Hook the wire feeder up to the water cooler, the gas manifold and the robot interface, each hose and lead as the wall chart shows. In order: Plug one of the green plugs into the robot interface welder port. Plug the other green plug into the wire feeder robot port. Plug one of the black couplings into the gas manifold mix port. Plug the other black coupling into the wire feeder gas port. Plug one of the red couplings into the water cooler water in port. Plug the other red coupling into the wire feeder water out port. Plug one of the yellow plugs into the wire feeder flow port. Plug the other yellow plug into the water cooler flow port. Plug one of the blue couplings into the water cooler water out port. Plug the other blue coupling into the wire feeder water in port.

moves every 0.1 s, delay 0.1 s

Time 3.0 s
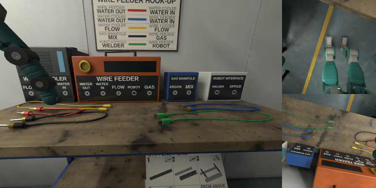C513 R526425312500600500405500470126t500425646i512574647m488574647e582402279 L454508277499600501595500531126t500575645i512426647m488426647e387467251 E482513

hold
E510501
E533505
E558508
E570510
E560508
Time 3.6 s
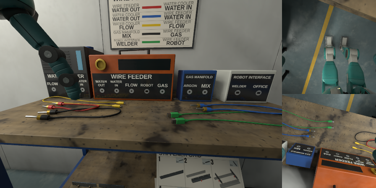C514 R538424307500600500401500484126t500425646i512574647m488574647e589402267 L462507283499600501599500517126t500575645i512426647m488426647e391467268 E490515

hold
hold
hold
hold
hold
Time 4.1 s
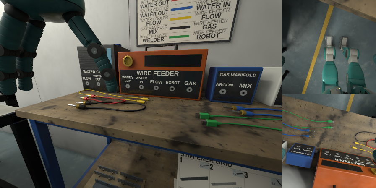C515 R551424300500600500400500501126t500425646i512574647m488574647e595401252 L472507289500600501600500500126t500575645i512426647m488426647e400466286 E500516

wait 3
L501500498499500499500
L503501496497501498500
L504502493495501497500e497498498
L506502489494502495500e496496497
L508502486492502493500e495496496
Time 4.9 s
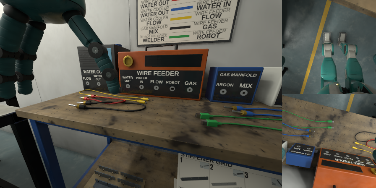C515 R551424300500600500400500501126t500425646i512574647m488574647e595401252 L474507287503600496600497499126t500575645i512426647m488426647e399467286 E500516

L511502483490502492500e494498496
L513499481488501490500e494497495
L515498478486501488500e492497494
L516495478485500487500e492497494
L519491478485498485500e489494492
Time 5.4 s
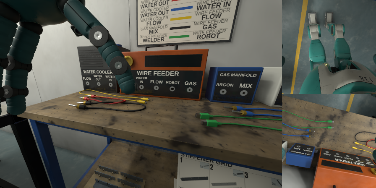C515 R551424300500600500400500501126t500425646i512574647m488574647e595401252 L481507276520595475598479498126t500575645i512426647m488426647e396465283 E500516

L522487479484495483500e489495491
L523483482483493481500e489496490
L524479487482491480500e487496489
L525475494482488479500e486496488
L526471503483484479500e487495488
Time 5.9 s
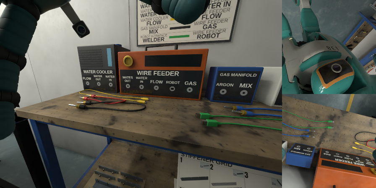C515 R551424300500600500400500501126t500425646i512574647m488574647e595402252 L494498266553571453585451520126t500575645i512426647m488426647e391462279 E500516

L524469513484480479500e488495487
L521469524485476480500e485496485
L516471536486472481500e486495484
L510475547486469483500e488495485
L501481558487465485500e488496484
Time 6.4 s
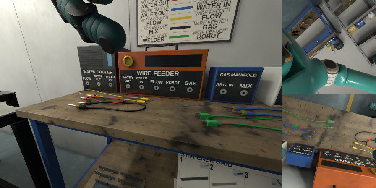C515 R551424300500600500400500501126t500425646i512574647m488574647e595402252 L506481279590532470544438565126t500575645i512426647m488426647e384459272 E500516

L490490566488462489500e488496483
L478499570488461493500e487495482
L465509571488459497500e489494482
L452521569487458501500e489496481
L440530562486458505500e489495481
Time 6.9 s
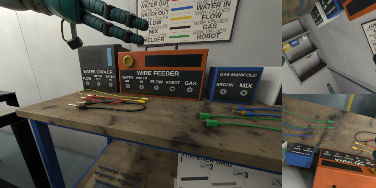C515 R551424300500600500400500501126t500425646i512574647m488574647e595402252 L496479317593518533478453586126t500575645i512426647m488426647e377456263 E500516

L437531552485461506500
L444517543485465503500
L450510535483468501500e500492496
L453508527482470501500e501494497
L455512517481473502500
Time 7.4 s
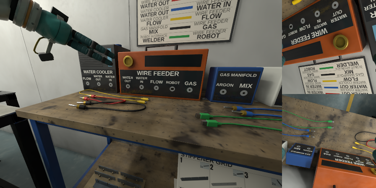C515 R551424300500600500400500501126t500425646i512574647m488574647e595402252 L464490343553540575429474565126t500575645i512426647m488426647e374453256 E500516

L457514507481476503500
L460513499480478502500
L464514492479479502500
L468515486479480501500
L472514481479481500500
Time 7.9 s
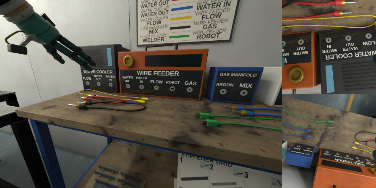C515 R551423300500600500400500501126t500425646i512574647m488574647e595401252 L442498343520569570407490536126t500575645i512426647m488426647e374449254 E500516

L475512478479483500500
L480509477481486500500
L485506476482488500500
L488504477484489500500
L491503479486491500500
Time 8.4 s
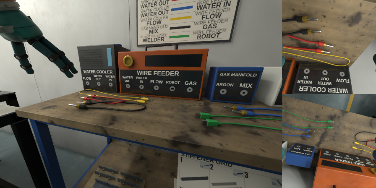C515 R551424300500600500400500501126t500425646i512574647m488574647e595401252 L430504331504589545401499511126t500575645i512426647m488426647e374447253 E500516

L492502481487493500500
L494500483489495500500
L496499487492497500500
L498499491494498500500
L499500495
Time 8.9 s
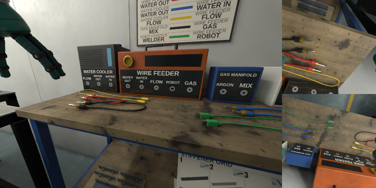C515 R551424300500600500400500501126t500425646i512574647m488574647e595401252 L427505321501596527400501501126t500575645i512426647m488426647e374446252 E500516

L500500498499499501500
hold
L500500500500500500500
hold
hold
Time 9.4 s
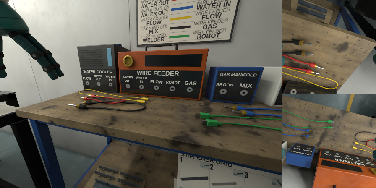C515 R551424300500600500400500501126t500425646i512574647m488574647e595401252 L427505320500597525400500500126t500575645i512426647m488426647e374446252 E500516

hold
R498501500500498501500
R495503500499495503500
R493505500499492505500
R491506500499490507500
R488506499499488509500e505503501
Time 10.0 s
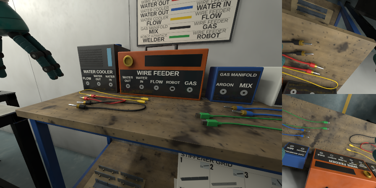C515 R549425300495600499400495492126t500425646i512574647m488574647e596402252 L427505320500597525400500500126t500575645i512426647m488426647e374446252 E500516

R485507498499485510500e505504501
R482507497499483512500e507506503
R480507496499481514500e509508505
R479505494500480517500e510508504
R478504493500479519500e511510504
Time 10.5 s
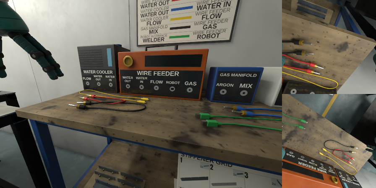C515 R539429298475596493411474463126t500425646i512574647m488574647e599406254 L427505320500597525400500500126t500575645i512426647m488426647e374446252 E500516

R476502492501478521500e511511504
R475498490503478523500e512512503
R475496489505478525500e513513503
R476492488506479527500e514514503
R476488488507481529500e514513502
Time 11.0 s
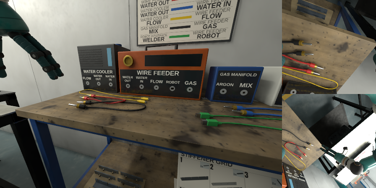C515 R525428293443580481451448431126t500425646i512574647m488574647e605411256 L427505320500597525400500500126t500575645i512426647m488426647e374446252 E500516

R478484489508483530500e515515502
R480480490509485532500e515516501
R483477492510488533500e515517500
R486474495511492534500e515517500
R489471498511496534500e515516498
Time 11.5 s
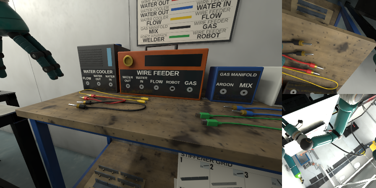C515 R513416287414542471504449414126t500425646i512574647m488574647e613419257 L427505320500597525400500500126t500575645i512426647m488426647e374446252 E500516

R493470503510501534500e515516497
R496472510509506532500e514517497
R499474517508511530500e513516497
R501480525505516527500e512516498
R503486532502520522500e510515499
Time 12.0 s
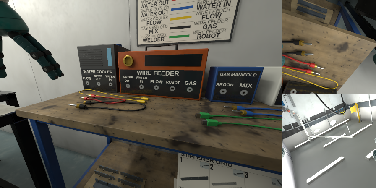C515 R510400292402491483519473405126t500425646i512574647m488574647e620427256 L427505320500597525400500500126t500575645i512426647m488426647e374446252 E500516

R504497540499523516500e508514500
R504509547497526510500e506512501
R504522549495528503500e504510502
R503535547493527496500e503509503
R502544542493525489500e501508505
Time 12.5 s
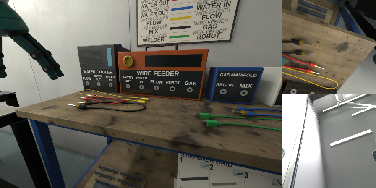C515 R512404316408473528480471407126t500425646i512574647m488574647e624434256 L427505320500597525400500500126t500575645i512426647m488426647e374446252 E500516

R502550535493521482500e500508506
R502553526494517477500e499505506
R502555517495513474500e497502506
R503554509495509472500e497503507
R504554500495504470500e496502507
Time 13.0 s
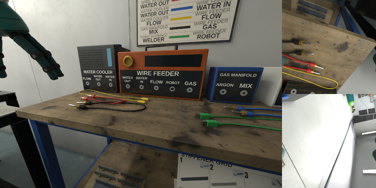C515 R514433332419511558441478422126t500425646i512574647m488574647e623437259 L427505320500597525400500500126t500575645i512426647m488426647e374445252 E500516

R505551493495500469500e496501507
R507549487495496470500e496502507
R508545482495493471500e496502507
R510541478494490471500e496501507
R511538475494487473500e495501507
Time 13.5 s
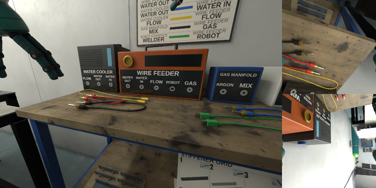C515 R518460326435556552441505420126t500425646i512574647m488574647e622439262 L427505320500597525400500500126t500575645i512426647m488426647e374446252 E500516

R512534472493485475500e495501507
R514529471493484477500e496503507
R514524470493483479500
R514522471493483481500
R514517472493483483500
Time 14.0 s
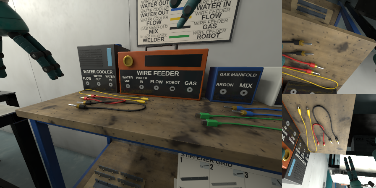C515 R525477310455585527471514405126t500425646i512574647m488574647e620440266 L427505320500597525400500500126t500575645i512426647m488426647e374446252 E500516

R514513474493484485500
R514510477494485488500
R513508480494486490500
R512506482494488491500
R509504485495489492500e497502505
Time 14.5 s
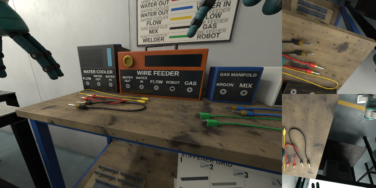C515 R533484296472596506502507400126t500425646i512574647m488574647e618440267 L427505320500597525400500500126t500575645i512426647m488426647e374446252 E500516

R507502488496491494500e498504505
R506502491497494496500
R504501494498496497500
R502501497
hold
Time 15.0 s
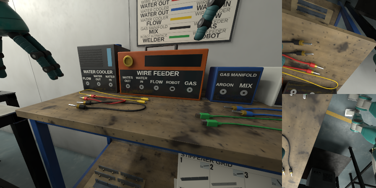C515 R537485291480598497515500401126t500425646i512574647m488574647e617441269 L427505320500597525400500500126t500575645i512426647m488426647e374446252 E500516

hold
hold
B501499497
B503497486
B506493468
R502500501 B509489452
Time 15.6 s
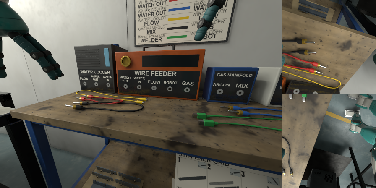C515 R537485291481598497515500401126t500425646i512574647m488574647e617441270 L427505320500597525400500500126t500575645i512426647m488426647e374446251 E500516

B512487441
L502500501 B512486437
B511486440
B510489450
B507492465
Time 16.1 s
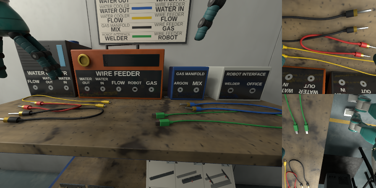C515 R537485291480598497515500401126t500425646i512574647m488574647e616441270 L427505320500597525400500500126t500575645i512426647m488426647e373446249 E500516

B503496483
hold
hold
hold
hold
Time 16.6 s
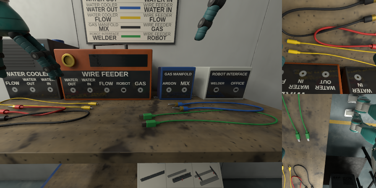C515 R537485291480598497515500401126t500425646i512574647m488574647e618441269 L427505320500597525400500500126t500575645i512426647m488426647e375446253 E500516

hold
hold
hold
R499503502t500501500i500499500m500499500
R497508506t500502500
R494515512t500506502i500496501m500496501
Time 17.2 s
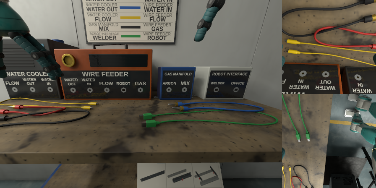C515 R537486291480598497515500401126t500426646i512573647m488573647e617441269 L427505320500597525400500500126t500575645i512426647m488426647e374446253 E500516

R490521516t500503500i500497500m500497500
R485526519t500503501i500498501m500498501
R482530522500500501500t500508502i500494502m500494502
R478531522t500503499i500497499m500497499
R476531520i500498499m500498499e478513521
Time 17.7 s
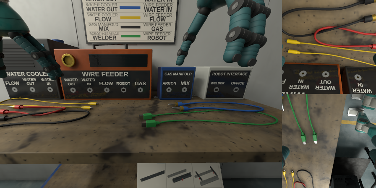C515 R529499301480598497515500401117t500433648i512568648m488568648e612447277 L427505320500597525400500500126t500575645i512426647m488426647e374446253 E500516

R475532517501499500500t500499498i500499498m500499498e477513520
R475532514t500505499i500494499m500494499e478514518
R478533510t500510500i500489500m500489500
R481531506t500510500i500488500m500488500
R487526503500500500500t500508500i500488500m500488500
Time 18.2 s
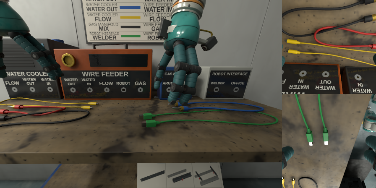C515 R517516309480598497516500401101t500440646i512558647m488558647e600455287 L427505320500597525400500500126t500575645i512426647m488426647e374446253 E500516

R492519501t500505500i500489500m500489500
R496511500t500505500i500488500m500488500
R498504500t500506500i500488500m500488500
Rt500508500i500488500m500488500
R500500500t500509500i500488500m500488500
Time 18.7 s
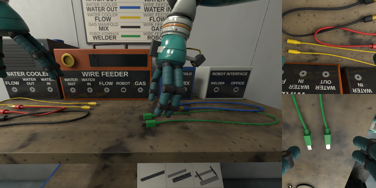C515 R513523309480598497516500401074t500450646i512541647m488541647e596460290 L427505320500597525400500500126t500575645i512426647m488426647e374446253 E500516

Rt500509500i500488500m500488500
Rt500509500i500488500m500488500
Rt500511500i500489500m500489500
Rt500512500i500495500m500495500
Rt500512500i500496500m500496500
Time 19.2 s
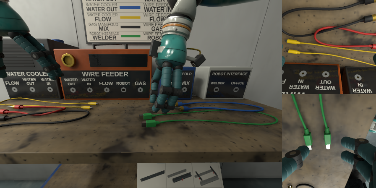C515 R513523309480598497516500401042t500464646i512524647m488524647e596460290 L427505320500597525400500500126t500575645i512426647m488426647e374446253 E500516

Rt500507500
Rt500505499i500494499m500494499
Ri500499500m500499500
R500501500t500504499i500498499m500498499
R500504501t500511497i500494498m500494498
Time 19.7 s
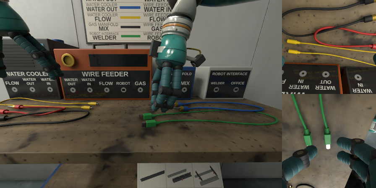C515 R513523309480598497516500401028t500474645i512520646m488520646e596460290 L427505320500597525400500500126t500575645i512426647m488426647e374446253 E500516

R500509501500500499500t500503500i500502500m500502500
R499514501t500499501i500503501m500503501
R499518501t500497502
R499519500
R499516500e498505501
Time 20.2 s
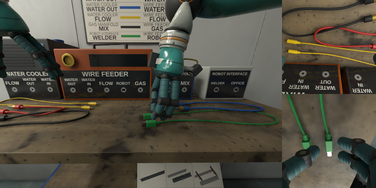C515 R513530310481598497516500401026t500478645i512521647m488521647e595464291 L427505320500597525400500500126t500575645i512426647m488426647e374446253 E500516

R499512500
R499509500
R499507500
R500503500
hold
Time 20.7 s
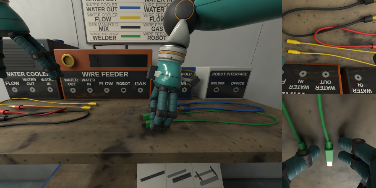C515 R513535310481598497516500401026t500478646i512521646m488521647e594466291 L427505320500597525400500500126t500575645i512426647m488426647e374446252 E500516

hold
R500502500
R500503500
hold
R500504501
Ri500502501
hold
R500504501501500500500
hold
Ri500501502
Rt500501500i500502501
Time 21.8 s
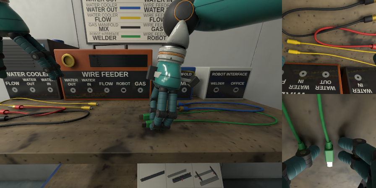C515 R513536310481598497516500401025t500478646i512521646m488521647e594467292 L427505320500597525400500500126t500575645i512426647m488426647e374446253 E500516

Ri500500502m500499500
R500504500t500504500i500498501m500496500
R500503500t500505500i500497501m500495500
Rt500505500i500496501m500495500
Rt500504500m500496500
Ri500496501
Ri500495500
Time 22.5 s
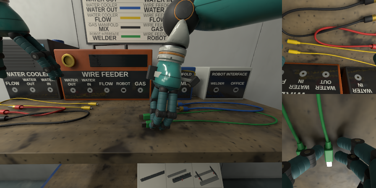C515 R513535309482598497516500401016t500484646i512519646m488515647e594466292 L427505320500597525400500500126t500575645i512426647m488426647e374446253 E500516

Rt500505500m500495500
Rt500505500i500495500m500495500
Rt500503500i500495500m500498500
Rt500500499i500495500m500500499
Rt500499499i500495500
hold
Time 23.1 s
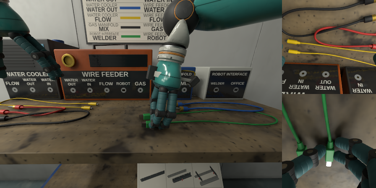C515 R512535309481598497516500401011t500487646i512516646m488514647e594466292 L427505320500597525400500500126t500575645i512426647m488426647e374446253 E500516

Ri500495500
hold
Ri500496500
Ri500496500
hold
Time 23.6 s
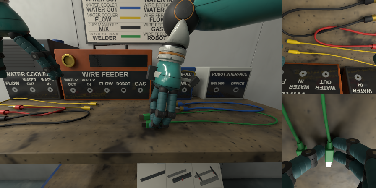C515 R512536309481598497516500401010t500486645i512513646m488514647e594467292 L427505320500597525400500500126t500575645i512426647m488426647e374446253 E500516

Ri500496500
hold
Ri500496500
Ri500501500
Rt500507497i500496498m500495498
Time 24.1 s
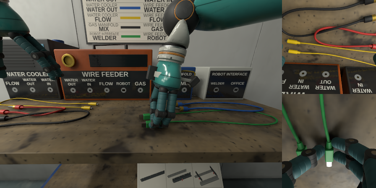C515 R512536309481598497516500401010t500486645i512512646m488514647e594467292 L427505320500597525400500500126t500575645i512426647m488426647e374446253 E500516

Rt500514494i500490496m500489496
R500503501t500518491i500486494m500485494
Rt500517492i500486495
Ri500487495
hold
hold
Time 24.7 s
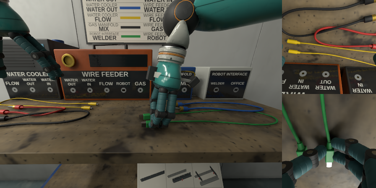C515 R512536310481598497516500401006t500488644i512511645m488512646e594467292 L427505320500597525400500500126t500575645i512426647m488426647e374446253 E500516

hold
R500501501
R500500501
R500496501
R501492500
R501486500t500511495i500491497m500491496
R502482500 Lt500499500i500501500m500501500
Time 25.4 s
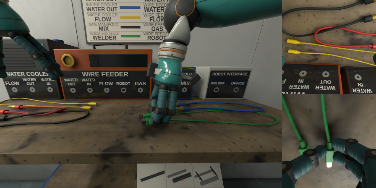C515 R513533310481598497516500401006t500488644i512511645m488512646e594466291 L427505320500597525400500500126t500575645i512426647m488426647e374446252 E500516

R502479500 L502502501500498500500t500495502i500504502m500504502
R502479500500499500500 L506504503499496500500t500497500i500503500m500503500
R503481499500498499500 L512506506499492500500t500495502i500504501m500504501
R504484499500497499500 L516508508499488501500t500499499i500501499m500501499
R504487498499496500500 L521507509498486501500t500499499i500499499m500499499
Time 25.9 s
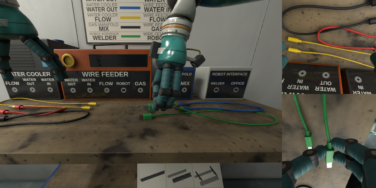C515 R514523309482598497518501402006t500488644i512511646m488513646e596461290 L430507322498597524400500491123t500570647i512430648m488430648e376446256 E500516

R505489497500496500500 L526505509498484501500t500496501i500503501m500503501
R506490496500496499500e504491497 L529502508499483501500t500499499i500502499m500502499
R506491496500496499500 L531499508499483501500t500497499i500508499m500508499
R506492495500496500500 L532496507499483501500t500498499i500503499m500503499
R507492495500496500500 L534493506499483500500t500493500i500504500m500504500e530493525
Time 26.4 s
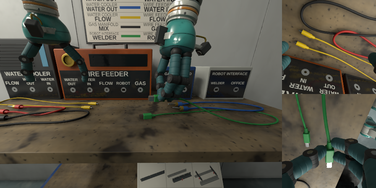C515 R517517308483598496525500403006t500488644i512511646m488513646e598457289 L445508327490598519408498461114t500567646i512436647m488436647e388446272 E500516

R508493494500495500500 L536492505499484500500t500492500i500505500m500505500e534491524
R508494493500495500500 L537490504499484501500t500494500
R509494493500496500500 L537490503499483501500t500494500i500505500m500505500
R509494493499496499500 L537490502500483501500i500505500m500505500
R508494493499496500500 L537489501500483500500t500493500i500505500m500505500
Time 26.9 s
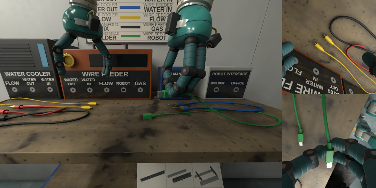C515 R521513304483598494533500406006t500488644i512511646m488513646e602455286 L464503328484598512424496435098t500557646i512442647m488442647e406443285 E500516

R508494492500496500500 L537490500500483500500t500493500i500505500m500505500
R508495492500496500500 L537492500500483501500t500493500i500505500m500505500
R509494493500496500500 L536494499500483501500t500494500i500505500m500505500e538494509
R509494493500496500500 L535496498501483500500t500495500i500505500m500505500e536493506
R508493493500496500500 L534498497501483500500t500494499i500509500m500509500
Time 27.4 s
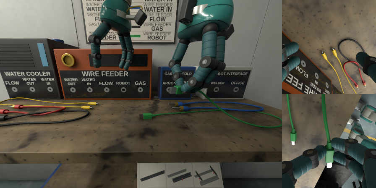C515 R526510300484598493540500408006t500488644i512511646m488513646e606453283 L484498328480598506449495414082t500548646i512449646m488449646e426440292 E500516

R507493493500496500500 L532502496501483500500t500495499i500505500m500505500
R508494493499496500500 L531507495501484500500t500494500i500508500m500508500
R508493493499496500500 L529510494502484500500t500495500
R507493493500496500500 L527514493502483500500i500505500m500505500
R507492493500496501500 L524521493501483500500t500496500i500505500m500505500
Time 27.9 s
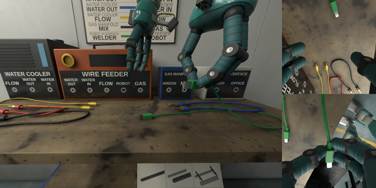C515 R530506296484598491547500412006t500488644i512511646m488513646e610452280 L501502325479598501478497402064t500540645i512459646m488459646e443441294 E500516

R507491493500496501500 L521526492501483499500t500495500i500509500m500509500
R506492494500496500500 L517531491502483499500t500495500i500505500m500505500
R505493495499497500500 L514534491502484499500t500492500i500508500m500508500e511514503
R503495497499498500500 L510531493502488500500t500498500i500502500m500502500e509512502
R502497499 L506523495502491500500t500494499i500506499m500506499e506510502
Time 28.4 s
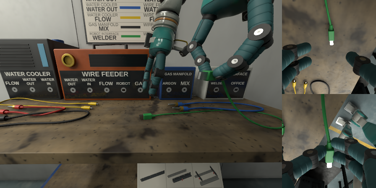C515 R533502293484598490552500415006t500488644i512511646m488513646e613450277 L511517321480598497509499400048t500532645i512468647m488468647e453448296 E500516

R501498499 L504514496501495499500t500497500i500503500m500503500e502506501
L501507498500498499500t500496500i500510500m500510500
Lt500496501i500504501m500504501
Lt500496500i500505500m500505500
Lt500495500i500504500m500504500
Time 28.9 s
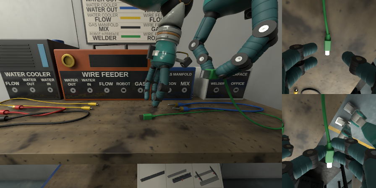C515 R534502292484598490553500415006t500488644i512511646m488513646e614450276 L512523319481598497516500401035t500527646i512475647m488475647e454452296 E500516

Lt500496499i500504499m500504499
Lt500489497i500509498m500509498
Lt500497499i500503499m500503499
L500503501500499501500t500502501i500499501m500499501
L501508501t500504502
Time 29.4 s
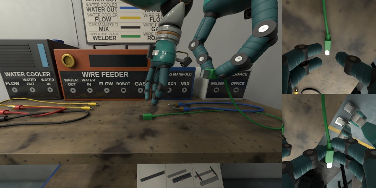C515 R534502292484598490553500415006t500488644i512511646m488513646e614450276 L512523319481598497516500401020t500519644i512482645m488482645e454452296 E500516

L501514501500500501500
L500518501500500502500
L499519501
L499517501
L499513500
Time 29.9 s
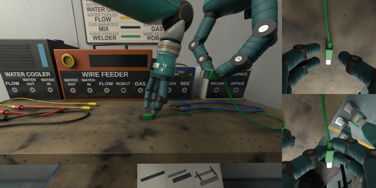C515 R534502292484598490553500415006t500488644i512511646m488513646e614450276 L512531320478597497517500401026t500522646i512479647m488479647e456456297 E500516

L499510500
L500507500
L500504500
hold
Li500499500
hold
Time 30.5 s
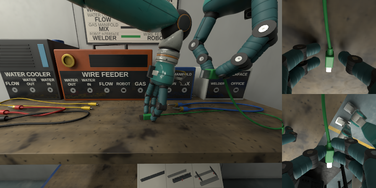C515 R534502292484598490553500415006t500488644i512511646m488513646e614450276 L512535320478598497517501401026t500522646i512480646m488479647e456459297 E500516

hold
Lt500499500
hold
Lt500495500i500504501m500505500
L499502499t500495500
L499502499499500500500t500495500m500506500
Lt500497500i500505500
Lt500495499i500504499m500504499
Lt500489496i500510497m500509497
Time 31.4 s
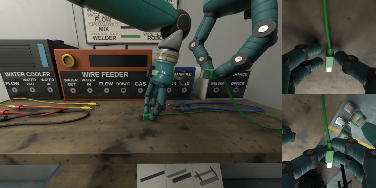C515 R534502292484598490553500415006t500488644i512511646m488513646e614450276 L511535320478598497517501401016t500516646i512482647m488485647e456459297 E500516

Lt500486494i500512496m500511496
Lt500484492i500514495m500514494
Lt500484492m500514494
hold
Lt500485493
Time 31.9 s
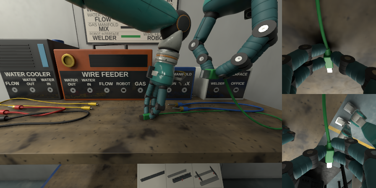C515 R534502292484598490553500415006t500488644i512511646m488513646e614450276 L511535320478598497517500401006t500511644i512488645m488488646e456459297 E500516

hold
L500500499
L500499499
L500497500
L501493501t500490496i500508498m500510497
L501488501i500507498
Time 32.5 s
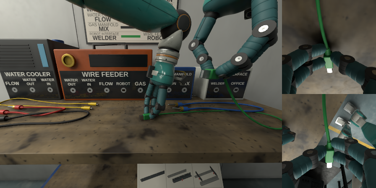C515 R534502292484598490553500415006t500488644i512511646m488513646e614450276 L511534320478598496517500401006t500511644i512488645m488488646e456459297 E500516

L502483500
R501499501500501500500 L502478500500501500500i500508497m500511496e502486498
R504497501500504501500 L503475500500503500500e502484497
R508494502500508501500 L502473500499506500500e501484497
R511492503500512501500 L501472500499509500500
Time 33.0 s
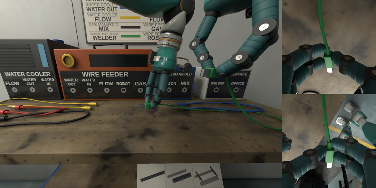C515 R534501293483598490551500414006t500488644i512511646m488513646e614450275 L512525320478598497515500401007t500511644i512488646m488487647e456453296 E500516

R514490504500514500500 L498472499499511500500
R515488505499516500500e512490484 L496473498499513500500
R516488505499517501500 L493475496499514500500
R516487505500518501500 L491477496499514500500
R516488504500518501500 L488479496499514501500
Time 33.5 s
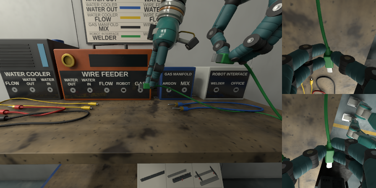C515 R542495295480598495526500403006t500488644i512511646m488513646e621446267 L511510319478598500493499400007t500511644i512488646m488487647e453445295 E500516

R516487505500517501500 L486479496500514501500
R517487505500517501500 L484479495500515500500
R516487505500517500500 L482480494499514500500
R516488505500517500500 L481482494499514500500
R516488505500517501500 L481482494500514500500
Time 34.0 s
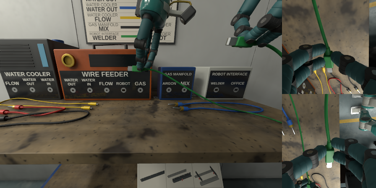C515 R550489298477597502493500400006t500488644i512511646m488513646e626444259 L503499317478597506467498406007t500511644i512488646m488487647e444438293 E500516

R516488504500518501500 L479483494500514500500e476487493
R516487504500518501500 L479483494500514500500
R516487505500517501500 L478484495500514501500
R516487505500517501500 L478483495500514501500
R516488505500517500500 L477484495500514500500
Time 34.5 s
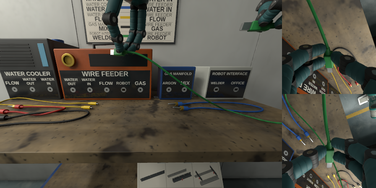C515 R559481300477597510461500408006t500488644i512511646m488513646e630443251 L492489314480597512443499418007t500511644i512488646m488487647e430432289 E500516

R516488505500517500500 L478484495500514500500
R516487505501518501500 L477485495500514500500
R516487504501518501500e503495488 L478484496501514500500
R515488504500517500500 L478484496501514501500
R515488505500517500500 L479484496501515501500
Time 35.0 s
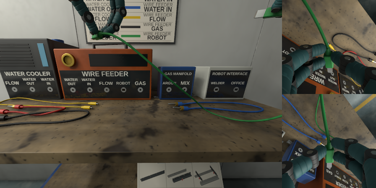C515 R568475303480596518433500425006t500488644i512511646m488513646e632441245 L480480311485597519423500436007t500511644i512488646m488487647e416430284 E500516

R516488505501517500500 L479485497500514501500
R516487505501517500500 L480484498500514500500
R516487505501518501500 L481484498501514500500
R515488505501518501500 L481484498501514500500e480498485
R515488505501517500500 L482484499501514501500e482497485
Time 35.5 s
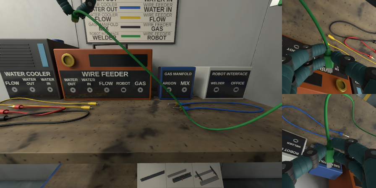C515 R577468306486596524413500451006t500488644i512511646m488513646e633440242 L469472310490596524409500459006t500511644i512488646m488487647e404430277 E500516

R515487504500517500500 L483483500501514501500
R516487505501517500500 L484483500501514500500
R516488505501517500500 L484483501501514500500
R514488505501517500500 L486484502501514501500
R512489504500515500500 L489485502501512501500
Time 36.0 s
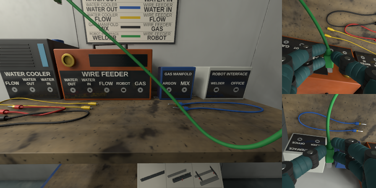C515 R585461308494595529402499481006t500488644i512511646m488513646e632439242 L460463310496596529401500484006t500511644i512488646m488487647e395430269 E500516

R510492504500511499500 L492488502500509500500
R507495503500507499500 L495492501500506500500
R504498501501504500500 L497496500500504500500
R502499500501502500500
hold
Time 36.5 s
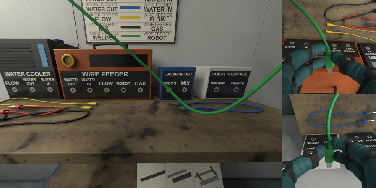C515 R590457310500595531400500499006t500488644i512511646m488513646e632438243 L456457310500595530400500500007t500511644i512488646m488487647e392430267 E500516

hold
hold
hold
hold
hold
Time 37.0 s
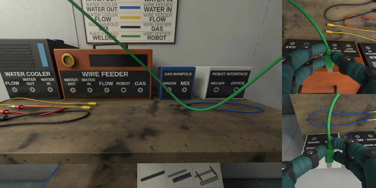C515 R590457310500595531400500500006t500488644i512511646m488513646e632438243 L456457310500595530400500500007t500511644i512488646m488487647e392430267 E500516

hold
hold
hold
hold
hold
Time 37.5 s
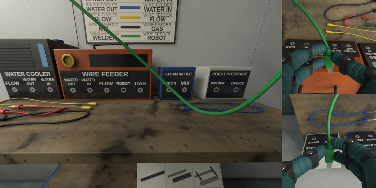C515 R590457310500595531400500500006t500488644i512511646m488513646e632438243 L456457310500595530400500500007t500511644i512488646m488487647e392430267 E500516

hold
hold
hold
hold
hold
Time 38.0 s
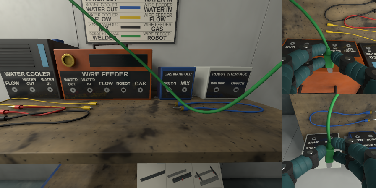C515 R590457310500595531400500500006t500488644i512511646m488513646e632438243 L456457310500595530400500500006t500511644i512488646m488487647e392430267 E500516

hold
hold
R497502504499500499500 L501502501500499500500
R493505509499500497500 L503504503500498500500
R488511516498501494500 L506508505500497500500
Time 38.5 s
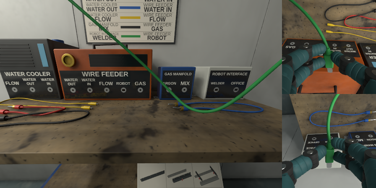C515 R590458311500595531400500500006t500488644i512511646m488513646e631438244 L456457310500595530400500500006t500511644i512488646m488487647e392430267 E500516

R483517523498501491500 L509511506500495500500
R479522527497501488500e478495537 L511515507500494500500
R478526529497501486500e474496539 L513517508499493500500
R481529526498501484500e474500537 L513517509499493500500
R484532521497501484500e475503533 L514517509500493500500
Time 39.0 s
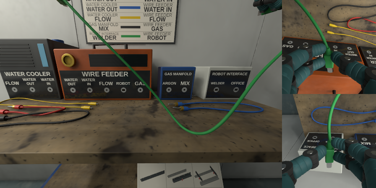C515 R581467323518595526402518501006t500488644i512511646m488513646e622437260 L461464314497596529400500490006t500511644i512488646m488487647e396431272 E500516

R488532515497501484500e476499526 L514516508500493500500e512500510
R492534511497500484500e476495521 L513517508500493500500
R496533507498500483500t500512495m500490496e478491515 L513515509500493499500
R499535503498500483500t500511495e478494515 L513518509499493499500
R502533501498500484500e479498515 L514516509500493500500
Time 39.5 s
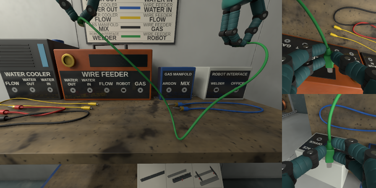C515 R576485331547586520412548500006t500488644i512511646m488513646e608435274 L468473319493596527403500477006t500511644i512488646m488487647e403432278 E500516

R504533499498500484500e478499515 L514516508500492500500
R506535497498500483500e475498515 L514517508499492500500
R506533497499500483500e474501516 L513517508500493499500
R507532498499500483500e472504517 L513517509500493499500
R509531498499500483500e472508517 L514516509500493500500
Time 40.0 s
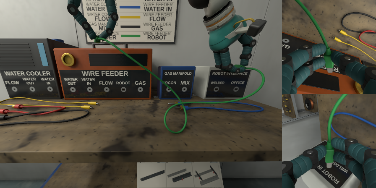C515 R579502330571568517431573498006t500488644i512511646m488513646e596434283 L476482323490596525407500463006t500511644i512488646m488487647e411435284 E500516

R509531500499500483500e473516518 L514518508499493500500
R509529502500500483500 L513517508500493500500
R507525506500500483500 L513514509500493499500
R507526508500500483500 L513517508500493499500
R505522513501500483500 L512516508500494500500
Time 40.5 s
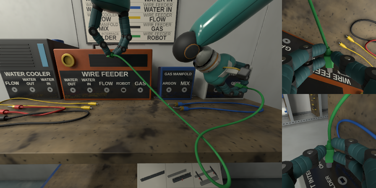C515 R584518331589542517458591497006t500488644i512511646m488513646e581445292 L483491328487597522413500451006t500511644i512488646m488487647e420439289 E500516

R504519516501500484500 L510513507500495500500
R502516517501500486500 L508509505500496499500
R500512517501500488500 L505505502
R499508513501500491500 L502502501500499500500
R499505508500500494500 L500501500
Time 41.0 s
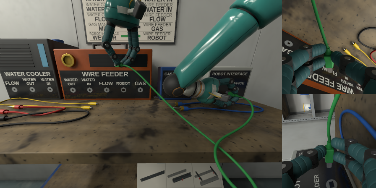C515 R586527339598515516485599499006t500488644i512511646m488513646e567462298 L488497331486597521417501444006t500511644i512488646m488487647e426442292 E500516

R500502504
hold
hold
hold
hold
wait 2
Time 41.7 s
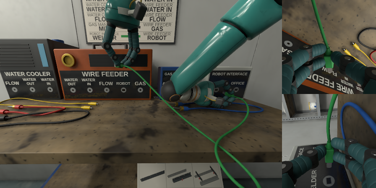C515 R586528341598510516490599499006t500488644i512511646m488512646e565466299 L488497331486597521417500444006t500511644i512488646m488487647e426442292 E500516

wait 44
R500500503500499499500
R500500506499499498500
R500499510497499497500
R500498513496499497500
R499498514496499497500
R499499513498499497500
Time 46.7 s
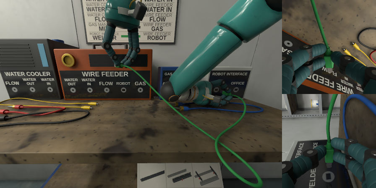C515 R586527345598508517493600495006t500488644i512511646m488512646e563467299 L488497331486597521417500444006t500511644i512488646m488487647e426442292 E500516

R500499509
R500500505500499500500
hold
hold
hold
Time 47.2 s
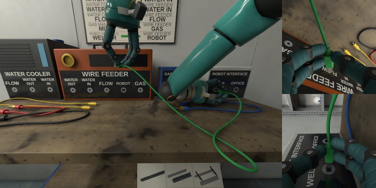C515 R586527349598506518495600493006t500488644i512511646m488512646e561470299 L488497331486597521417500444006t500511644i512488646m488487647e426442292 E500516

hold
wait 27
R500500501499500501500
R500500502
R500499504499500502500
R500500505499500503500
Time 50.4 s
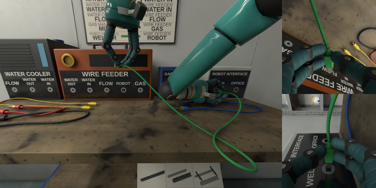C515 R586527350598507518495600493006t500488644i512511646m488512646e561469299 L488497331486597521417500444006t500511644i512488646m488487647e426442292 E500516

R500499506
R500500506
R500500505
R500500503
R500500502t500512494
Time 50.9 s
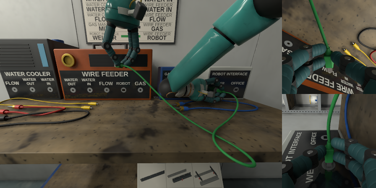C515 R586527353598509518492599492006t500488644i512511646m488512646e561470299 L488497331486597521417500444006t500511644i512488646m488487647e426442292 E500516

Rt500514494i500489496m500488496
Rt500516493i500488495m500487495
Rt500516492i500487494m500486494
Rt500517492
hold
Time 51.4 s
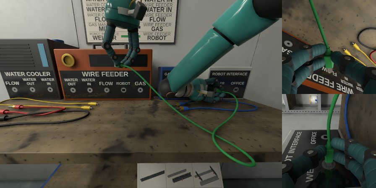C515 R586527353598509518492599492006t500489644i512511646m488512646e560470299 L488497331486597521417500444006t500511644i512488646m488487647e426442292 E500516

hold
R500500504
R500500505
R500500506
R500501506
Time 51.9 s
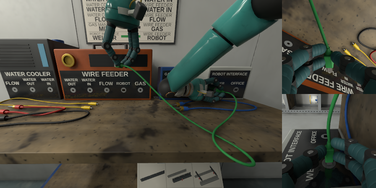C515 R586527354598509518492599492006t500489644i512511646m488512646e560470299 L488497331486597521417500444006t500511644i512488646m488487647e426442292 E500516

hold
hold
hold
hold
hold
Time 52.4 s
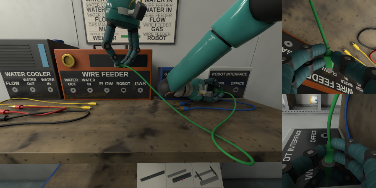C515 R586527354598509517492599492006t500489644i512511646m488512646e560471299 L488497331486597521417500444006t500511644i512488646m488487647e426442293 E500516

hold
hold
hold
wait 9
R501500506t500518491i500485494m500485494
R500500508t500520490i500484493m500483493
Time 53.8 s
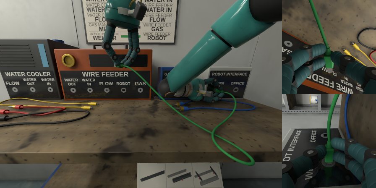C515 R586527354598509517492599492006t500489644i512511646m488512646e560471299 L488497331486597521417500444006t500511644i512488646m488487647e426442293 E500516

R500500511
R500500513
R501500510
R501500509
hold
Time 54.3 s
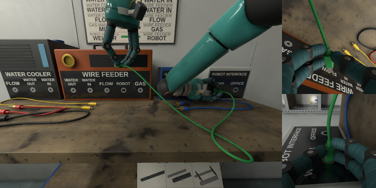C515 R586527356598509517492599491005t500489644i512511646m488512646e558473299 L488497331486597521417500444006t500511644i512488646m488487647e426442293 E500516

hold
R501500507
R501500506t500518491i500485494m500484493
R501500504
R500500501m500485493
R500500500e499495500
R500500499
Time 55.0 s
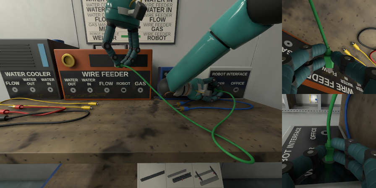C515 R586527356598509518492599492005t500489644i512511646m488512646e559472299 L488497331486597521417500444006t500511644i512488646m488487647e426442292 E500516

Rt500517492i500486495m500486494
hold
Rt500512495i500491497m500490496
R500500501t500502499i500499499m500498499
Rt500491500i500509500m500507500
Rt500490500i500510500m500508500
Rt500490501i500509501m500508500
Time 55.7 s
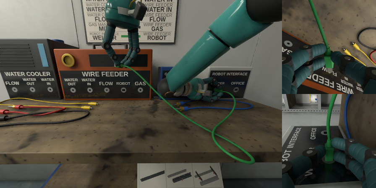C515 R586527356598509518492599492010t500486645i512513646m488514646e558471299 L488497331486597521417500444006t500511644i512488646m488487647e426442292 E500516

Rt500496501i500504501m500504500
Rm500503500
Rt500501500
Ri500499500
R499500500m500503501
R496500499
R493499497m500503501
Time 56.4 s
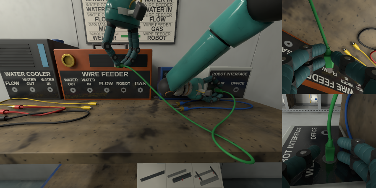C515 R586526356598510518492599492024t500478645i512520647m488520647e559471299 L488497331486597521417500444006t500511644i512488646m488487647e426442292 E500516

R489497494
R486496491
R485493489m500499500
R485490486
R485485482501501502500 L498501500500501500500
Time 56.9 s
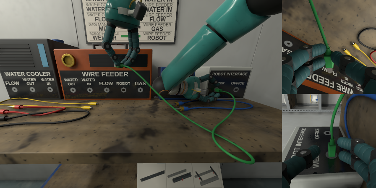C515 R579524351598509518492599492025t500479645i512520647m488521647e557469299 L488497331486597521417500444006t500511644i512488646m488487647e426442292 E500516

R486482478501501504500 L495502500
R485478476502501508500e508466497 L491503499500503500500
R483476474502500511500e506459494 L487504499500505499500
R480477473502500514500e502455491 L483503498500506499500
R478479472503501516500e499452487 L481502497500506499500
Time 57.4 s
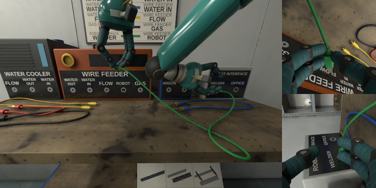C515 R570514339596522519479598494024t500479645i512520647m488521647e559453297 L483499331488597522414501448006t500511644i512488646m488487647e422443291 E500516

R476484471502501517500e502462488 L480502496499506500500
R473485471502501517500e502465487 L481499497500507500500
R471491471502501517500e499470487 L482498497500507500500e481496490
R468496472501501517500e500477489 L483497498500506500500
R468500473500500517500 L484495500500506500500
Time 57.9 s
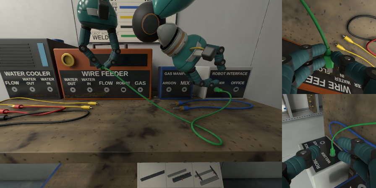C515 R556507323584550521450586499024t500479645i512520647m488521647e560432290 L473498329491597523409501459006t500511644i512488646m488487647e410443287 E500516

R470506474499500516500 L485499501499507501500
R474509478499501515500 L486498503499506501500
R479510483499501512500 L489498505500505501500
R487509488499500509500 L492499505500504500500
R493506493499500506500 L495500503
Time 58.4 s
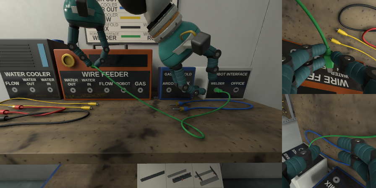C515 R541511312569570520429570498024t500479645i512520647m488521647e561428288 L466497330492597524405500469006t500511644i512488646m488487647e404443283 E500516

R497503497
hold
hold
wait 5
B500499500
B499496500
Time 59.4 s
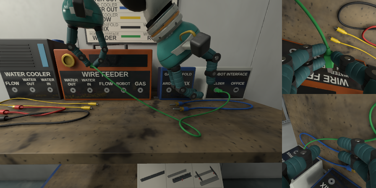C515 R540512310566572520426568498024t500479645i512520647m488521647e562429288 L465497331493597524405500470006t500511644i512488646m488487647e403443283 E500516

B499491500
B498486500
B498483501
B497479501
B497476500
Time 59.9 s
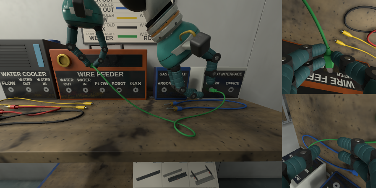C515 R540512310566572520426568498024t500479645i512520647m488521647e561429289 L465497331493597524405500470006t500511644i512488646m488487647e402443283 E500516

B497473500
B497470500
B496467501
B495465501
B495463501
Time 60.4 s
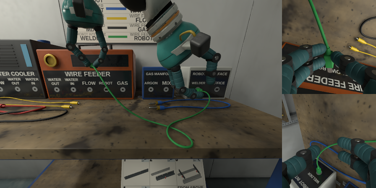C515 R540512310566572519426568498024t500479645i512520647m488521647e560429289 L465498331493597524405500470006t500511644i512488646m488487647e401443283 E500516

B495462500
B495462500
L500500501 B496462501
B496462501
B495463501
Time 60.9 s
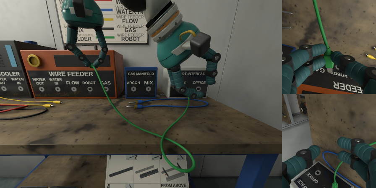C515 R540512310566572520426568498024t500479645i512520647m488521647e560429289 L465497331493597524405500470006t500511644i512488646m488487647e401443283 E500516

B495464500
B496465500
B496467501
B496470501
B497473500
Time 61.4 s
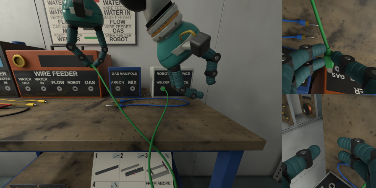C515 R540513310566573520426568498024t500479645i512520647m488521647e561429289 L465497331493597524405500470006t500511644i512488646m488487647e401443283 E500516

B497477500
B497480500
B498483500
B499487500
B499492501
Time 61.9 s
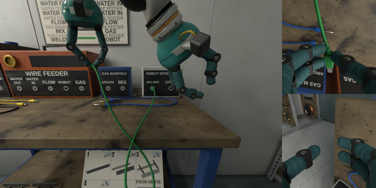C515 R540512310566572520426568498024t500479645i512520647m488521647e561429289 L465497331493597524405500470006t500511644i512488646m488487647e402443283 E500516

B499496501
hold
hold
hold
hold
hold
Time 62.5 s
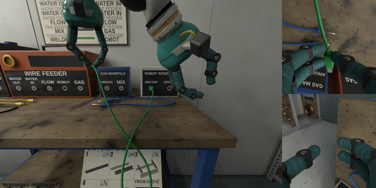C515 R540512310566572520426568498024t500479645i512520647m488521647e562429288 L465497331493597524405500470006t500511644i512488646m488487647e403443283 E500516

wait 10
L498500501499500502500
L494500502498501504500
L489500503497501506500
L483501505496501509500
L478503506495502513500
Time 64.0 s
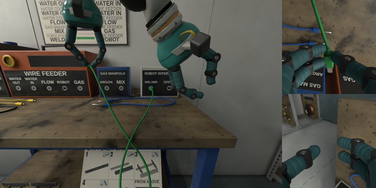C515 R540512310566572520426568498024t500479645i512520647m488521647e562429288 L463497332488597521404494471006t500511644i512488646m488487647e404443283 E500516

L475505507495503515500
L474506506495503516500
L473507505495503516500
L473509504495503516500
L473511504495503516500e508497503
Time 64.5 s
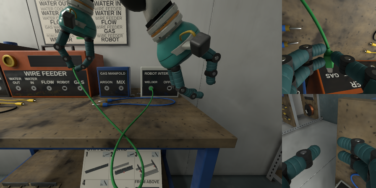C515 R540512310566572520426568498024t500479645i512520647m488521647e562429288 L449500335463592513408467477006t500511644i512488646m488487647e408444286 E500516

L474513504495503516500e510492502
L475513504496503515500e511493503
L474516504496503516500i500508497e511497504
L475516504496504516500e511501505
L476517504496504516500e514501506
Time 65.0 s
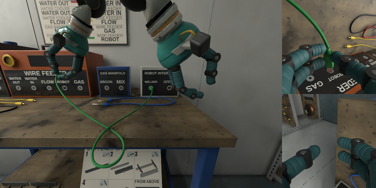C515 R540512310566572519426568498024t500479645i512520647m488521647e562429289 L434507337438578509421440486006t500511644i512488646m488487647e413442288 E500516

L477519504497503516500e515503507
L479517505498503516500t500488495i500509497m500512495
L481517505498503516500t500489496i500508497m500511496
L482516506498504516500
L484518507498504516500
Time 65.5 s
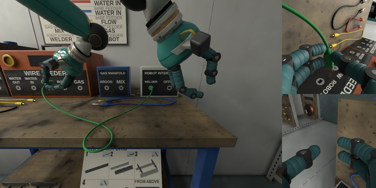C515 R540512310566572520426568498024t500479645i512520647m488521647e562429289 L421516339418557509442418494006t500511644i512488646m488487647e420446292 E500516

L486517509498503516500
L489517510499503517500
L492515512500503517500
L494513513500503516500t500488494i500510496m500513495
L497510514500503514500t500489495i500509497m500512495
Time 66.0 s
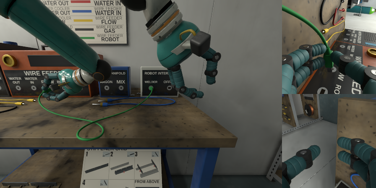C515 R540512310566572520426568498024t500479645i512520647m488521647e562429289 L414524345405530513470405499006t500511645i512488646m488487647e429458297 E500516

L499508512500503512500
L500505509500502509500
L500503506500501506500
L500502503500501503500
hold
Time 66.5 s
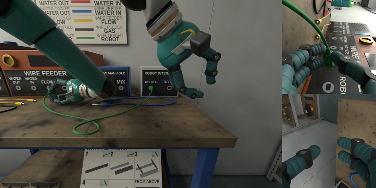C515 R540512310566572520426568498024t500479645i512520647m488521647e562429289 L413527350402510516490401500006t500511644i512488646m488487647e438470299 E500516

hold
hold
hold
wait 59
L500500502498501500500
L500499505496502500500
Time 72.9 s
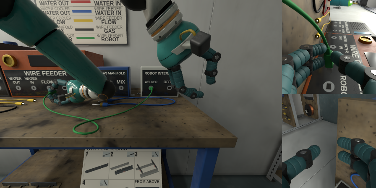C515 R540512310566572520426568498024t500479645i512520647m488521647e562429289 L413528351402510516490400500006t500511645i512488646m488487647e438470299 E500516

L501498509494504500500t500487494i500510496m500513495
L501497512493504500500t500488495i500509496m500512495
L500497514493504500500
L500498513494503500500
L500499509
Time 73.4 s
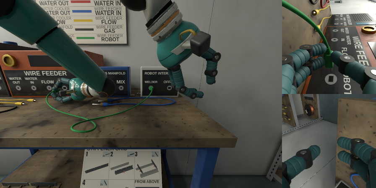C515 R540512310566572520426568498024t500479645i512520647m488521647e562429289 L413527356403512521490401511006t500511645i512488646m488487647e438469299 E500516

L500500506
hold
hold
hold
hold
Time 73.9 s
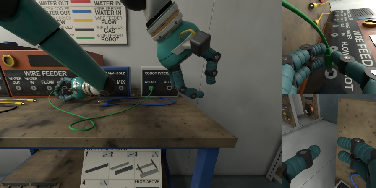C515 R540512310566572520426568498024t500479645i512520647m488521647e562429289 L413526359403512522491401514006t500511645i512488646m488487647e439470299 E500516

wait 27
L500499501
L500499502500501499500
L500500503500502499500
L499500504500502499500
L499500505
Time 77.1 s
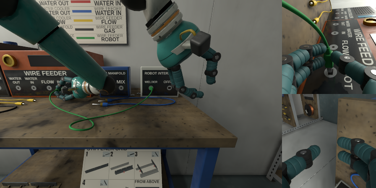C515 R540512310566572520426568498024t500479645i512520647m488521647e562429289 L413526360404513524490402514006t500511645i512488646m488487647e439469299 E500516

L500499506500501500500
L501500505500501500500
L500500504
Lt500487494i500510496m500513495
Lt500486493i500511495m500514494
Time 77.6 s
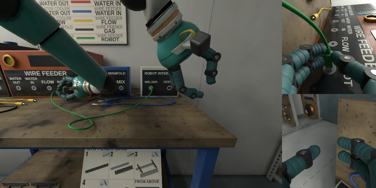C515 R540512310566572520426568498024t500479645i512520647m488521647e562429289 L413526362404514525490402514006t500511645i512488646m488487647e439470299 E500516

Lt500484492i500513495m500516493
Lt500483491i500513494
Lt500483492
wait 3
L500500504t500482490i500515493m500518492
L500500507t500480489i500516493m500519491
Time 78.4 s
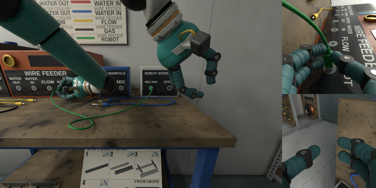C515 R540512310566572520426568498024t500479645i512520647m488521647e562429289 L413526362404514525490402514006t500510644i512488646m488487647e439470299 E500516

L500500509
L500501510
L500500512
L500500513
L499501511
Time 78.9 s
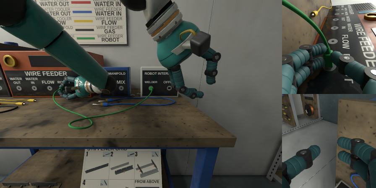C515 R540512310566572520426568498024t500479645i512520647m488521647e562429289 L413526365404514524490402514005t500510644i512488646m488487647e441473299 E500516

hold
hold
hold
L499500508t500478488i500518492m500521490
L499500506
L499500504
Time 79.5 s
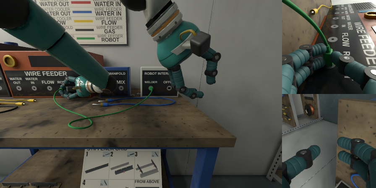C515 R540512310566572520426568498024t500479645i512520647m488521647e562429289 L413526365404514524490402514005t500510644i512488646m488487647e442474299 E500516

L499500501
L499500500
L500500498
hold
hold
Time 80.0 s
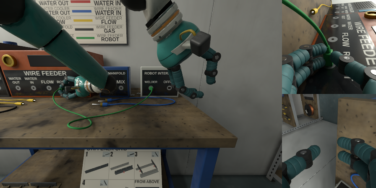C515 R540512310566572520426568498024t500479645i512520647m488521647e562429288 L413526364404514525489402514005t500510644i512488646m488487647e441472299 E500516

L500500500t500484492i500513495m500516493
L500500501t500497498i500503499m500505498
Lt500510501i500492501m500494500
Lt500511501i500491501m500492500
Lt500512502i500491501m500492500
Lt500505501i500496500m500495500
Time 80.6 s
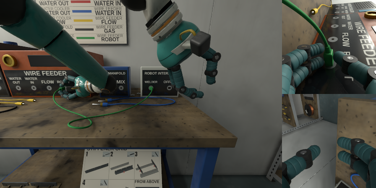C515 R540512310566572520426568498024t500479645i512520647m488521647e562429289 L413526365404514525490402514017t500517645i512483646m488484647e441472299 E500516

Lt500501500i500499500m500499500
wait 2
L501499500
L503499498
L506498496
L510497494
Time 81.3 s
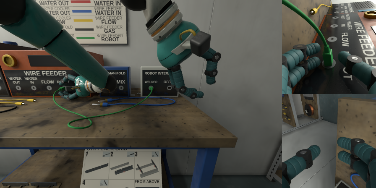C515 R540512310566572520426568498024t500479645i512520647m488521647e562429289 L414526364404514525490402514025t500522645i512479647m488480647e441472299 E500516

L513496491
L514493488
L514490485
L514485482500499498500
L513481479500499496500e495472498
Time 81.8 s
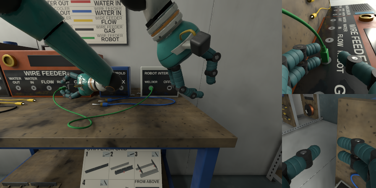C515 R540512310566572520426568498024t500479645i512520647m488521647e562429289 L420523359404514525490402514025t500522645i512479647m488480647e441467299 E500516

L510476477501499493500
L507474475501499489500
L500473476501499486500
L493472477501498484500
L486473479501498483500
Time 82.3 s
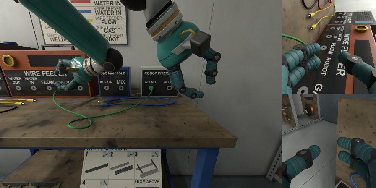C515 R540512310566572520426568498024t500479645i512520647m488521647e562429289 L425510346408529525474404513025t500522645i512479647m488480647e432449295 E500516

L480474481501498483500
L474476483501498484500
L470477484501498484500e452478466
L469479485501498484500e456483465
L470482487501498484500
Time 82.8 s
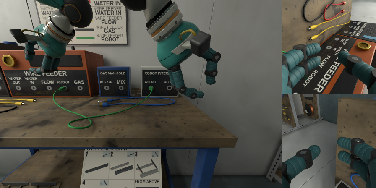C515 R540512310566572520426568498024t500479645i512520647m488521647e562429289 L414497336420555524446417510025t500522645i512479647m488480647e407433281 E500516

L474486490500498486500
L480491492500498488500
L488494495500499491500
L493496497500499495500
hold
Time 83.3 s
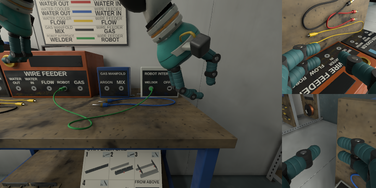C515 R540513310566572520426568498024t500479645i512520647m488521647e562429288 L402491331435573522427432507025t500522645i512479647m488480647e390431265 E500516

hold
L500500500500500500500
hold
L500500500
Lt500507503i500493502m500492502
Lt500524506i500475505m500475505
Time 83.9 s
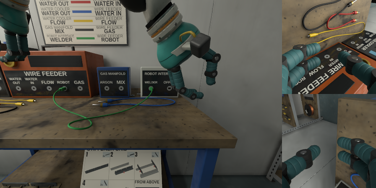C515 R540513310566572520426568498024t500479645i512520647m488521647e562429288 L401491331436574522426433507025t500522645i512479647m488480647e389431264 E500516

Lt500540503i500458502m500458502
Lt500544497i500456497m500456497
Li500469495m500469495
Lt500517495
hold
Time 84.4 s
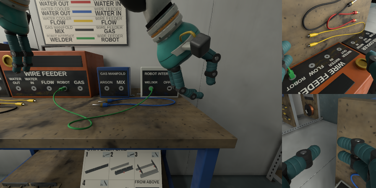C515 R540513310566572520426568498024t500479645i512520647m488521647e562429288 L401491331436574522426433507120t500569648i512432648m488432648e389431265 E500516

hold
Lt500501500
Ri500501500
Rt500492503i500508502m500507502
Rt500476505i500525504m500525504
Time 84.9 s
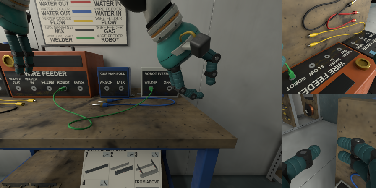C515 R540513310566572520426568498025t500478646i512520647m488521647e562429288 L401491331436574522426433507126t500576645i512426647m488426647e389431265 E500516

Rt500460503i500542502m500540502
Rt500456497i500544498m500541498
Ri500531495m500531495
Rt500483496
Rt500493498i500506498m500508498
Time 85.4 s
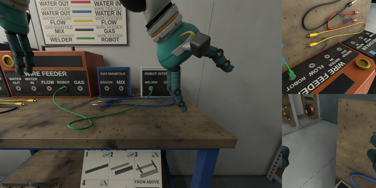C515 R540513310566572520426568498124t500429647i512570648m488569648e562429288 L401491331436574522426433507126t500575646i512426647m488426647e389431265 E500516

Rt500498499
hold
B500502500
B501505500
B502508500
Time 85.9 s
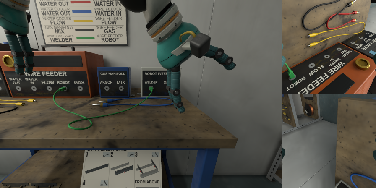C515 R540513310566573520426568498126t500425645i512574646m488574647e562429288 L401491331436573522426433507126t500575646i512426647m488426647e389431265 E500516

B502511500
B503515500
B504518499
B504521499
B504523500
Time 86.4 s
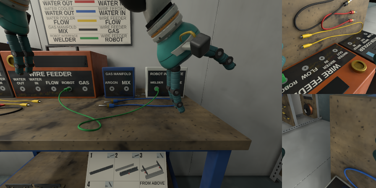C515 R540513310566572520426568498126t500425645i512574647m488574647e563429288 L401491331436573522426433507126t500575646i512426647m488426647e390431264 E500516

B505526500
B506529500
B506531499
B506533499
B506535499
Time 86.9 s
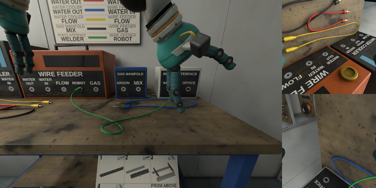C515 R540513310566572520426568498126t500425645i512574647m488574647e564429288 L401491331436574522426433507126t500575646i512426647m488426647e391431264 E500516

B507536500
B507537500
B508538499
B508539499
B508540499
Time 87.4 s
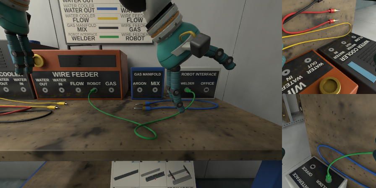C515 R540513310566572520426568498126t500425645i512574647m488574647e564429288 L401491331436574522426433507126t500575646i512426647m488426647e391431264 E500516

B507540500
B507539499
B508539499
B508538499
B507537500
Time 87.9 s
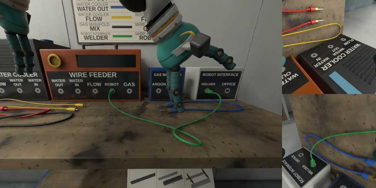C515 R540513310566572520426568498126t500425645i512574647m488574647e564429288 L401491331436574522426433507126t500575646i512426647m488426647e391431264 E500516

B507536500
B507535499
B506532499
B505530500
B505528500
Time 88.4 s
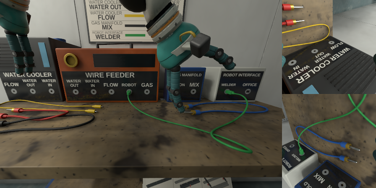C515 R540513310566572519427568498126t500425645i512574647m488574647e564429288 L401491331436574522426433507126t500575646i512426647m488426647e391431264 E500516

B505526499
B505523499
B504520500
B503517500
B503514500
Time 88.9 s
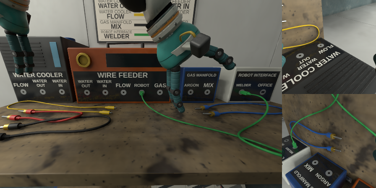C515 R540513310566572519427568498126t500425645i512574647m488574647e563429288 L401491331436574522426433507126t500575646i512426647m488426647e390431264 E500516

B502511500
B501508500
hold
hold
hold
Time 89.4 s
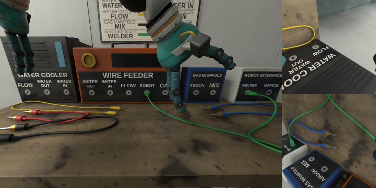C515 R540513310566572520427568498126t500425645i512574647m488574647e562429288 L401491331436574522426433507126t500575646i512426647m488426647e389431265 E500516

hold
hold
hold
hold
hold
R498500499500498500500i500499500m500499500
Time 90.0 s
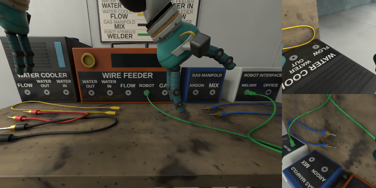C515 R540513310566572520426568498126t500425645i512574647m488574647e562429288 L401491331436574522426433507126t500575646i512426647m488426647e389431265 E500516

R494500497499496501500t500503500i500497500m500497500
R488499495498493502500t500508503i500494502m500495502 L499501500
R483498493498489502500t500503500i500497500m500498500 L499502500
R477498491498486503500t500503501i500498501m500498501 L499503499
R472498490497485504500t500510502i500492502m500492502 L499502499
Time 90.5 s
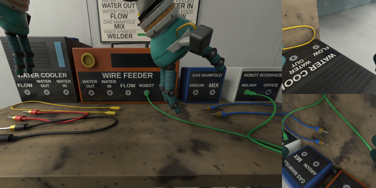C515 R534512308561575526426566486122t500430647i512569647m488570648e561428288 L401491331436574522426433507126t500575646i512426647m488426647e389431265 E500516

R469497490496485504500t500502499i500497499m500498499 L498502500
R467497489495484505500t500501498i500494498m500495498e488496497 L498502500
R466497490495484505500t500499498i500500498m500495498e488496497 L498502500
R464496490495485505500t500505499i500497499e486499498 L499502500
R462496490495485505500t500503500i500495500m500496500e486499498 L499502500
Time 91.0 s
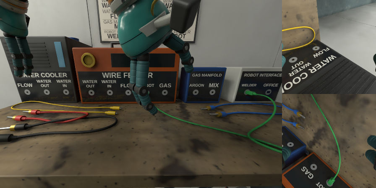C515 R516511303546582536429557460110t500435646i512563647m488562647e555426287 L400492331436574522426433507126t500575646i512426647m488426647e388432264 E500516

R462497490494485506500t500507500m500495500 L499503500
R461497491494485506500t500502500i500495500 L498503500
R461497492494485506500t500506500i500495500m500496500 L499502500
R460497492494485506500t500507500i500495500m500495500 L499502500
R460497492494485506500t500509500i500495500e487505500 L499502499
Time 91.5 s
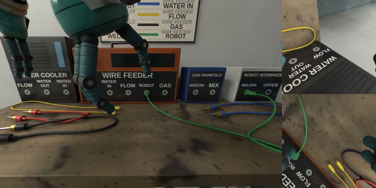C515 R494509298526589537438545435096t500442646i512556647m488556647e547428287 L400494331436574522426433507126t500575646i512426647m488426647e388433264 E500516

R460498492493485506500t500507500i500495500m500495500e486504499 L498503499
R459498492493486506500t500507500i500495500m500495500e485509501 L498502500
R460499493493485506500i500495500m500495500e485510501 L499502500
R461502494493485506500i500495500m500495500 L499504500
R461501494494485506500t500499500i500495500m500495500 L499502500
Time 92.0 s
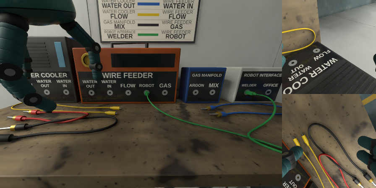C515 R472508294508595529455530416078t500453646i512548646m488549647e539432287 L399495330436574522426433507126t500575646i512426647m488426647e388433264 E500516

R462503494494485506500t500500499i500496500m500496500 L498502500
R463504495494485506500t500501500 L498502500
R466505496493485506500t500499500 L499502500
R469507496494484506500t500508500i500492500m500493500 L499502500
R471508497494484505500t500502500i500499500m500499500e488516500 L499502500
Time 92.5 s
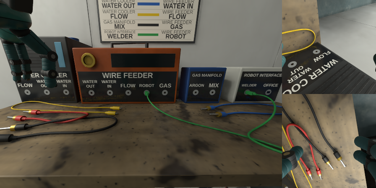C515 R452511291491598517479515403074t500453646i512544646m488544647e531441288 L398496330436574522426433507126t500575646i512426647m488426647e387434264 E500516

R474510498494485505500t500508499i500495499m500494499 L499503499
R477512499495485505500t500498500i500503500m500503500 L499503499
R481516499495484505500m500503500 L499502500
R485517500495484505500 L499501500
R488517501496486504500 L499501500
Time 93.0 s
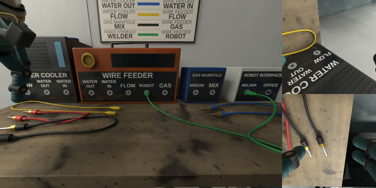C515 R439517290480598502507504400069t500456645i512542646m488543647e525452288 L398497330436574522426433507126t500575646i512426647m488426647e387434264 E500516

R492516501497488503500
R496512501498491503500
R498507501499495502500
R499503501 L500500500
R500502500500499500500
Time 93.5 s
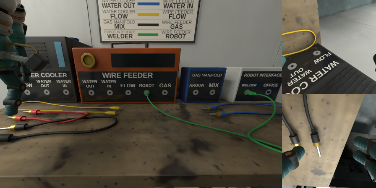C515 R436524290476597494524500403071t500455645i512543646m488544646e524461289 L398498330436574522426433507126t500575646i512426647m488426647e387434264 E500516

hold
hold
R500501501500501500500
R499504501t500505500i500497500m500496500
R498509502500502500500t500503496i500497495m500497495
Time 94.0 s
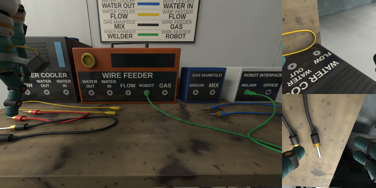C515 R436524290476597494524500403071t500455646i512543646m488544646e524461289 L397498330436574522426433507126t500575646i512426647m488426647e387434264 E500516

R498512504500503500500t500505500i500497500m500497500
R498514505500503500500t500512498i500492499m500492499
R497515505500503500500t500502494i500497493m500497493e496505498
R497516504500503500500i500499493m500499493
R497515503500502500500t500497493i500501493m500501493
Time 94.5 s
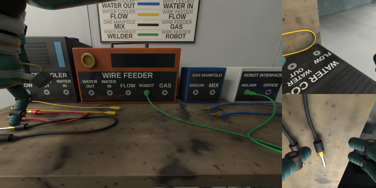C515 R435531292476597495519500402053t500465641i512535641m488535641e522465289 L397498330436574522426433507126t500575646i512426647m488426647e387434264 E500516

R498515501500502500500t500500495i500499495m500499495
R498514501
R499512500t500501498i500499498
R499509499t500501501i500499500m500499500
R500506500t500506502i500494498m500494498
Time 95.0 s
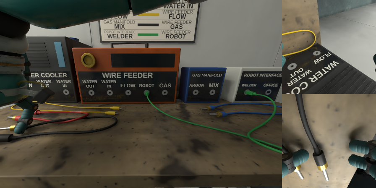C515 R434539293476597496517500401053t500464634i512534634m488534635e521469288 L397498330436574522426433507126t500575646i512426647m488426647e387434264 E500516

Rt500513499i500490498m500490497
R500505500t500500498i500502501m500502500
Rt500496498i500505501
Rt500491499i500508502
Ri500510503
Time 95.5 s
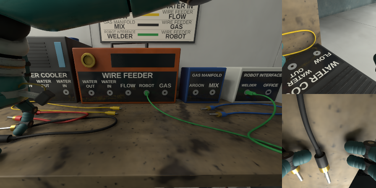C515 R433539293476597496517500401047t500466633i512528632m488533634e521470288 L397498330436574522426433507126t500575646i512426647m488426647e387434264 E500516

Rt500499501i500511504m500501500
Rt500501500i500511504
Ri500511504
Rt500501500i500511504
Ri500512504
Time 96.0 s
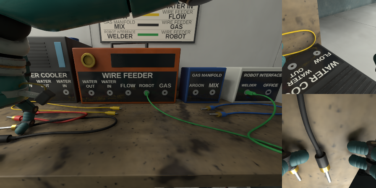C515 R433539293476597496517500401051t500464633i512532632m488535634e520470288 L397498330436574522426433507126t500575646i512426647m488426647e387434264 E500516

hold
Ri500512504
Ri500512504
Ri500511505
Ri500511505
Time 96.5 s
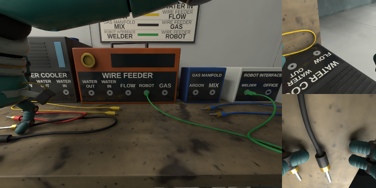C515 R433539293476597495517500401052t500465633i512534633m488535634e520470288 L397498330436574522426433507126t500575646i512426647m488426647e387434264 E500516

hold
Ri500511504
hold
R499506497t500501500i500503502m500499500
R499506496t500504498i500497500m500497499
R498507496t500509497i500493499m500493498
Rt500514495i500490498m500489497
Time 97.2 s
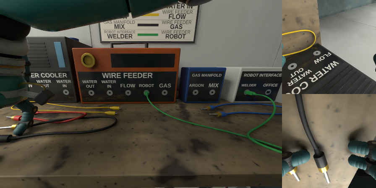C515 R433539293476597495517499401048t500467632i512532632m488533634e520470288 L397498330436574522426433507126t500575646i512426647m488426647e387434264 E500516

R498506500t500512494i500491497m500489495
Rt500517492i500484495m500484493
Rt500511495
Rt500507498m500492497
Rt500490505i500507505m500507504
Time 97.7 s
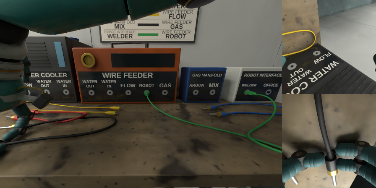C515 R433541292476597496517500401012t500486624i512515626m488516627e520471287 L397498330436574522426433507126t500575646i512426647m488426647e387434264 E500516

Rt500486506m500509505
Rt500492504i500500504m500504503
Rt500499501i500499503m500501500
Ri500498503
Ri500497502
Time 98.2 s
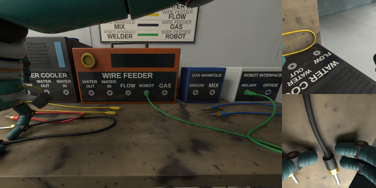C515 R433540292476597496517500401024t500477629i512515628m488522631e520470287 L397498330436574522426433507126t500575646i512426647m488426647e387434264 E500516

Rt500502500i500500502
Rt500507498i500499500m500496499
Rt500512495i500495498m500491497
Rt500516492i500490496m500487495
Ri500490496m500489495
Rt500510495i500492498m500490496
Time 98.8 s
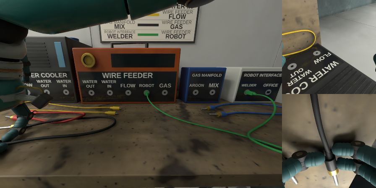C515 R433541292476597496517500401008t500487626i512510627m488516628e520471287 L397498330436574522426433507126t500575646i512426647m488426647e387434264 E500516

Rt500511494i500493498m500490496
Rt500512493i500493498m500489496
Rt500513492i500492498m500489496
Rm500488496
Rt500513491i500492497
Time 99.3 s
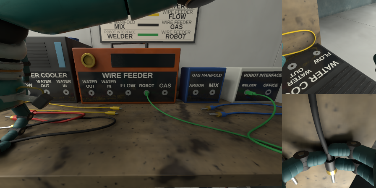C515 R433541292476597496517500401005t500488628i512507627m488515629e520471287 L397498330436574522426433507126t500575646i512426647m488426647e387434264 E500516

hold
Rt500514491i500491497m500487495
hold
hold
R500501501
R500499501t500515490i500491496m500487494
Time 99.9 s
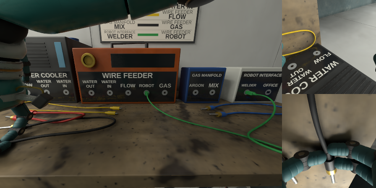C515 R433540292476597496517500401005t500488629i512506628m488514630e520470287 L397498330436574522426433507126t500575646i512426647m488426647e387434264 E500516

R501496501
R501491500 L500500500
R502484500t500512492i500493497m500490495
R503479501500501500500
R506475502500503500500e507481503
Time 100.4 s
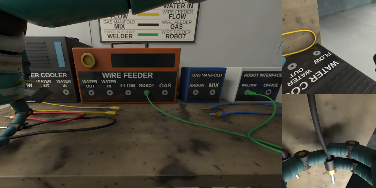C515 R434537292476597496517500401004t500488630i512506629m488513630e521468288 L397498330436574522426433507126t500575646i512426647m488426647e387434264 E500516

R509473504500507499500t500512492
R513471506500511499500
R516471507499514499500
R518471508499517498500
R519472508499518498500
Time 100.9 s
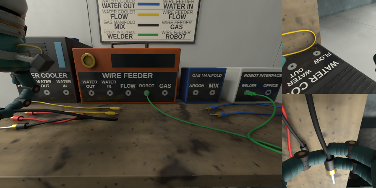C515 R439522295476597500501500400004t500488630i512506629m488513630e527458290 L397498330436574522426433507126t500575646i512426647m488426647e387434264 E500516

R519471508500518498500e515475501
R520472509500518498500e515474500
R521473509499519498500
R524476509499519498500
R528477510500518499500
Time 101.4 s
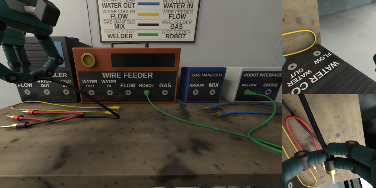C515 R450507300480598506467500406004t500488630i512506629m488513630e536445291 L397498330436574522426433507126t500575646i512426647m488426647e387434264 E500516

R532482510500518499500
R535485511499518499500e529484500
R536487511499518499500
R537486511500519500500
R538488511500519500500
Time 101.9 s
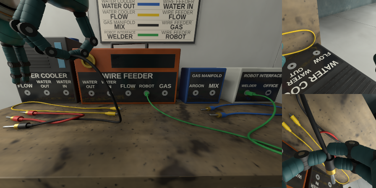C515 R467497305484598512437500422004t500488630i512506629m488513630e551437291 L398498330436574522426433507126t500575646i512426647m488426647e387434264 E500516

R538487511500518499500
R539489510500518499500e531487494
R541492509500517499500e533489492
R544495508500516499500e537493492
R548500507499515499500e539498492
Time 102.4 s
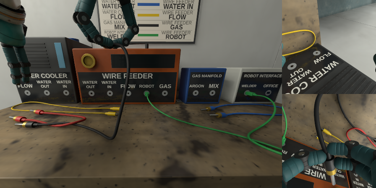C515 R489491311489598517415500447004t500488630i512506629m488513630e568431289 L397498330436574522426433507126t500575646i512426647m488426647e387434264 E500516

R549500506500515500500e541498489
R549503506500515500500e540499487
R549504506499514499500
R549502506499514499500
R548503506500513499500
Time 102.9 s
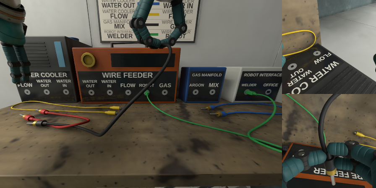C515 R515491314494598519404500473004t500488630i512506629m488513630e590430283 L397498330436574522426433507126t500575646i512426647m488426647e387434264 E500516

R546505505500512500500
R543506504500510500500e530504482
R539507504500508499500
R536508503500506499500
R536511502499505499500
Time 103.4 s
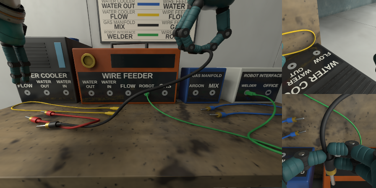C515 R539495316498598520400500494004t500488630i512506629m488513630e607434273 L398498330436574522426433507126t500575646i512426647m488426647e387434264 E500516

R535509503500505500500
R535509503500506500500
R535509503500506500500
R535509503500505499500
R534509503500505499500e514504483
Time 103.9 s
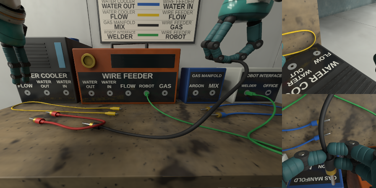C515 R558500318501598520400500504004t500488630i512506629m488513630e619439264 L397498330436574522426433507126t500575646i512426647m488426647e387434264 E500516

R532509503500504500500e513502482
R529509503500503500500e513505484
R528509503500503500500
R527510503
R526510503500502500500
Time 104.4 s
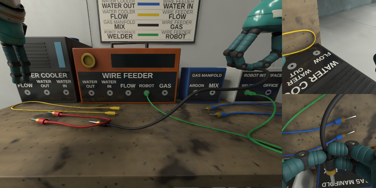C515 R575505319502598520401500511004t500488630i512506629m488513630e627441256 L398498330436574522426433507126t500575646i512426647m488426647e387434264 E500516

R524509504
R522508503500502499500
R518506503
R513504502500501500500
R507503501
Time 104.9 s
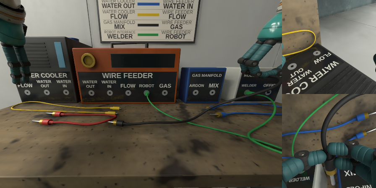C515 R588509321503598519401501514004t500488630i512506629m488513630e630444251 L397498330436574522426433507126t500575646i512426647m488426647e387434264 E500516

hold
hold
R500500500
hold
hold
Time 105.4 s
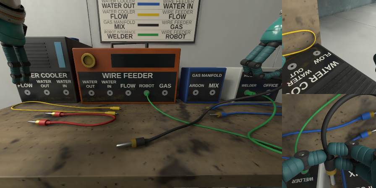C515 R589510321503598519401500515004t500488630i512506629m488513630e631444250 L397498330436574522426433507126t500575646i512426647m488426647e387434264 E500516

hold
hold
hold
hold
hold
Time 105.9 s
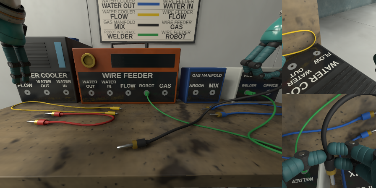C515 R590510321503598519401500515004t500488630i512506629m488513630e631444250 L397498330436574522426433507126t500575646i512426647m488426647e387434264 E500516

hold
hold
hold
hold
hold
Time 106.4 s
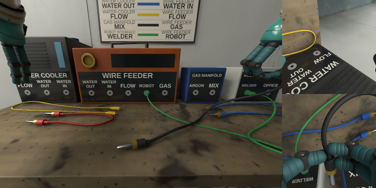C515 R590510321503598519401500515004t500488630i512506629m488513630e631444250 L397498330436574522426433507126t500575646i512426647m488426647e387434264 E500516

hold
hold
hold
hold
hold
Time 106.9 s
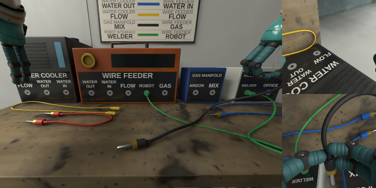C515 R590510321503598519401500515004t500488630i512506629m488513630e631444250 L397498330436574522426433507126t500575646i512426647m488426647e387434264 E500516

hold
hold
hold
hold
hold
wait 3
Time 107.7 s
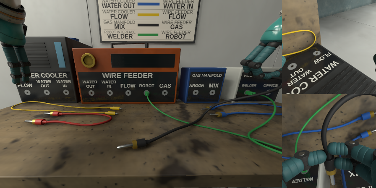C515 R590510321503598519401500515004t500488630i512506629m488513630e631444250 L397498330436574522426433507126t500575646i512426647m488426647e387434264 E500516

hold
hold
hold
hold
hold
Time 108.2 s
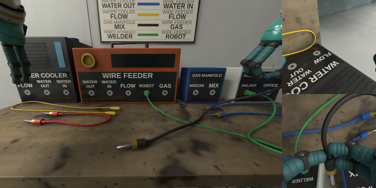C515 R590510321503598519401500515004t500488630i512506629m488513630e631444250 L397498330436574522426433507126t500575646i512426647m488426647e387434264 E500516

hold
hold
hold
hold
hold
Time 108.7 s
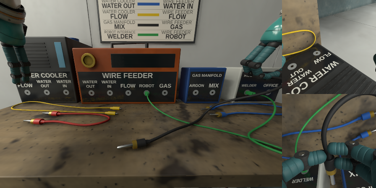C515 R590510321503598519401500515004t500488630i512506630m488513630e631444250 L397498330436574522426433507126t500575646i512426647m488426647e387434264 E500516

hold
hold
hold
hold
hold
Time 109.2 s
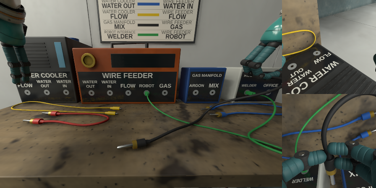C515 R590510321503598519401500515004t500488630i512506630m488513630e631444250 L397498330436574522426433507126t500575646i512426647m488426647e387434264 E500516

hold
hold
hold
hold
hold
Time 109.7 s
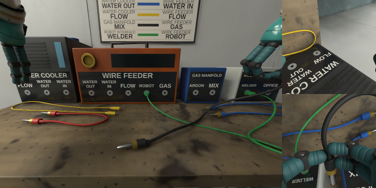C515 R590510321503598519401500515004t500488630i512506630m488513630e631444250 L397498330436574522426433507126t500575646i512426647m488426647e387434264 E500516

hold
hold
hold
hold
hold
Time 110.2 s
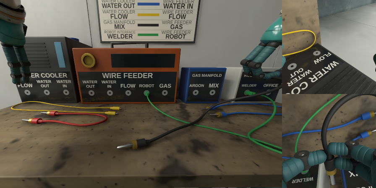C515 R590510321503598519401500515004t500488630i512506629m488513630e631444250 L397498330436574522426433507126t500575646i512426647m488426647e387434264 E500516

hold
hold
hold
hold
hold
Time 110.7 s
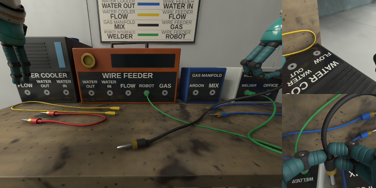C515 R590510321503598519401500515004t500488630i512506629m488513630e631444250 L397498330436574522426433507126t500575646i512426647m488426647e387434264 E500516

hold
hold
hold
hold
hold
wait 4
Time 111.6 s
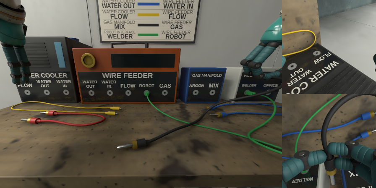C515 R590510321503598519401500515004t500488630i512506629m488513630e631444250 L397498330436574522426433507126t500575646i512426647m488426647e387434264 E500516

hold
hold
hold
hold
hold
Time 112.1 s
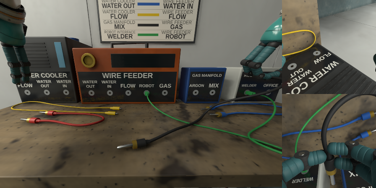C515 R590510321503598519401500515004t500488630i512506629m488513630e631444250 L397498330436574522426433507126t500575646i512426647m488426647e387434264 E500516

hold
hold
hold
hold
hold
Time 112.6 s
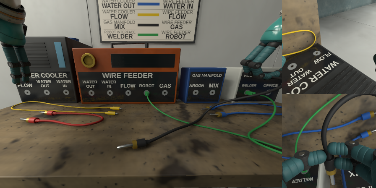C515 R590510321503598519401500515004t500488630i512506629m488513630e631444250 L397498330436574522426433507126t500575646i512426647m488426647e387434264 E500516

hold
hold
hold
hold
hold
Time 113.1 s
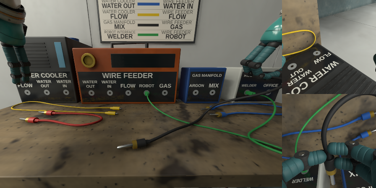C515 R590510321503598519401500515004t500488630i512506629m488513630e631444250 L397498330436574522426433507126t500575646i512426647m488426647e387434264 E500516

hold
hold
hold
hold
hold
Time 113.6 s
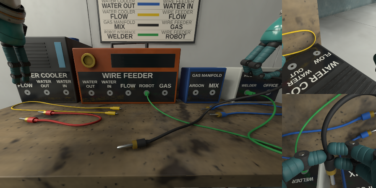C515 R590510321503598519401500515004t500488630i512506629m488513630e631444250 L397498330436574522426433507126t500575646i512426647m488426647e387434264 E500516

hold
hold
hold
hold
hold
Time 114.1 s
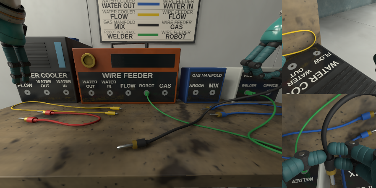C515 R590510321503598519401500515004t500488630i512506629m488513630e631444250 L397498330436574522426433507126t500575646i512426647m488426647e387434264 E500516

hold
hold
hold
hold
hold
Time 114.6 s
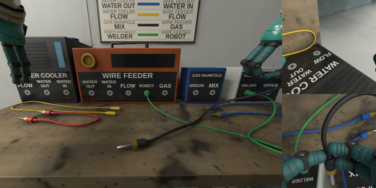C515 R590510321503598519401500515004t500488630i512506629m488513630e631444250 L397498330436574522426433507126t500575646i512426647m488426647e387434264 E500516

hold
hold
hold
hold
hold
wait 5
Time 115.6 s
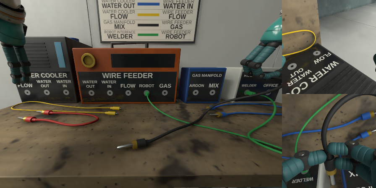C515 R590510321503598519401500515004t500488630i512506629m488513630e631444250 L397498330436574522426433507126t500575646i512426647m488426647e387434264 E500516

hold
hold
hold
hold
hold
hold
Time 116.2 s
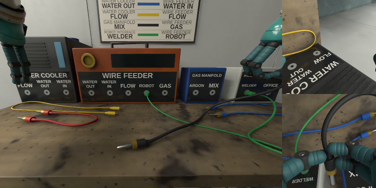C515 R590510321503598519401500515004t500488630i512506629m488513630e631444250 L397498330436574522426433507126t500575646i512426647m488426647e387434264 E500516

hold
hold
hold
hold
hold
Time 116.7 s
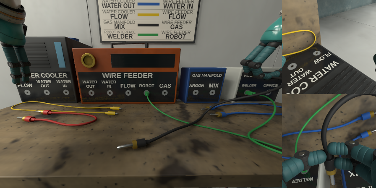C515 R590510321503598519401500515004t500488630i512506629m488513630e631444250 L397498330436574522426433507126t500575646i512426647m488426647e387434264 E500516

hold
hold
hold
hold
hold
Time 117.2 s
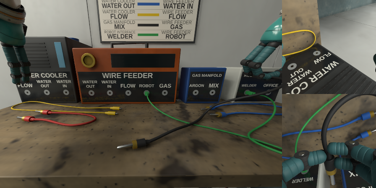C515 R590510321503598519401500515004t500488630i512506629m488513630e631444250 L397498330436574522426433507126t500575646i512426647m488426647e387434264 E500516

hold
hold
hold
hold
hold
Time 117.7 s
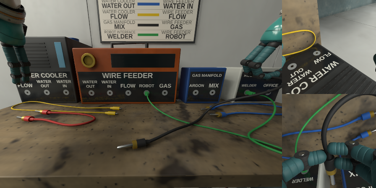C515 R590510321503598519401500515004t500488630i512506629m488513630e631444250 L397498330436574522426433507126t500575646i512426647m488426647e387434264 E500516

hold
hold
hold
hold
hold
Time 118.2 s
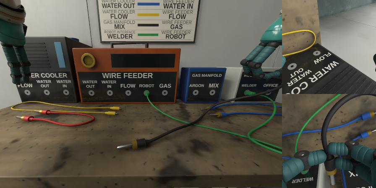C515 R590510321503598519401500515004t500488630i512506629m488513630e631444250 L397498330436574522426433507126t500575646i512426647m488426647e387434264 E500516

hold
hold
hold
hold
hold
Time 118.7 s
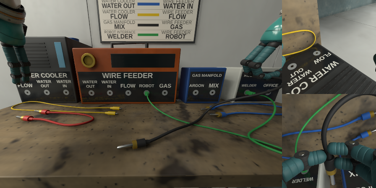C515 R590510321503598519401500515004t500488630i512506629m488513630e631444250 L397498330436574522426433507126t500575646i512426647m488426647e387434264 E500516

hold
hold
hold
hold
hold
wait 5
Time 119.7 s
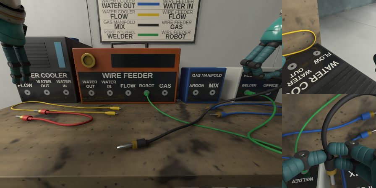C515 R590510321503598519401500515004t500488630i512506629m488513630e631444250 L397498330436574522426433507126t500575646i512426647m488426647e387434264 E500516

hold
hold
hold
hold
hold
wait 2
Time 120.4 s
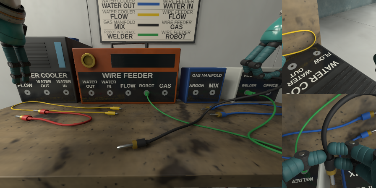C515 R590510321503598519401500515004t500488630i512506629m488513630e631444250 L397498330436574522426433507126t500575646i512426647m488426647e387434264 E500516

hold
hold
hold
hold
hold
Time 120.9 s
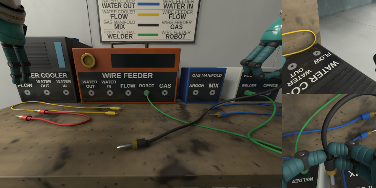C515 R590510321503598519401500515004t500488630i512506629m488513630e631444250 L397498330436574522426433507126t500575646i512426647m488426647e387434264 E500516

hold
hold
hold
hold
hold
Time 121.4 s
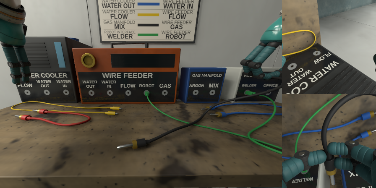C515 R590510321503598519401500515004t500488630i512506629m488513630e631444250 L397498330436574522426433507126t500575646i512426647m488426647e387434264 E500516

L504502498500498500500t500499500i500501500m500501500
L509504496501496499500t500496500i500503500m500503500
L518507493502492498500t500493503i500505502m500505502
L525510490503488497500t500498500i500502500m500502500
L533512488503485496500t500497499i500503499m500504499
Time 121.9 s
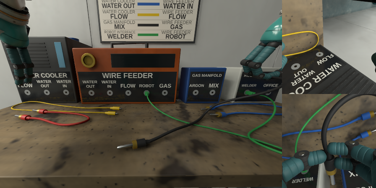C515 R590510321503598519401500515004t500488630i512506629m488513630e631444250 L401500328436574519424435501125t500572646i512429647m488429647e389434266 E500516

L537512486504484495500t500495498i500502499m500502499e520500519
L539511485504483495500t500497499i500503499m500503499e521499518
L541510485505483494500t500497500i500504500m500504500e524498518
L542509485505483494500t500498500i500504500m500505500e523500517
L542508485505483495500t500493500i500505500m500505500e521500515
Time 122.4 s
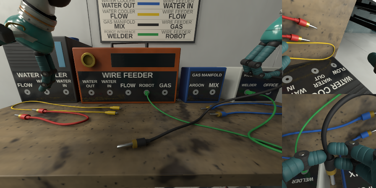C515 R589510321503598519401500515004t500488630i512506630m488513630e631444250 L421506320439579506423442473115t500566646i512434647m488435647e400434276 E500516

L542508485505484495500t500492500i500504500m500505500e522502515
L542505485506484494500i500508500m500505500e523499512
L543506484506484494500t500494500i500504500m500505500
L544505485506484494500t500493500i500508500m500508500
L544503486507484494500t500493500i500505500m500505500
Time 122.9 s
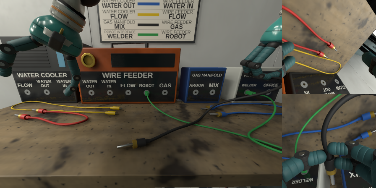C515 R590510321503598519401500515004t500488630i512506630m488513630e631444250 L445510312447585497430454445097t500557646i512443647m488442647e412434284 E500516

L543505485507484494500t500494500i500508500m500508500
L543504486507484495500t500494500i500505500m500505500
L542504486507484495500t500494500i500508500m500505500e526497507
L541504487507484495500t500494497i500505500m500505500e526496505
L540504487507484495500t500494494i500508495m500509494e525497504
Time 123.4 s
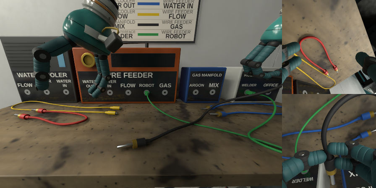C515 R589510321503598519401500515004t500488630i512506630m488513630e631444250 L469512304457590494446469422079t500547646i512452647m488451647e426434289 E500516

L539505487507484495500t500494493i500505496m500505498e524499504
L537505488507484495500t500495493i500505493m500506493e523499503
L534506489506483495500t500496493i500504493m500505493e522500502
L532506490506483495500i500505493
L529508491506484496500t500498497i500505493m500504493
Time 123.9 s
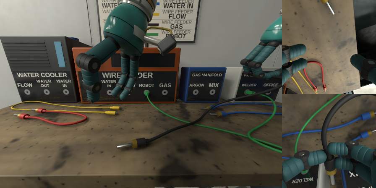C515 R590510321503598519401500515004t500488630i512506630m488513630e631444250 L489515297467594494471484406059t500538636i512462639m488462640e439433290 E500516

L526510492506484496500t500496496i500505493m500504493
L522512493506483497500t500493496i500504496m500504495
L518513495506483497500t500492497i500504498m500505498
L513515497505483497500t500493498i500504499m500505499
L508517498504484497500t500494500i500505500m500505500
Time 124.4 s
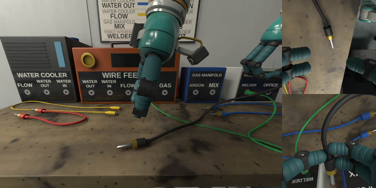C515 R590510321503598519401500515004t500488630i512506630m488513630e631444250 L503520293475597495501495400044t500530630i512469631m488469631e449434291 E500516

L503516499503487498500t500495500i500505500m500505500e504503501
L501512500502490499500i500505500m500505500
L500507500502494499500t500500499i500502500m500502500
Lt500499499i500503499m500503499
L499501500t500501500i500503500m500502500
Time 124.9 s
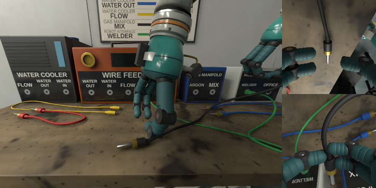C515 R590510321503598519401500515004t500488630i512506630m488513630e631444250 L505527292479598495523500403031t500524629i512476631m488476631e451436292 E500516

L500500500500500500500t500499499i500504499m500504499
Lt500492497i500508497m500508497
L500500500t500498500i500502500m500502500
Lt500494498i500505498m500505498
Lt500504502i500496502m500496502
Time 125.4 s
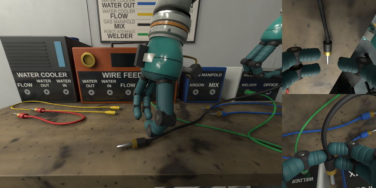C515 R590510321503598519401500515004t500488630i512506630m488513630e631444250 L505527292479598495523500403020t500519627i512482629m488482629e451436292 E500516

hold
Lt500504502
hold
hold
hold
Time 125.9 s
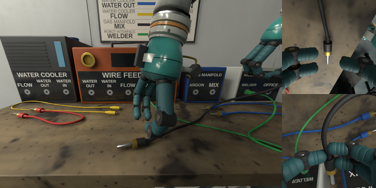C515 R590510321503598519401500515004t500488630i512506630m488513630e631444250 L505528292479598495523500403027t500523629i512478631m488478631e451436292 E500516

hold
hold
hold
hold
hold
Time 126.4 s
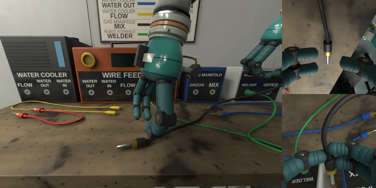C515 R589510321503598519401500515004t500488630i512506630m488513630e631444250 L505528292479598495523500403027t500523629i512478631m488478631e451436292 E500516

hold
hold
hold
hold
hold
hold
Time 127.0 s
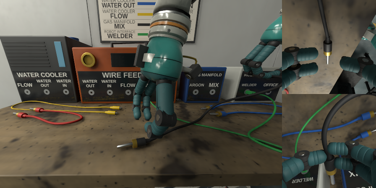C515 R589510321503598519401500515004t500488630i512506630m488513630e631444250 L505528292479598495523500403027t500523629i512478631m488478631e451436292 E500516

hold
hold
hold
hold
hold
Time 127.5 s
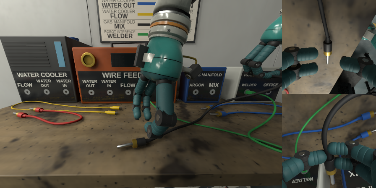C515 R590510321503598519401500515004t500488630i512506630m488513630e631444250 L505528292479598495523500403027t500523629i512478631m488478631e451436292 E500516

L500504500500499500500
L500508501
L499514501499498501500
L499518501499497501500
L499519501
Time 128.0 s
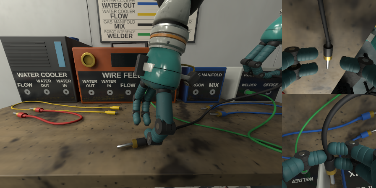C515 R590510321503598519401500515004t500488630i512506630m488513630e631444250 L505532293479598494525500403028t500523629i512478631m488478631e452438293 E500516

L499516500
L498513500
L499510500
L500506500
L500504499
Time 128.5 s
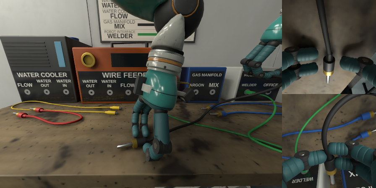C515 R589510321503598519401500515004t500488630i512506630m488513630e631444250 L504539293479597494526500404027t500523629i512479630m488478631e453443294 E500516

hold
Li500499502
hold
Li500499503
Li500498503
Lt500497499i500500501m500502499
L500503499t500494497i500503500m500505498
Lt500489495i500507498m500509496
L500503499t500486493i500511497m500512495
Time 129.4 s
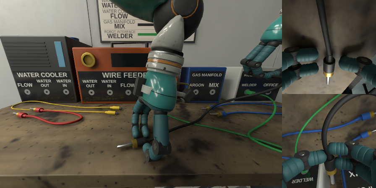C515 R589510321503598519401500515004t500488630i512506630m488513630e631444250 L504539293479598494527500404024t500520628i512479628m488480630e453444294 E500516

Lt500489495i500510497m500510496
Lt500491497i500508499m500509497
Lt500491496i500507499m500510497
Lt500490495i500507499m500510497
L499502499t500489494i500508498m500512496
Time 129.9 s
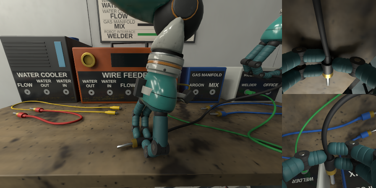C515 R589510321503598519401500515004t500488630i512506630m488513630e631444250 L504540293479598494526500404009t500512627i512488627m488486628e453444294 E500516

Lt500488494
Li500508497m500512495
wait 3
L499502499
L499501499
L500498499
L500494500t500487493i500509497m500513495
L501487501t500488493m500512495e499488496
L502481501t500491495i500506498m500510496e498485495
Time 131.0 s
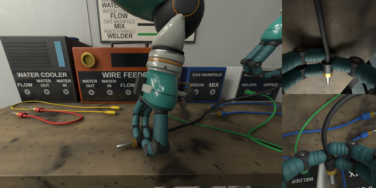C515 R589510321503598519401500515004t500488630i512506630m488513630e631444250 L504538293479598494526500404008t500512628i512488628m488486630e453443294 E500516

L503475501500502500500i500507497m500511495
L503473502500505499500t500490494
L504469503500509499500
L505469504499512499500
L507470506499515498500
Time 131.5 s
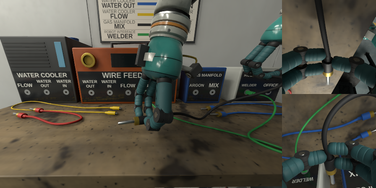C515 R589510321503598519401500515004t500488630i512506630m488513630e631444250 L506525294479598496519500402008t500512629i512488629m488486631e451436291 E500516

L507475507499516498500
L507479508500517498500
L508484509500517498500e501494497
L509488509500517498500
L509492510500517498500
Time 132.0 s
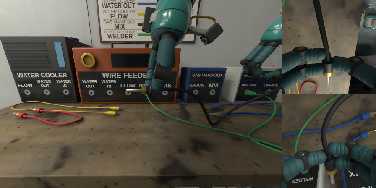C515 R590510321503598519401500515004t500488630i512506630m488513630e631444250 L510513298482598501489499401008t500512629i512488629m488486631e449432290 E500516

L509496510500517498500
L509499511500517499500
L510502511500518499500
L510504512501518498500
L510507513501517498500
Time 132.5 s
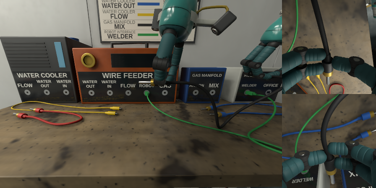C515 R590510321503598519401500515004t500488630i512506630m488513630e631444250 L515511303486599506458500409008t500512629i512488629m488486631e451434291 E500516

L510509513501517499500
L510511513501517499500e507509503
L509512513501517499500e506509503
L509512513501517499500e506510503
L509513513501517500500
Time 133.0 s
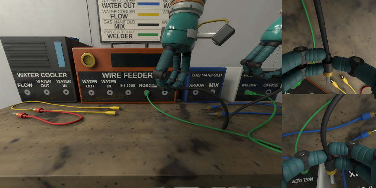C515 R590510321503598519401500515004t500488630i512506630m488513630e631444250 L520515311491599512431502428008t500512629i512488629m488486631e454439292 E500516

L508514514501517500500
L508515513500517500500
L507513513500517500500
L507512513501517500500
L506512513501517500500
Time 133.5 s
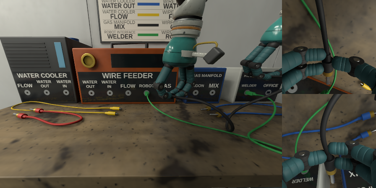C515 R590510321503598519401500515004t500488630i512506630m488513630e631444250 L525523318495599515412502453008t500512629i512488629m488486631e457447294 E500516

L505510513501517500500
L504509512501518501500
L503507512501517501500e504505501
L502506510500515501500
L502503509500513501500
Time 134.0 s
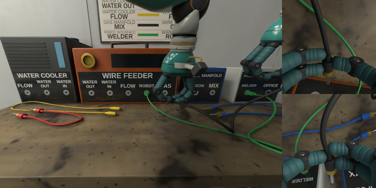C515 R590510321503598519401500515004t500489630i512506630m488513630e631444250 L527528325499598517401501484008t500512629i512488629m488486631e458452295 E500516

L501501506500510501500
L500501503500506501500
L500500502
hold
hold
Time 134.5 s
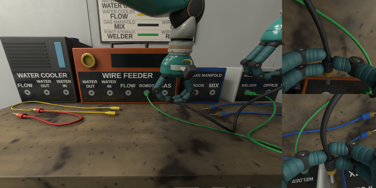C515 R590510321503598519401500515004t500489629i512506630m488513630e631444250 L528529328499598517400500499008t500512629i512488629m488486631e459453296 E500516

hold
L500500502501501500500
L500500505501502500500
L499499509502503500500
L499499511502503500500
L499499512502503500500
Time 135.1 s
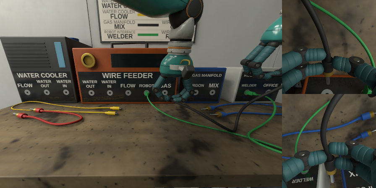C515 R590510321503598519401500515004t500489629i512506630m488513630e631444250 L528529330500598519400500502008t500512629i512488629m488486631e459454296 E500516

L500500511
L500500508501501500500
L500500504
L500500501
hold
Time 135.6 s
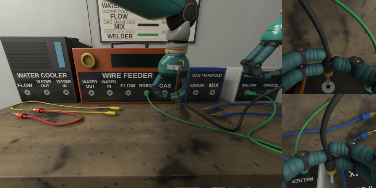C515 R590510321503598519401500515004t500489629i512506630m488513630e631444250 L528528335500598521400499505008t500512629i512488629m488486631e459455296 E500516

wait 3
L500500501
L500500502
L500501503
L500501505
L500500506
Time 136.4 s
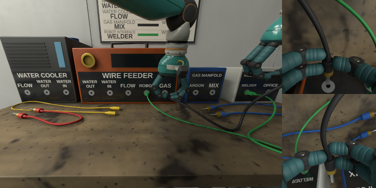C515 R590510321503598519401500515004t500489629i512506630m488513630e631444250 L528528336500598521400499505008t500512629i512488629m488486631e460455296 E500516

L500500506
L499500505
L499500504
hold
hold
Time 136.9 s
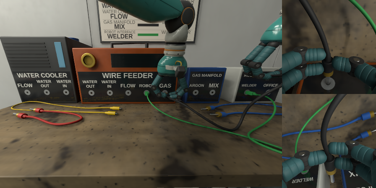C515 R590510321503598519401500515004t500489629i512506630m488513630e631444250 L527529338500598521400499505008t500512629i512488629m488486631e460456296 E500516

hold
L500500502
L500500505
L500500508499500499500
L500500510
L500501513t500489493i500508496
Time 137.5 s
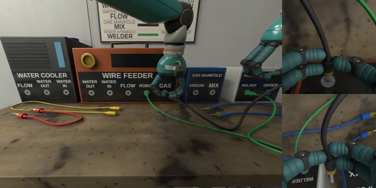C515 R590510321503598519401500515004t500489629i512506630m488513630e631444250 L527529340501598521400500505008t500512629i512488630m488486631e461457296 E500516

L500501515t500487492i500509495m500513494
L500501513t500486491i500511494m500514493
L499500515t500485490m500514493
L499500516
L499500516
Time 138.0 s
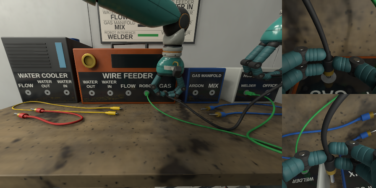C515 R590510321503598520401500515004t500489629i512506630m488513630e631445250 L528529344501598520400500505008t500512629i512488629m488487630e463460296 E500516

hold
L499500507
hold
hold
hold
L500500509
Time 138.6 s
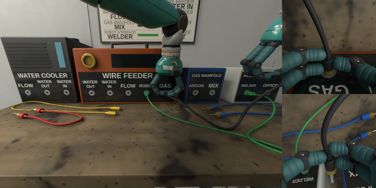C515 R590510321503598520401500515004t500489629i512506630m488513630e631445250 L528529346501598520400500505008t500512629i512488629m488487631e464460296 E500516

L500500510
hold
L499500510
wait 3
L499500508
L500500506e502496499
L500500503
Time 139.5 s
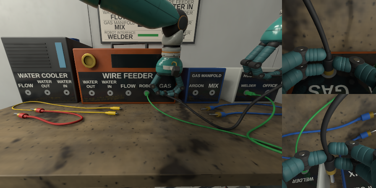C515 R590510321503598520401500515004t500489629i512506630m488513630e631445250 L528529346501598520400500505008t500512629i512489629m488487631e464460296 E500516

L500500501
L500500499
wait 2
L500501500t500490493i500507497m500510495
Lt500498498i500501500m500503498
L500501501t500512501i500488502m500490500
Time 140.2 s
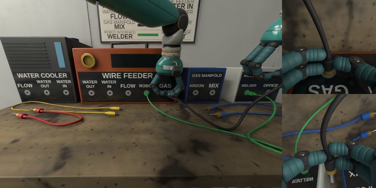C515 R590510321503598519401500515004t500489629i512506630m488513630e631444250 L527529346501598521400500505008t500512629i512488629m488487631e464459295 E500516

Lt500515501i500486501m500488499
Lt500515502i500486501m500487500
Lt500506500i500494500m500494500
Lt500501499
Li500501500m500501500
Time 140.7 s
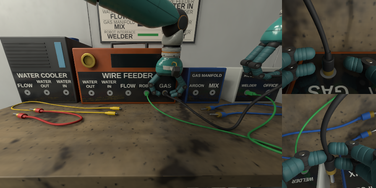C515 R590510321503598519401500515004t500489629i512506630m488513630e631444250 L527529346501598521400500505036t500527629i512474631m488474630e464459295 E500516

Lt500499500
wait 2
L500499500
L500497499
L500495497
L500491495
L500488492
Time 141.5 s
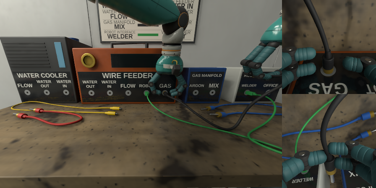C515 R590510321503598519401500515004t500489629i512506630m488513630e631444250 L527527345501598521400500505034t500526630i512475631m488475630e464458295 E500516

L500485489
L500484487
R497501502499500500500 L500485485
R494504504497499499500 L500488484
R489511506495499498500 L500492487
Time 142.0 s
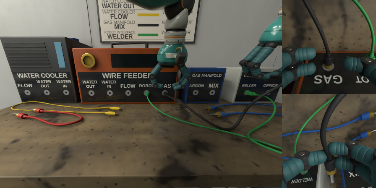C515 R589511322503598518401501514004t500489629i512506630m488513630e631444251 L527520338501598521400500505034t500526630i512475631m488475630e460452295 E500516

R485519506494499499500 L499495492
R482527506495498500500 L500498496
R481532505495498500500e486506523
R484532504496498501500
R487526506498498503500
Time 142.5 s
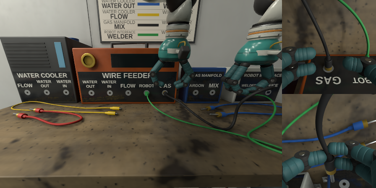C515 R580524324504600508401503511004t500489629i512506630m488513630e624447263 L527518335501598521400500505034t500526630i512475631m488475630e458450295 E500516

R493517506500498503500 L500499500
R497509505500499502500
R499504503
hold
hold
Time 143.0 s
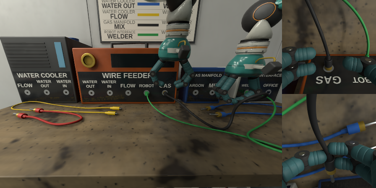C515 R577530326501600507400500509004t500489629i512506630m488513630e622450267 L527518335501598521400500505034t500526630i512475631m488475630e458450295 E500516

hold
R500499502502500501500
R500499504504499500500
R500499508506499500500
R499499511507499500500
R499500512507499500500
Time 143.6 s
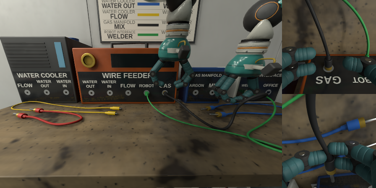C515 R577530328500599512400499508004t500489629i512506630m488513630e623450267 L527518335501598521400500505034t500526630i512475631m488475630e458450295 E500516

R499500511505499500500
R499500508
R500500505
hold
R500500501
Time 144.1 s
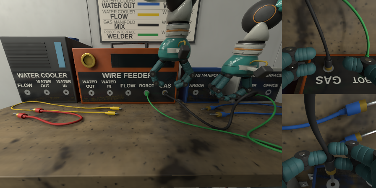C515 R577530334500598519400498507004t500489629i512506630m488513630e622451267 L527518335501598521400500505034t500526630i512475631m488475630e458450295 E500516

hold
R500500500
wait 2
R500500502
R500500503500501499500
R500500504
R500500506
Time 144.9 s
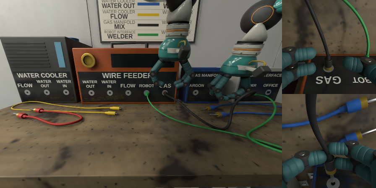C515 R577530334500598519400499507004t500489629i512506630m488513630e622451268 L527518335501598521400500505034t500526630i512475631m488475630e458450295 E500516

R500500506
R500500505
R500500504
hold
hold
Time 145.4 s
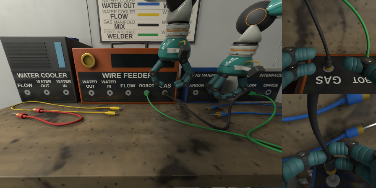C515 R577530337501598519400499508004t500489629i512506630m488513630e620452270 L527518335501598521400500505034t500526630i512475631m488475630e458450295 E500516

hold
R500500502
R500500505
R500500508
R500500511
R500500513t500512492m500489495e494499506
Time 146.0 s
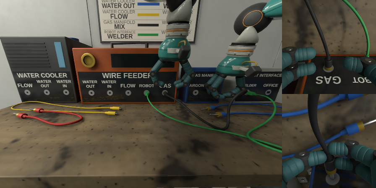C515 R577530339501598519400500508004t500489629i512506630m488513630e619452271 L527518335501598521400500505034t500526630i512475631m488475630e458450295 E500516

R500500514t500514491i500491495m500488494e493499507 Le502496499
R499500513t500515490i500490494m500487494
R500499515t500516489m500486493
R500499516
R499500513
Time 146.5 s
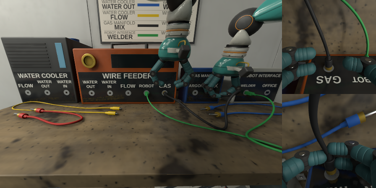C515 R577530344501598519400500508003t500489629i512505629m488513630e617452274 L528517335501598521400500505034t500526630i512475631m488475630e458449295 E500516

hold
R500499510
hold
hold
R500500509
R500500507
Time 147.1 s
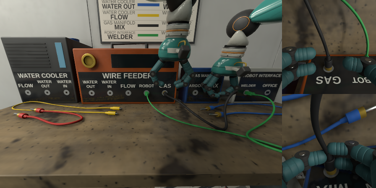C515 R577530345501598518400500508003t500489629i512505629m488513630e616453275 L527517335501598521400500505034t500526630i512475631m488475630e458449295 E500516

R500500505
R500500502
R500500500
R500500498i500490494m500486493
Rt500512492i500493496m500489495
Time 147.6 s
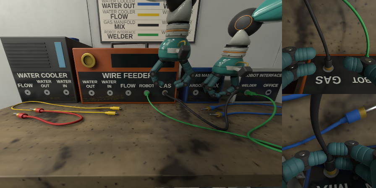C515 R577530344501598519400499508003t500489629i512505629m488513630e617452274 L527518335501598521400500505034t500526630i512475631m488475630e458449295 E500516

Rt500503497i500502499m500496498
Rt500492501i500512501m500505500
R501500500t500496500i500509501m500501500
R501501501t500488500i500515501m500510500
Rt500488501i500512500m500510500
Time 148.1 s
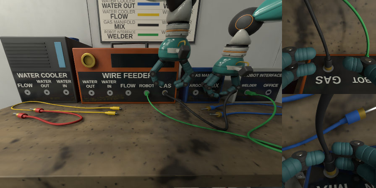C515 R577530344501598519400499508013t500484630i512513630m488516630e617452273 L527518335501598521400500505034t500526630i512475631m488475630e458449295 E500516

Rt500491501i500509500m500510500
Rt500496500m500504500
hold
Rt500500499
hold
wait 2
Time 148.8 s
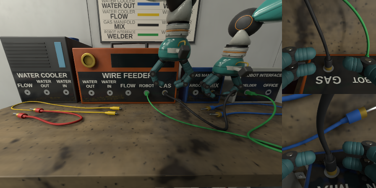C515 R577530344501598519400499508034t500474629i512525630m488525630e617453273 L527518335501598521400500505034t500526630i512475631m488475630e458449295 E500516

R500499499
R500496498
R500493496
R500489494
R500486492
R499484487 L499499499
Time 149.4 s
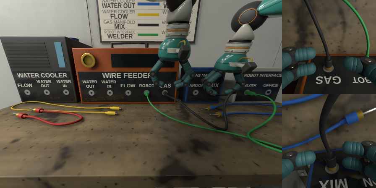C515 R578527342501598519400499508034t500474629i512525630m488525630e618451272 L527518335501598521400500505034t500526630i512475631m488475630e458449295 E500516

R500483483 L498498498501500501500t500501500i500498500m500498500
R501482480 L493495494502499501500
R502481479 L486492490502498500500t500504500i500496500m500496500
R505481482 L477491490502498499500t500505500i500495500m500495500
R508483489e506492487 L472492490502498500500t500504500i500497500m500497500
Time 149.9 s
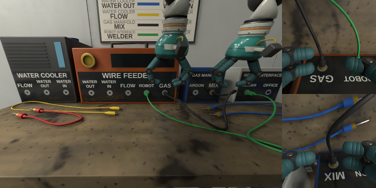C515 R578517332501598519400499508034t500474629i512525630m488525630e623447265 L523515332501597523400500503039t500529630i512472631m488472630e455446295 E500516

R511488496e504494491 L473495494501498500500t500506504i500490508m500490509
R513493500e504498493 L478497498500498500500t500504505i500498500m500498501
R512498500e504500494 L487499500t500506506i500491509m500491509
R509501499e502499496 L495500500500499501500t500510512i500491511m500491511
Re502500497 Lt500508510
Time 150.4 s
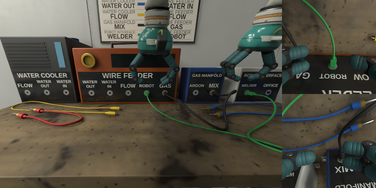C515 R584513330501598519400499508034t500474629i512525630m488525630e626445259 L512513330500597525400500500057t500537636i512463638m488463638e442442294 E500516

R502500500
L500499501
hold
L500500500
Lt500501500
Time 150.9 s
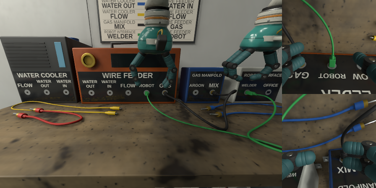C515 R585513330501598519400499508034t500474629i512525630m488525630e626445259 L512513330499597525400499500071t500544645i512456646m488456647e442442294 E500516

hold
hold
B500503500
B500509500
B500516500
B500523501
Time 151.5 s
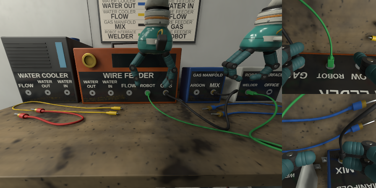C515 R585513330501598519400499508034t500474629i512525630m488525630e627445259 L512513330499597525400499500071t500545645i512456646m488456647e442442294 E500516

B501528501
B501531500
B501533500
B500534501
B500534501
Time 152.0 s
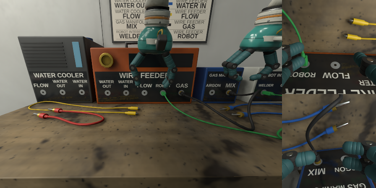C515 R585513330501598519400499508034t500474629i512525630m488525630e628445258 L512513330499597525400499500071t500545645i512456646m488456647e444442294 E500516

B501533500
L500500500 B501530500
B500525501
B500519501
B500513500
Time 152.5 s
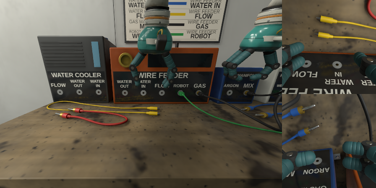C515 R585513330501598519400500508034t500474629i512525630m488525630e628445258 L512513330500597525400500500071t500545645i512456646m488456647e444442294 E500516

B500507500
hold
hold
hold
hold
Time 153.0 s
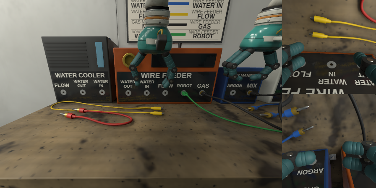C515 R585513330501598519400499508034t500474629i512525630m488525630e626445259 L512513330499597525400499500071t500545645i512456646m488456647e442442294 E500516

hold
L496501499500498500500
L491502498500496501500
L482503496500492501500
L474503494501489501500
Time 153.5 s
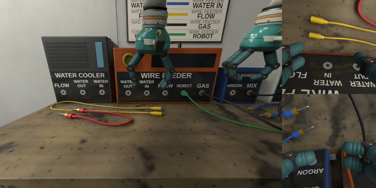C515 R585513330501598519400499508034t500474629i512525630m488525630e626445259 L509513329498597525400499496071t500545645i512456646m488456647e441442294 E500516

L467503492501486501500
L463503491501484502500e476492494
L462502491501483502500e476492493
L462501490501483501500e475493492
L463499491501483501500e475493491
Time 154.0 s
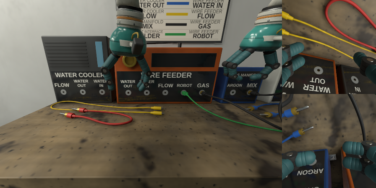C515 R585512330501598519400499508034t500474629i512525630m488525630e626445259 L491515325489596525405497468071t500545645i512456646m488456647e429438291 E500516

L464500491500483501500
L466500491500483501500
L467499491500483501500
L468498491501483500500
L469499492501483499500
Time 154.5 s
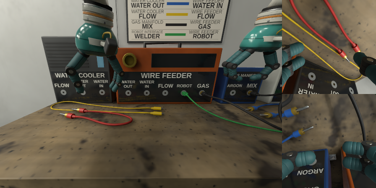C515 R585513330501598519400499508034t500474629i512525630m488525630e626445259 L471515320481596521420497440071t500545645i512456646m488456647e416436286 E500516

L471501492500483499500e482498489
L473502492500483499500
L476504493500483499500
L478507494500483499500
L481510495499484498500
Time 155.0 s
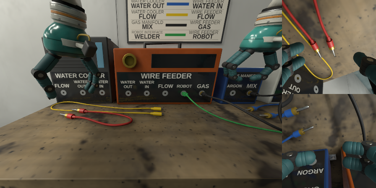C515 R585513330501598519400499508034t500474629i512525630m488525630e626445259 L457516316477596515443499418071t500545645i512456646m488456647e405436281 E500516

L485513496499484498500
L489515497499485498500
L493515498499488498500
L496511499500492498500
L498508499500495499500
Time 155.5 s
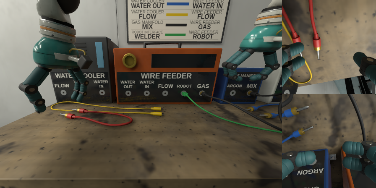C515 R585513330501598519400499508034t500474629i512525630m488525630e626445259 L450523314478597507466500406071t500545645i512456646m488456647e400440279 E500516

L499504499500497499500
hold
hold
hold
L500503501
L500507502e504501503
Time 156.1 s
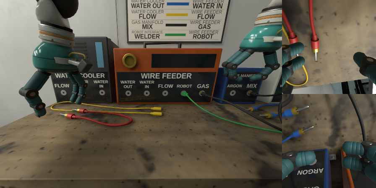C515 R585513330501598519400499508034t500474629i512525630m488525630e626445259 L450525314479598507470500405071t500545645i512456646m488456647e399441279 E500516

L499514502e504503504
L499518502
L499518502
L499516501
L499513501
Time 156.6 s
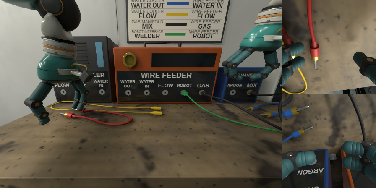C515 R585512330501598519400499508034t500474629i512525630m488525630e626445259 L450531315479598507470500405071t500545645i512456646m488456647e400443281 E500516

L499511500
L499507500
L499506499499501501500
L499506499
Li500498501
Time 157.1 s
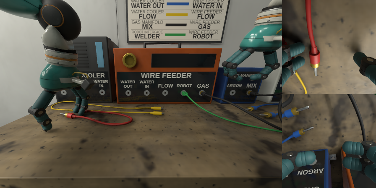C515 R585513330501598519400499508034t500474629i512525630m488525630e626445259 L449535316480598508470502405071t500545645i512457645m488456647e400446282 E500516

hold
Li500497502
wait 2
Lt500499500i500499501
Lt500495500i500503500m500503500
L499506498t500490499i500507499m500508499
L499507498t500482498i500513499m500514499
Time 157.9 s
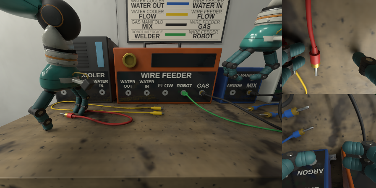C515 R585513330501598519400499508034t500474629i512525630m488525630e626445259 L449535316480598509469502405067t500542645i512458645m488457647e400446282 E500516

L498508497t500482496i500515498m500514498
L498509497t500483495i500518497m500514497
L497510496497500501500t500491496i500516497m500508497
L497511496t500495496i500514497m500505497
L496511496t500500497i500508498m500501497
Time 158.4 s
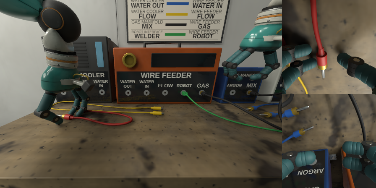C515 R585513330501598519400499508034t500474629i512525630m488525630e626445259 L449536316480598509470503405030t500519640i512469640m488476643e400446282 E500516

L496511496t500500498i500507499m500501498
Lt500501498i500505500m500500498
L496510496t500499498i500505500m500501498
Lt500498497i500506500m500502498
Li500506500m500502498
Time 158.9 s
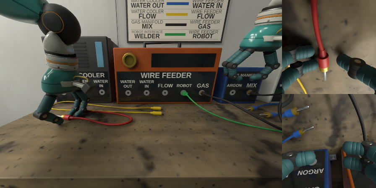C515 R585513330501598519400499508034t500474629i512525630m488525630e626445259 L449538316481598509470503405026t500518635i512473636m488477639e400447282 E500516

Lt500499498i500506500m500502498
Lt500500498i500505499m500501497
Lt500495491i500514490m500510486
Lt500478484i500527488m500524484
L499504498t500480488i500524491m500521488
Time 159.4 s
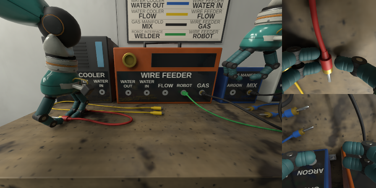C515 R585512330501598519400499508034t500474629i512525630m488525630e626445259 L448539315480598507470501405012t500514628i512484629m488485630e400447283 E500516

Lt500484493i500515496m500515495
Lt500483491i500515494m500515494
Li500515493m500515493
Lt500483489
hold
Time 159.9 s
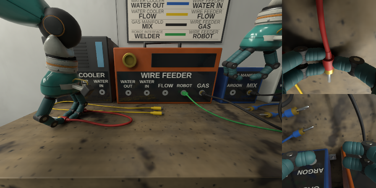C515 R585512330501598519400499508034t500474629i512525630m488525630e626445259 L448539315479598507470500405008t500513630i512488631m488487631e400448283 E500516

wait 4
L500502499
L500499499
L500496499
L501489499
L502483500t500486491i500513493m500513493
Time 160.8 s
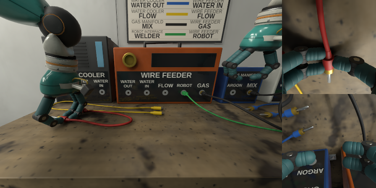C515 R585512330501598519400499508034t500474629i512525630m488525630e626445259 L448538315479598506470500405008t500512630i512488632m488487632e400447283 E500516

R496499498500500501500t500503499i500498499m500498499 L502480500t500487492i500512494m500512494
R489498496501499502500t500503500i500498500m500497500 L502479499e502487496
R479496493503497504500t500504499i500497499m500497499 L502480499499499501500
R471493489504496506500t500501501i500498501m500498501 L502483499499498501500
R465489484505494508500t500503499i500497499m500497499 L503486499499497501500
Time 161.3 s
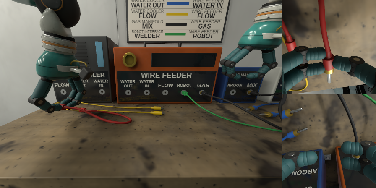C515 R580511328497598521400496506029t500477629i512523630m488523630e627444258 L449528315479597506470499405008t500513630i512488632m488487632e400441280 E500516

R461487481505491509500t500500501i500499501m500499501 L503488498499496501500
R462485479506488508500t500504498i500496499m500496499e502494492 L503489497499496501500
R465485479506487507500t500499501i500501501m500501501 L503490496499497501500
R468486481506486505500 L503491495500497501500
R470489484505485503500i500502501m500502501 L504492494500496501500
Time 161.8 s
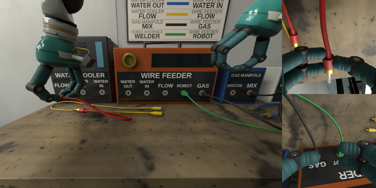C515 R560504319480593529402483487023t500479628i512520630m488520630e628443254 L451521313477597503476498403008t500513630i512488632m488487632e402439280 E500516

R471491488505483501500 L504492494500497501500
R470494491504483500500 L504492493499497500500
R468498494503484499500 L504493492499497500500
R465501496503484497500e483494523 L504493492500497500500
R462504500503483496500 L504494492500497500500
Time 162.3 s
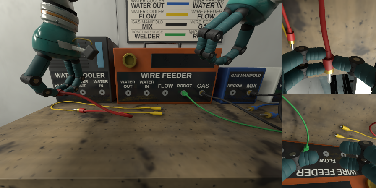C515 R543500313470591529411484457027t500477630i512522631m488522631e625441259 L453517309475597501482497402008t500513630i512488632m488487632e403436280 E500516

R459506503503483496500 L504494492500497500500
R456509505502484496500 L504494492500497500500
R453512506502484496500 L504494492500497500500
R452513508501484495500e456501535 L503494491500497500500
R451514509501485495500e452501532 L503494491500497500500
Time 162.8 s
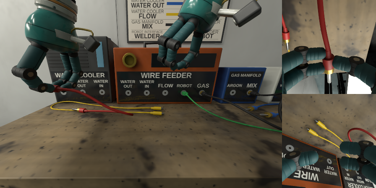C515 R520504314469592524427493432027t500477630i512522631m488522631e608441277 L455514305475597500488497401008t500513630i512488632m488487632e403434279 E500516

R451515510501486496500 L503494491500497500500
R451517511500487496500 L503495490500497500500
R451516512500488496500 L503494491501497499500
R451516512500488496500e447513518 L503494491501497499500
R451517512500488496500e444514514 L502494490500497499500
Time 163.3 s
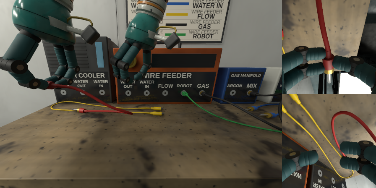C515 R494512320472595516447498415027t500477630i512522631m488522631e581445292 L457511300476597500493498400008t500513630i512488632m488487632e403432277 E500516

R451518512500489496500e445515509 L502494490500497499500
R451518513500490497500e444518505 L501493491501497499500
R453518513499490497500e443521501 L501494491501497499500
R457516512499491497500e447520496 L500494492501497499500
R463513510500493498500 L500495493501497499500
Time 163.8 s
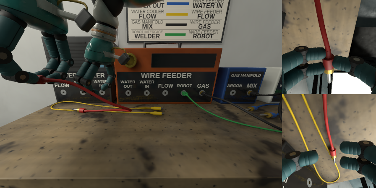C515 R468522327477597508466500406027t500477630i512522631m488522631e550454296 L458507295477597500499499400008t500513630i512488632m488487632e402430275 E500516

R474509508500495499500 L500496495500498500500
R485506505500497499500 L500497497
R493503503
R498501501
hold
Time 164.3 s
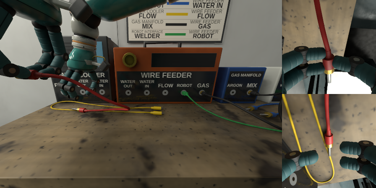C515 R455526330479598505474500403027t500477630i512522631m488522631e533461293 L458505292478597499502500400008t500513630i512488632m488487632e401429274 E500516

hold
hold
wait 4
R502500499500501500500t500499500i500501500m500501500
R504500498500503500500t500496500i500504500m500504500
R507500496500506500500
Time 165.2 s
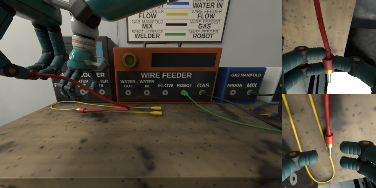C515 R456526330479598506474500404027t500477630i512522631m488522631e534461294 L458505292478597499502500400008t500513630i512488632m488487632e401429274 E500516

R510500494500508500500
R513500493500509500500t500495500i500505500m500505500
R514500492500510500500t500497500i500503500m500503500
R513500492500510500500t500493501i500507501m500507501
R513501492500510500500t500498500i500502500m500502500e513489501
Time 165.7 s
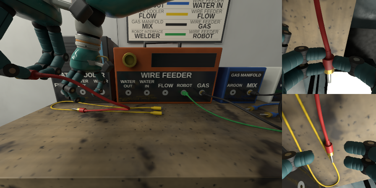C515 R461526327480598509460500408039t500471630i512528631m488528631e542458295 L458505292478597499502500400008t500513630i512488632m488487632e401429274 E500516

R513501492499511500500t500494504i500508505m500508505
R513500492499511500500i500505504m500505504
R512504493500509500500t500492508i500508508m500508508
R510506495500508500500t500497504i500503504m500503504
R506511497500506500500t500496505i500503505m500503505
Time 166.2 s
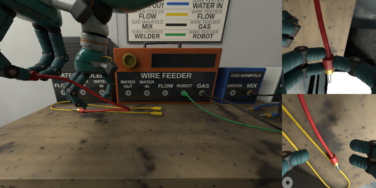C515 R468527323482597513443500418056t500463635i512537636m488537636e548453296 L458506292478597499502500400008t500513630i512488632m488487632e401429274 E500516

R503516499i500501502
R500519500
R499518500
R498514501
R499510501
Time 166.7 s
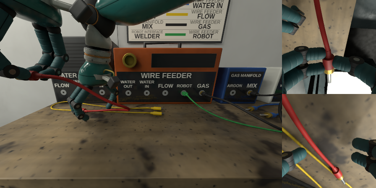C515 R469535322482597514439500421063t500459640i512540641m488540641e549457297 L458506292478597499502500400008t500513630i512488632m488487632e401429274 E500516

R500506500
R500506500
Ri500500501
hold
hold
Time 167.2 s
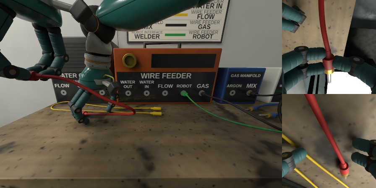C515 R469537322482597514439500421063t500459639i512540640m488540641e548459297 L458506292478597499502500400008t500513630i512488632m488487632e401429274 E500516

Rt500499501
Ri500501502
hold
hold
R500504501
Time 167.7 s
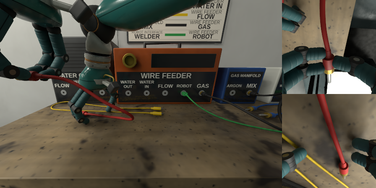C515 R469537322482597514439500421063t500460640i512539640m488540641e548459297 L458506292478597499502500400008t500513630i512488632m488487632e401429274 E500516

R499502501
R494501502
R489500503t500498501i500502502e487499498
R486500504
R485500504500500500500i500502501
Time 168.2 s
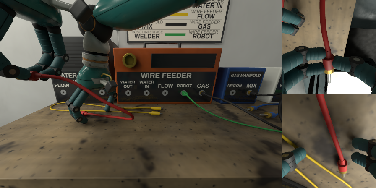C515 R467537323482598513439500421064t500459640i512540642m488540641e546459296 L458505292478597499502500400008t500513630i512488632m488487632e401429274 E500516

R484501504t500501499i500501500
R484501504
R484501504
R485500504t500501500
R486501503i500500499
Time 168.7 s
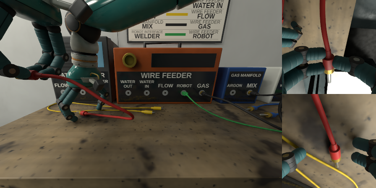C515 R459537325483598513439500421064t500459640i512540642m488540641e537461295 L458505292478597499502500400008t500513630i512488632m488487632e401429274 E500516

R487501503
R491502502
R496503501
hold
R499502500500500500500
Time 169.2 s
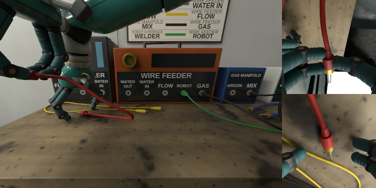C515 R454537327483598514439500421064t500459640i512540641m488540641e532464293 L458505292478597499502500400008t500513630i512488632m488487632e401429274 E500516

hold
Ri500499500
hold
R500499500
R500495500
R500491500m500500499
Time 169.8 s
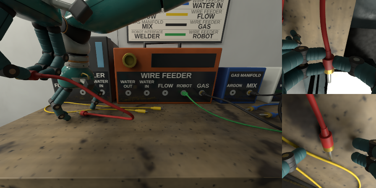C515 R453537326483598514438501421063t500459640i512540641m488540641e531463293 L458505292478597499502500400008t500513630i512488632m488487632e401429274 E500516

R501488500t500502498i500497496m500497496
R502492499500499500500t500504498i500498500m500499500
R503497498500498500500t500508498i500494499m500494500
R504501498500497500500t500502497i500496493m500496493
R505502498499497500500t500501495i500497493m500497493e505497501
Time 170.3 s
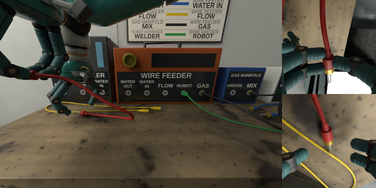C515 R454533326483598514440500420056t500463638i512537640m488537640e533461293 L458505292478597499502500400008t500513630i512488632m488487632e401429274 E500516

R504502497499498500500t500499495i500499494m500499494
R503501497500498500500t500504494i500497497m500497496
R504503497500497500500t500507496i500496498m500496497
R505502498500497500500t500505498i500496499m500496499
R504502498500498500500t500507499i500495499m500495499
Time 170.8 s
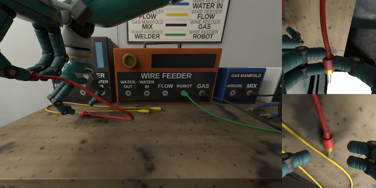C515 R456534324482598512444500417045t500469630i512531631m488531631e536460294 L458506292478597499502500400008t500513630i512488632m488487632e401429274 E500516

R504502497500498499500t500507500i500495500m500495500
R503504497500498499500i500495500m500495500
R503507498500498500500i500495500m500495500
R502510499t500500499i500498499m500498499
R501511500t500498500i500498500m500498500
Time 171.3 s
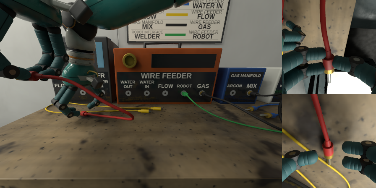C515 R458536323482598512447500415030t500477630i512524631m488524631e538461295 L458506292478597499502500400008t500513630i512488632m488487632e401429274 E500516

R499510500t500500499i500497499m500497499
R500507500t500507496i500492497m500492497
R500503500t500502500i500498500m500499500
R500501500t500499501i500502501
hold
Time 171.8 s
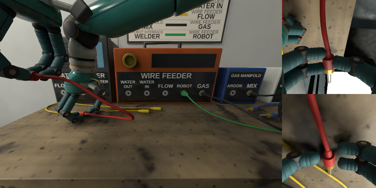C515 R458540323482598512447500415020t500480627i512518629m488518629e538464295 L458506292478597499502500400008t500513630i512488632m488487632e401429274 E500516

Rt500498501m500502501
hold
R500501500
R500502500i500502501
R500503500
R500503500
R500503500
R500503500i500502502
hold
Ri500503503
hold
Rt500501500i500501502m500499500
Rt500504500i500499502m500497500
R501503500t500505500i500497502m500495500
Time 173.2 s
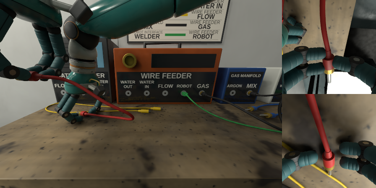C515 R458540323482598511447500415027t500477629i512521629m488521630e537464295 L458506292478597499502500400008t500513630i512488632m488487632e401429274 E500516

Rm500495500
Rt500503500i500496501m500495500
Rt500503500i500496501m500497500
Rt500499500i500499501m500500501
Rt500502499i500499501m500497499
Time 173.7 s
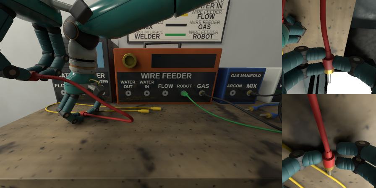C515 R458541323482598511447500415016t500483629i512516629m488515630e537464295 L458506292478597499502500400008t500513630i512488632m488487632e401429274 E500516

Rt500508495i500495498m500492496
Rt500514492i500490496m500488493
Ri500490496m500489494
Rt500509496i500494499m500490496
Rt500510495i500493498m500488495
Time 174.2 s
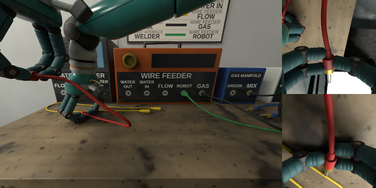C515 R458541323482598511447500415007t500487627i512511627m488513629e537464295 L458506292478597499502500400008t500513630i512488632m488487632e401429274 E500516

Rt500512494i500492498m500487495
Rt500512493i500492497m500486494
Rt500513493i500491497
Rm500486493
hold
hold
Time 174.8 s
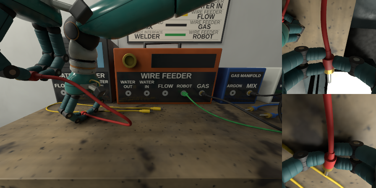C515 R458541323482598511447500415007t500487628i512510628m488512630e538464295 L458506292478597499502500400008t500513630i512488632m488487632e401429274 E500516

R501501500
R501500500
R501497500
R501493500
R501487499t500511494i500493497m500487494
R502482499t500509496i500495498m500488495
R505478500499501500500t500509495e507485500
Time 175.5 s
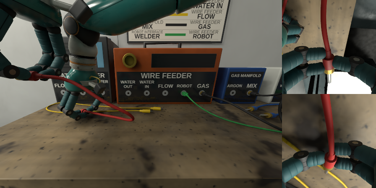C515 R459538323482598512447500415006t500488628i512509629m488513631e539462295 L458506292478597499502500400008t500513630i512488632m488487632e401429274 E500516

R510474502498502501500t500510495e512482501
R517470505497504502500
R524469506495507503500
R530471507494511503500
R533477505494513503500
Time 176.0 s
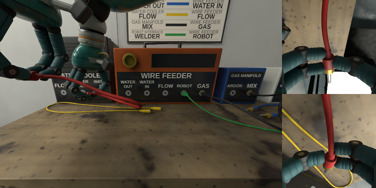C515 R466523324480598509442495419006t500488628i512510629m488513631e548454296 L458506292478597499502500400008t500513630i512488632m488487632e401429274 E500516

R531484502494514503500e533489500
R527492499494515501500e527490498
R523499496495516500500
R518505495496516499500
R515510495497516498500
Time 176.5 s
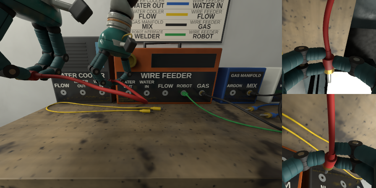C515 R482516325477597505423485438006t500488628i512510629m488513631e564449296 L458506292478597499502500400008t500513630i512488632m488487632e401429274 E500516

R511513495498516497500
R509514496499517496500
R507514497500516496500
R505513499501516495500
R504512502502516495500e489494499
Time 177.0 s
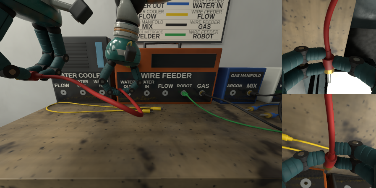C515 R488523322484598508407488465006t500488628i512510629m488513631e566448295 L458506292478597499502500400008t500513630i512488632m488487632e401429274 E500516

R503510505503516495500
R503507507503515495500
R502504508503513496500
R502504507503511497500
R501502505502507498500
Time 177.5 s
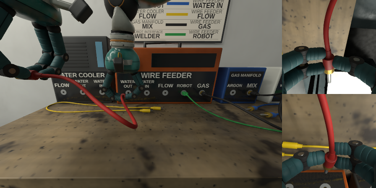C515 R490527325496599516400498492006t500488628i512510629m488513631e559446295 L458505292478597499502500400008t500513630i512488632m488487632e401429274 E500516

R500500503501504498500
R500500501501502499500
hold
hold
hold
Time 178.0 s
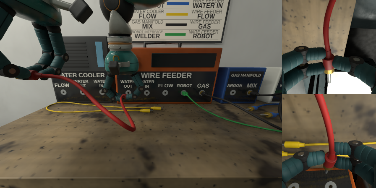C515 R490528327500598518400500500006t500488628i512510629m488513631e557446295 L458505292478597499502500400008t500513630i512488632m488487632e401429274 E500516

R500500501501499500500
R500501502503497500500
R501502504506496500500
R501503505509494500500
R501503506510493500500
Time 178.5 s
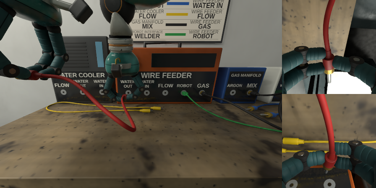C515 R490528328499597525400500495006t500488628i512510629m488513631e558445295 L458505292478597499502500400008t500513630i512488632m488487632e401429274 E500516

R501504506511493499500
R501504506511493499500e498494498
R500503506510494500500e498494498
R500502508508495500500
R501502508505496500500
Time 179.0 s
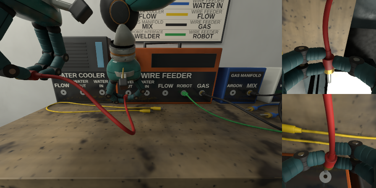C515 R491530332496591542401503483006t500488628i512510629m488513631e558443294 L458505292478597499502500400008t500513630i512488632m488487632e401429274 E500516

R501501507503498500500
R501501505
R500500503
hold
hold
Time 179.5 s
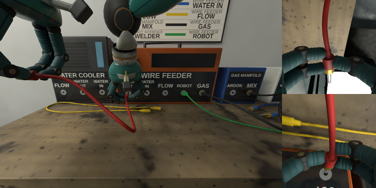C515 R491530335495589546402504481006t500488628i512510629m488513631e558443294 L458505292478597499502500400008t500513630i512488632m488487632e401429274 E500516

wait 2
R500500500501500499500
hold
R499500501501499500500
R500500504501499500500
R500500505
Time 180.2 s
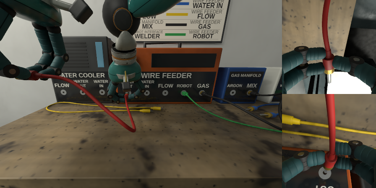C515 R491530335495588547402505480006t500488628i512510629m488513631e558443294 L458505292478597499502500400008t500513630i512488632m488487632e401429274 E500516

R500500505
R500500504
hold
hold
hold
R500500502
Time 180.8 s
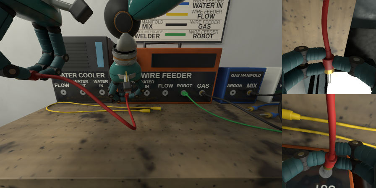C515 R491530337495588547402505480006t500488628i512510629m488513631e558444295 L458505292478597499502500400008t500513630i512488632m488487632e401429274 E500516

R500500505
R499500508
R500500511
R500500511
R500500512t500510494i500493496m500486493
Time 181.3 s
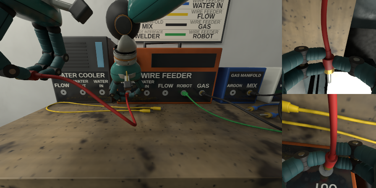C515 R491530341495588547402505480006t500488628i512510629m488513632e557445295 L458505292478597499502500400008t500513630i512488632m488487632e401429274 E500516

R501500513t500512493i500492495m500485492
R500500513t500513493i500491495m500484492
R500498513t500513492i500491494m500484491
R501498514m500484492
R501498515t500513493
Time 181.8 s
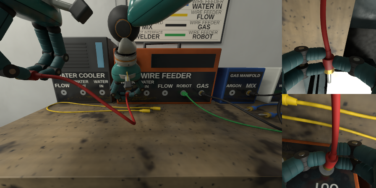C515 R490531344495588546402505479005t500489627i512509629m488513631e557447296 L458505292478597499502500400008t500513630i512488632m488487632e401429275 E500516

hold
hold
hold
R500498506
hold
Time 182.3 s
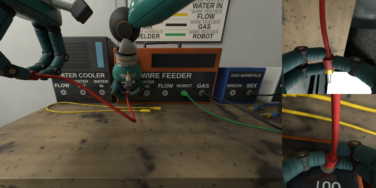C515 R491531345495588547402505479005t500489627i512509629m488513631e557447296 L458505292478597499502500400008t500513630i512488632m488487632e401429274 E500516

hold
R500498507
R500498508
R500498508
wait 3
R500498507
R500498506
R500499503
R500499501
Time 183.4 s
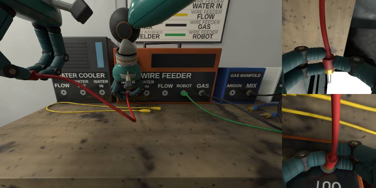C515 R491531346495588547402505479005t500489627i512509629m488513631e557448296 L458505292478597499502500400008t500513630i512488632m488487632e401429274 E500516

R500500499
R500500498t500512494i500493496m500485493e498497499
Rt500510496i500494497m500486494
R500501499t500509496i500495497m500487494
R500501500t500505498i500499498m500492496
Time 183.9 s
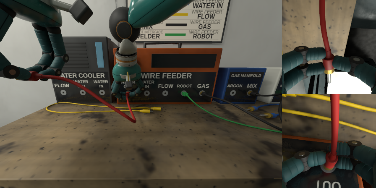C515 R491531345495588547402505480005t500489628i512509630m488513632e557447295 L458506292478597499502500400008t500513630i512488632m488487632e401429274 E500516

Rt500499500i500503500m500497498
R500501501t500488503i500514501m500509499
Rt500485501i500516500m500512499
Rt500486501m500513499
R500499500t500494500i500506500m500506500
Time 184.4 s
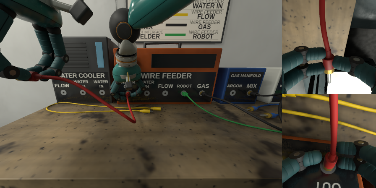C515 R491531345495588547402505480023t500479630i512519631m488519631e556447295 L458506292478597499502500400008t500513630i512488632m488487632e401429274 E500516

Rt500499500
Rm500499500
hold
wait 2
R500499499
R500497497
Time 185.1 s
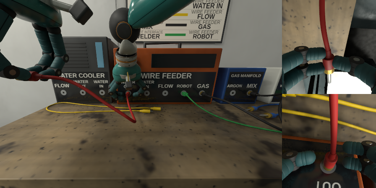C515 R491531345495588547402505480034t500474630i512525631m488525630e556447295 L458506292478597499502500400008t500513630i512488632m488487632e401429274 E500516

R500494494
R501490491
R501487488
R501487484
R500487481
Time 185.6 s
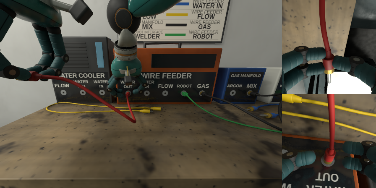C515 R491527341495588547402505480034t500474630i512525631m488525630e558444294 L458506292478597499502500400008t500513630i512488632m488487632e401429274 E500516

R501487479 L498500502501503500500
R501488479499500500500e503484494 L497500505502506500500
R501490483498501500500e502487495 L496501508503509500500
R502491488497501500500 L495502511503513500500
R504493492496501501500 L496504513503515500500
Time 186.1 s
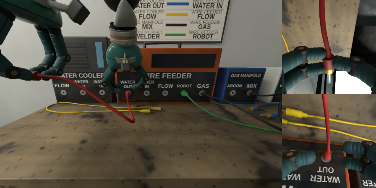C515 R491520331495589546402504481034t500474630i512525631m488525630e560436292 L456506295478597505491503400008t500513630i512488632m488487632e400429273 E500516

R505492497496501501500 L497505514503516499500
R507494499497501501500 L498508514503517499500e495503498
R509494501497501501500 L498509514503517500500
R510495502497501500500 L500510514503517500500
R510497504498502500500 L502512514503517499500
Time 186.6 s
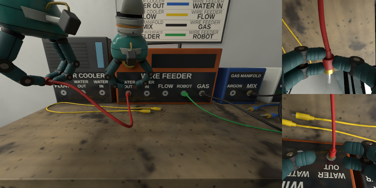C515 R495517329494591540402502482034t500474630i512525631m488525630e565435291 L455510303481597516461508408008t500513630i512488632m488487632e397432273 E500516

R510497505 L502512514502518499500
R510497505498501500500 L503512514502518499500
R510497505 L504513515502517499500
R510497505499501500500 L504513515502517499500
R511497505499501500500 L504514514501518499500
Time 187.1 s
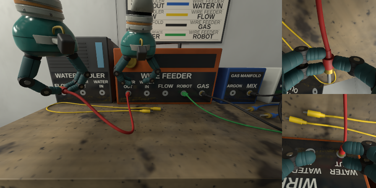C515 R501515332495592538401501484034t500474630i512525631m488525630e570435290 L457517311489596525434512426008t500513630i512488632m488487632e395437274 E500516

R511497504499501500500 L505514514501518498500
R510497504499501500500 L506513514500517498500
R510496504499501500500 L505512514500517498500e499506502
R510496503 L505512514500518498500
R510496502500501500500 L505511514500518498500
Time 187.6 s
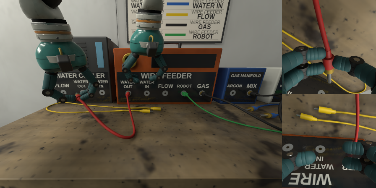C515 R506513334495593536401501486034t500474630i512525631m488525630e575435290 L460524319501596528414515451008t500513630i512488632m488487632e394442276 E500516

R510496501500502499500 L505511513499518498500
R510495499 L504509513499518497500
R509494498500501500500 L503507512499518497500
R508494496500501500500e505493495 L502505512498517497500
R507494495500502499500 L502504510498515498500e502504503
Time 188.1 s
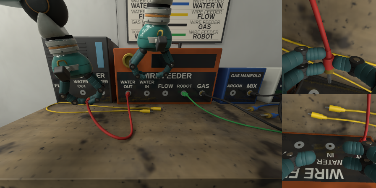C515 R511511333497593536401501488034t500474630i512525631m488525630e579433288 L462529326513596524403518482008t500513630i512488632m488487632e393447277 E500516

R506495495 L501503509499513498500
R503496497 L502500506499510498500
R502499498 L500502503499506499500
R501499499
hold
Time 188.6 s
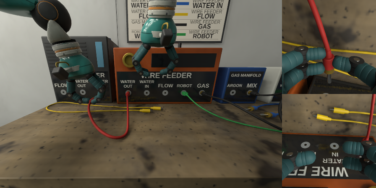C515 R514508332498593536401502490034t500474630i512525631m488525630e581430286 L463529330520596519402520500008t500513630i512488632m488487632e394448278 E500516

L500500500500500500500
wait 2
L500499502500501500500
L500498505500503500500
L500497511500505501500
L500497515500506501500
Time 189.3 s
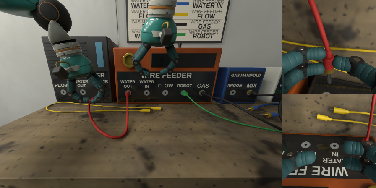C515 R514508332498593536401502490034t500474630i512525631m488525630e581430286 L463529331520596518402520502008t500513630i512488632m488487632e394449278 E500516

R500500500 L500497515500505500500
L500497513500503500500
L499498509
L500500505
hold
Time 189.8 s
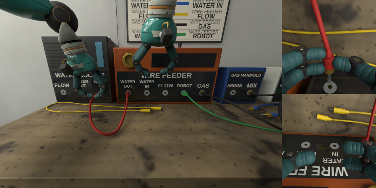C515 R514508332498593536401502490034t500474630i512525631m488525630e581430286 L463528337520596517402519509008t500513630i512488632m488487632e396450281 E500516

L500500501
hold
hold
L500500501
L500500502
L500500503
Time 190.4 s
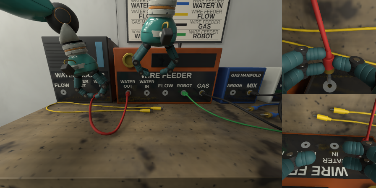C515 R514508332498593536401502490034t500474630i512525631m488525630e581430286 L463528338520596517402519508008t500513630i512488632m488487632e397450281 E500516

L499499504
L499499505
L500500506
L500500506
L500500504
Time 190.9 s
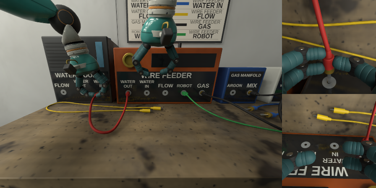C515 R514508332498593536401502490034t500474630i512525631m488525630e581430286 L462528341520596517402519508008t500513630i512488632m488487632e398451282 E500516

hold
hold
L500500500
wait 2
L500500502
L500500505
L500500508
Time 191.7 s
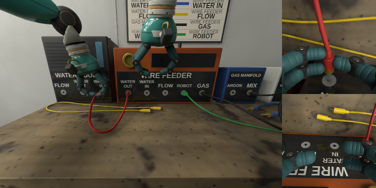C515 R514508332498593536401502490034t500474630i512525631m488525630e581430286 L463528342520596517402519508008t500513630i512488632m488487632e398451282 E500516

L500500510
L500500513t500486491i500512492m500512493
L500501514t500485490i500514492m500514492e507499504
L500500513501500500500t500483489i500515491e507499504
L499499515t500483488i500515490m500515491
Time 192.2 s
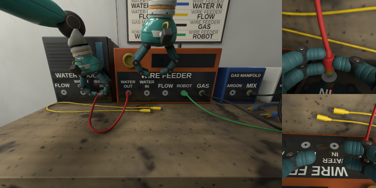C515 R514508332498593536401502490034t500474630i512525631m488525630e581430286 L463528346520597516402519509007t500512630i512488632m488487631e401452285 E500516

L499499517
L500500513
L500499510
hold
hold
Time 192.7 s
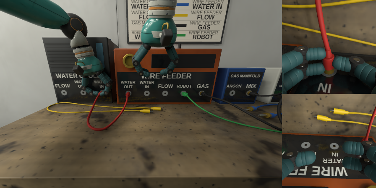C515 R514508332498593537401502490034t500474630i512525631m488525630e581430287 L463528349520597516402519509007t500512630i512488632m488487631e403453286 E500516

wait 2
L500499508t500484490i500514492m500514493
L500500505
L500500502t500485490
L500500500m500513493
L500500498i500513493
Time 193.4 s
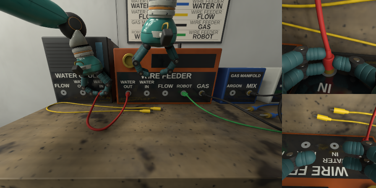C515 R514509332498593536401502490034t500474630i512525631m488525630e581430286 L463528348520596517402519509007t500512630i512488632m488487632e402453285 E500516

Lt500488493i500510494m500511495
L500501499t500497497i500502497m500503497
L500501500t500507499i500493499m500494499
Lt500503499i500497499m500498499
L500500501t500512501i500489499m500489499
Lt500510500i500490500m500490500
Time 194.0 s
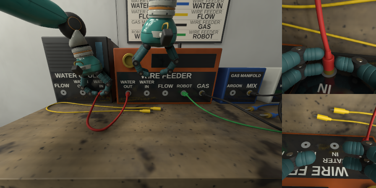C515 R514509332498593536401502490034t500474630i512525631m488525630e581430286 L463528348520596517402519509015t500516629i512485631m488484631e402453285 E500516

Lm500492500
Li500496500
Lt500501500
hold
hold
hold
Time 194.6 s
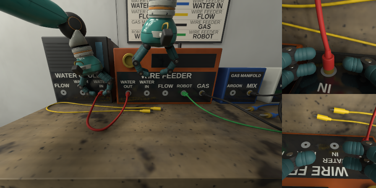C515 R514509332498593536401502490034t500474630i512525631m488525630e581430286 L463528348520596517402519509034t500526629i512475631m488475631e402453285 E500516

hold
L500499499
L499496498
L498493496
L498489493
L497485491
R500500500500501500500 L497483487
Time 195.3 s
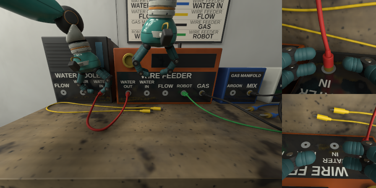C515 R514509332498593536401502490034t500474630i512525631m488525630e581430286 L462525346520596517402519509034t500526629i512475631m488475631e400451283 E500516

R500501499500502500500t500498500i500502500m500502500 L497484483
R500504498500504501500 L497486482
R499506498500507502500t500496500i500504500m500504500 L498488484500500501500e492489490
R498508497500511503500 L498491487501499502500e495489492
R498509495500514503500t500497500i500503500m500503500 L499493490501499502500e496493494
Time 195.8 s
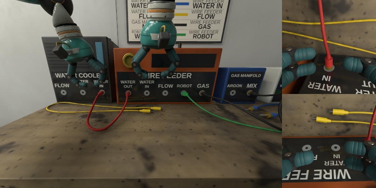C515 R513510331499593536400500498039t500471630i512528631m488528631e580430286 L460517337519596518402518509034t500526629i512475631m488475631e395446278 E500516

R498508494499516503500 L498495492501499502500e498494496
R497507494499517503500 L499496494501499502500
R496505494499518504500 L498497495501499502500
R495502494499518504500 L498496495501499503500
R495501494498517503500 L497498496
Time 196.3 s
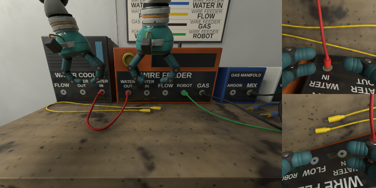C515 R512514328504594535404493529044t500469630i512530631m488530631e576431288 L459514334515597521401514507034t500526629i512475631m488475631e394443276 E500516

R494500494497517503500 L497499497501499502500
R494499494497517503500 L496500498501499503500
R494498494498517502500e487496500 L496500498501499503500
R494498495498517502500 L495501498501499503500
R494498496497517502500 L494501499501499502500
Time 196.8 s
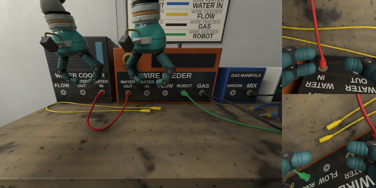C515 R509514324510595529419491558044t500469630i512530631m488530631e571431289 L457514332510597523401509505034t500526629i512475631m488475631e393442275 E500516

R494501496497517502500 L493503500500499502500
R494500497497517502500 L492501501501499502500
R495501498497517502500 L492501501501499502500
R496502498497517502500 L492501500501499502500
R496503499497517501500e489502502 L492501500500499502500
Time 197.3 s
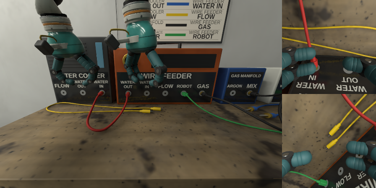C515 R506514323514597519442492581044t500469630i512530631m488530631e565432290 L453515332506597524400505503034t500526629i512475631m488475631e392441274 E500516

R496505500497517501500e488502502 L492500500500499502500
R496506501498517501500 L491499500500499502500
R497507502498518500500 L491498500
R498510504497518500500 L492498499500500501500
R499513504497517500500 L492499499500499501500
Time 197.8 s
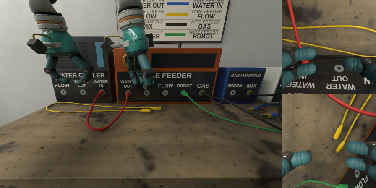C515 R504517323517598510472496596044t500469630i512530631m488530631e560434291 L449514332503597524400502502034t500526629i512475631m488475631e391441272 E500516

R500515505498517500500 L492498499500499501500
R500517506498517499500 L492497499500499501500
R500517507499516499500 L493497499
R500515506499513499500 L494498499500500501500
R500512505499509500500e495508502 L496498499
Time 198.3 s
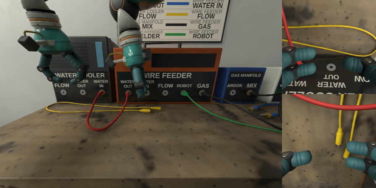C515 R504525326520598500502499600044t500469630i512530631m488530631e555441293 L444513332501597525400501501034t500526629i512475631m488475631e389441270 E500516

R501508503500506500500e495503501 L497499499
hold
R500501500 L500500500
R500500500500500500500
R500500500
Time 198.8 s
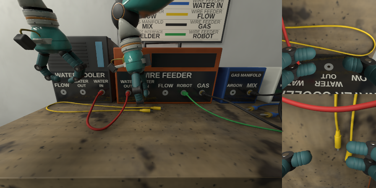C515 R505528327520598498510500600044t500469630i512530631m488530631e553443294 L443513331500597525400500501034t500526629i512475631m488475631e388441269 E500516

Rt500499500i500501500m500501500
R500501499
R500504499t500498501i500503502m500503502
R501507498t500496503i500504503m500504503
R501509497t500498502i500503502m500503502
R501512496t500496505i500504505m500504505
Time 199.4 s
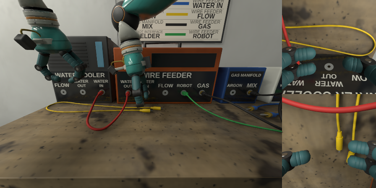C515 R505530326520598498510500600050t500466631i512533633m488533633e553444294 L443513331500597525400500501034t500526629i512475631m488475631e388441269 E500516

R501514496t500497504m500504505
R501514498t500497504
R501514499i500501501
R501513499
R501510500
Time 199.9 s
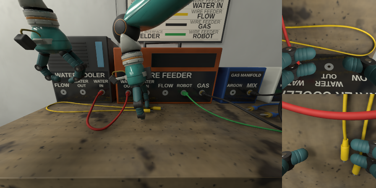C515 R505537324520598498510500600058t500462637i512537637m488538638e553447295 L443513331500597525400500501034t500526629i512475631m488475631e388441269 E500516

R500506500
R500506499
Ri500502502
R500506500t500499500
Ri500502503
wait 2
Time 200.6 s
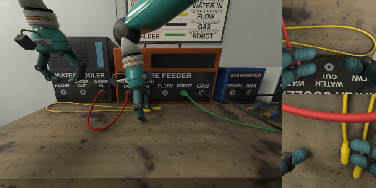C515 R505538325520598499510499600058t500462636i512536636m488538638e554448296 L443513331500597525400500501034t500526629i512475631m488475631e388441269 E500516

Rt500499501i500503504
Rt500501500i500501502
Rt500501499i500501501m500498498
R499507498t500503496i500498496m500496494
R499508498t500505498i500498500m500498500
Rt500510498i500492499m500494500
R500507499t500515496i500488499m500489499
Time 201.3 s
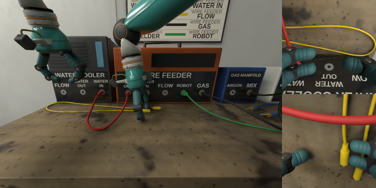C515 R505539325520598499510499600052t500465633i512535633m488535635e553449296 L443513331500597525400500501034t500526629i512475631m488475631e388441269 E500516

Rt500514495i500488498m500488497
R501507497t500508496i500490498m500492496
Rt500514493i500482495m500484491
Rt500498501i500497501m500498498
Ri500500502
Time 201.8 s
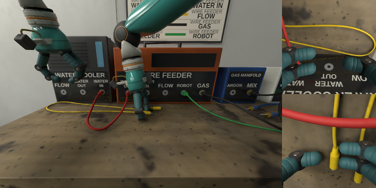C515 R505540325520598499510499600015t500485626i512517628m488517629e553449296 L443513331500597525400500501034t500526629i512475631m488475631e388441269 E500516

Ri500506504
Rt500505501i500498503m500496500
Rt500505501m500495500
Rt500506500m500495500
Rt500504500i500497502m500495500
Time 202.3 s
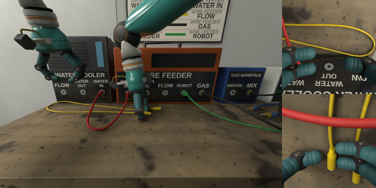C515 R505540325520598499510499600015t500484630i512516629m488517631e553450296 L443513331500597525400500501034t500526629i512475631m488475631e388441269 E500516

Ri500497502m500495500
Rt500502500i500497502
Rt500502498i500498500m500497498
Rt500508495i500494498m500493496
Rt500511492i500491496m500490494
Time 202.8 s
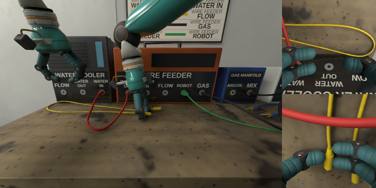C515 R505540325520598499510499600008t500487629i512513629m488512630e553450296 L443513331500597525400500501034t500526629i512475631m488475631e388441269 E500516

Rt500510494
Rt500510494i500492497
hold
Rt500511493i500492497m500490495
hold
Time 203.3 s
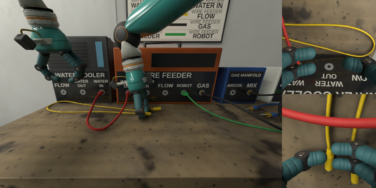C515 R505540325520598499510499600005t500489628i512511628m488511630e553450296 L443513331500597525400500501034t500526629i512475631m488475631e388441269 E500516

hold
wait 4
R500501499
R500498499
R499494499
R499488500t500510494i500493497m500490496e498492498
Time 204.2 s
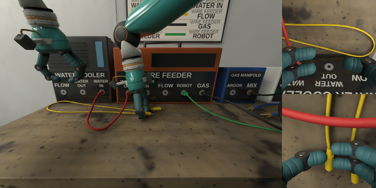C515 R505540325520598498510500600005t500489629i512511629m488511630e553449296 L443513331500597525400500501034t500526629i512475631m488475631e388441269 E500516

R498483500t500507496i500495498m500492497e499489497
R498479500i500494498e500486496 L500500499500502500500t500501500i500499500m500498500
R498478499t500508495 L500502499501504498500
R499479500m500492496 L500501498501508496500t500504500i500496500m500496500
R500482499 L500501496501512495500i500496500
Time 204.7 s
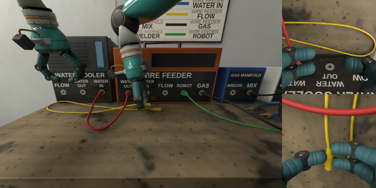C515 R504531324520598498510500600005t500489629i512510630m488511630e553444294 L444513331502597525400501504035t500527629i512474631m488474631e387441268 E500516

R502485498500500499500 L502501495502514493500t500506501i500493501m500494501
R502487497 L502501494503516493500
R503488495 L502501494503517493500t500504502i500494504m500494504e489502486
R503488495501500500500 L504500494503517493500t500506506i500495506m500495506
R504489495 L505499494504516493500t500506508i500494509m500494509
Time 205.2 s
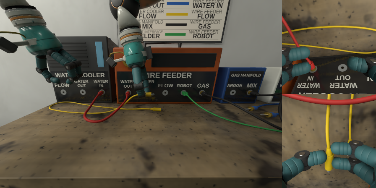C515 R505523323521598498510500600005t500489629i512510630m488511630e555439293 L445513329520594526405511530049t500533631i512467632m488467632e381443262 E500516

R505491493 L505499493504517494500t500506508i500495507m500495507
R506491492 L505498494504517494500i500495507m500495507
R507492492500500499500 L506497494505517495500t500506507i500496506m500495506
R507493492 L508497493505516495500t500504505i500496505m500496505
R508494492 L509497493505516496500t500506504i500496503m500495503
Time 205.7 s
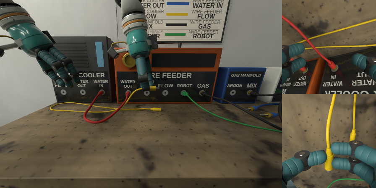C515 R508517319521598499510498600005t500489629i512510630m488511630e559434291 L448512325537589525421517559068t500542642i512457644m488457644e376446256 E500516

R508494491500500500500 L510496493506517497500t500504501i500496501m500496501
R508495490 L512495493506517497500t500506500i500495500m500495500
R508496491e509491495 L513495493506516497500t500508500i500492500m500493500
R508497491 L514495494506516498500
R508498491 L517495494506517499500t500506500i500494500m500494500
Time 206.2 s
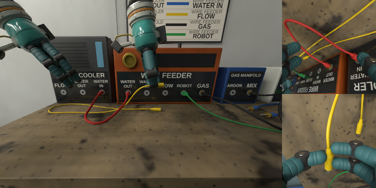C515 R512515314521598500509498600005t500489629i512510630m488511630e564430289 L454510321549584521444513582084t500551645i512450647m488450647e375448255 E500516

R508499490 L519496494505517500500t500504500i500495500m500495500
R509499490 L521497495505517501500t500505500i500494500m500494500e508498512
R509499491 L523497496506517502500t500505500m500495500
R509500491 L527498497506516503500t500504500i500496500m500496500
R509500491 L530500498505516504500
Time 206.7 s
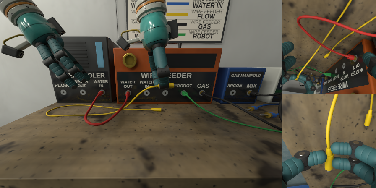C515 R517514309521598500509498600005t500489629i512510630m488511630e569428287 L465507318554583514472503596101t500560646i512441647m488442647e378448260 E500516

R509501491 L533502501504516506500
R509501491 L535505503503516507500e531497533
R510502491499500501500 L539509505502515508500
R510502491 L541513507502513510500
R510503491 L542518509501512511500
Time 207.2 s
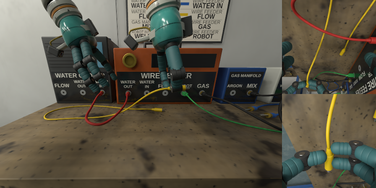C515 R522515304521598499509499600005t500489629i512510630m488511630e575427285 L483510319547588504502495600105t500562646i512439647m488440647e393447277 E500516

R509503491499500500500 L543520512500511512500e559501534
R509503492 L541522512499509512500
R509503493 L537522512499507511500
R507502495 L529519510499505509500
R504502497 L518513507500503506500
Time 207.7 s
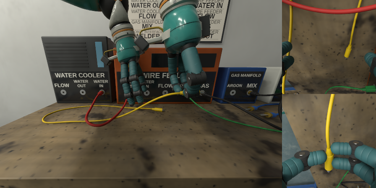C515 R527516300520598498509500600005t500489629i512510630m488511630e580426284 L505520324527596496522498598105t500562646i512439647m488440647e423450294 E500516

L509507504500502503500
L503503502
R500500500
hold
L500500500
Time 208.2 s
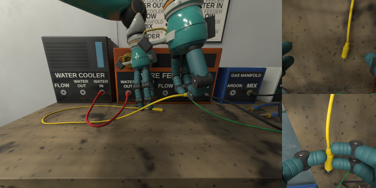C515 R528517299520598498509500600005t500489629i512510630m488511630e581426284 L510524326521598494525500597105t500562646i512439647m488440647e432453296 E500516

L501501500t500499500i500501500m500501500
L502502500
L503505500500501500500t500496500i500504500m500503500
L505508499501502501500i500501500m500501500
L507510498501502501500t500491501i500505501m500505501
L507512498500502501500t500497500i500504500m500504500e510503502
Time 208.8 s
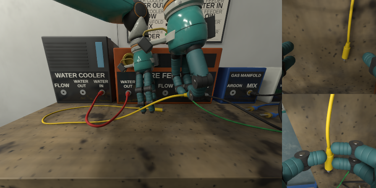C515 R528517299520598498509500600005t500489629i512510630m488511630e581427284 L512527326520598495527500596100t500558646i512441647m488441647e434454296 E500516

Re500498499 L506514499
L504514499i500498499m500498499
L502513499t500496500i500503500m500503500
L501511500t500499500i500501500m500501500
L501508500t500494500i500506500m500506500
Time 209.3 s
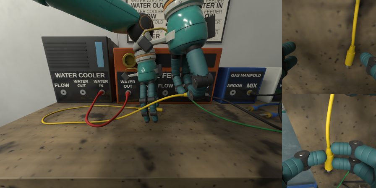C515 R528517299520598498509500600005t500489629i512510630m488511630e580426284 L514534326519598494528500596091t500554646i512445647m488445647e437457297 E500516

L501505500t500502500i500500499m500500499
L500504500m500499500
L500504500501500500500
R500500500 Lt500503500i500500501m500499500
hold
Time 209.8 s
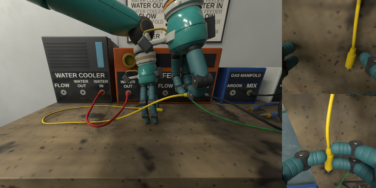C515 R528517299520598498509500600005t500489629i512510630m488511630e580426284 L514535326519598494528500596092t500555646i512445646m488446647e438458298 E500516

Lt500501500
hold
Li500501501
Lt500496500i500504501m500503500
Lt500490500i500508501m500507500
Lt500484500i500513501m500511501
L499505500m500510501
Lt500482499i500519500m500513500
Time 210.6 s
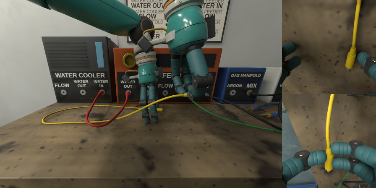C515 R528517299520598498509500600005t500489629i512510630m488511630e580426284 L514535326519598494528500596082t500549646i512446646m488452647e438458298 E500516

Lt500488499i500517500m500509499
Lt500486497i500521499m500511498
L500505501t500494499i500515500m500505499
Lt500498500
L500505502t500516502i500499502m500489501
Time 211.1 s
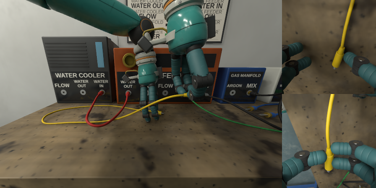C515 R528517299520598498509500600005t500489629i512510630m488511630e580426284 L514535325519598493528501596050t500529644i512457645m488467646e438458298 E500516

L500507502t500513500i500501500m500491500
L500508501t500502499i500507499m500499499
L501510500t500487497i500515499m500510498
L501511501t500480495i500519498m500515497
L501512501i500519498
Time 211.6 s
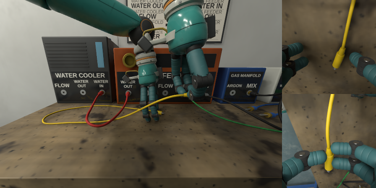C515 R528517299520598498509500600005t500489629i512510630m488511630e581426284 L514535325519598494528501596059t500536644i512456644m488464645e438458298 E500516

L501513502t500492496i500518497m500506497
L502514503
L501514504t500500498m500501498
L501514504t500505500i500510500m500497499
Lt500501498i500512499m500500498
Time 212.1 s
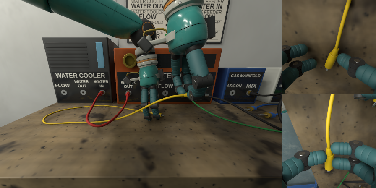C515 R528517299520598498509500600005t500489629i512510630m488511630e580426284 L515537325518598492528502596034t500520638i512463640m488475642e439460298 E500516

L500513503
L500513503
Lt500500499m500501499
Li500511501m500501499
Lt500500499i500510500m500501498
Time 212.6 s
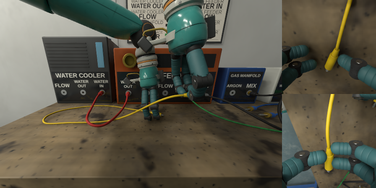C515 R528517299520598498509500600005t500489629i512510630m488511630e580426284 L515537325518598493528502596033t500521636i512465637m488475639e439460298 E500516

Lt500500499i500510500m500500498
Lt500500497i500510499m500500497
Lt500495494i500521490m500512488
Lt500489488m500513488
Lt500487491i500519493m500513491
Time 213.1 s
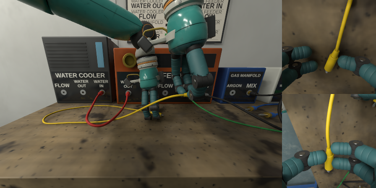C515 R528516299520598498509500600005t500489629i512510630m488511630e580426284 L515538325518598494528501596026t500519632i512474632m488479634e439460298 E500516

Lt500491495i500508498m500506497
Lt500495499i500503500m500504499
L500501500t500497499i500502501m500503500
Lt500496498i500503500m500505499
R500500500 L500500500t500493497i500506499m500507498
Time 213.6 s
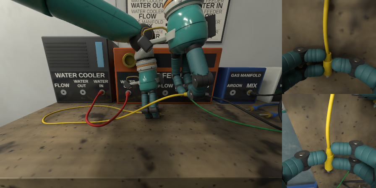C515 R528516299520598498509500600005t500489629i512510630m488511630e581426284 L515540325519598495528500596007t500512626i512488627m488487628e439461298 E500516

R500500501 L500501500t500492496i500507498m500509497
R500501501 Lt500492497i500506499m500508498
L500501500499501500500t500493497i500505499m500507498
L500499500t500492496i500506498m500508497
L500494500t500490495i500508497m500510496
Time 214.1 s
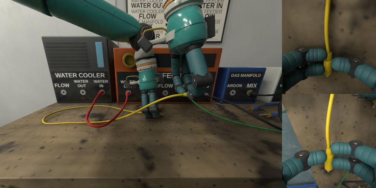C515 R528516299520598498509500600005t500489629i512510630m488511630e580426284 L515539325519598494529500596006t500511628i512490629m488488629e439461298 E500516

L499489500t500491495i500507497m500509496
R501499501500499500500 L498483500t500492496i500505498m500508497
R503498501500498500500 L497479499500499500500i500506498
R508494504500496499500 L496473497499496499500
R513489506501493498500 L495469494498493498500i500506497e487480495
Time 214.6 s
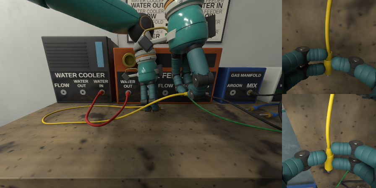C515 R528516299521598498508500600005t500489629i512510630m488511630e581426284 L514532325519598494528500596005t500511629i512490630m488488630e437457297 E500516

R519483509501490497500 L494465492497490498500e486478494
R525477512500487497500 L493463491496487497500e485478493
R527472514500486497500 L494462493495485497500
R525468514501485496500 L495462495496484498500
R524466514500485496500 L496462498496484499500
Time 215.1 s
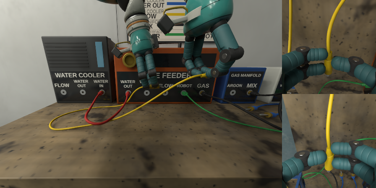C515 R539506305525597504488499599005t500489629i512510630m488511630e590423278 L511513321525596493509505600005t500512629i512491630m488488630e429446294 E500516

R523463515500486497500t500509495i500493497m500491496e516491483 L497461501496484499500e495479491
R521462515500486498500i500494497m500492496e515491483 L498461505497484499500e498478491
R519461514500486498500e513493485 L499460506498484500500e501479491
R518460514499486498500i500494497e510494487 L499460508498483501500e504480492
R517459514499486498500 L499460509498483501500e506481492
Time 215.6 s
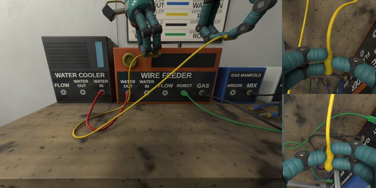C515 R551485313527596511462500593004t500489629i512510630m488511631e599419269 L509492322529596496479511597005t500512629i512491630m488488630e426435289 E500516

R515458514500486499500 L499459509499483502500e508480491
R513458513500486499500 L499458509500483502500e511479491
R512459513499485499500 L499459508500483503500e513478489
R511457513499485500500 L498457508501483503500
R510458512499485501500 L497458506502483503500
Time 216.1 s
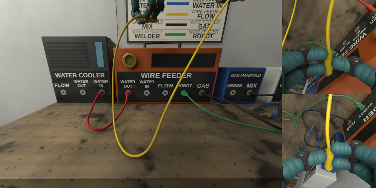C515 R559463320525595517439502579004t500489629i512510630m488511631e602416264 L508470327526596503449511585005t500512629i512491630m488488630e431424284 E500516

R508461512499485501500i500493497m500491496 L496458505502483504500
R506464511499484501500t500511493i500492496m500490495 L495458502503483504500e516478485
R504468509499485502500t500510494i500493496m500491495 L495459500503484504500e515479483
R502474507499487503500t500509495i500494497m500491496 L494462498503486504500e514482484
R501480506500489503500 L494468497503488503500
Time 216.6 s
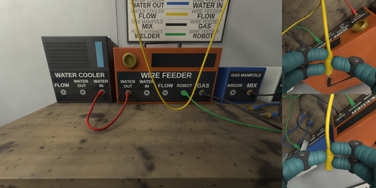C515 R563442326517597520419502559004t500489629i512510630m488511631e600413263 L506447329518597514424504565005t500512629i512491630m488488630e439413277 E500516

R501488504500492502500 L495478498503491502500
R500493502500495501500 L497487499502494502500
L498494499
R499499500500499500500
L500499500
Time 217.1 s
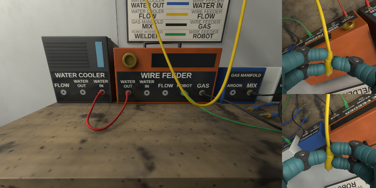C515 R563436328511597521412499548004t500488630i512510630m488510631e599413264 L504436328511597520415499553005t500512629i512491630m488488630e443408273 E500516

R500500500
hold
hold
hold
hold
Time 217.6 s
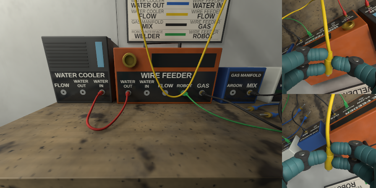C515 R563436328511597521412499548004t500488630i512510630m488510631e599413264 L504436328512597520416499554005t500512629i512491630m488488630e443408273 E500516

hold
hold
hold
hold
hold
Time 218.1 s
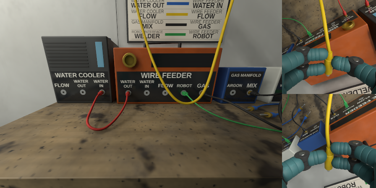C515 R563436328511597521412499548004t500488630i512510630m488510631e599413264 L504436328512597520416499554005t500512629i512491630m488488630e443408273 E500516

hold
hold
hold
hold
hold
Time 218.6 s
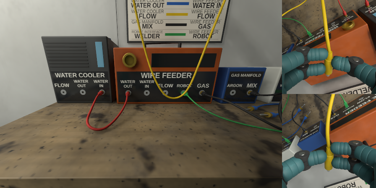C515 R563436328511597521412499548004t500488630i512510630m488510631e599413264 L504436328512597520416499554005t500512629i512491630m488488630e443408273 E500516

hold
hold
hold
hold
hold
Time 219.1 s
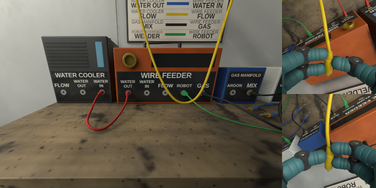C515 R563436328511597521412499548004t500488630i512510630m488510631e599413264 L504436328512597520416499554005t500512629i512491630m488488630e443408273 E500516

hold
hold
hold
hold
hold
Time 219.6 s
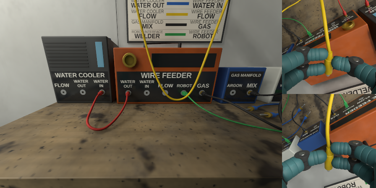C515 R563436328511597521412499548004t500488630i512510630m488510631e599413264 L504436328512597520416499554005t500512629i512491630m488488630e443408273 E500516

hold
hold
hold
hold
hold
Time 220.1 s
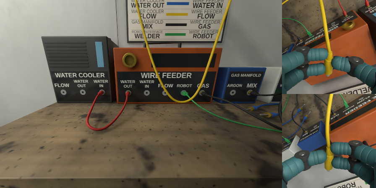C515 R563436328511597521412499548004t500488630i512510630m488510631e599413264 L504436328512597520416499554005t500512629i512491630m488488630e443408273 E500516

hold
hold
R498501498500499500500 L495501498500498500500
R495502496500498500500 L488503496500497500500
R490504493500497500500 L477504492501495500500
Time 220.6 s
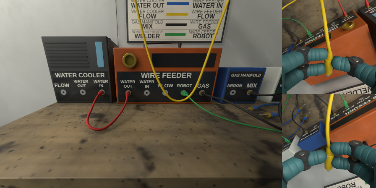C515 R563436327510597521412499547004t500488630i512510630m488510631e599413263 L503436328511597520415499553005t500512629i512491630m488488630e442408273 E500516

R486505489501495499500 L468506488501493499500e461495488
R483506486501493499500 L459507484501491499500e453497485
R481507484501492500500 L454509482501490500500t500490494i500507496m500509496e449506488
R480509484501492500500 L452509482501490500500t500489493m500510495
R480509485500492500500e501498496 L452510482501490500500t500490494m500509496
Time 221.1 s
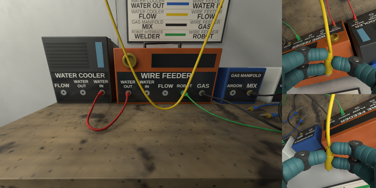C515 R555439322509597524408499538004t500488630i512510630m488510631e601413262 L485440321509597524409499541005t500512629i512491630m488488630e421408267 E500516

R480508485500492500500 L453509481501490499500t500489493i500508496m500510495
R480508483501492499500 L452509481501490499500t500488492i500509495m500511494e457517483
R480507483501492499500 L452509482501489500500t500487492e460518481
R480508485501492500500 L453510483500489500500e464516477
R480509485501492500500 L457513485500491500500m500512494
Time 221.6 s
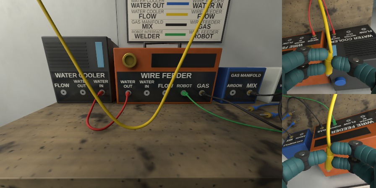C515 R545444313507596527403500524004t500488630i512510630m488510631e601412261 L459445311506596528402500522005t500511630i512491630m488488631e396415257 E500516

R481510485501493500500 L461517488500492500500t500488493m500511495
R483515488500493500500 L467524493500493500500t500491494i500507497m500509496
R485521493500494500500 L473531498500494500500
R487530498500495500500 L479536503500496500500i500507496
R489536502500496500500e499507508 L482539505500497500500t500490494
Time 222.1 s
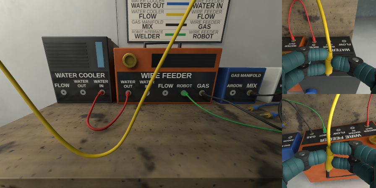C515 R535451307503596529401500511004t500488630i512510630m488510631e600412262 L439456306503595530400500508005t500511630i512491631m488488631e381425247 E500516

R491540505500496500500e499508509 L483540506500497500500e488514491
R491542506500496500500t500510494i500493497e499510512 L483540505500496500500
R491543507500496500500e498512514 L485536505500496500500t500490493i500508496m500510495
R491543507499497500500e495512515 L487534505500496500500i500507496m500509495
R492542508498497499500m500491495 L492530507500495500500
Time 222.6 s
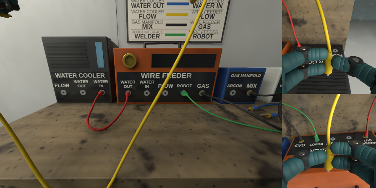C515 R529473309502596529400501503004t500489630i512510630m488510631e599417268 L430477309501595530400500501005t500511630i512491631m488488631e375434242 E500516

R492540510497497499500i500493496 L498526510501492500500
R493540512496498498500 L507526515501489500500
R495540513496499497500 L517525519500487499500
R497541513496499498500e487517518 L526523522499486499500
R499542513496499498500e489517516 L533521523499485500500
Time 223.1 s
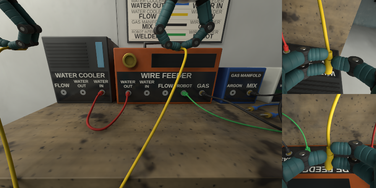C515 R525495314504597524400504499004t500489630i512510630m488510631e593425278 L431492316496595530401501484005t500511630i512491631m488488631e377435249 E500516

R501542513497498499500e491519515 L537520522500486500500
R503542514497498500500e495522514 L539520520499487500500
R504540516498498501500e498523512 L541521517499486499500e540497539
R506538518498498501500e500524511 L541523515499486499500e542499536
R505531520499498503500e503522508 L538521512499488500500i500508496m500510495
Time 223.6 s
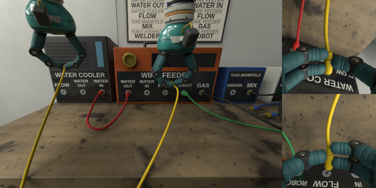C515 R526517322505598517400506496004t500489630i512510630m488510631e589436286 L451504327490596525409501459005t500511630i512491631m488488631e396432272 E500516

R505526519500498504500e503519506 L532520509498490500500i500507496
R504515516 L523514506499493500500
R502506511501499502500 L514508504500495499500
R500504505 L506505501
L502501500
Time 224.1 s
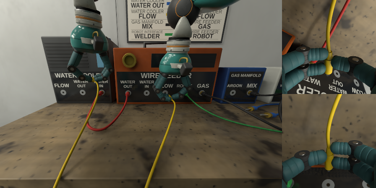C515 R528529330500599516400501493004t500489630i512510630m488510631e589445289 L466513331486597520417500444005t500511630i512491631m488488631e412434284 E500516

hold
hold
hold
R500500502
R500500505
R500500509
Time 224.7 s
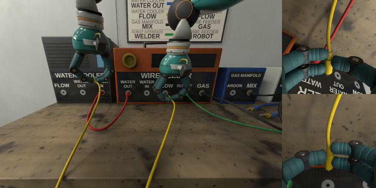C515 R528529331500599517400501493004t500489630i512510630m488510631e589445289 L466513331486597521418500443005t500511630i512491631m488488631e412434284 E500516

R500500512
R500500513500500501500
R500500512
R500500508
R500500505
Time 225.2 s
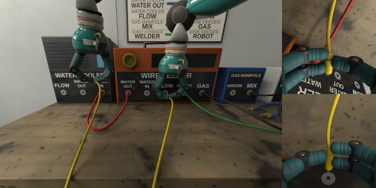C515 R528529337499599517400500493004t500489630i512510630m488510631e588447290 L466513331486597520418500443005t500511630i512491631m488488631e412434284 E500516

hold
hold
hold
R500499501
R500499502
R500499503501500499500
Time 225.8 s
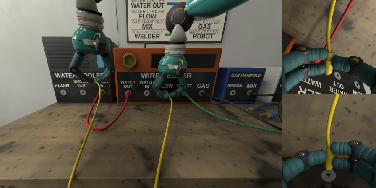C515 R528529339499599517400500493004t500489630i512510630m488510631e588447291 L466513331486597521418500443005t500511630i512491631m488488631e412434284 E500516

R500500504
R500500506
R500500506
R500500505
R500500504
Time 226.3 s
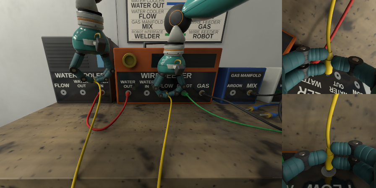C515 R528529341500598517400501493004t500488630i512510630m488510631e586448291 L466513331486597521418500443005t500511630i512491631m488488631e412434284 E500516

Rt500511493i500492496m500490495
R500500503t500512492i500491495m500489494
Rt500513491i500490495m500488493
hold
Rt500514491
R500500504t500515490i500490494m500487492
R500500506
R500500509
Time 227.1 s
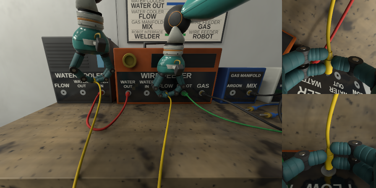C515 R528529342500599517400501493004t500489630i512509630m488510631e586448292 L466513331486597521418500443005t500511630i512491631m488488631e412434284 E500516

R500499511
R500499512
R500499513
R500500510
R500499510
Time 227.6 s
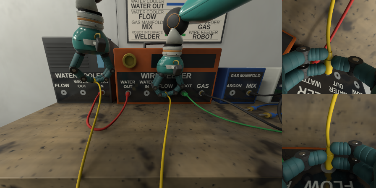C515 R528530344500599517400501493004t500489630i512509630m488510631e585449293 L466513331486597521418501443005t500511630i512491631m488488631e412434284 E500516

hold
hold
Re497497500
R500500508
R500500505
R500500502
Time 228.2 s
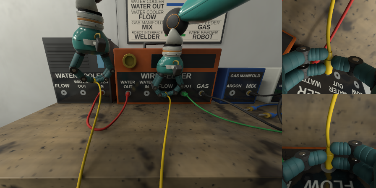C515 R528530344500599517400501493004t500489630i512509630m488510631e584449293 L466513331486597521418501443005t500511630i512491631m488488631e412434284 E500516

R500500500t500514491m500488493
R500500498i500491495
Rt500511493i500493497m500490495
R500500499t500502497i500500499m500498498
Rt500493500i500508501m500507499
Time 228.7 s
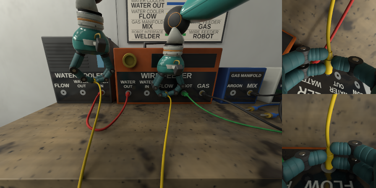C515 R528529343500598518400501493004t500489630i512509630m488510631e585448292 L466513331486597520418500443005t500511630i512491631m488488631e412434284 E500516

R500500500t500497499i500504500m500503499
R500500501t500488501i500512501m500512500
Rt500489500i500511500m500512500
Rm500510500
Rt500496500
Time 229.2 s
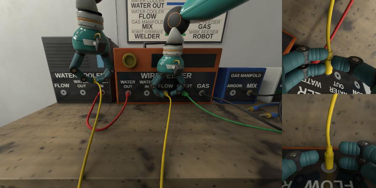C515 R528529344500598517400501493028t500476630i512522631m488522630e585448292 L466513331486597520418500443005t500511630i512491631m488488631e412434284 E500516

Rt500499500m500501500
hold
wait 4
R500498499
R500495497
R500491495
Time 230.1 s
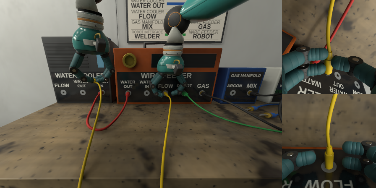C515 R528529343500598517400501493033t500474630i512525630m488525631e585448292 L466513331486597520418500443005t500511630i512491631m488488631e412434284 E500516

R500488493
R500485490 L499500500
R500484487 L496499500500501501500
R500486484 L487499500499503501500
R500488484 L478499500498506501500
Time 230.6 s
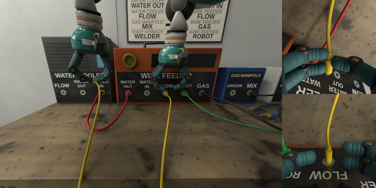C515 R528522338500598518400501493033t500474630i512525630m488525631e588444290 L465513331486597521417500444005t500511630i512491631m488488631e412434283 E500516

R500492487 L466501499497509502500
R500494491e503493496 L457503499496511503500
Re501496498 L453507498495513502500
L453510497496514502500
L455516497496515501500
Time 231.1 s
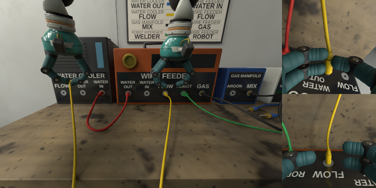C515 R528518333500598518400501493033t500474630i512525630m488525631e590440287 L444515331486598517408494462005t500511630i512491631m488488631e398437276 E500516

L459518499497515500500e474511481
L464520501498515498500e478511483
L470520503499515497500e483510486
L479516507499514496500
L487513509500512496500
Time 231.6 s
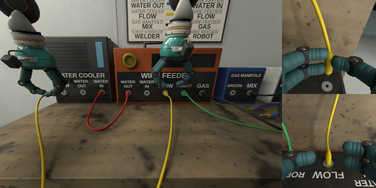C515 R528518333500598517400501493033t500474630i512525630m488525631e590440287 L425525331493598516401495489005t500511630i512491631m488488631e385442267 E500516

L493507509501508496500
L497504505501505498500
L500501503
hold
L500500500500500499500
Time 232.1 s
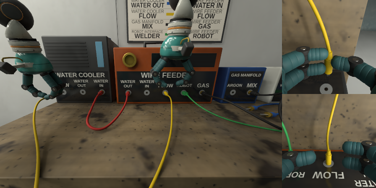C515 R528518333500598518400501493033t500474630i512525630m488525631e590440287 L422527335499598518400499500005t500511630i512491631m488488631e383445266 E500516

hold
L500500500
hold
L501500502
L500500505
L500500509499500500500
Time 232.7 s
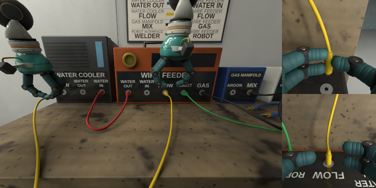C515 R528518333500598518400501493033t500474630i512525630m488525631e590440287 L422527335500598518400500500005t500511630i512491631m488488631e383445266 E500516

L501501513
L501501513
L500500512
L499500508
L500500505
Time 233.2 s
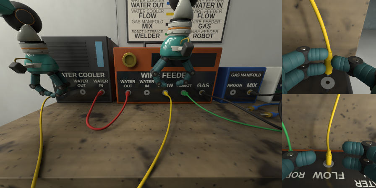C515 R528518333500598518400501493033t500474630i512525630m488525631e590440287 L422527341500599517400500500005t500511630i512491631m488488631e386446270 E500516

hold
hold
hold
L500500501
hold
L500500503
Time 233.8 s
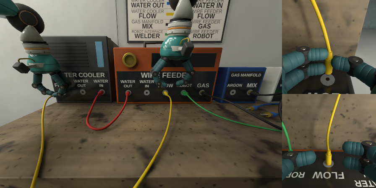C515 R528518333500598518400501493033t500474630i512525630m488525631e590440288 L422527343500599517400500500005t500511630i512491631m488488631e387447271 E500516

L500500504
L500500505
L500500506
L501500506
L500500504
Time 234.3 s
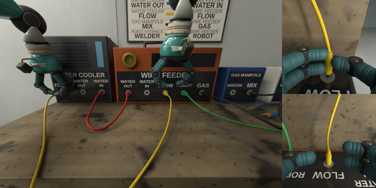C515 R528518333500598518400501493033t500474630i512525630m488525631e590440287 L422527345500599517400500500005t500511630i512491631m488488631e388447272 E500516

L500500503t500489493i500508495
Lt500488492i500509495m500511494
Lt500486491i500510494m500512494
hold
Lt500486490i500511493m500513493
L500500504t500485490
L500500506
L500500509
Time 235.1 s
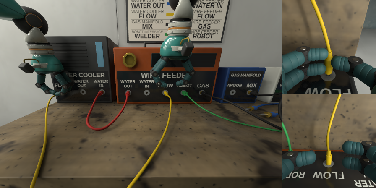C515 R528518333500598518400501493033t500474630i512525630m488525631e590440288 L422528346500599517400500500005t500511630i512491631m488488631e388448273 E500516

L500500511
L500500512
L500500513
hold
L500499509
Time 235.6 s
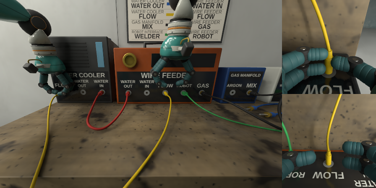C515 R528518333500598518400501493033t500474630i512525630m488525631e590440288 L422528348500599516400500500004t500511630i512491631m488489631e390449275 E500516

L500499509
hold
hold
L500499510
L500499511
L500499512e506498505
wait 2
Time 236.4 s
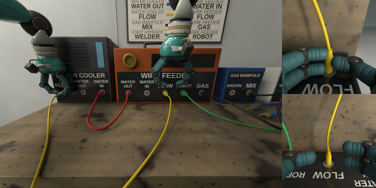C515 R528518333500598518400501493033t500474630i512525630m488525631e590440288 L422528349500599516400500500004t500511630i512490631m488489631e391449276 E500516

hold
L500499511t500484488i500513492m500514492
L500499509m500515492
L500500506
L500500503
L500500500
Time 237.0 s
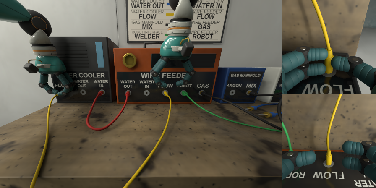C515 R528518333500598518400501493033t500474630i512525630m488525631e590440288 L422528348500599517400500500004t500511630i512491631m488489631e390448275 E500516

L500500499
Lt500487491i500510494m500511493
Lt500497496i500502498m500503497
Lt500508499i500491500m500493499
L500500500t500503499i500496500m500498499
L500500501t500512501i500487500m500489500
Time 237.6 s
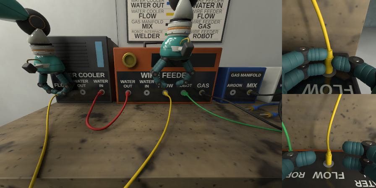C515 R528518333500598518400501493033t500474630i512525630m488525631e590440287 L422528347500599517400500500007t500513629i512489630m488488630e390448274 E500516

Lt500511501i500489500m500489500
hold
Lm500495500
hold
hold
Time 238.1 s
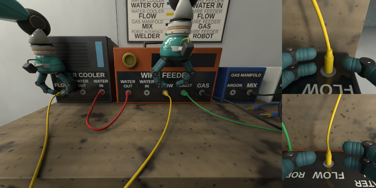C515 R528518333500598518400501493033t500474630i512525630m488525631e590440287 L422528348500599517400500500033t500526630i512476631m488476630e390448274 E500516

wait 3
L500499500
L500497498
L500493496
L500489494
L501486491
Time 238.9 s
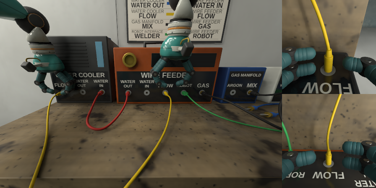C515 R528518333500598518400501493033t500474630i512525630m488525631e590440287 L422526347500599517400500500034t500526630i512475631m488475630e389447273 E500516

L500484487
R501499500 L500483484t500501499i500499500m500499500
R505497500 L500485481
R512494499 L500487481t500503500i500496500m500496500
R522490500e516494490 L500488483t500504500i500496500m500496500
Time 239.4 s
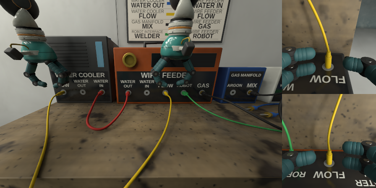C515 R529517333500598518400501493033t500474630i512525630m488525631e591440287 L423518340500598517400500500035t500527629i512475631m488475630e385443267 E500516

R531486500499501500500e523492485 L500489485
R538482500e528494482 L500490488t500505501i500495501m500495501
R543481499e531495478 L500490490t500503500i500497500m500497500
R544481499500501500500e530495476 L499488493t500505504i500494505m500494505e500494496
R545483499e527496476 L499488495
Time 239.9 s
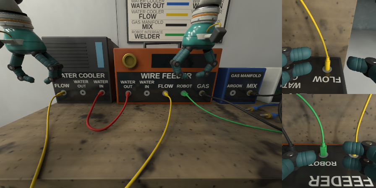C515 R546510333500599517400501494033t500474630i512525630m488525631e604438278 L422513332500598517400500500047t500533630i512469631m488469631e381441261 E500516

R544487499500501500500 L499489496t500505508i500494508m500494508
R543484499502501500500 L500485497t500503505i500497504m500497504
R543487498502501500500 L500489496t500508510i500496508m500496508
R543489498 L501493495t500503503i500498502m500498502
R540491498501501500500 L501495494t500507506i500491507m500491507
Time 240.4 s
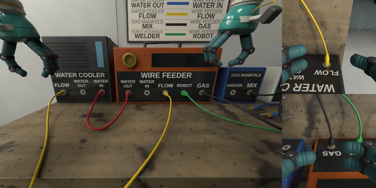C515 R570501332499598519400500495033t500474630i512525630m488525631e618437265 L422506330500599517400500500062t500540639i512461640m488461640e380439258 E500516

R534493498502501500500e514500480 L501497495t500502501i500498502m500498502
R524494498 L500499497t500509503i500491504m500491504
R514496499 L500500498t500511502i500490502m500490502
R507500500 Lt500510501i500490501
Lm500494500
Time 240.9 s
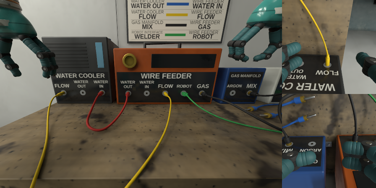C515 R585498331499598521400500496033t500474630i512525630m488525631e625438256 L422505327500599517400500500084t500551645i512450647m488450646e380439257 E500516

hold
Li500499500
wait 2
B500498500
B500494500
B500490500
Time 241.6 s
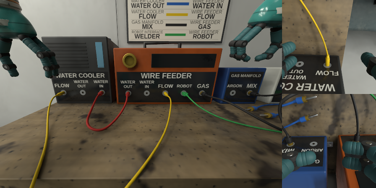C515 R586498331499598521400500496033t500474630i512525630m488525631e626438256 L422505327500599517400500500095t500556645i512444647m488444646e380439257 E500516

B501486500
B501482500
B501478501
B501474501
R501500499 B501471500
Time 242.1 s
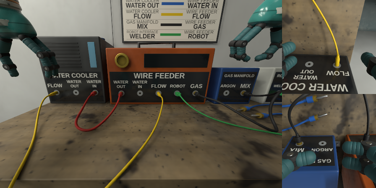C515 R586498331500598521400500496033t500474630i512525630m488525631e626438256 L422505327500599517400500500095t500556645i512444647m488444646e380439257 E500516

B501469500
B501467500
B501465501
B502464501
B502462501
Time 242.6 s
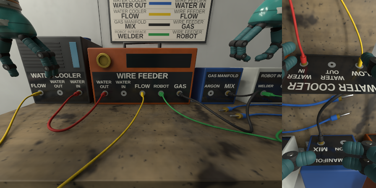C515 R586498331499598521400500496033t500474630i512525630m488525631e626438256 L422505327500599517400500500095t500556645i512444647m488444646e380439257 E500516

B501462500
B501462500
B502462500
B502462501
B501464501
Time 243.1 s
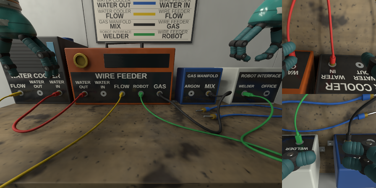C515 R586498331499598521400500496033t500474630i512525630m488525631e626438256 L422505327500599517400500500095t500556645i512444647m488444646e380439257 E500516

B501466501
B501469500
B501471500
B501473500
B501477501
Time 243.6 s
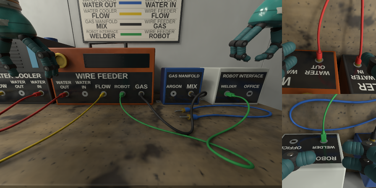C515 R586498331499598521400500496033t500474630i512525630m488525631e626438256 L422505327500599517400500500095t500556645i512444647m488444646e380439257 E500516

B501481500
B501484500
B500488500
B500492500
hold
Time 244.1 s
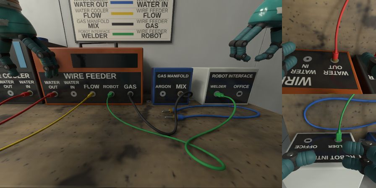C515 R586498331499598521400500496033t500474630i512525630m488525631e625438255 L422505327500599517400500500095t500556645i512444647m488444646e379439256 E500516

hold
hold
L504501499500498500500i500501500m500501500
L510501497499496500500t500497500i500503500m500503500
L519503495499493499500t500492501i500506501m500506501
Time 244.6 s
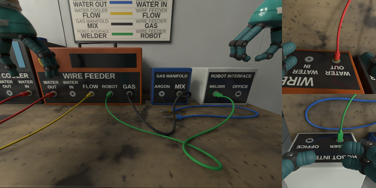C515 R586498331499598521400500496033t500474630i512525630m488525631e626438256 L423505327500599517400500499095t500556645i512444647m488444646e380438257 E500516

L526504493499489499500t500497500i500503500m500504500
L533504491498486499500t500498500i500504500m500504500
L539503490497484498500t500499500i500504500m500504500
L543502490497484497500i500505500m500505500e522490520
L543500492497484497500t500494500i500505500m500505500
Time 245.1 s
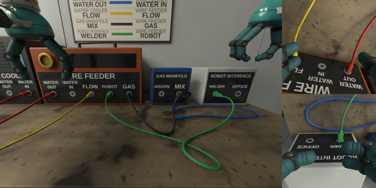C515 R586498331499598521400500496033t500474630i512525630m488525631e626438256 L438507323499599513402502478084t500551646i512450647m488450647e386437264 E500516

L543498493497483497500t500497500i500505500m500505500
L544498494497483497500t500494497i500505497m500505497
L544497494497483497500t500493493i500505495m500505495
L544497495497484497500t500491491i500505493m500505493e530492518
L543496496497484497500i500504493m500504493e531492516
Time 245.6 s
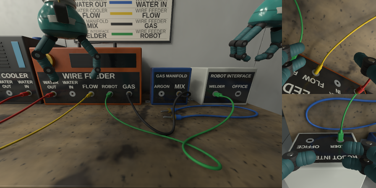C515 R586498331499598521400500496033t500474630i512525630m488525631e626438256 L462506319501600507414505449068t500544643i512459644m488459644e400432275 E500516

L542497497496483497500t500496494i500504493m500504493e529495515
L541498498496483496500i500504493m500504493e528498514
L539497499497483496500t500497495i500505493m500504493e528496511
L537500498497484496500t500494495i500505495m500505495e528497510
L536500499498484496500t500492497i500505498m500505498e526499509
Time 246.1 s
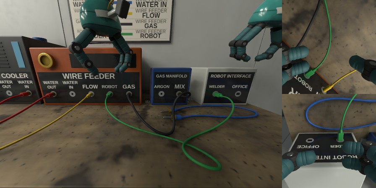C515 R586498331499598521400500496033t500474630i512525630m488525631e626438256 L484504317506600501434505425052t500535633i512466633m488466633e416430283 E500516

L533502500498483496500t500493498i500504499m500505499e524502509
L530505500497483497500t500494500i500505500m500505500e522503508
L527505501497483496500i500505500m500505500e520500505
L525509501498483496500t500495499i500501499m500501499e516503505
L520513502498483497500t500491497i500504498m500504498e515506506
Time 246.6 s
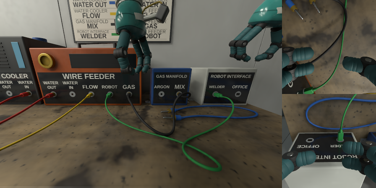C515 R586498331499598521400500496033t500474630i512525630m488525631e626438255 L502506316512599499461504408035t500526630i512473631m488474631e429430287 E500516

L517514502498484497500t500501499i500502499m500502499
L513519502498484497500t500497498i500507498m500507498
L509522502499484497500t500503501i500500501m500500501
L506525502499486497500t500495498i500504499m500504499
L503527501499490498500t500503502i500498502m500498502
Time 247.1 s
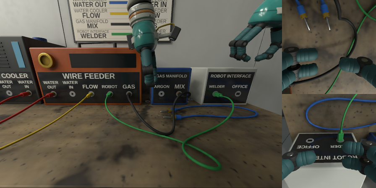C515 R586498331499598521400500496033t500474630i512525630m488525631e626438256 L511515318518598499491501400026t500521628i512478629m488479629e435433290 E500516

L502529501500494499500e507510505
L501530501500497500500e507511505
L501527500e505512505
L500526499e506512505
L500520500
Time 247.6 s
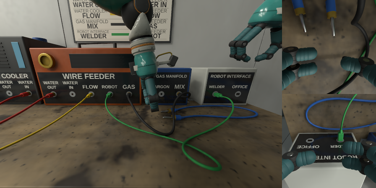C515 R586498331499598521400500496033t500474630i512525630m488525631e625439256 L512530318520598500502499400030t500524629i512477631m488477631e438440293 E500516

L500516500
L500511500
L500507500
L500503500
hold
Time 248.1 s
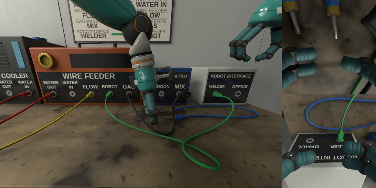C515 R586498331499598521400500496033t500474630i512525630m488525631e626438256 L512538318520598500502500400030t500524629i512477631m488477631e440444294 E500516

hold
L503501500500499499500t500502500i500498500m500498500
L506501499500498499500t500504500i500497500m500496500
L510502498500498500500i500496500
L512502498501497501500t500503500m500497500
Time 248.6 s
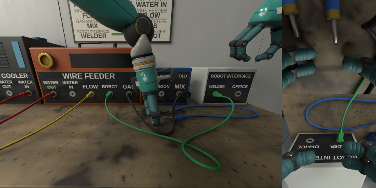C515 R586498331499598521400500496033t500474630i512525630m488525631e626438256 L514539318520598501504500400035t500526629i512475631m488475631e441444295 E500516

L513502499500497502500t500502500i500498500m500498500
L514501499500497504500
L514501499500498505500
L514501499500498506500t500501500i500499500m500498500
L514501500499498507500
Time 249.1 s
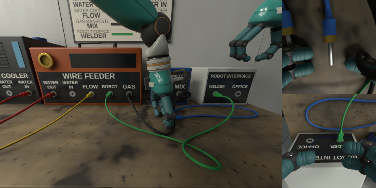C515 R586498331499598521400500496033t500474630i512525630m488525631e626438256 L521539317514599501509500400039t500529629i512472631m488472630e450445295 E500516

L515501499499498508500
L514500499499498510500i500499500
L513500500499499511500
L513500500499499512500e536508491
L512500500498499512500e537509489
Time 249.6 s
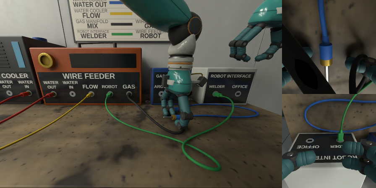C515 R586498331499598521400500496033t500474630i512525630m488525631e626438256 L528540317497600500512500401042t500530629i512471631m488471630e466448293 E500516

L511500500498500511500m500501500e533513490
L508501499499500509500
L505502499500500505500
L502503500500500502500
Lt500501501
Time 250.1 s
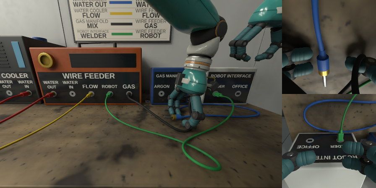C515 R586498331499598521400500496033t500474630i512525630m488525631e626438256 L531539317481598498513500401041t500530629i512472630m488471630e480453288 E500516

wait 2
L501503500
Lt500496500i500503501m500503500
L501502500t500495498i500502500m500503499
L501502500t500491496i500506499m500507498
Lt500487494i500509497m500510496
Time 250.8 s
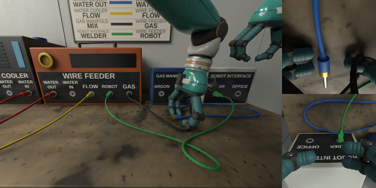C515 R586498331499598521400500496033t500474630i512525630m488525631e626438256 L532540317481598498512500401036t500527629i512474629m488474630e481453288 E500516

L500502501t500486494i500511496m500511495
Lt500489496i500510497m500510497
L500501501t500492498i500508498m500507498
Lt500509506i500498505m500495505
Lt500503503i500499503m500501502
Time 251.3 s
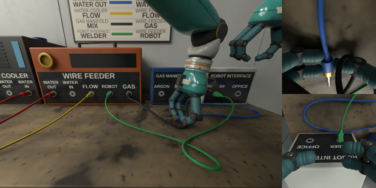C515 R586498331499598521400500496033t500474630i512525630m488525631e626438256 L532540317481598498512500401011t500514625i512486626m488485627e481454288 E500516

Lt500496499i500505500m500507499
Lt500487494i500511496m500513495
Lt500487494m500511496
Lt500489495i500509497m500510497
Lt500488494i500509496m500510496
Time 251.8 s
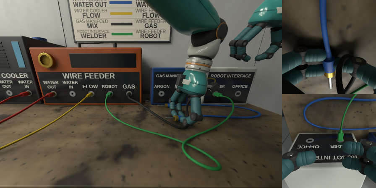C515 R586498331499598521400500496033t500474630i512525630m488525631e626438256 L532540317481598498512500401008t500514627i512489628m488488628e481454288 E500516

Li500510496m500511495
Lt500487493m500512495
Li500510496
hold
hold
Lt500486492i500511495m500512494
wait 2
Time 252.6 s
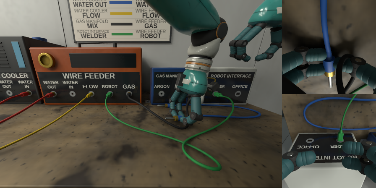C515 R586498331499598521400500496033t500474630i512525630m488525631e626438256 L532540317481598498512500401008t500514628i512489629m488488629e481454288 E500516

L499501500
L497500500
L495498501500500499500
L492496502500500498500
L490493502501500497500
L487491501501500496500
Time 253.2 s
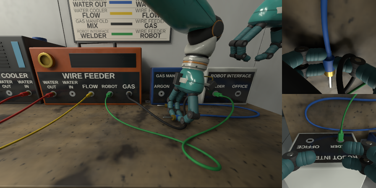C515 R586498331499598521400500496033t500474630i512525630m488525631e626438256 L530539317483599498512500401008t500513628i512489630m488488630e478452289 E500516

L486490501500501495500
L485488501500502495500
L485486501500503495500
L485484500500504495500
L484482500500505495500e475482500
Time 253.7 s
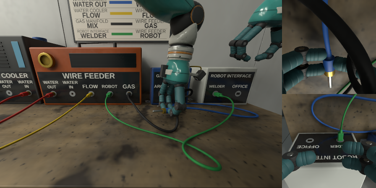C515 R586498331499598521400500496033t500474630i512525630m488525631e626438255 L523533318492600499510500400008t500513628i512489630m488488630e465444292 E500516

L483478500500507496500
L483475500500508498500
L485471499500509499500
L485467499499510501500
L487463499500511502500e486480491
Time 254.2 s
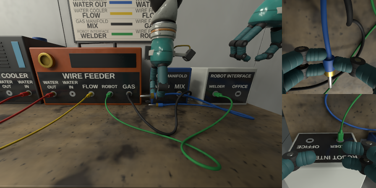C515 R586498331499598521400500496033t500474630i512525630m488525631e626438256 L514521318497600501496501400008t500513628i512489630m488488630e452434291 E500516

L488463499500511504500e492480490
L490461499501512506500e497480489
L492460500502513508500e501482489
L494459500503514509500e507481488
L495460500503514510500e508482487
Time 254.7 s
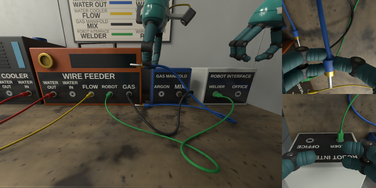C515 R586498331499598521400500496033t500474630i512525630m488525631e626438255 L508500317489599504474501403008t500513628i512489630m488488630e448424285 E500516

L496458500504514510500e508482486
L496460499504514510500e508483486
L497459500505514510500e507482484
L497459500505514509500e507482484
L498460500506514509500
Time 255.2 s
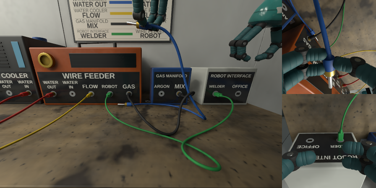C515 R586498331499598521400500496033t500474630i512525630m488525631e626438255 L505478317474595517450502414008t500513628i512489630m488488630e452414278 E500516

L499460500507514509500
L500461500507514508500
L500461500508514508500
L499461500508513508500e501484482
L500462500508513507500e500484481
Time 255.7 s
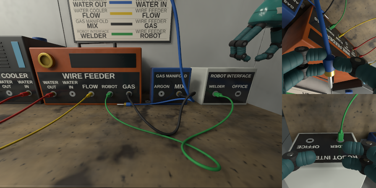C515 R586498331499598521400500496033t500474630i512525630m488525631e626438256 L504456318467587537429502430008t500513628i512489630m488488630e454406270 E500516

L500466500507512506500
L500472500506511506500
L500479500504508505500
L500487500502505503500
hold
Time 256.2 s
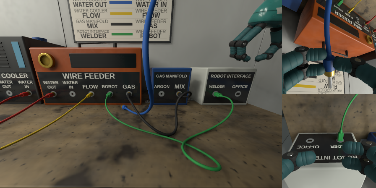C515 R586498331499598521400500496033t500474630i512525630m488525631e626438256 L504439318467578554416501446008t500513628i512489630m488488630e453400262 E500516

L500499500501500500500
hold
hold
hold
hold
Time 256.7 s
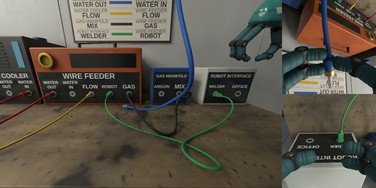C515 R586498331499598521400500496033t500474630i512525630m488525631e626438256 L504438318467576555415501448008t500513628i512489630m488488630e453400262 E500516

hold
hold
hold
hold
hold
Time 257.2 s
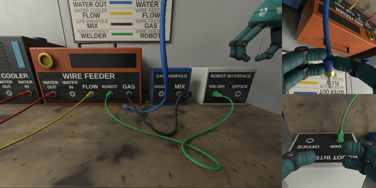C515 R586498331499598521400500496033t500474630i512525630m488525631e626438256 L504438318467576555415501448008t500513628i512489630m488488630e453400262 E500516

hold
hold
hold
hold
hold
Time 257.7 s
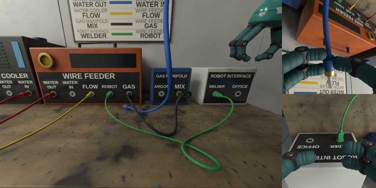C515 R586498331499598521400500496033t500474630i512525630m488525631e626438256 L504438318467576555415501448008t500513628i512489630m488488630e453400262 E500516

hold
hold
hold
L501496500501502500500
L502490500503504501500
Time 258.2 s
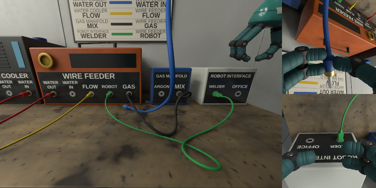C515 R586498331499598521400500496033t500474630i512525630m488525631e626438256 L504438318467576555415501448008t500513628i512489630m488488630e453400262 E500516

L504482501505506502500
L507475501507509503500e498498497
L509469501510512504500e496497496
L509466502511513504500e495497496
L509463502511514504500e494497497
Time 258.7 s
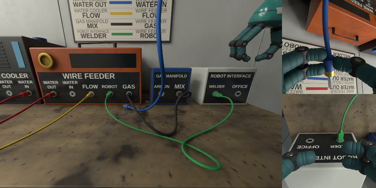C515 R586498331499598521400500496033t500474630i512525630m488525631e626438256 L507427319472568567408502460008t500513628i512489630m488488630e452398260 E500516

L509464502511514504500e493500500
L509465502511513504500e493500501
L508467503511512503500e492502504
L506467502510512502500e490502504
L504471502509511501500e490504506
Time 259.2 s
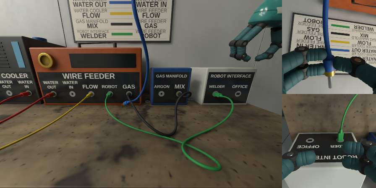C515 R586498331499598521400500496033t500474630i512525630m488525631e626438255 L512407320487551585401501484008t500513628i512489630m488488630e449398260 E500516

L503470502509510500500e490504505
L503471502509510500500e490502503
L503472502508510500500e491504505
L503471501508510500500e492504506
L502473502508509500500e493505507
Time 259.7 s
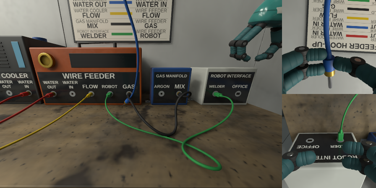C515 R586498331499598521400500496033t500474630i512525630m488525631e626438256 L514391321504537593400501504008t500513628i512489630m488488630e444399262 E500516

L502474501508508499500e494505506
L501477501507508499500e494504505
L500478501506507499500e495504505
L499478500506506499500e497504505
L499480500505505499500e498503504
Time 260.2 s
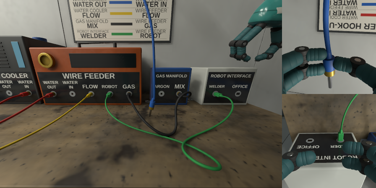C515 R586498331499598521400500496033t500474630i512525630m488525631e626438255 L515377322518524595402500519008t500513628i512489630m488488630e441402265 E500516

L498480501505504499500e497501501
L499480500505505499500e496499498
L499483500504505499500
L499485500504504499500
L499489500503502499500
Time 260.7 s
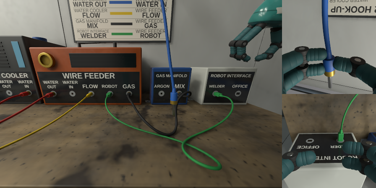C515 R586498331499598521400500496033t500474630i512525630m488525631e626438256 L515366322527515595404500528008t500513628i512489630m488488630e439402266 E500516

L499493500502501499500
hold
L500499500
hold
hold
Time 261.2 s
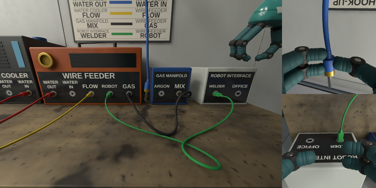C515 R586498331499598521400500496033t500474630i512525630m488525631e626438256 L515362322530512595405500530008t500513628i512489630m488488630e439402266 E500516

hold
hold
hold
L501500500
hold
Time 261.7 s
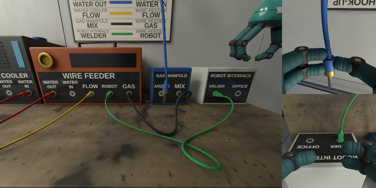C515 R586498331499598521400500496033t500474630i512525630m488525631e626438256 L515362322529512595405500530008t500513628i512489630m488488630e439402266 E500516

hold
hold
hold
hold
hold
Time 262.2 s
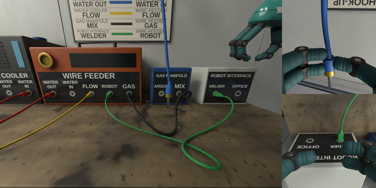C515 R586498331499598521400500496033t500474630i512525630m488525631e626438256 L515362322529512595405500530008t500513628i512489630m488488630e439402266 E500516

hold
hold
hold
hold
hold
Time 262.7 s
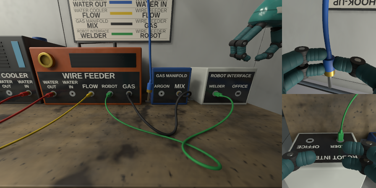C515 R586498331499598521400500496033t500474630i512525630m488525631e626438256 L515362322529512595405500530008t500513628i512489630m488488630e439402266 E500516

hold
hold
hold
hold
hold
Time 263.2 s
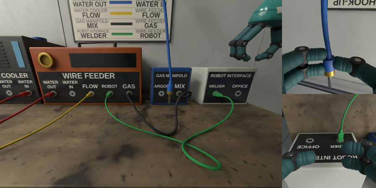C515 R586498331499598521400500496033t500474630i512525630m488525631e626438256 L515362322529512595405500530008t500513628i512489630m488488630e439402266 E500516

hold
hold
hold
hold
hold
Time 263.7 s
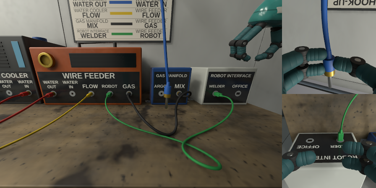C515 R586498331499598521400500496033t500474630i512525630m488525631e626438256 L515362322529512595405500530008t500513628i512489630m488488630e439402266 E500516

hold
hold
hold
hold
hold
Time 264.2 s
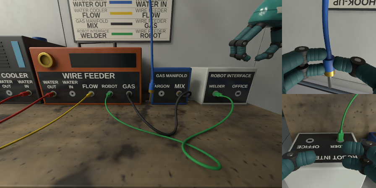C515 R586498331499598521400500496033t500474630i512525630m488525631e626438256 L515362322529512595405500530008t500513628i512489630m488488630e439402266 E500516

hold
hold
hold
hold
hold
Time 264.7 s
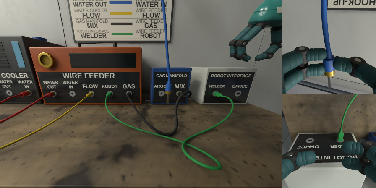C515 R586498331499598521400500496033t500474630i512525630m488525631e626438256 L515362322529512595405500530008t500513628i512489630m488488630e439402266 E500516

hold
hold
hold
hold
hold
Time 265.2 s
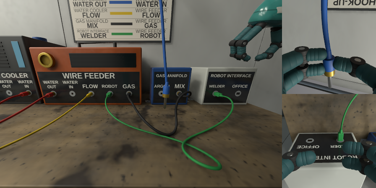C515 R586498331499598521400500496033t500474630i512525630m488525631e626438256 L515362322529512595405500530008t500513628i512489630m488488630e439402266 E500516

hold
hold
hold
hold
hold
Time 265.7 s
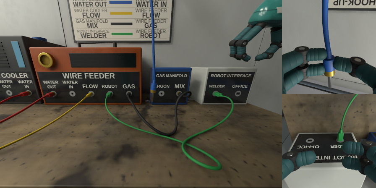C515 R586498331499598521400500496033t500474630i512525630m488525631e626438256 L515362322529512595405500530008t500513628i512489630m488488630e439402266 E500516

hold
hold
hold
hold
hold
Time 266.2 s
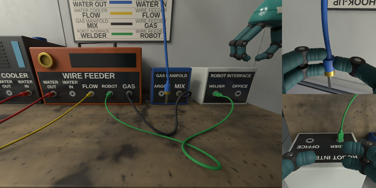C515 R586498331499598521400500496033t500474630i512525630m488525631e626438256 L515362322529512595405500530008t500513628i512489630m488488630e439402266 E500516

hold
hold
hold
hold
hold
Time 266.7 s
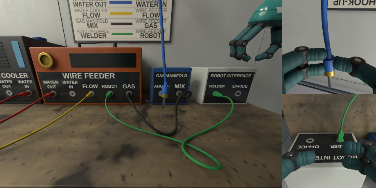C515 R586498331499598521400500496033t500474630i512525630m488525631e626438256 L515362322529512595405500530008t500513628i512489630m488488630e439402266 E500516

hold
hold
hold
hold
hold
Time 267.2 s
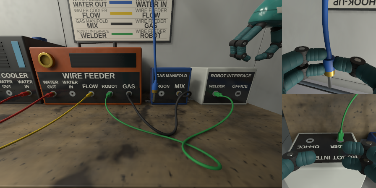C515 R586498331499598521400500496033t500474630i512525630m488525631e626438256 L515362322529512595405500530008t500513628i512489630m488488630e439402266 E500516

hold
hold
hold
hold
hold
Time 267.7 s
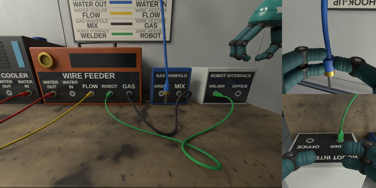C515 R586498331499598521400500496033t500474630i512525630m488525631e626438256 L515362322529512595405500530008t500513628i512489630m488488630e439402266 E500516

hold
hold
hold
hold
hold
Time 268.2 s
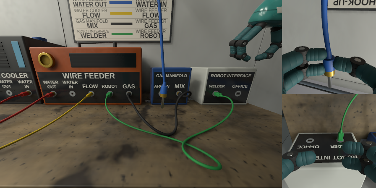C515 R586498331499598521400500496033t500474630i512525630m488525631e626438256 L515362322529512595405500530008t500513628i512489630m488488630e439402266 E500516

hold
hold
hold
hold
hold
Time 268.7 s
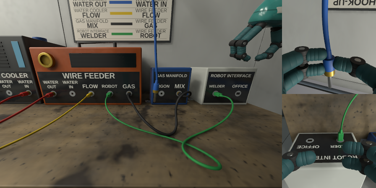C515 R586498331499598521400500496033t500474630i512525630m488525631e626438256 L515362322529512595405500530008t500513628i512489630m488488630e439402266 E500516

hold
hold
hold
hold
hold
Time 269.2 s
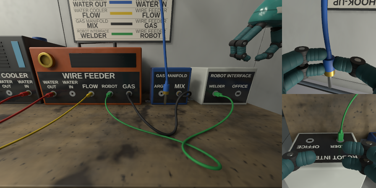C515 R586498331499598521400500496033t500474630i512525630m488525631e626438256 L515362322529512595405500530008t500513628i512489630m488488630e439402266 E500516

hold
hold
hold
hold
hold
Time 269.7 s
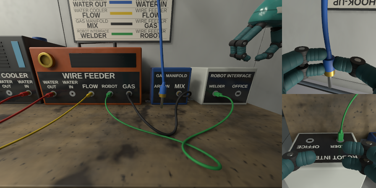C515 R586498331499598521400500496033t500474630i512525630m488525631e626438256 L515362322529512595405500530008t500513628i512489630m488488630e439402266 E500516

hold
hold
hold
hold
hold
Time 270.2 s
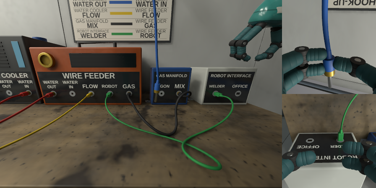C515 R586498331499598521400500496033t500474630i512525630m488525631e626438256 L515362322529512595405500530008t500513628i512489630m488488630e439402266 E500516

hold
hold
hold
hold
hold
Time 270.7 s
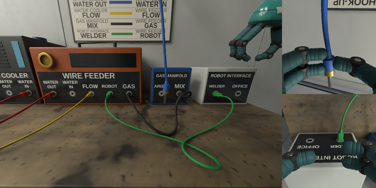C515 R586498331499598521400500496033t500474630i512525630m488525631e626438256 L515362322529512595405500530008t500513628i512489630m488488630e439402266 E500516

hold
hold
hold
hold
hold
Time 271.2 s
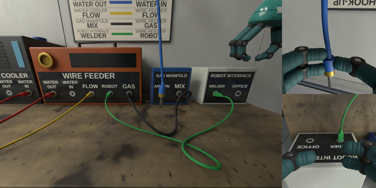C515 R586498331499598521400500496033t500474630i512525630m488525631e626438256 L515362322529512595405500530008t500513628i512489630m488488630e439402266 E500516

hold
hold
hold
hold
hold
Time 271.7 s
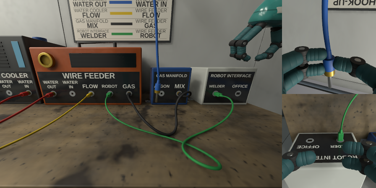C515 R586498331499598521400500496033t500474630i512525630m488525631e626438256 L515362322529512595405500530008t500513628i512489630m488488630e439402266 E500516

hold
hold
hold
hold
L498500499500501500500
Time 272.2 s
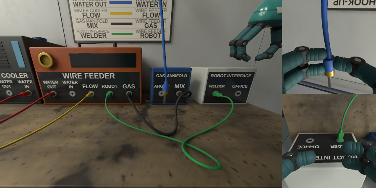C515 R586498331499598521400500496033t500474630i512525630m488525631e626438256 L515362322529512595405500530008t500513628i512489630m488488630e439402266 E500516

L495501497
L490501495
L486501492500501500500
L483501490499502500500
L481501490
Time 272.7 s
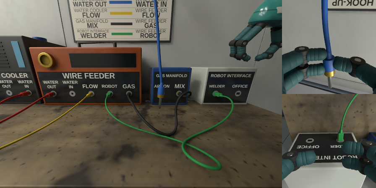C515 R586498331499598521400500496033t500474630i512525630m488525631e626438256 L511363320531512594405500531008t500513628i512489630m488488630e434403266 E500516

L480501490500502500500
L480501489
L480501489500502501500
L481501489
L480501490499502500500
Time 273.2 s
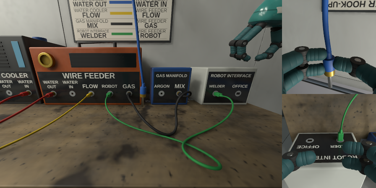C515 R586498331499598521400500496033t500474630i512525630m488525631e626438256 L501363314534512593406500534008t500513628i512489630m488488630e423405265 E500516

L480501489e479503493
L480501489500502500500
L481501489
L480502490499501500500
L481501490499502500500
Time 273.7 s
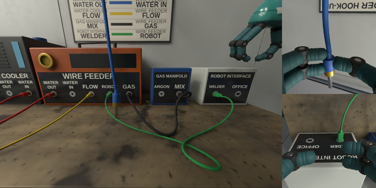C515 R586498331499598521400500496033t500474630i512525630m488525631e626438256 L490365308537512592407500537008t500513628i512489630m488488630e413407262 E500516

L481503491
L481506492498500501500
L482510495497499501500
L484513498496498501500
L485516500496497502500
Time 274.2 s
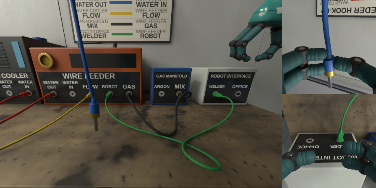C515 R586498331499598521400500496033t500474630i512525630m488525631e626438256 L480367304538514591408500538008t500513628i512489630m488488630e404411260 E500516

L484517501495497502500
L484518502494496502500
L484519502494496502500
L483521502494495502500
L479522503494494502500e487507493
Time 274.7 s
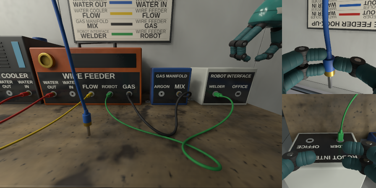C515 R586498331499598521400500496033t500474630i512525630m488525631e626438256 L471377304532524592406500533008t500513628i512489630m488488630e398414258 E500516

L475524505493492502500e486507492
L471526506492490501500
L470528506492489501500
L469530507491489501500
L469529507491489501500
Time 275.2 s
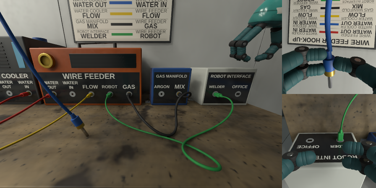C515 R586498331499598521400500496033t500474630i512525630m488525631e626438256 L457391307517536592402501517008t500513628i512489630m488488630e391419255 E500516

L469529507491489501500
L469529507491489501500
L469530507491488501500
L469530507491487500500
L470530506491487499500
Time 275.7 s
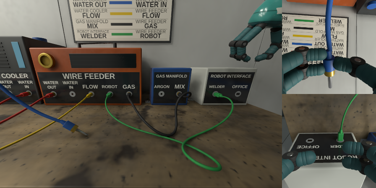C515 R586498331499598521400500496033t500474630i512525630m488525631e626438256 L440407311497551586400501496008t500513628i512489630m488488630e384425251 E500516

L470530505491486498500e491508492
L471531505491485497500
L471531504491485497500
L471532505490485497500
L472532505490485497500
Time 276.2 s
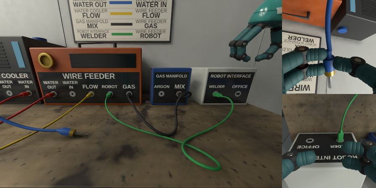C515 R586498331499598521400500496033t500474630i512525630m488525631e626438256 L423425314479565573405502470008t500513628i512489630m488488630e379430248 E500516

L472532505491484497500
L472531504491484496500
L472530504491485496500
L474528503492485496500
L477526502493484495500
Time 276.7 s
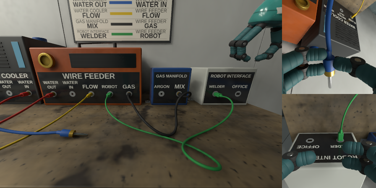C515 R586498331499598521400500496033t500474630i512525630m488525631e626438256 L407442316466578553417501444008t500513628i512489630m488488630e376436247 E500516

L480523501493484494500
L482522501494484494500
L482522500494484494500
L482521500495484494500
L484519500495486494500
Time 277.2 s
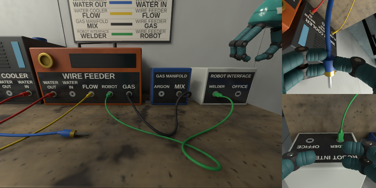C515 R586498331499598521400500496033t500474630i512525630m488525631e626438255 L396455316462587531437501422008t500513628i512489630m488488630e375439248 E500516

L486517500496488495500e499501498
L490512500497492496500
L494506500498495497500
L497503500
hold
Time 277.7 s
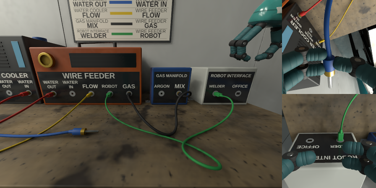C515 R586498331499598521400500496033t500474630i512525630m488525631e626438256 L389463316465592518453500412008t500513628i512489630m488488630e374440247 E500516

hold
hold
hold
hold
hold
L501502502
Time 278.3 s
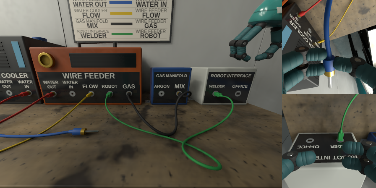C515 R586498331499598521400500496033t500474630i512525630m488525631e626438256 L389463316465592518453500411008t500513628i512489630m488488630e374440247 E500516

L503504504501502500500
L505505508501505500500
L507505512501507500500
L510503517500510500500
L512500521500511499500
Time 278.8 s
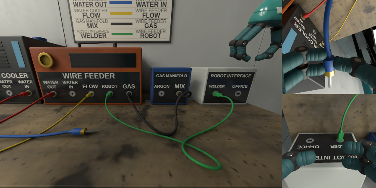C515 R586498331499598521400500496033t500474630i512525630m488525631e626438256 L391465320466592521448501415008t500513628i512489630m488488630e375440249 E500516

L512496520500510499500
L510494518500509500500
L506495513500506501500
L504497508499504501500
L502498504
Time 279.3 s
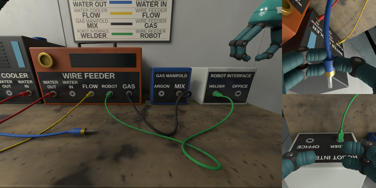C515 R586498331499598521400500496033t500474630i512525630m488525631e626438256 L397464329470592526434500424008t500513628i512489630m488488630e378440256 E500516

hold
hold
hold
hold
L501500500
L502500500 B500502500
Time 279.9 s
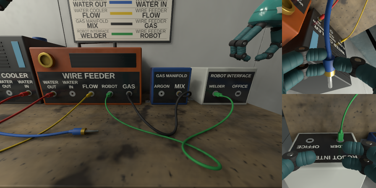C515 R586498331499598521400500496033t500474630i512525630m488525631e626438256 L397463330470592526433499426008t500513628i512489630m488488630e379440257 E500516

L504500500 B500504500
L505500499 B500505500
L505500499 B500506500
L507500500 B500508500
L509500500 B500509499
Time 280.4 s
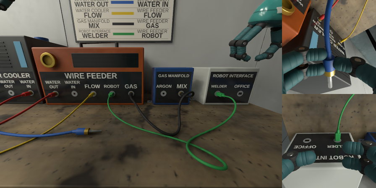C515 R586498331499598521400500496033t500474630i512525630m488525631e626438256 L400463330470592526433499426008t500513628i512489630m488488630e380440257 E500516

L509500500 B500509499
L510500500 B500510500
L512499500 B500512500
L513499500 B500513500
L512500500 B500513499
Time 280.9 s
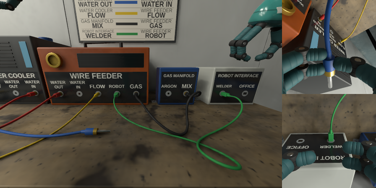C515 R586498331499598521400500496033t500474630i512525630m488525631e626438256 L405463330470592526433499426008t500513628i512489630m488488630e382439260 E500516

L514500500 B500514499
L515500500 B500515499
L515500500 B500515500
L515501499 B500516500
L516500499e506496505 B500517500
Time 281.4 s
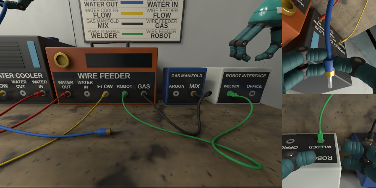C515 R586498331499598521400500496033t500474630i512525630m488525631e626438256 L413463330470592526433499426008t500513628i512489630m488488630e385439263 E500516

L516500500e507494505 B501517499
L516500500e507496506 B501517499
L517500500 B500517499
L517500500 B500517500
L517499499 B500517500
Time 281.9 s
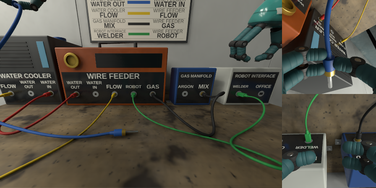C515 R586498331499598521400500496033t500474630i512525630m488525631e626438255 L422464330471592526433499426008t500513628i512489630m488488630e389437267 E500516

L517500500 B500517500
L517500500500499500500 B500517499
L516500500 B500516499
L516500500 B500516499
L515499500 B500515500
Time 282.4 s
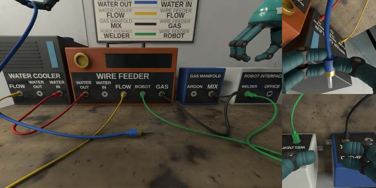C515 R586498331499598521400500496033t500474630i512525630m488525631e626438256 L431464330470592525434499425008t500513628i512489630m488488630e394436271 E500516

L514499500 B500515500
L514500500 B500514500
L514500500 B500514499
L513500499 B500513499
L511500499 B500512499
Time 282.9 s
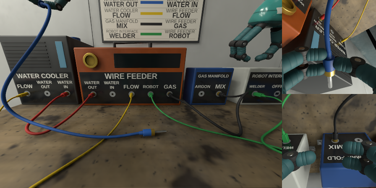C515 R586498331499598521400500496033t500474630i512525630m488525631e626438256 L439464330470592525434499425008t500513628i512489630m488488630e398436275 E500516

L510500500 B500510500
L510500500 B500509500
L510500500 B500509500
L508500500 B500508500
L505500500 B500507500
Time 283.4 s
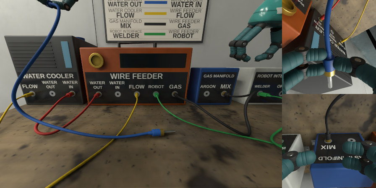C515 R586498331499598521400500496033t500474630i512525630m488525631e626438256 L444464329470592525434499425008t500513628i512489630m488488630e401435278 E500516

L505499500 B500505500
L505499500 B500504500
hold
L501500500 B500501500
L501500500
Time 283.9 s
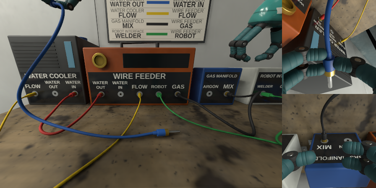C515 R586498331499598521400500496033t500474630i512525630m488525631e626438256 L446464329470592525434499425008t500513628i512489630m488488630e403435279 E500516

hold
hold
hold
R498501499500502500500t500501500i500499500m500499500
R496503498500504500500i500500501m500499500
R491505496501507500500t500504499i500498499m500498499
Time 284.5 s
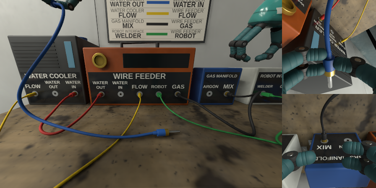C515 R586498331500598521400500497033t500474630i512525630m488525631e625438256 L446464329470592525434499425008t500513628i512489630m488488630e403435279 E500516

R487507495501510500500t500502500i500497500m500498500
R481508492501513500500t500504498i500496498m500497499
R476509490501515499500t500509496i500492497m500492497
R471510488501517500500t500501500i500498500m500498500
R468510487501517500500t500504499i500495499m500495499
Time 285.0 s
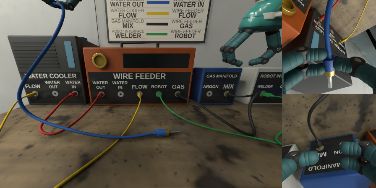C515 R577502327505597522402501517023t500480628i512520629m488520629e623438258 L446464329470592525434499425008t500513628i512489630m488488630e403435279 E500516

R465509486500517500500t500495503i500503502m500503502e483493518
R462508485500517500500t500496502e477490521
R460508484501517500500e474490522
R459509483501518501500
R459509483500518501500
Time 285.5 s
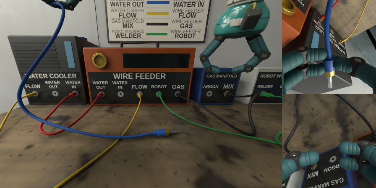C515 R558507319512597521412500547025t500478629i512521630m488521630e613434269 L446464329470592525434499425008t500513628i512489630m488488630e403435279 E500516

R459509483500517501500i500501500
R459509484500517501500
R459509484500517501500e460496521
R461510485500517501500e459495518
R464511485500517501500
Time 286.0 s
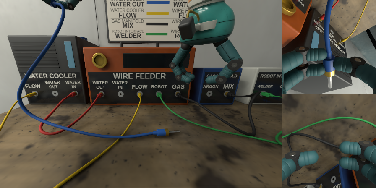C515 R536512311517597517431499573027t500477630i512522630m488521630e594431281 L446463329470592525434499425008t500513628i512489630m488488630e403435279 E500516

R467511486500517501500
R470513487499517501500
R473513489499517501500
R477514490499517501500
R482515492500517501500
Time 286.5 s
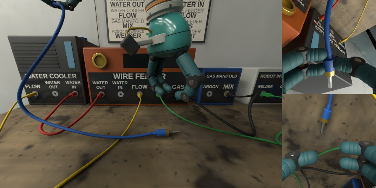C515 R519518303521597511458499591027t500477630i512522630m488521630e575433289 L446464329470592525434499425008t500513628i512489630m488488630e403435279 E500516

R488517494499516501500
R493516496499514500500
R496514497499512500500e491505503
R498510498500509501500
R499506499500505501500
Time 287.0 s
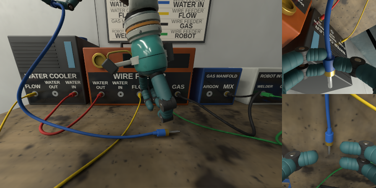C515 R513527300522597503485500599027t500477630i512522630m488521630e566437292 L446464329470592525434499425008t500513628i512489630m488488630e403435279 E500516

R501503500
hold
R500500500500500500500
hold
R500500500
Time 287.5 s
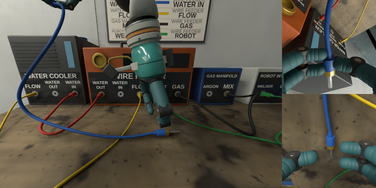C515 R513528300522598502489500599027t500477630i512522630m488521630e566438292 L446464329470592525434499425008t500513628i512489630m488488630e403435279 E500516

R500503501
R501508501
R501514501
R501518501
R502519501
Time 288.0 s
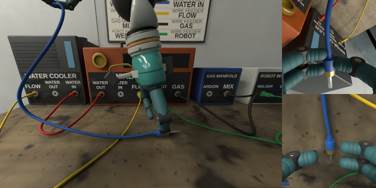C515 R513532300522598502489500599027t500477630i512522630m488521630e566440293 L446464329470592525434499425008t500513628i512489630m488488630e403435279 E500516

R502518501
R501514500
R501510500
R501506500
R500504500
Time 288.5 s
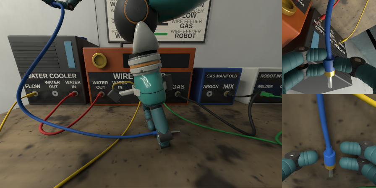C515 R514540301522598502489500599027t500477630i512522630m488521630e565445295 L446464329470592525434499425008t500513628i512489630m488488630e403435279 E500516

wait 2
Ri500501502
hold
Rt500501500i500502502
R500502499i500500502
Rt500504500i500497502m500496500
R500503499t500505500m500495500
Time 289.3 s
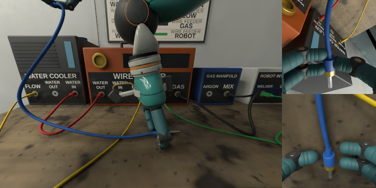C515 R513540301521598503490500599026t500478630i512521629m488521630e565446295 L446464329470592525434499425008t500513628i512489630m488488630e403435279 E500516

Ri500496501m500495500
Rt500503500i500496501m500495500
Rt500503500m500497500
Ri500497502
Rt500502498i500499501m500497499
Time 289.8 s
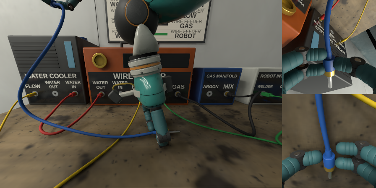C515 R513541301521598503490499599015t500483630i512516629m488515631e565446295 L446464329470592525434499425008t500513628i512489630m488488630e403435279 E500516

Rt500507495i500495498m500492496
Rt500512491i500491496m500488493
R500502499i500491496
Rt500512493i500491497m500488494
hold
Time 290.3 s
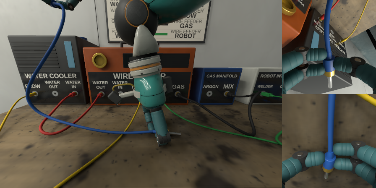C515 R513541301521598503489500599008t500487627i512512627m488512629e565446295 L446464329470592525434499425008t500513628i512489630m488488630e403435279 E500516

hold
Rt500512493i500491497m500487494
Rt500513493
hold
R500500499
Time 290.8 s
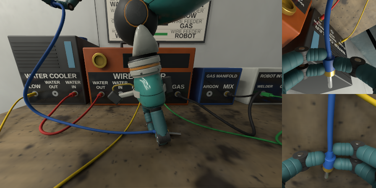C515 R513541301521598503489500599007t500487627i512512628m488512629e565446295 L446464329470592525434499425008t500513628i512489630m488488630e403435279 E500516

R500497499
R499493500
R498487500t500510494i500492497m500489495
R498483500500499500500t500509495i500493498m500490496e500487496
R497478500500497500500
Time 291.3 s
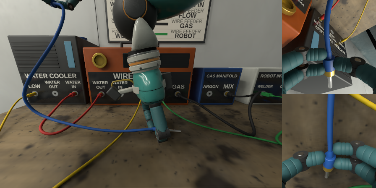C515 R513538300522598502489500599008t500487628i512512629m488512630e565444294 L446463329470592525434499425008t500513628i512489630m488488630e403435279 E500516

R495476501500496500500t500510495i500493497m500489495
R492476502500492500500
R490476503499487500500
R488477503499484501500
R487478504500483501500 Le499496497
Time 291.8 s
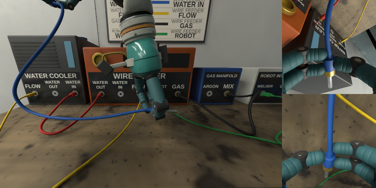C515 R510525301521598505477500597008t500487629i512512629m488512631e565437292 L446463329470592525434499425008t500513628i512489630m488488630e403435279 E500516

R486479505500482501500 L500503499
R485479505499482501500 L500505497500501499500e496496495
R485481506498482501500 L499511494499502499500e492496492
R484483507498482501500 L498513492498503498500e489495489
R483488507498483502500 L497517491498504498500e490496490
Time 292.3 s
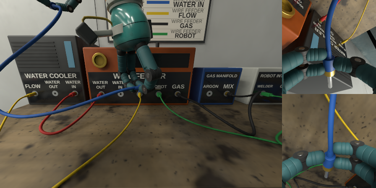C515 R502514304517598509446501584008t500487629i512512629m488512631e563434291 L446466328471592525433499426008t500513628i512489630m488488630e401433276 E500516

R484494507498483502500 L497519490498504498500e488498489
R485501507498483501500 L498520490498504498500e488500490
R484506507499483501500 L498519490498504498500e488505493
R484511508500483502500 L497519489498504498500
R486516508500482502500 L497520489498504498500
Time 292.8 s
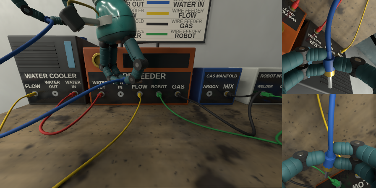C515 R493512308511599510422502563008t500487629i512512629m488512631e558437292 L445476323476594524427499431008t500513628i512489630m488488630e395433271 E500516

R488518509500483501500 L498519490498504498500
R488518509500483501500 L498519490498504498500
R490519511501483501500e493513504 L497519490498504498500
R491519512502483501500e494511503 L498519490498504498500
R493518514502483501500 L498519489498503498500
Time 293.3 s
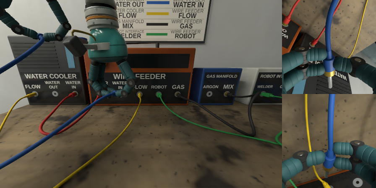C515 R486521313505599513406501534008t500487629i512512629m488512631e554444294 L444487317481596523422500437008t500513628i512489630m488488630e389438268 E500516

R494514515502483500500 L498519490498503498500
R496512515502484500500 L497518491498504498500
R497508514502487500500 L498515492498503499500
R499504510502491500500 L499510494498502499500
R500502506501494500500 L499506496
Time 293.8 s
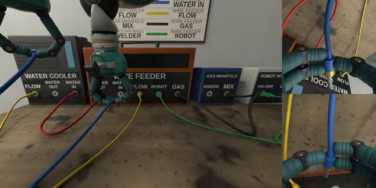C515 R483529321501599517400500505008t500487629i512512629m488512631e553451296 L443496312485597521418500442008t500513628i512489630m488488630e385441266 E500516

R500501503 L500503498
R500500501 L500501500500501500500
hold
hold
hold
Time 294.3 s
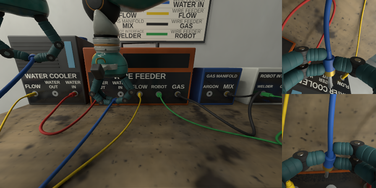C515 R483529323500598518400500500008t500487629i512512630m488512631e553451296 L442498311486597520417500444008t500513628i512489630m488488630e384442265 E500516

hold
R500500502501499500500
R500500503502497500500
R500501505503495500500
R501502508505493499500
R501502510506492499500
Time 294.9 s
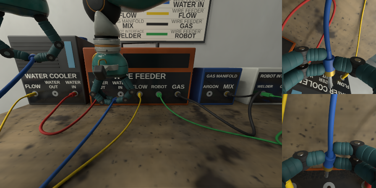C515 R483529325499598521400500495008t500487629i512512630m488512631e553451296 L442498311486597520417500444008t500513628i512489630m488488630e384442265 E500516

R500501510505492499500
R500501510504494500500
R500501510503496500500e499499500
R501500508e499499500
R500500504e498500500
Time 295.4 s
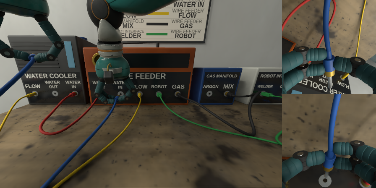C515 R483530330498596529401502484008t500487629i512512629m488512631e553451296 L442498311486597520417500444008t500513628i512489630m488488630e384442265 E500516

R500500502
hold
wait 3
R500500501
R501500503
R501501504
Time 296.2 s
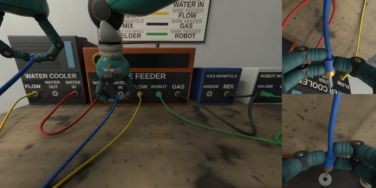C515 R483530331498596529401502484008t500487629i512512629m488512631e553452296 L442498311486597520417500444008t500513628i512489630m488488630e384442265 E500516

R500500506
R500500506
R500500505
R500500504
hold
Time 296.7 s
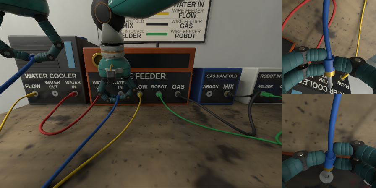C515 R484530334498596529401502484008t500487629i512512629m488512631e553452296 L442498311486597520417500444008t500513628i512489630m488488630e384442265 E500516

hold
hold
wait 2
R500500502
R500500505
R500501508
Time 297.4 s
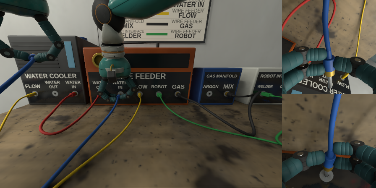C515 R484530335498596529401502484008t500487629i512512629m488512631e553453296 L442498311486597520417500444007t500513628i512489630m488488630e384442265 E500516

R500501510
R500500512t500511493i500492496m500488494
R500500515t500513492i500491495m500487493
R500500513t500514492i500490495m500486493
R501499515t500514491i500489494
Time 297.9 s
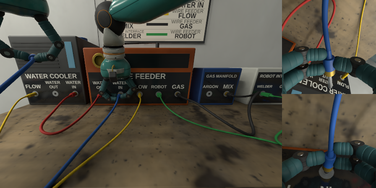C515 R483531339498596528401503483007t500487628i512512629m488512630e551455297 L442498311486597520417500444007t500513628i512489630m488488630e384442265 E500516

R501500516m500486493
R501500516
hold
R500499509
hold
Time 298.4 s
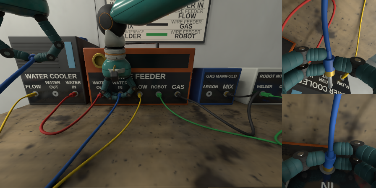C515 R483531342498596528401503483007t500487628i512512629m488512630e551456297 L442498311486597520417500444007t500513628i512489630m488488630e384442266 E500516

hold
R501499508
R500499507
R500500505
R500500502
R500500500
R500500499
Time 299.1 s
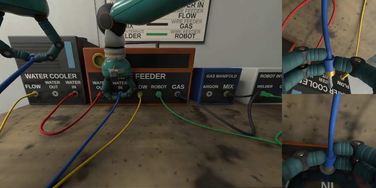C515 R483531341498596529401503484007t500487628i512511629m488512630e551456297 L442498311486597520417500444007t500513628i512489630m488488630e384442265 E500516

R500500499
Rt500514492
Rt500510495i500493497m500490495
R500500500t500502498i500500499m500498498
Rt500489501i500512501m500512500
R500501501t500486502i500514501m500513500e499497499
Rt500485502i500513501m500514500
Rt500494500i500506500m500506500
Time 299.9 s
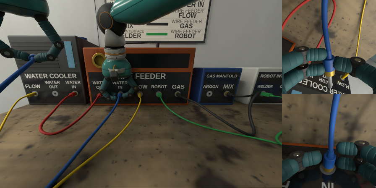C515 R483531341498596528401502484023t500479629i512520630m488520630e551455296 L442498311486597520417500444007t500513628i512489630m488488630e384442265 E500516

Rt500499499i500501500m500501500
hold
Rt500501500
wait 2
R500499499
R500497498
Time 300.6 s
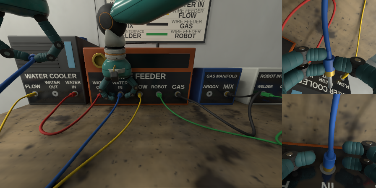C515 R483531341498596529401502484034t500474629i512525631m488525630e551455296 L442498311486597520417500444007t500513628i512489630m488488630e384442265 E500516

R500495497
R500491494
R501488491
R501485488
R500485485
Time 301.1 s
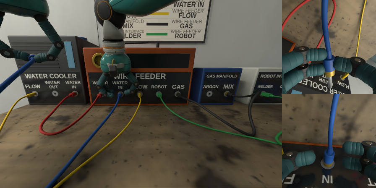C515 R484526338498596529401503484034t500474629i512525631m488525630e552452296 L442498311486597520417500444007t500513628i512489630m488488630e384442265 E500516

R500486483 L499502503500502500500
R501489483500500500500 L497504507499504500500t500485491i500512493m500513493
R500492487 L493508512498507500500
R500495491 L488512514497511500500
L483519514497513500500e493506494
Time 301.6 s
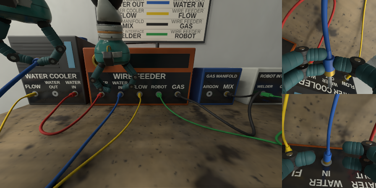C515 R484520330497596529401502484034t500474629i512525631m488525630e555447295 L440501315487597519413499451007t500513629i512489630m488488630e384443265 E500516

L479524512496515499500
R500500499 L476528508496515499500
L474531505496515499500
R500500500 L473531504495515499500
L474530503495514499500
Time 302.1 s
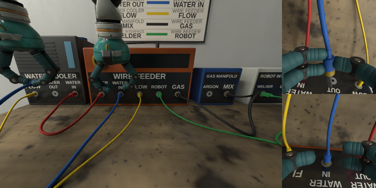C515 R484520329497596529401502484034t500474629i512525631m488525630e555446295 L428515320493599514403497476007t500513629i512489630m488488630e379449261 E500516

L477527505495514498500
L480524507495515498500
L485518510496514498500
L490512511496512498500
L495506510497509499500
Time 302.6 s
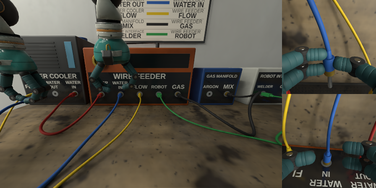C515 R484520329497596529401502484034t500474629i512525631m488525630e555446295 L417528324499600506400499502007t500513629i512489630m488488630e376454259 E500516

L498502508498505499500
hold
L500500501500501500500
hold
hold
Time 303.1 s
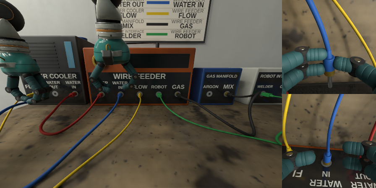C515 R484520329497596529401502484034t500474629i512525631m488525630e555446295 L417529326500600504400500509007t500513629i512489630m488488630e377456262 E500516

L500500502
L499500506
L499501510
L500501514
L500500514e508500511
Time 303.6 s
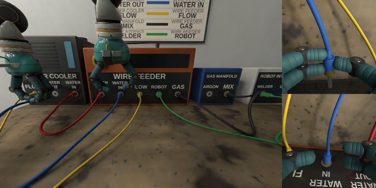C515 R484520329497596529401502484034t500474629i512525631m488525630e555446295 L416529329500600504400500509007t500513629i512489630m488488630e378456263 E500516

L500500513e507499509
L500500509
L500500504
L500499502
hold
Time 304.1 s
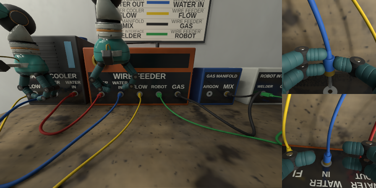C515 R484520329497596529401502484034t500474629i512525631m488525630e555446295 L416529334500600504400500509007t500513629i512489630m488488630e381457267 E500516

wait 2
L500500501
hold
L500501503
L500501504
L500500505
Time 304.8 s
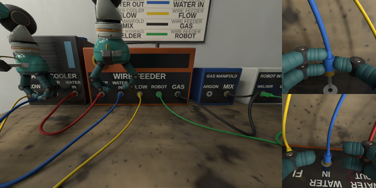C515 R484520329497596529401502484034t500474629i512525631m488525630e555446295 L416529335500600504400500509007t500513629i512489630m488488630e382457268 E500516

L500500506
L500500505
L500500504
hold
hold
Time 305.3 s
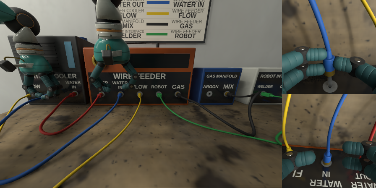C515 R484520329497596529401502484034t500474629i512525631m488525630e555446295 L416529338500600504400500509007t500513629i512489630m488488630e383458270 E500516

hold
L500500502502501500500
L500500505504501500500
L500501508505500500500
L500501510507500500500
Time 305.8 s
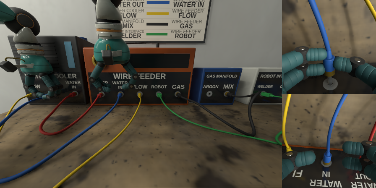C515 R484520329497596529401502484034t500474629i512525631m488525630e555446295 L416529339500600507401500510007t500513629i512489630m488488630e383458269 E500516

L500500512508500500500
L500499515507500500500
L500499514505500500500
L500499517
L500499520
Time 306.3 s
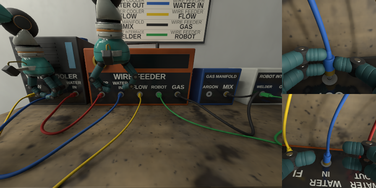C515 R484520329497596529401502484034t500474629i512525631m488525630e555446296 L416530342500599516401498510007t500513629i512489629m488488630e382458269 E500516

L500499521
hold
L500500511
hold
hold
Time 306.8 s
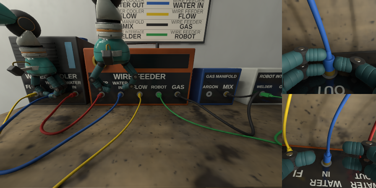C515 R484520329497596529401502484034t500474629i512525631m488525630e555446296 L416529345500599517401498510007t500513629i512489629m488488630e383459270 E500516

hold
L500500510
L500500509
L500500506
L500500503
L500501501
L500501499
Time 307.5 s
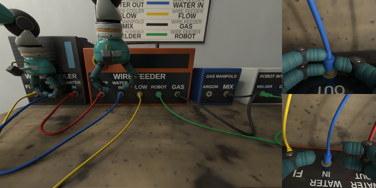C515 R484520329497596529401502484034t500474629i512525631m488525630e555446295 L416529345500598518401498510007t500513629i512489629m488488630e382459269 E500516

L500501498
L500501499i500512495
Lt500490493i500508496m500509495
L500501500t500498498i500501500m500502499
Lt500511501i500487501m500488500
Lt500514502i500485501m500486500
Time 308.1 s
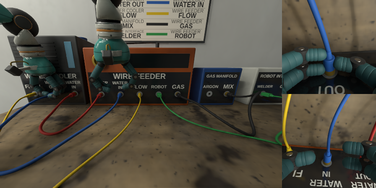C515 R484520329497596529401502484034t500474629i512525631m488525630e555446295 L416529344500598518400498510008t500514629i512489629m488488630e382458269 E500516

Lt500514502i500485501m500486500
L500500501t500506500i500494500m500494500
Lt500500499i500499500m500499500
hold
hold
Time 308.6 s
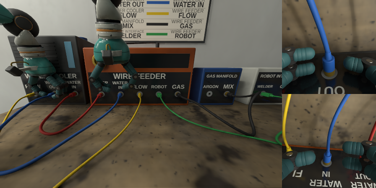C515 R484520329497596529401502484034t500474629i512525631m488525630e555446295 L416529344500598518400498510035t500527629i512474630m488474630e382459269 E500516

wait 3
L500498498
L500495497
L500490495
L500487493
L500485490e496489492
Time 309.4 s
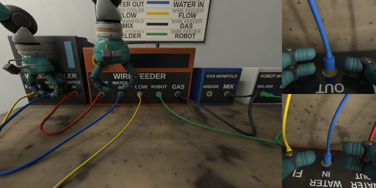C515 R484520329497596529401502484034t500474629i512525631m488525630e555446295 L416527343500598518401498510034t500526629i512475630m488475630e381458268 E500516

R500499499 L500484486
R500494497 L500482480
R500489494e502490497 L501480476
R500481490e502484495 L501476473499500500500
R500474487 L501473472
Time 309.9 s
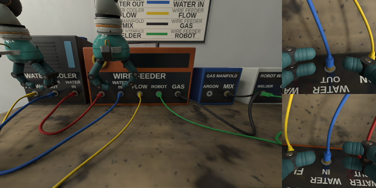C515 R484517328497596529401502484034t500474629i512525631m488525630e556444294 L417518334500598518400498510034t500526629i512475630m488475630e377452260 E500516

R500468484 L501469475499500499500
R500467483 L500466481
R500469483 L499468488
R501474486 L499473493
R500481490 L499481496500500501500
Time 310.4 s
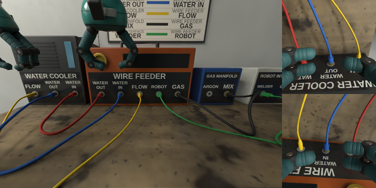C515 R484501320497596529401502484034t500474629i512525631m488525630e558434291 L417502323501598518400499510034t500526629i512475630m488475630e373447251 E500516

R500488495e500491496 L500489498
R500495498 L500495499
hold
hold
R500500500
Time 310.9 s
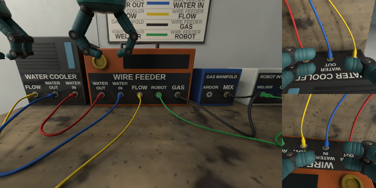C515 R484496317497596529401502484034t500474629i512525631m488525630e558431289 L417496321500598518401498510034t500526629i512475630m488475630e373445250 E500516

hold
hold
hold
L499500500
hold
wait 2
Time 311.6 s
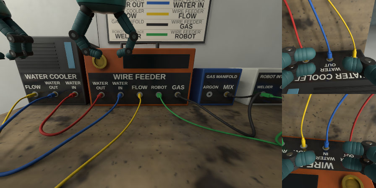C515 R484496316497596529401502484034t500474629i512525631m488525630e558431289 L416496321500598518401498510034t500526629i512475630m488475630e373445250 E500516

hold
hold
hold
hold
hold
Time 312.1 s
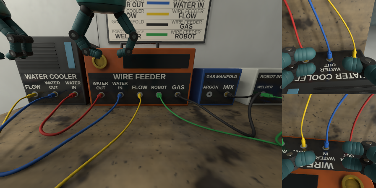C515 R484496316497596529401502484034t500474629i512525631m488525630e558431289 L416496321500598518401498510034t500526629i512475630m488475630e373445250 E500516

hold
hold
hold
hold
hold
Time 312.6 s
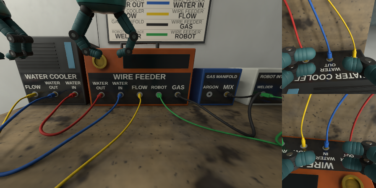C515 R484496316497596529401502484034t500474629i512525631m488525630e558431289 L416496321500598518401498510034t500526629i512475630m488475630e373445250 E500516

done
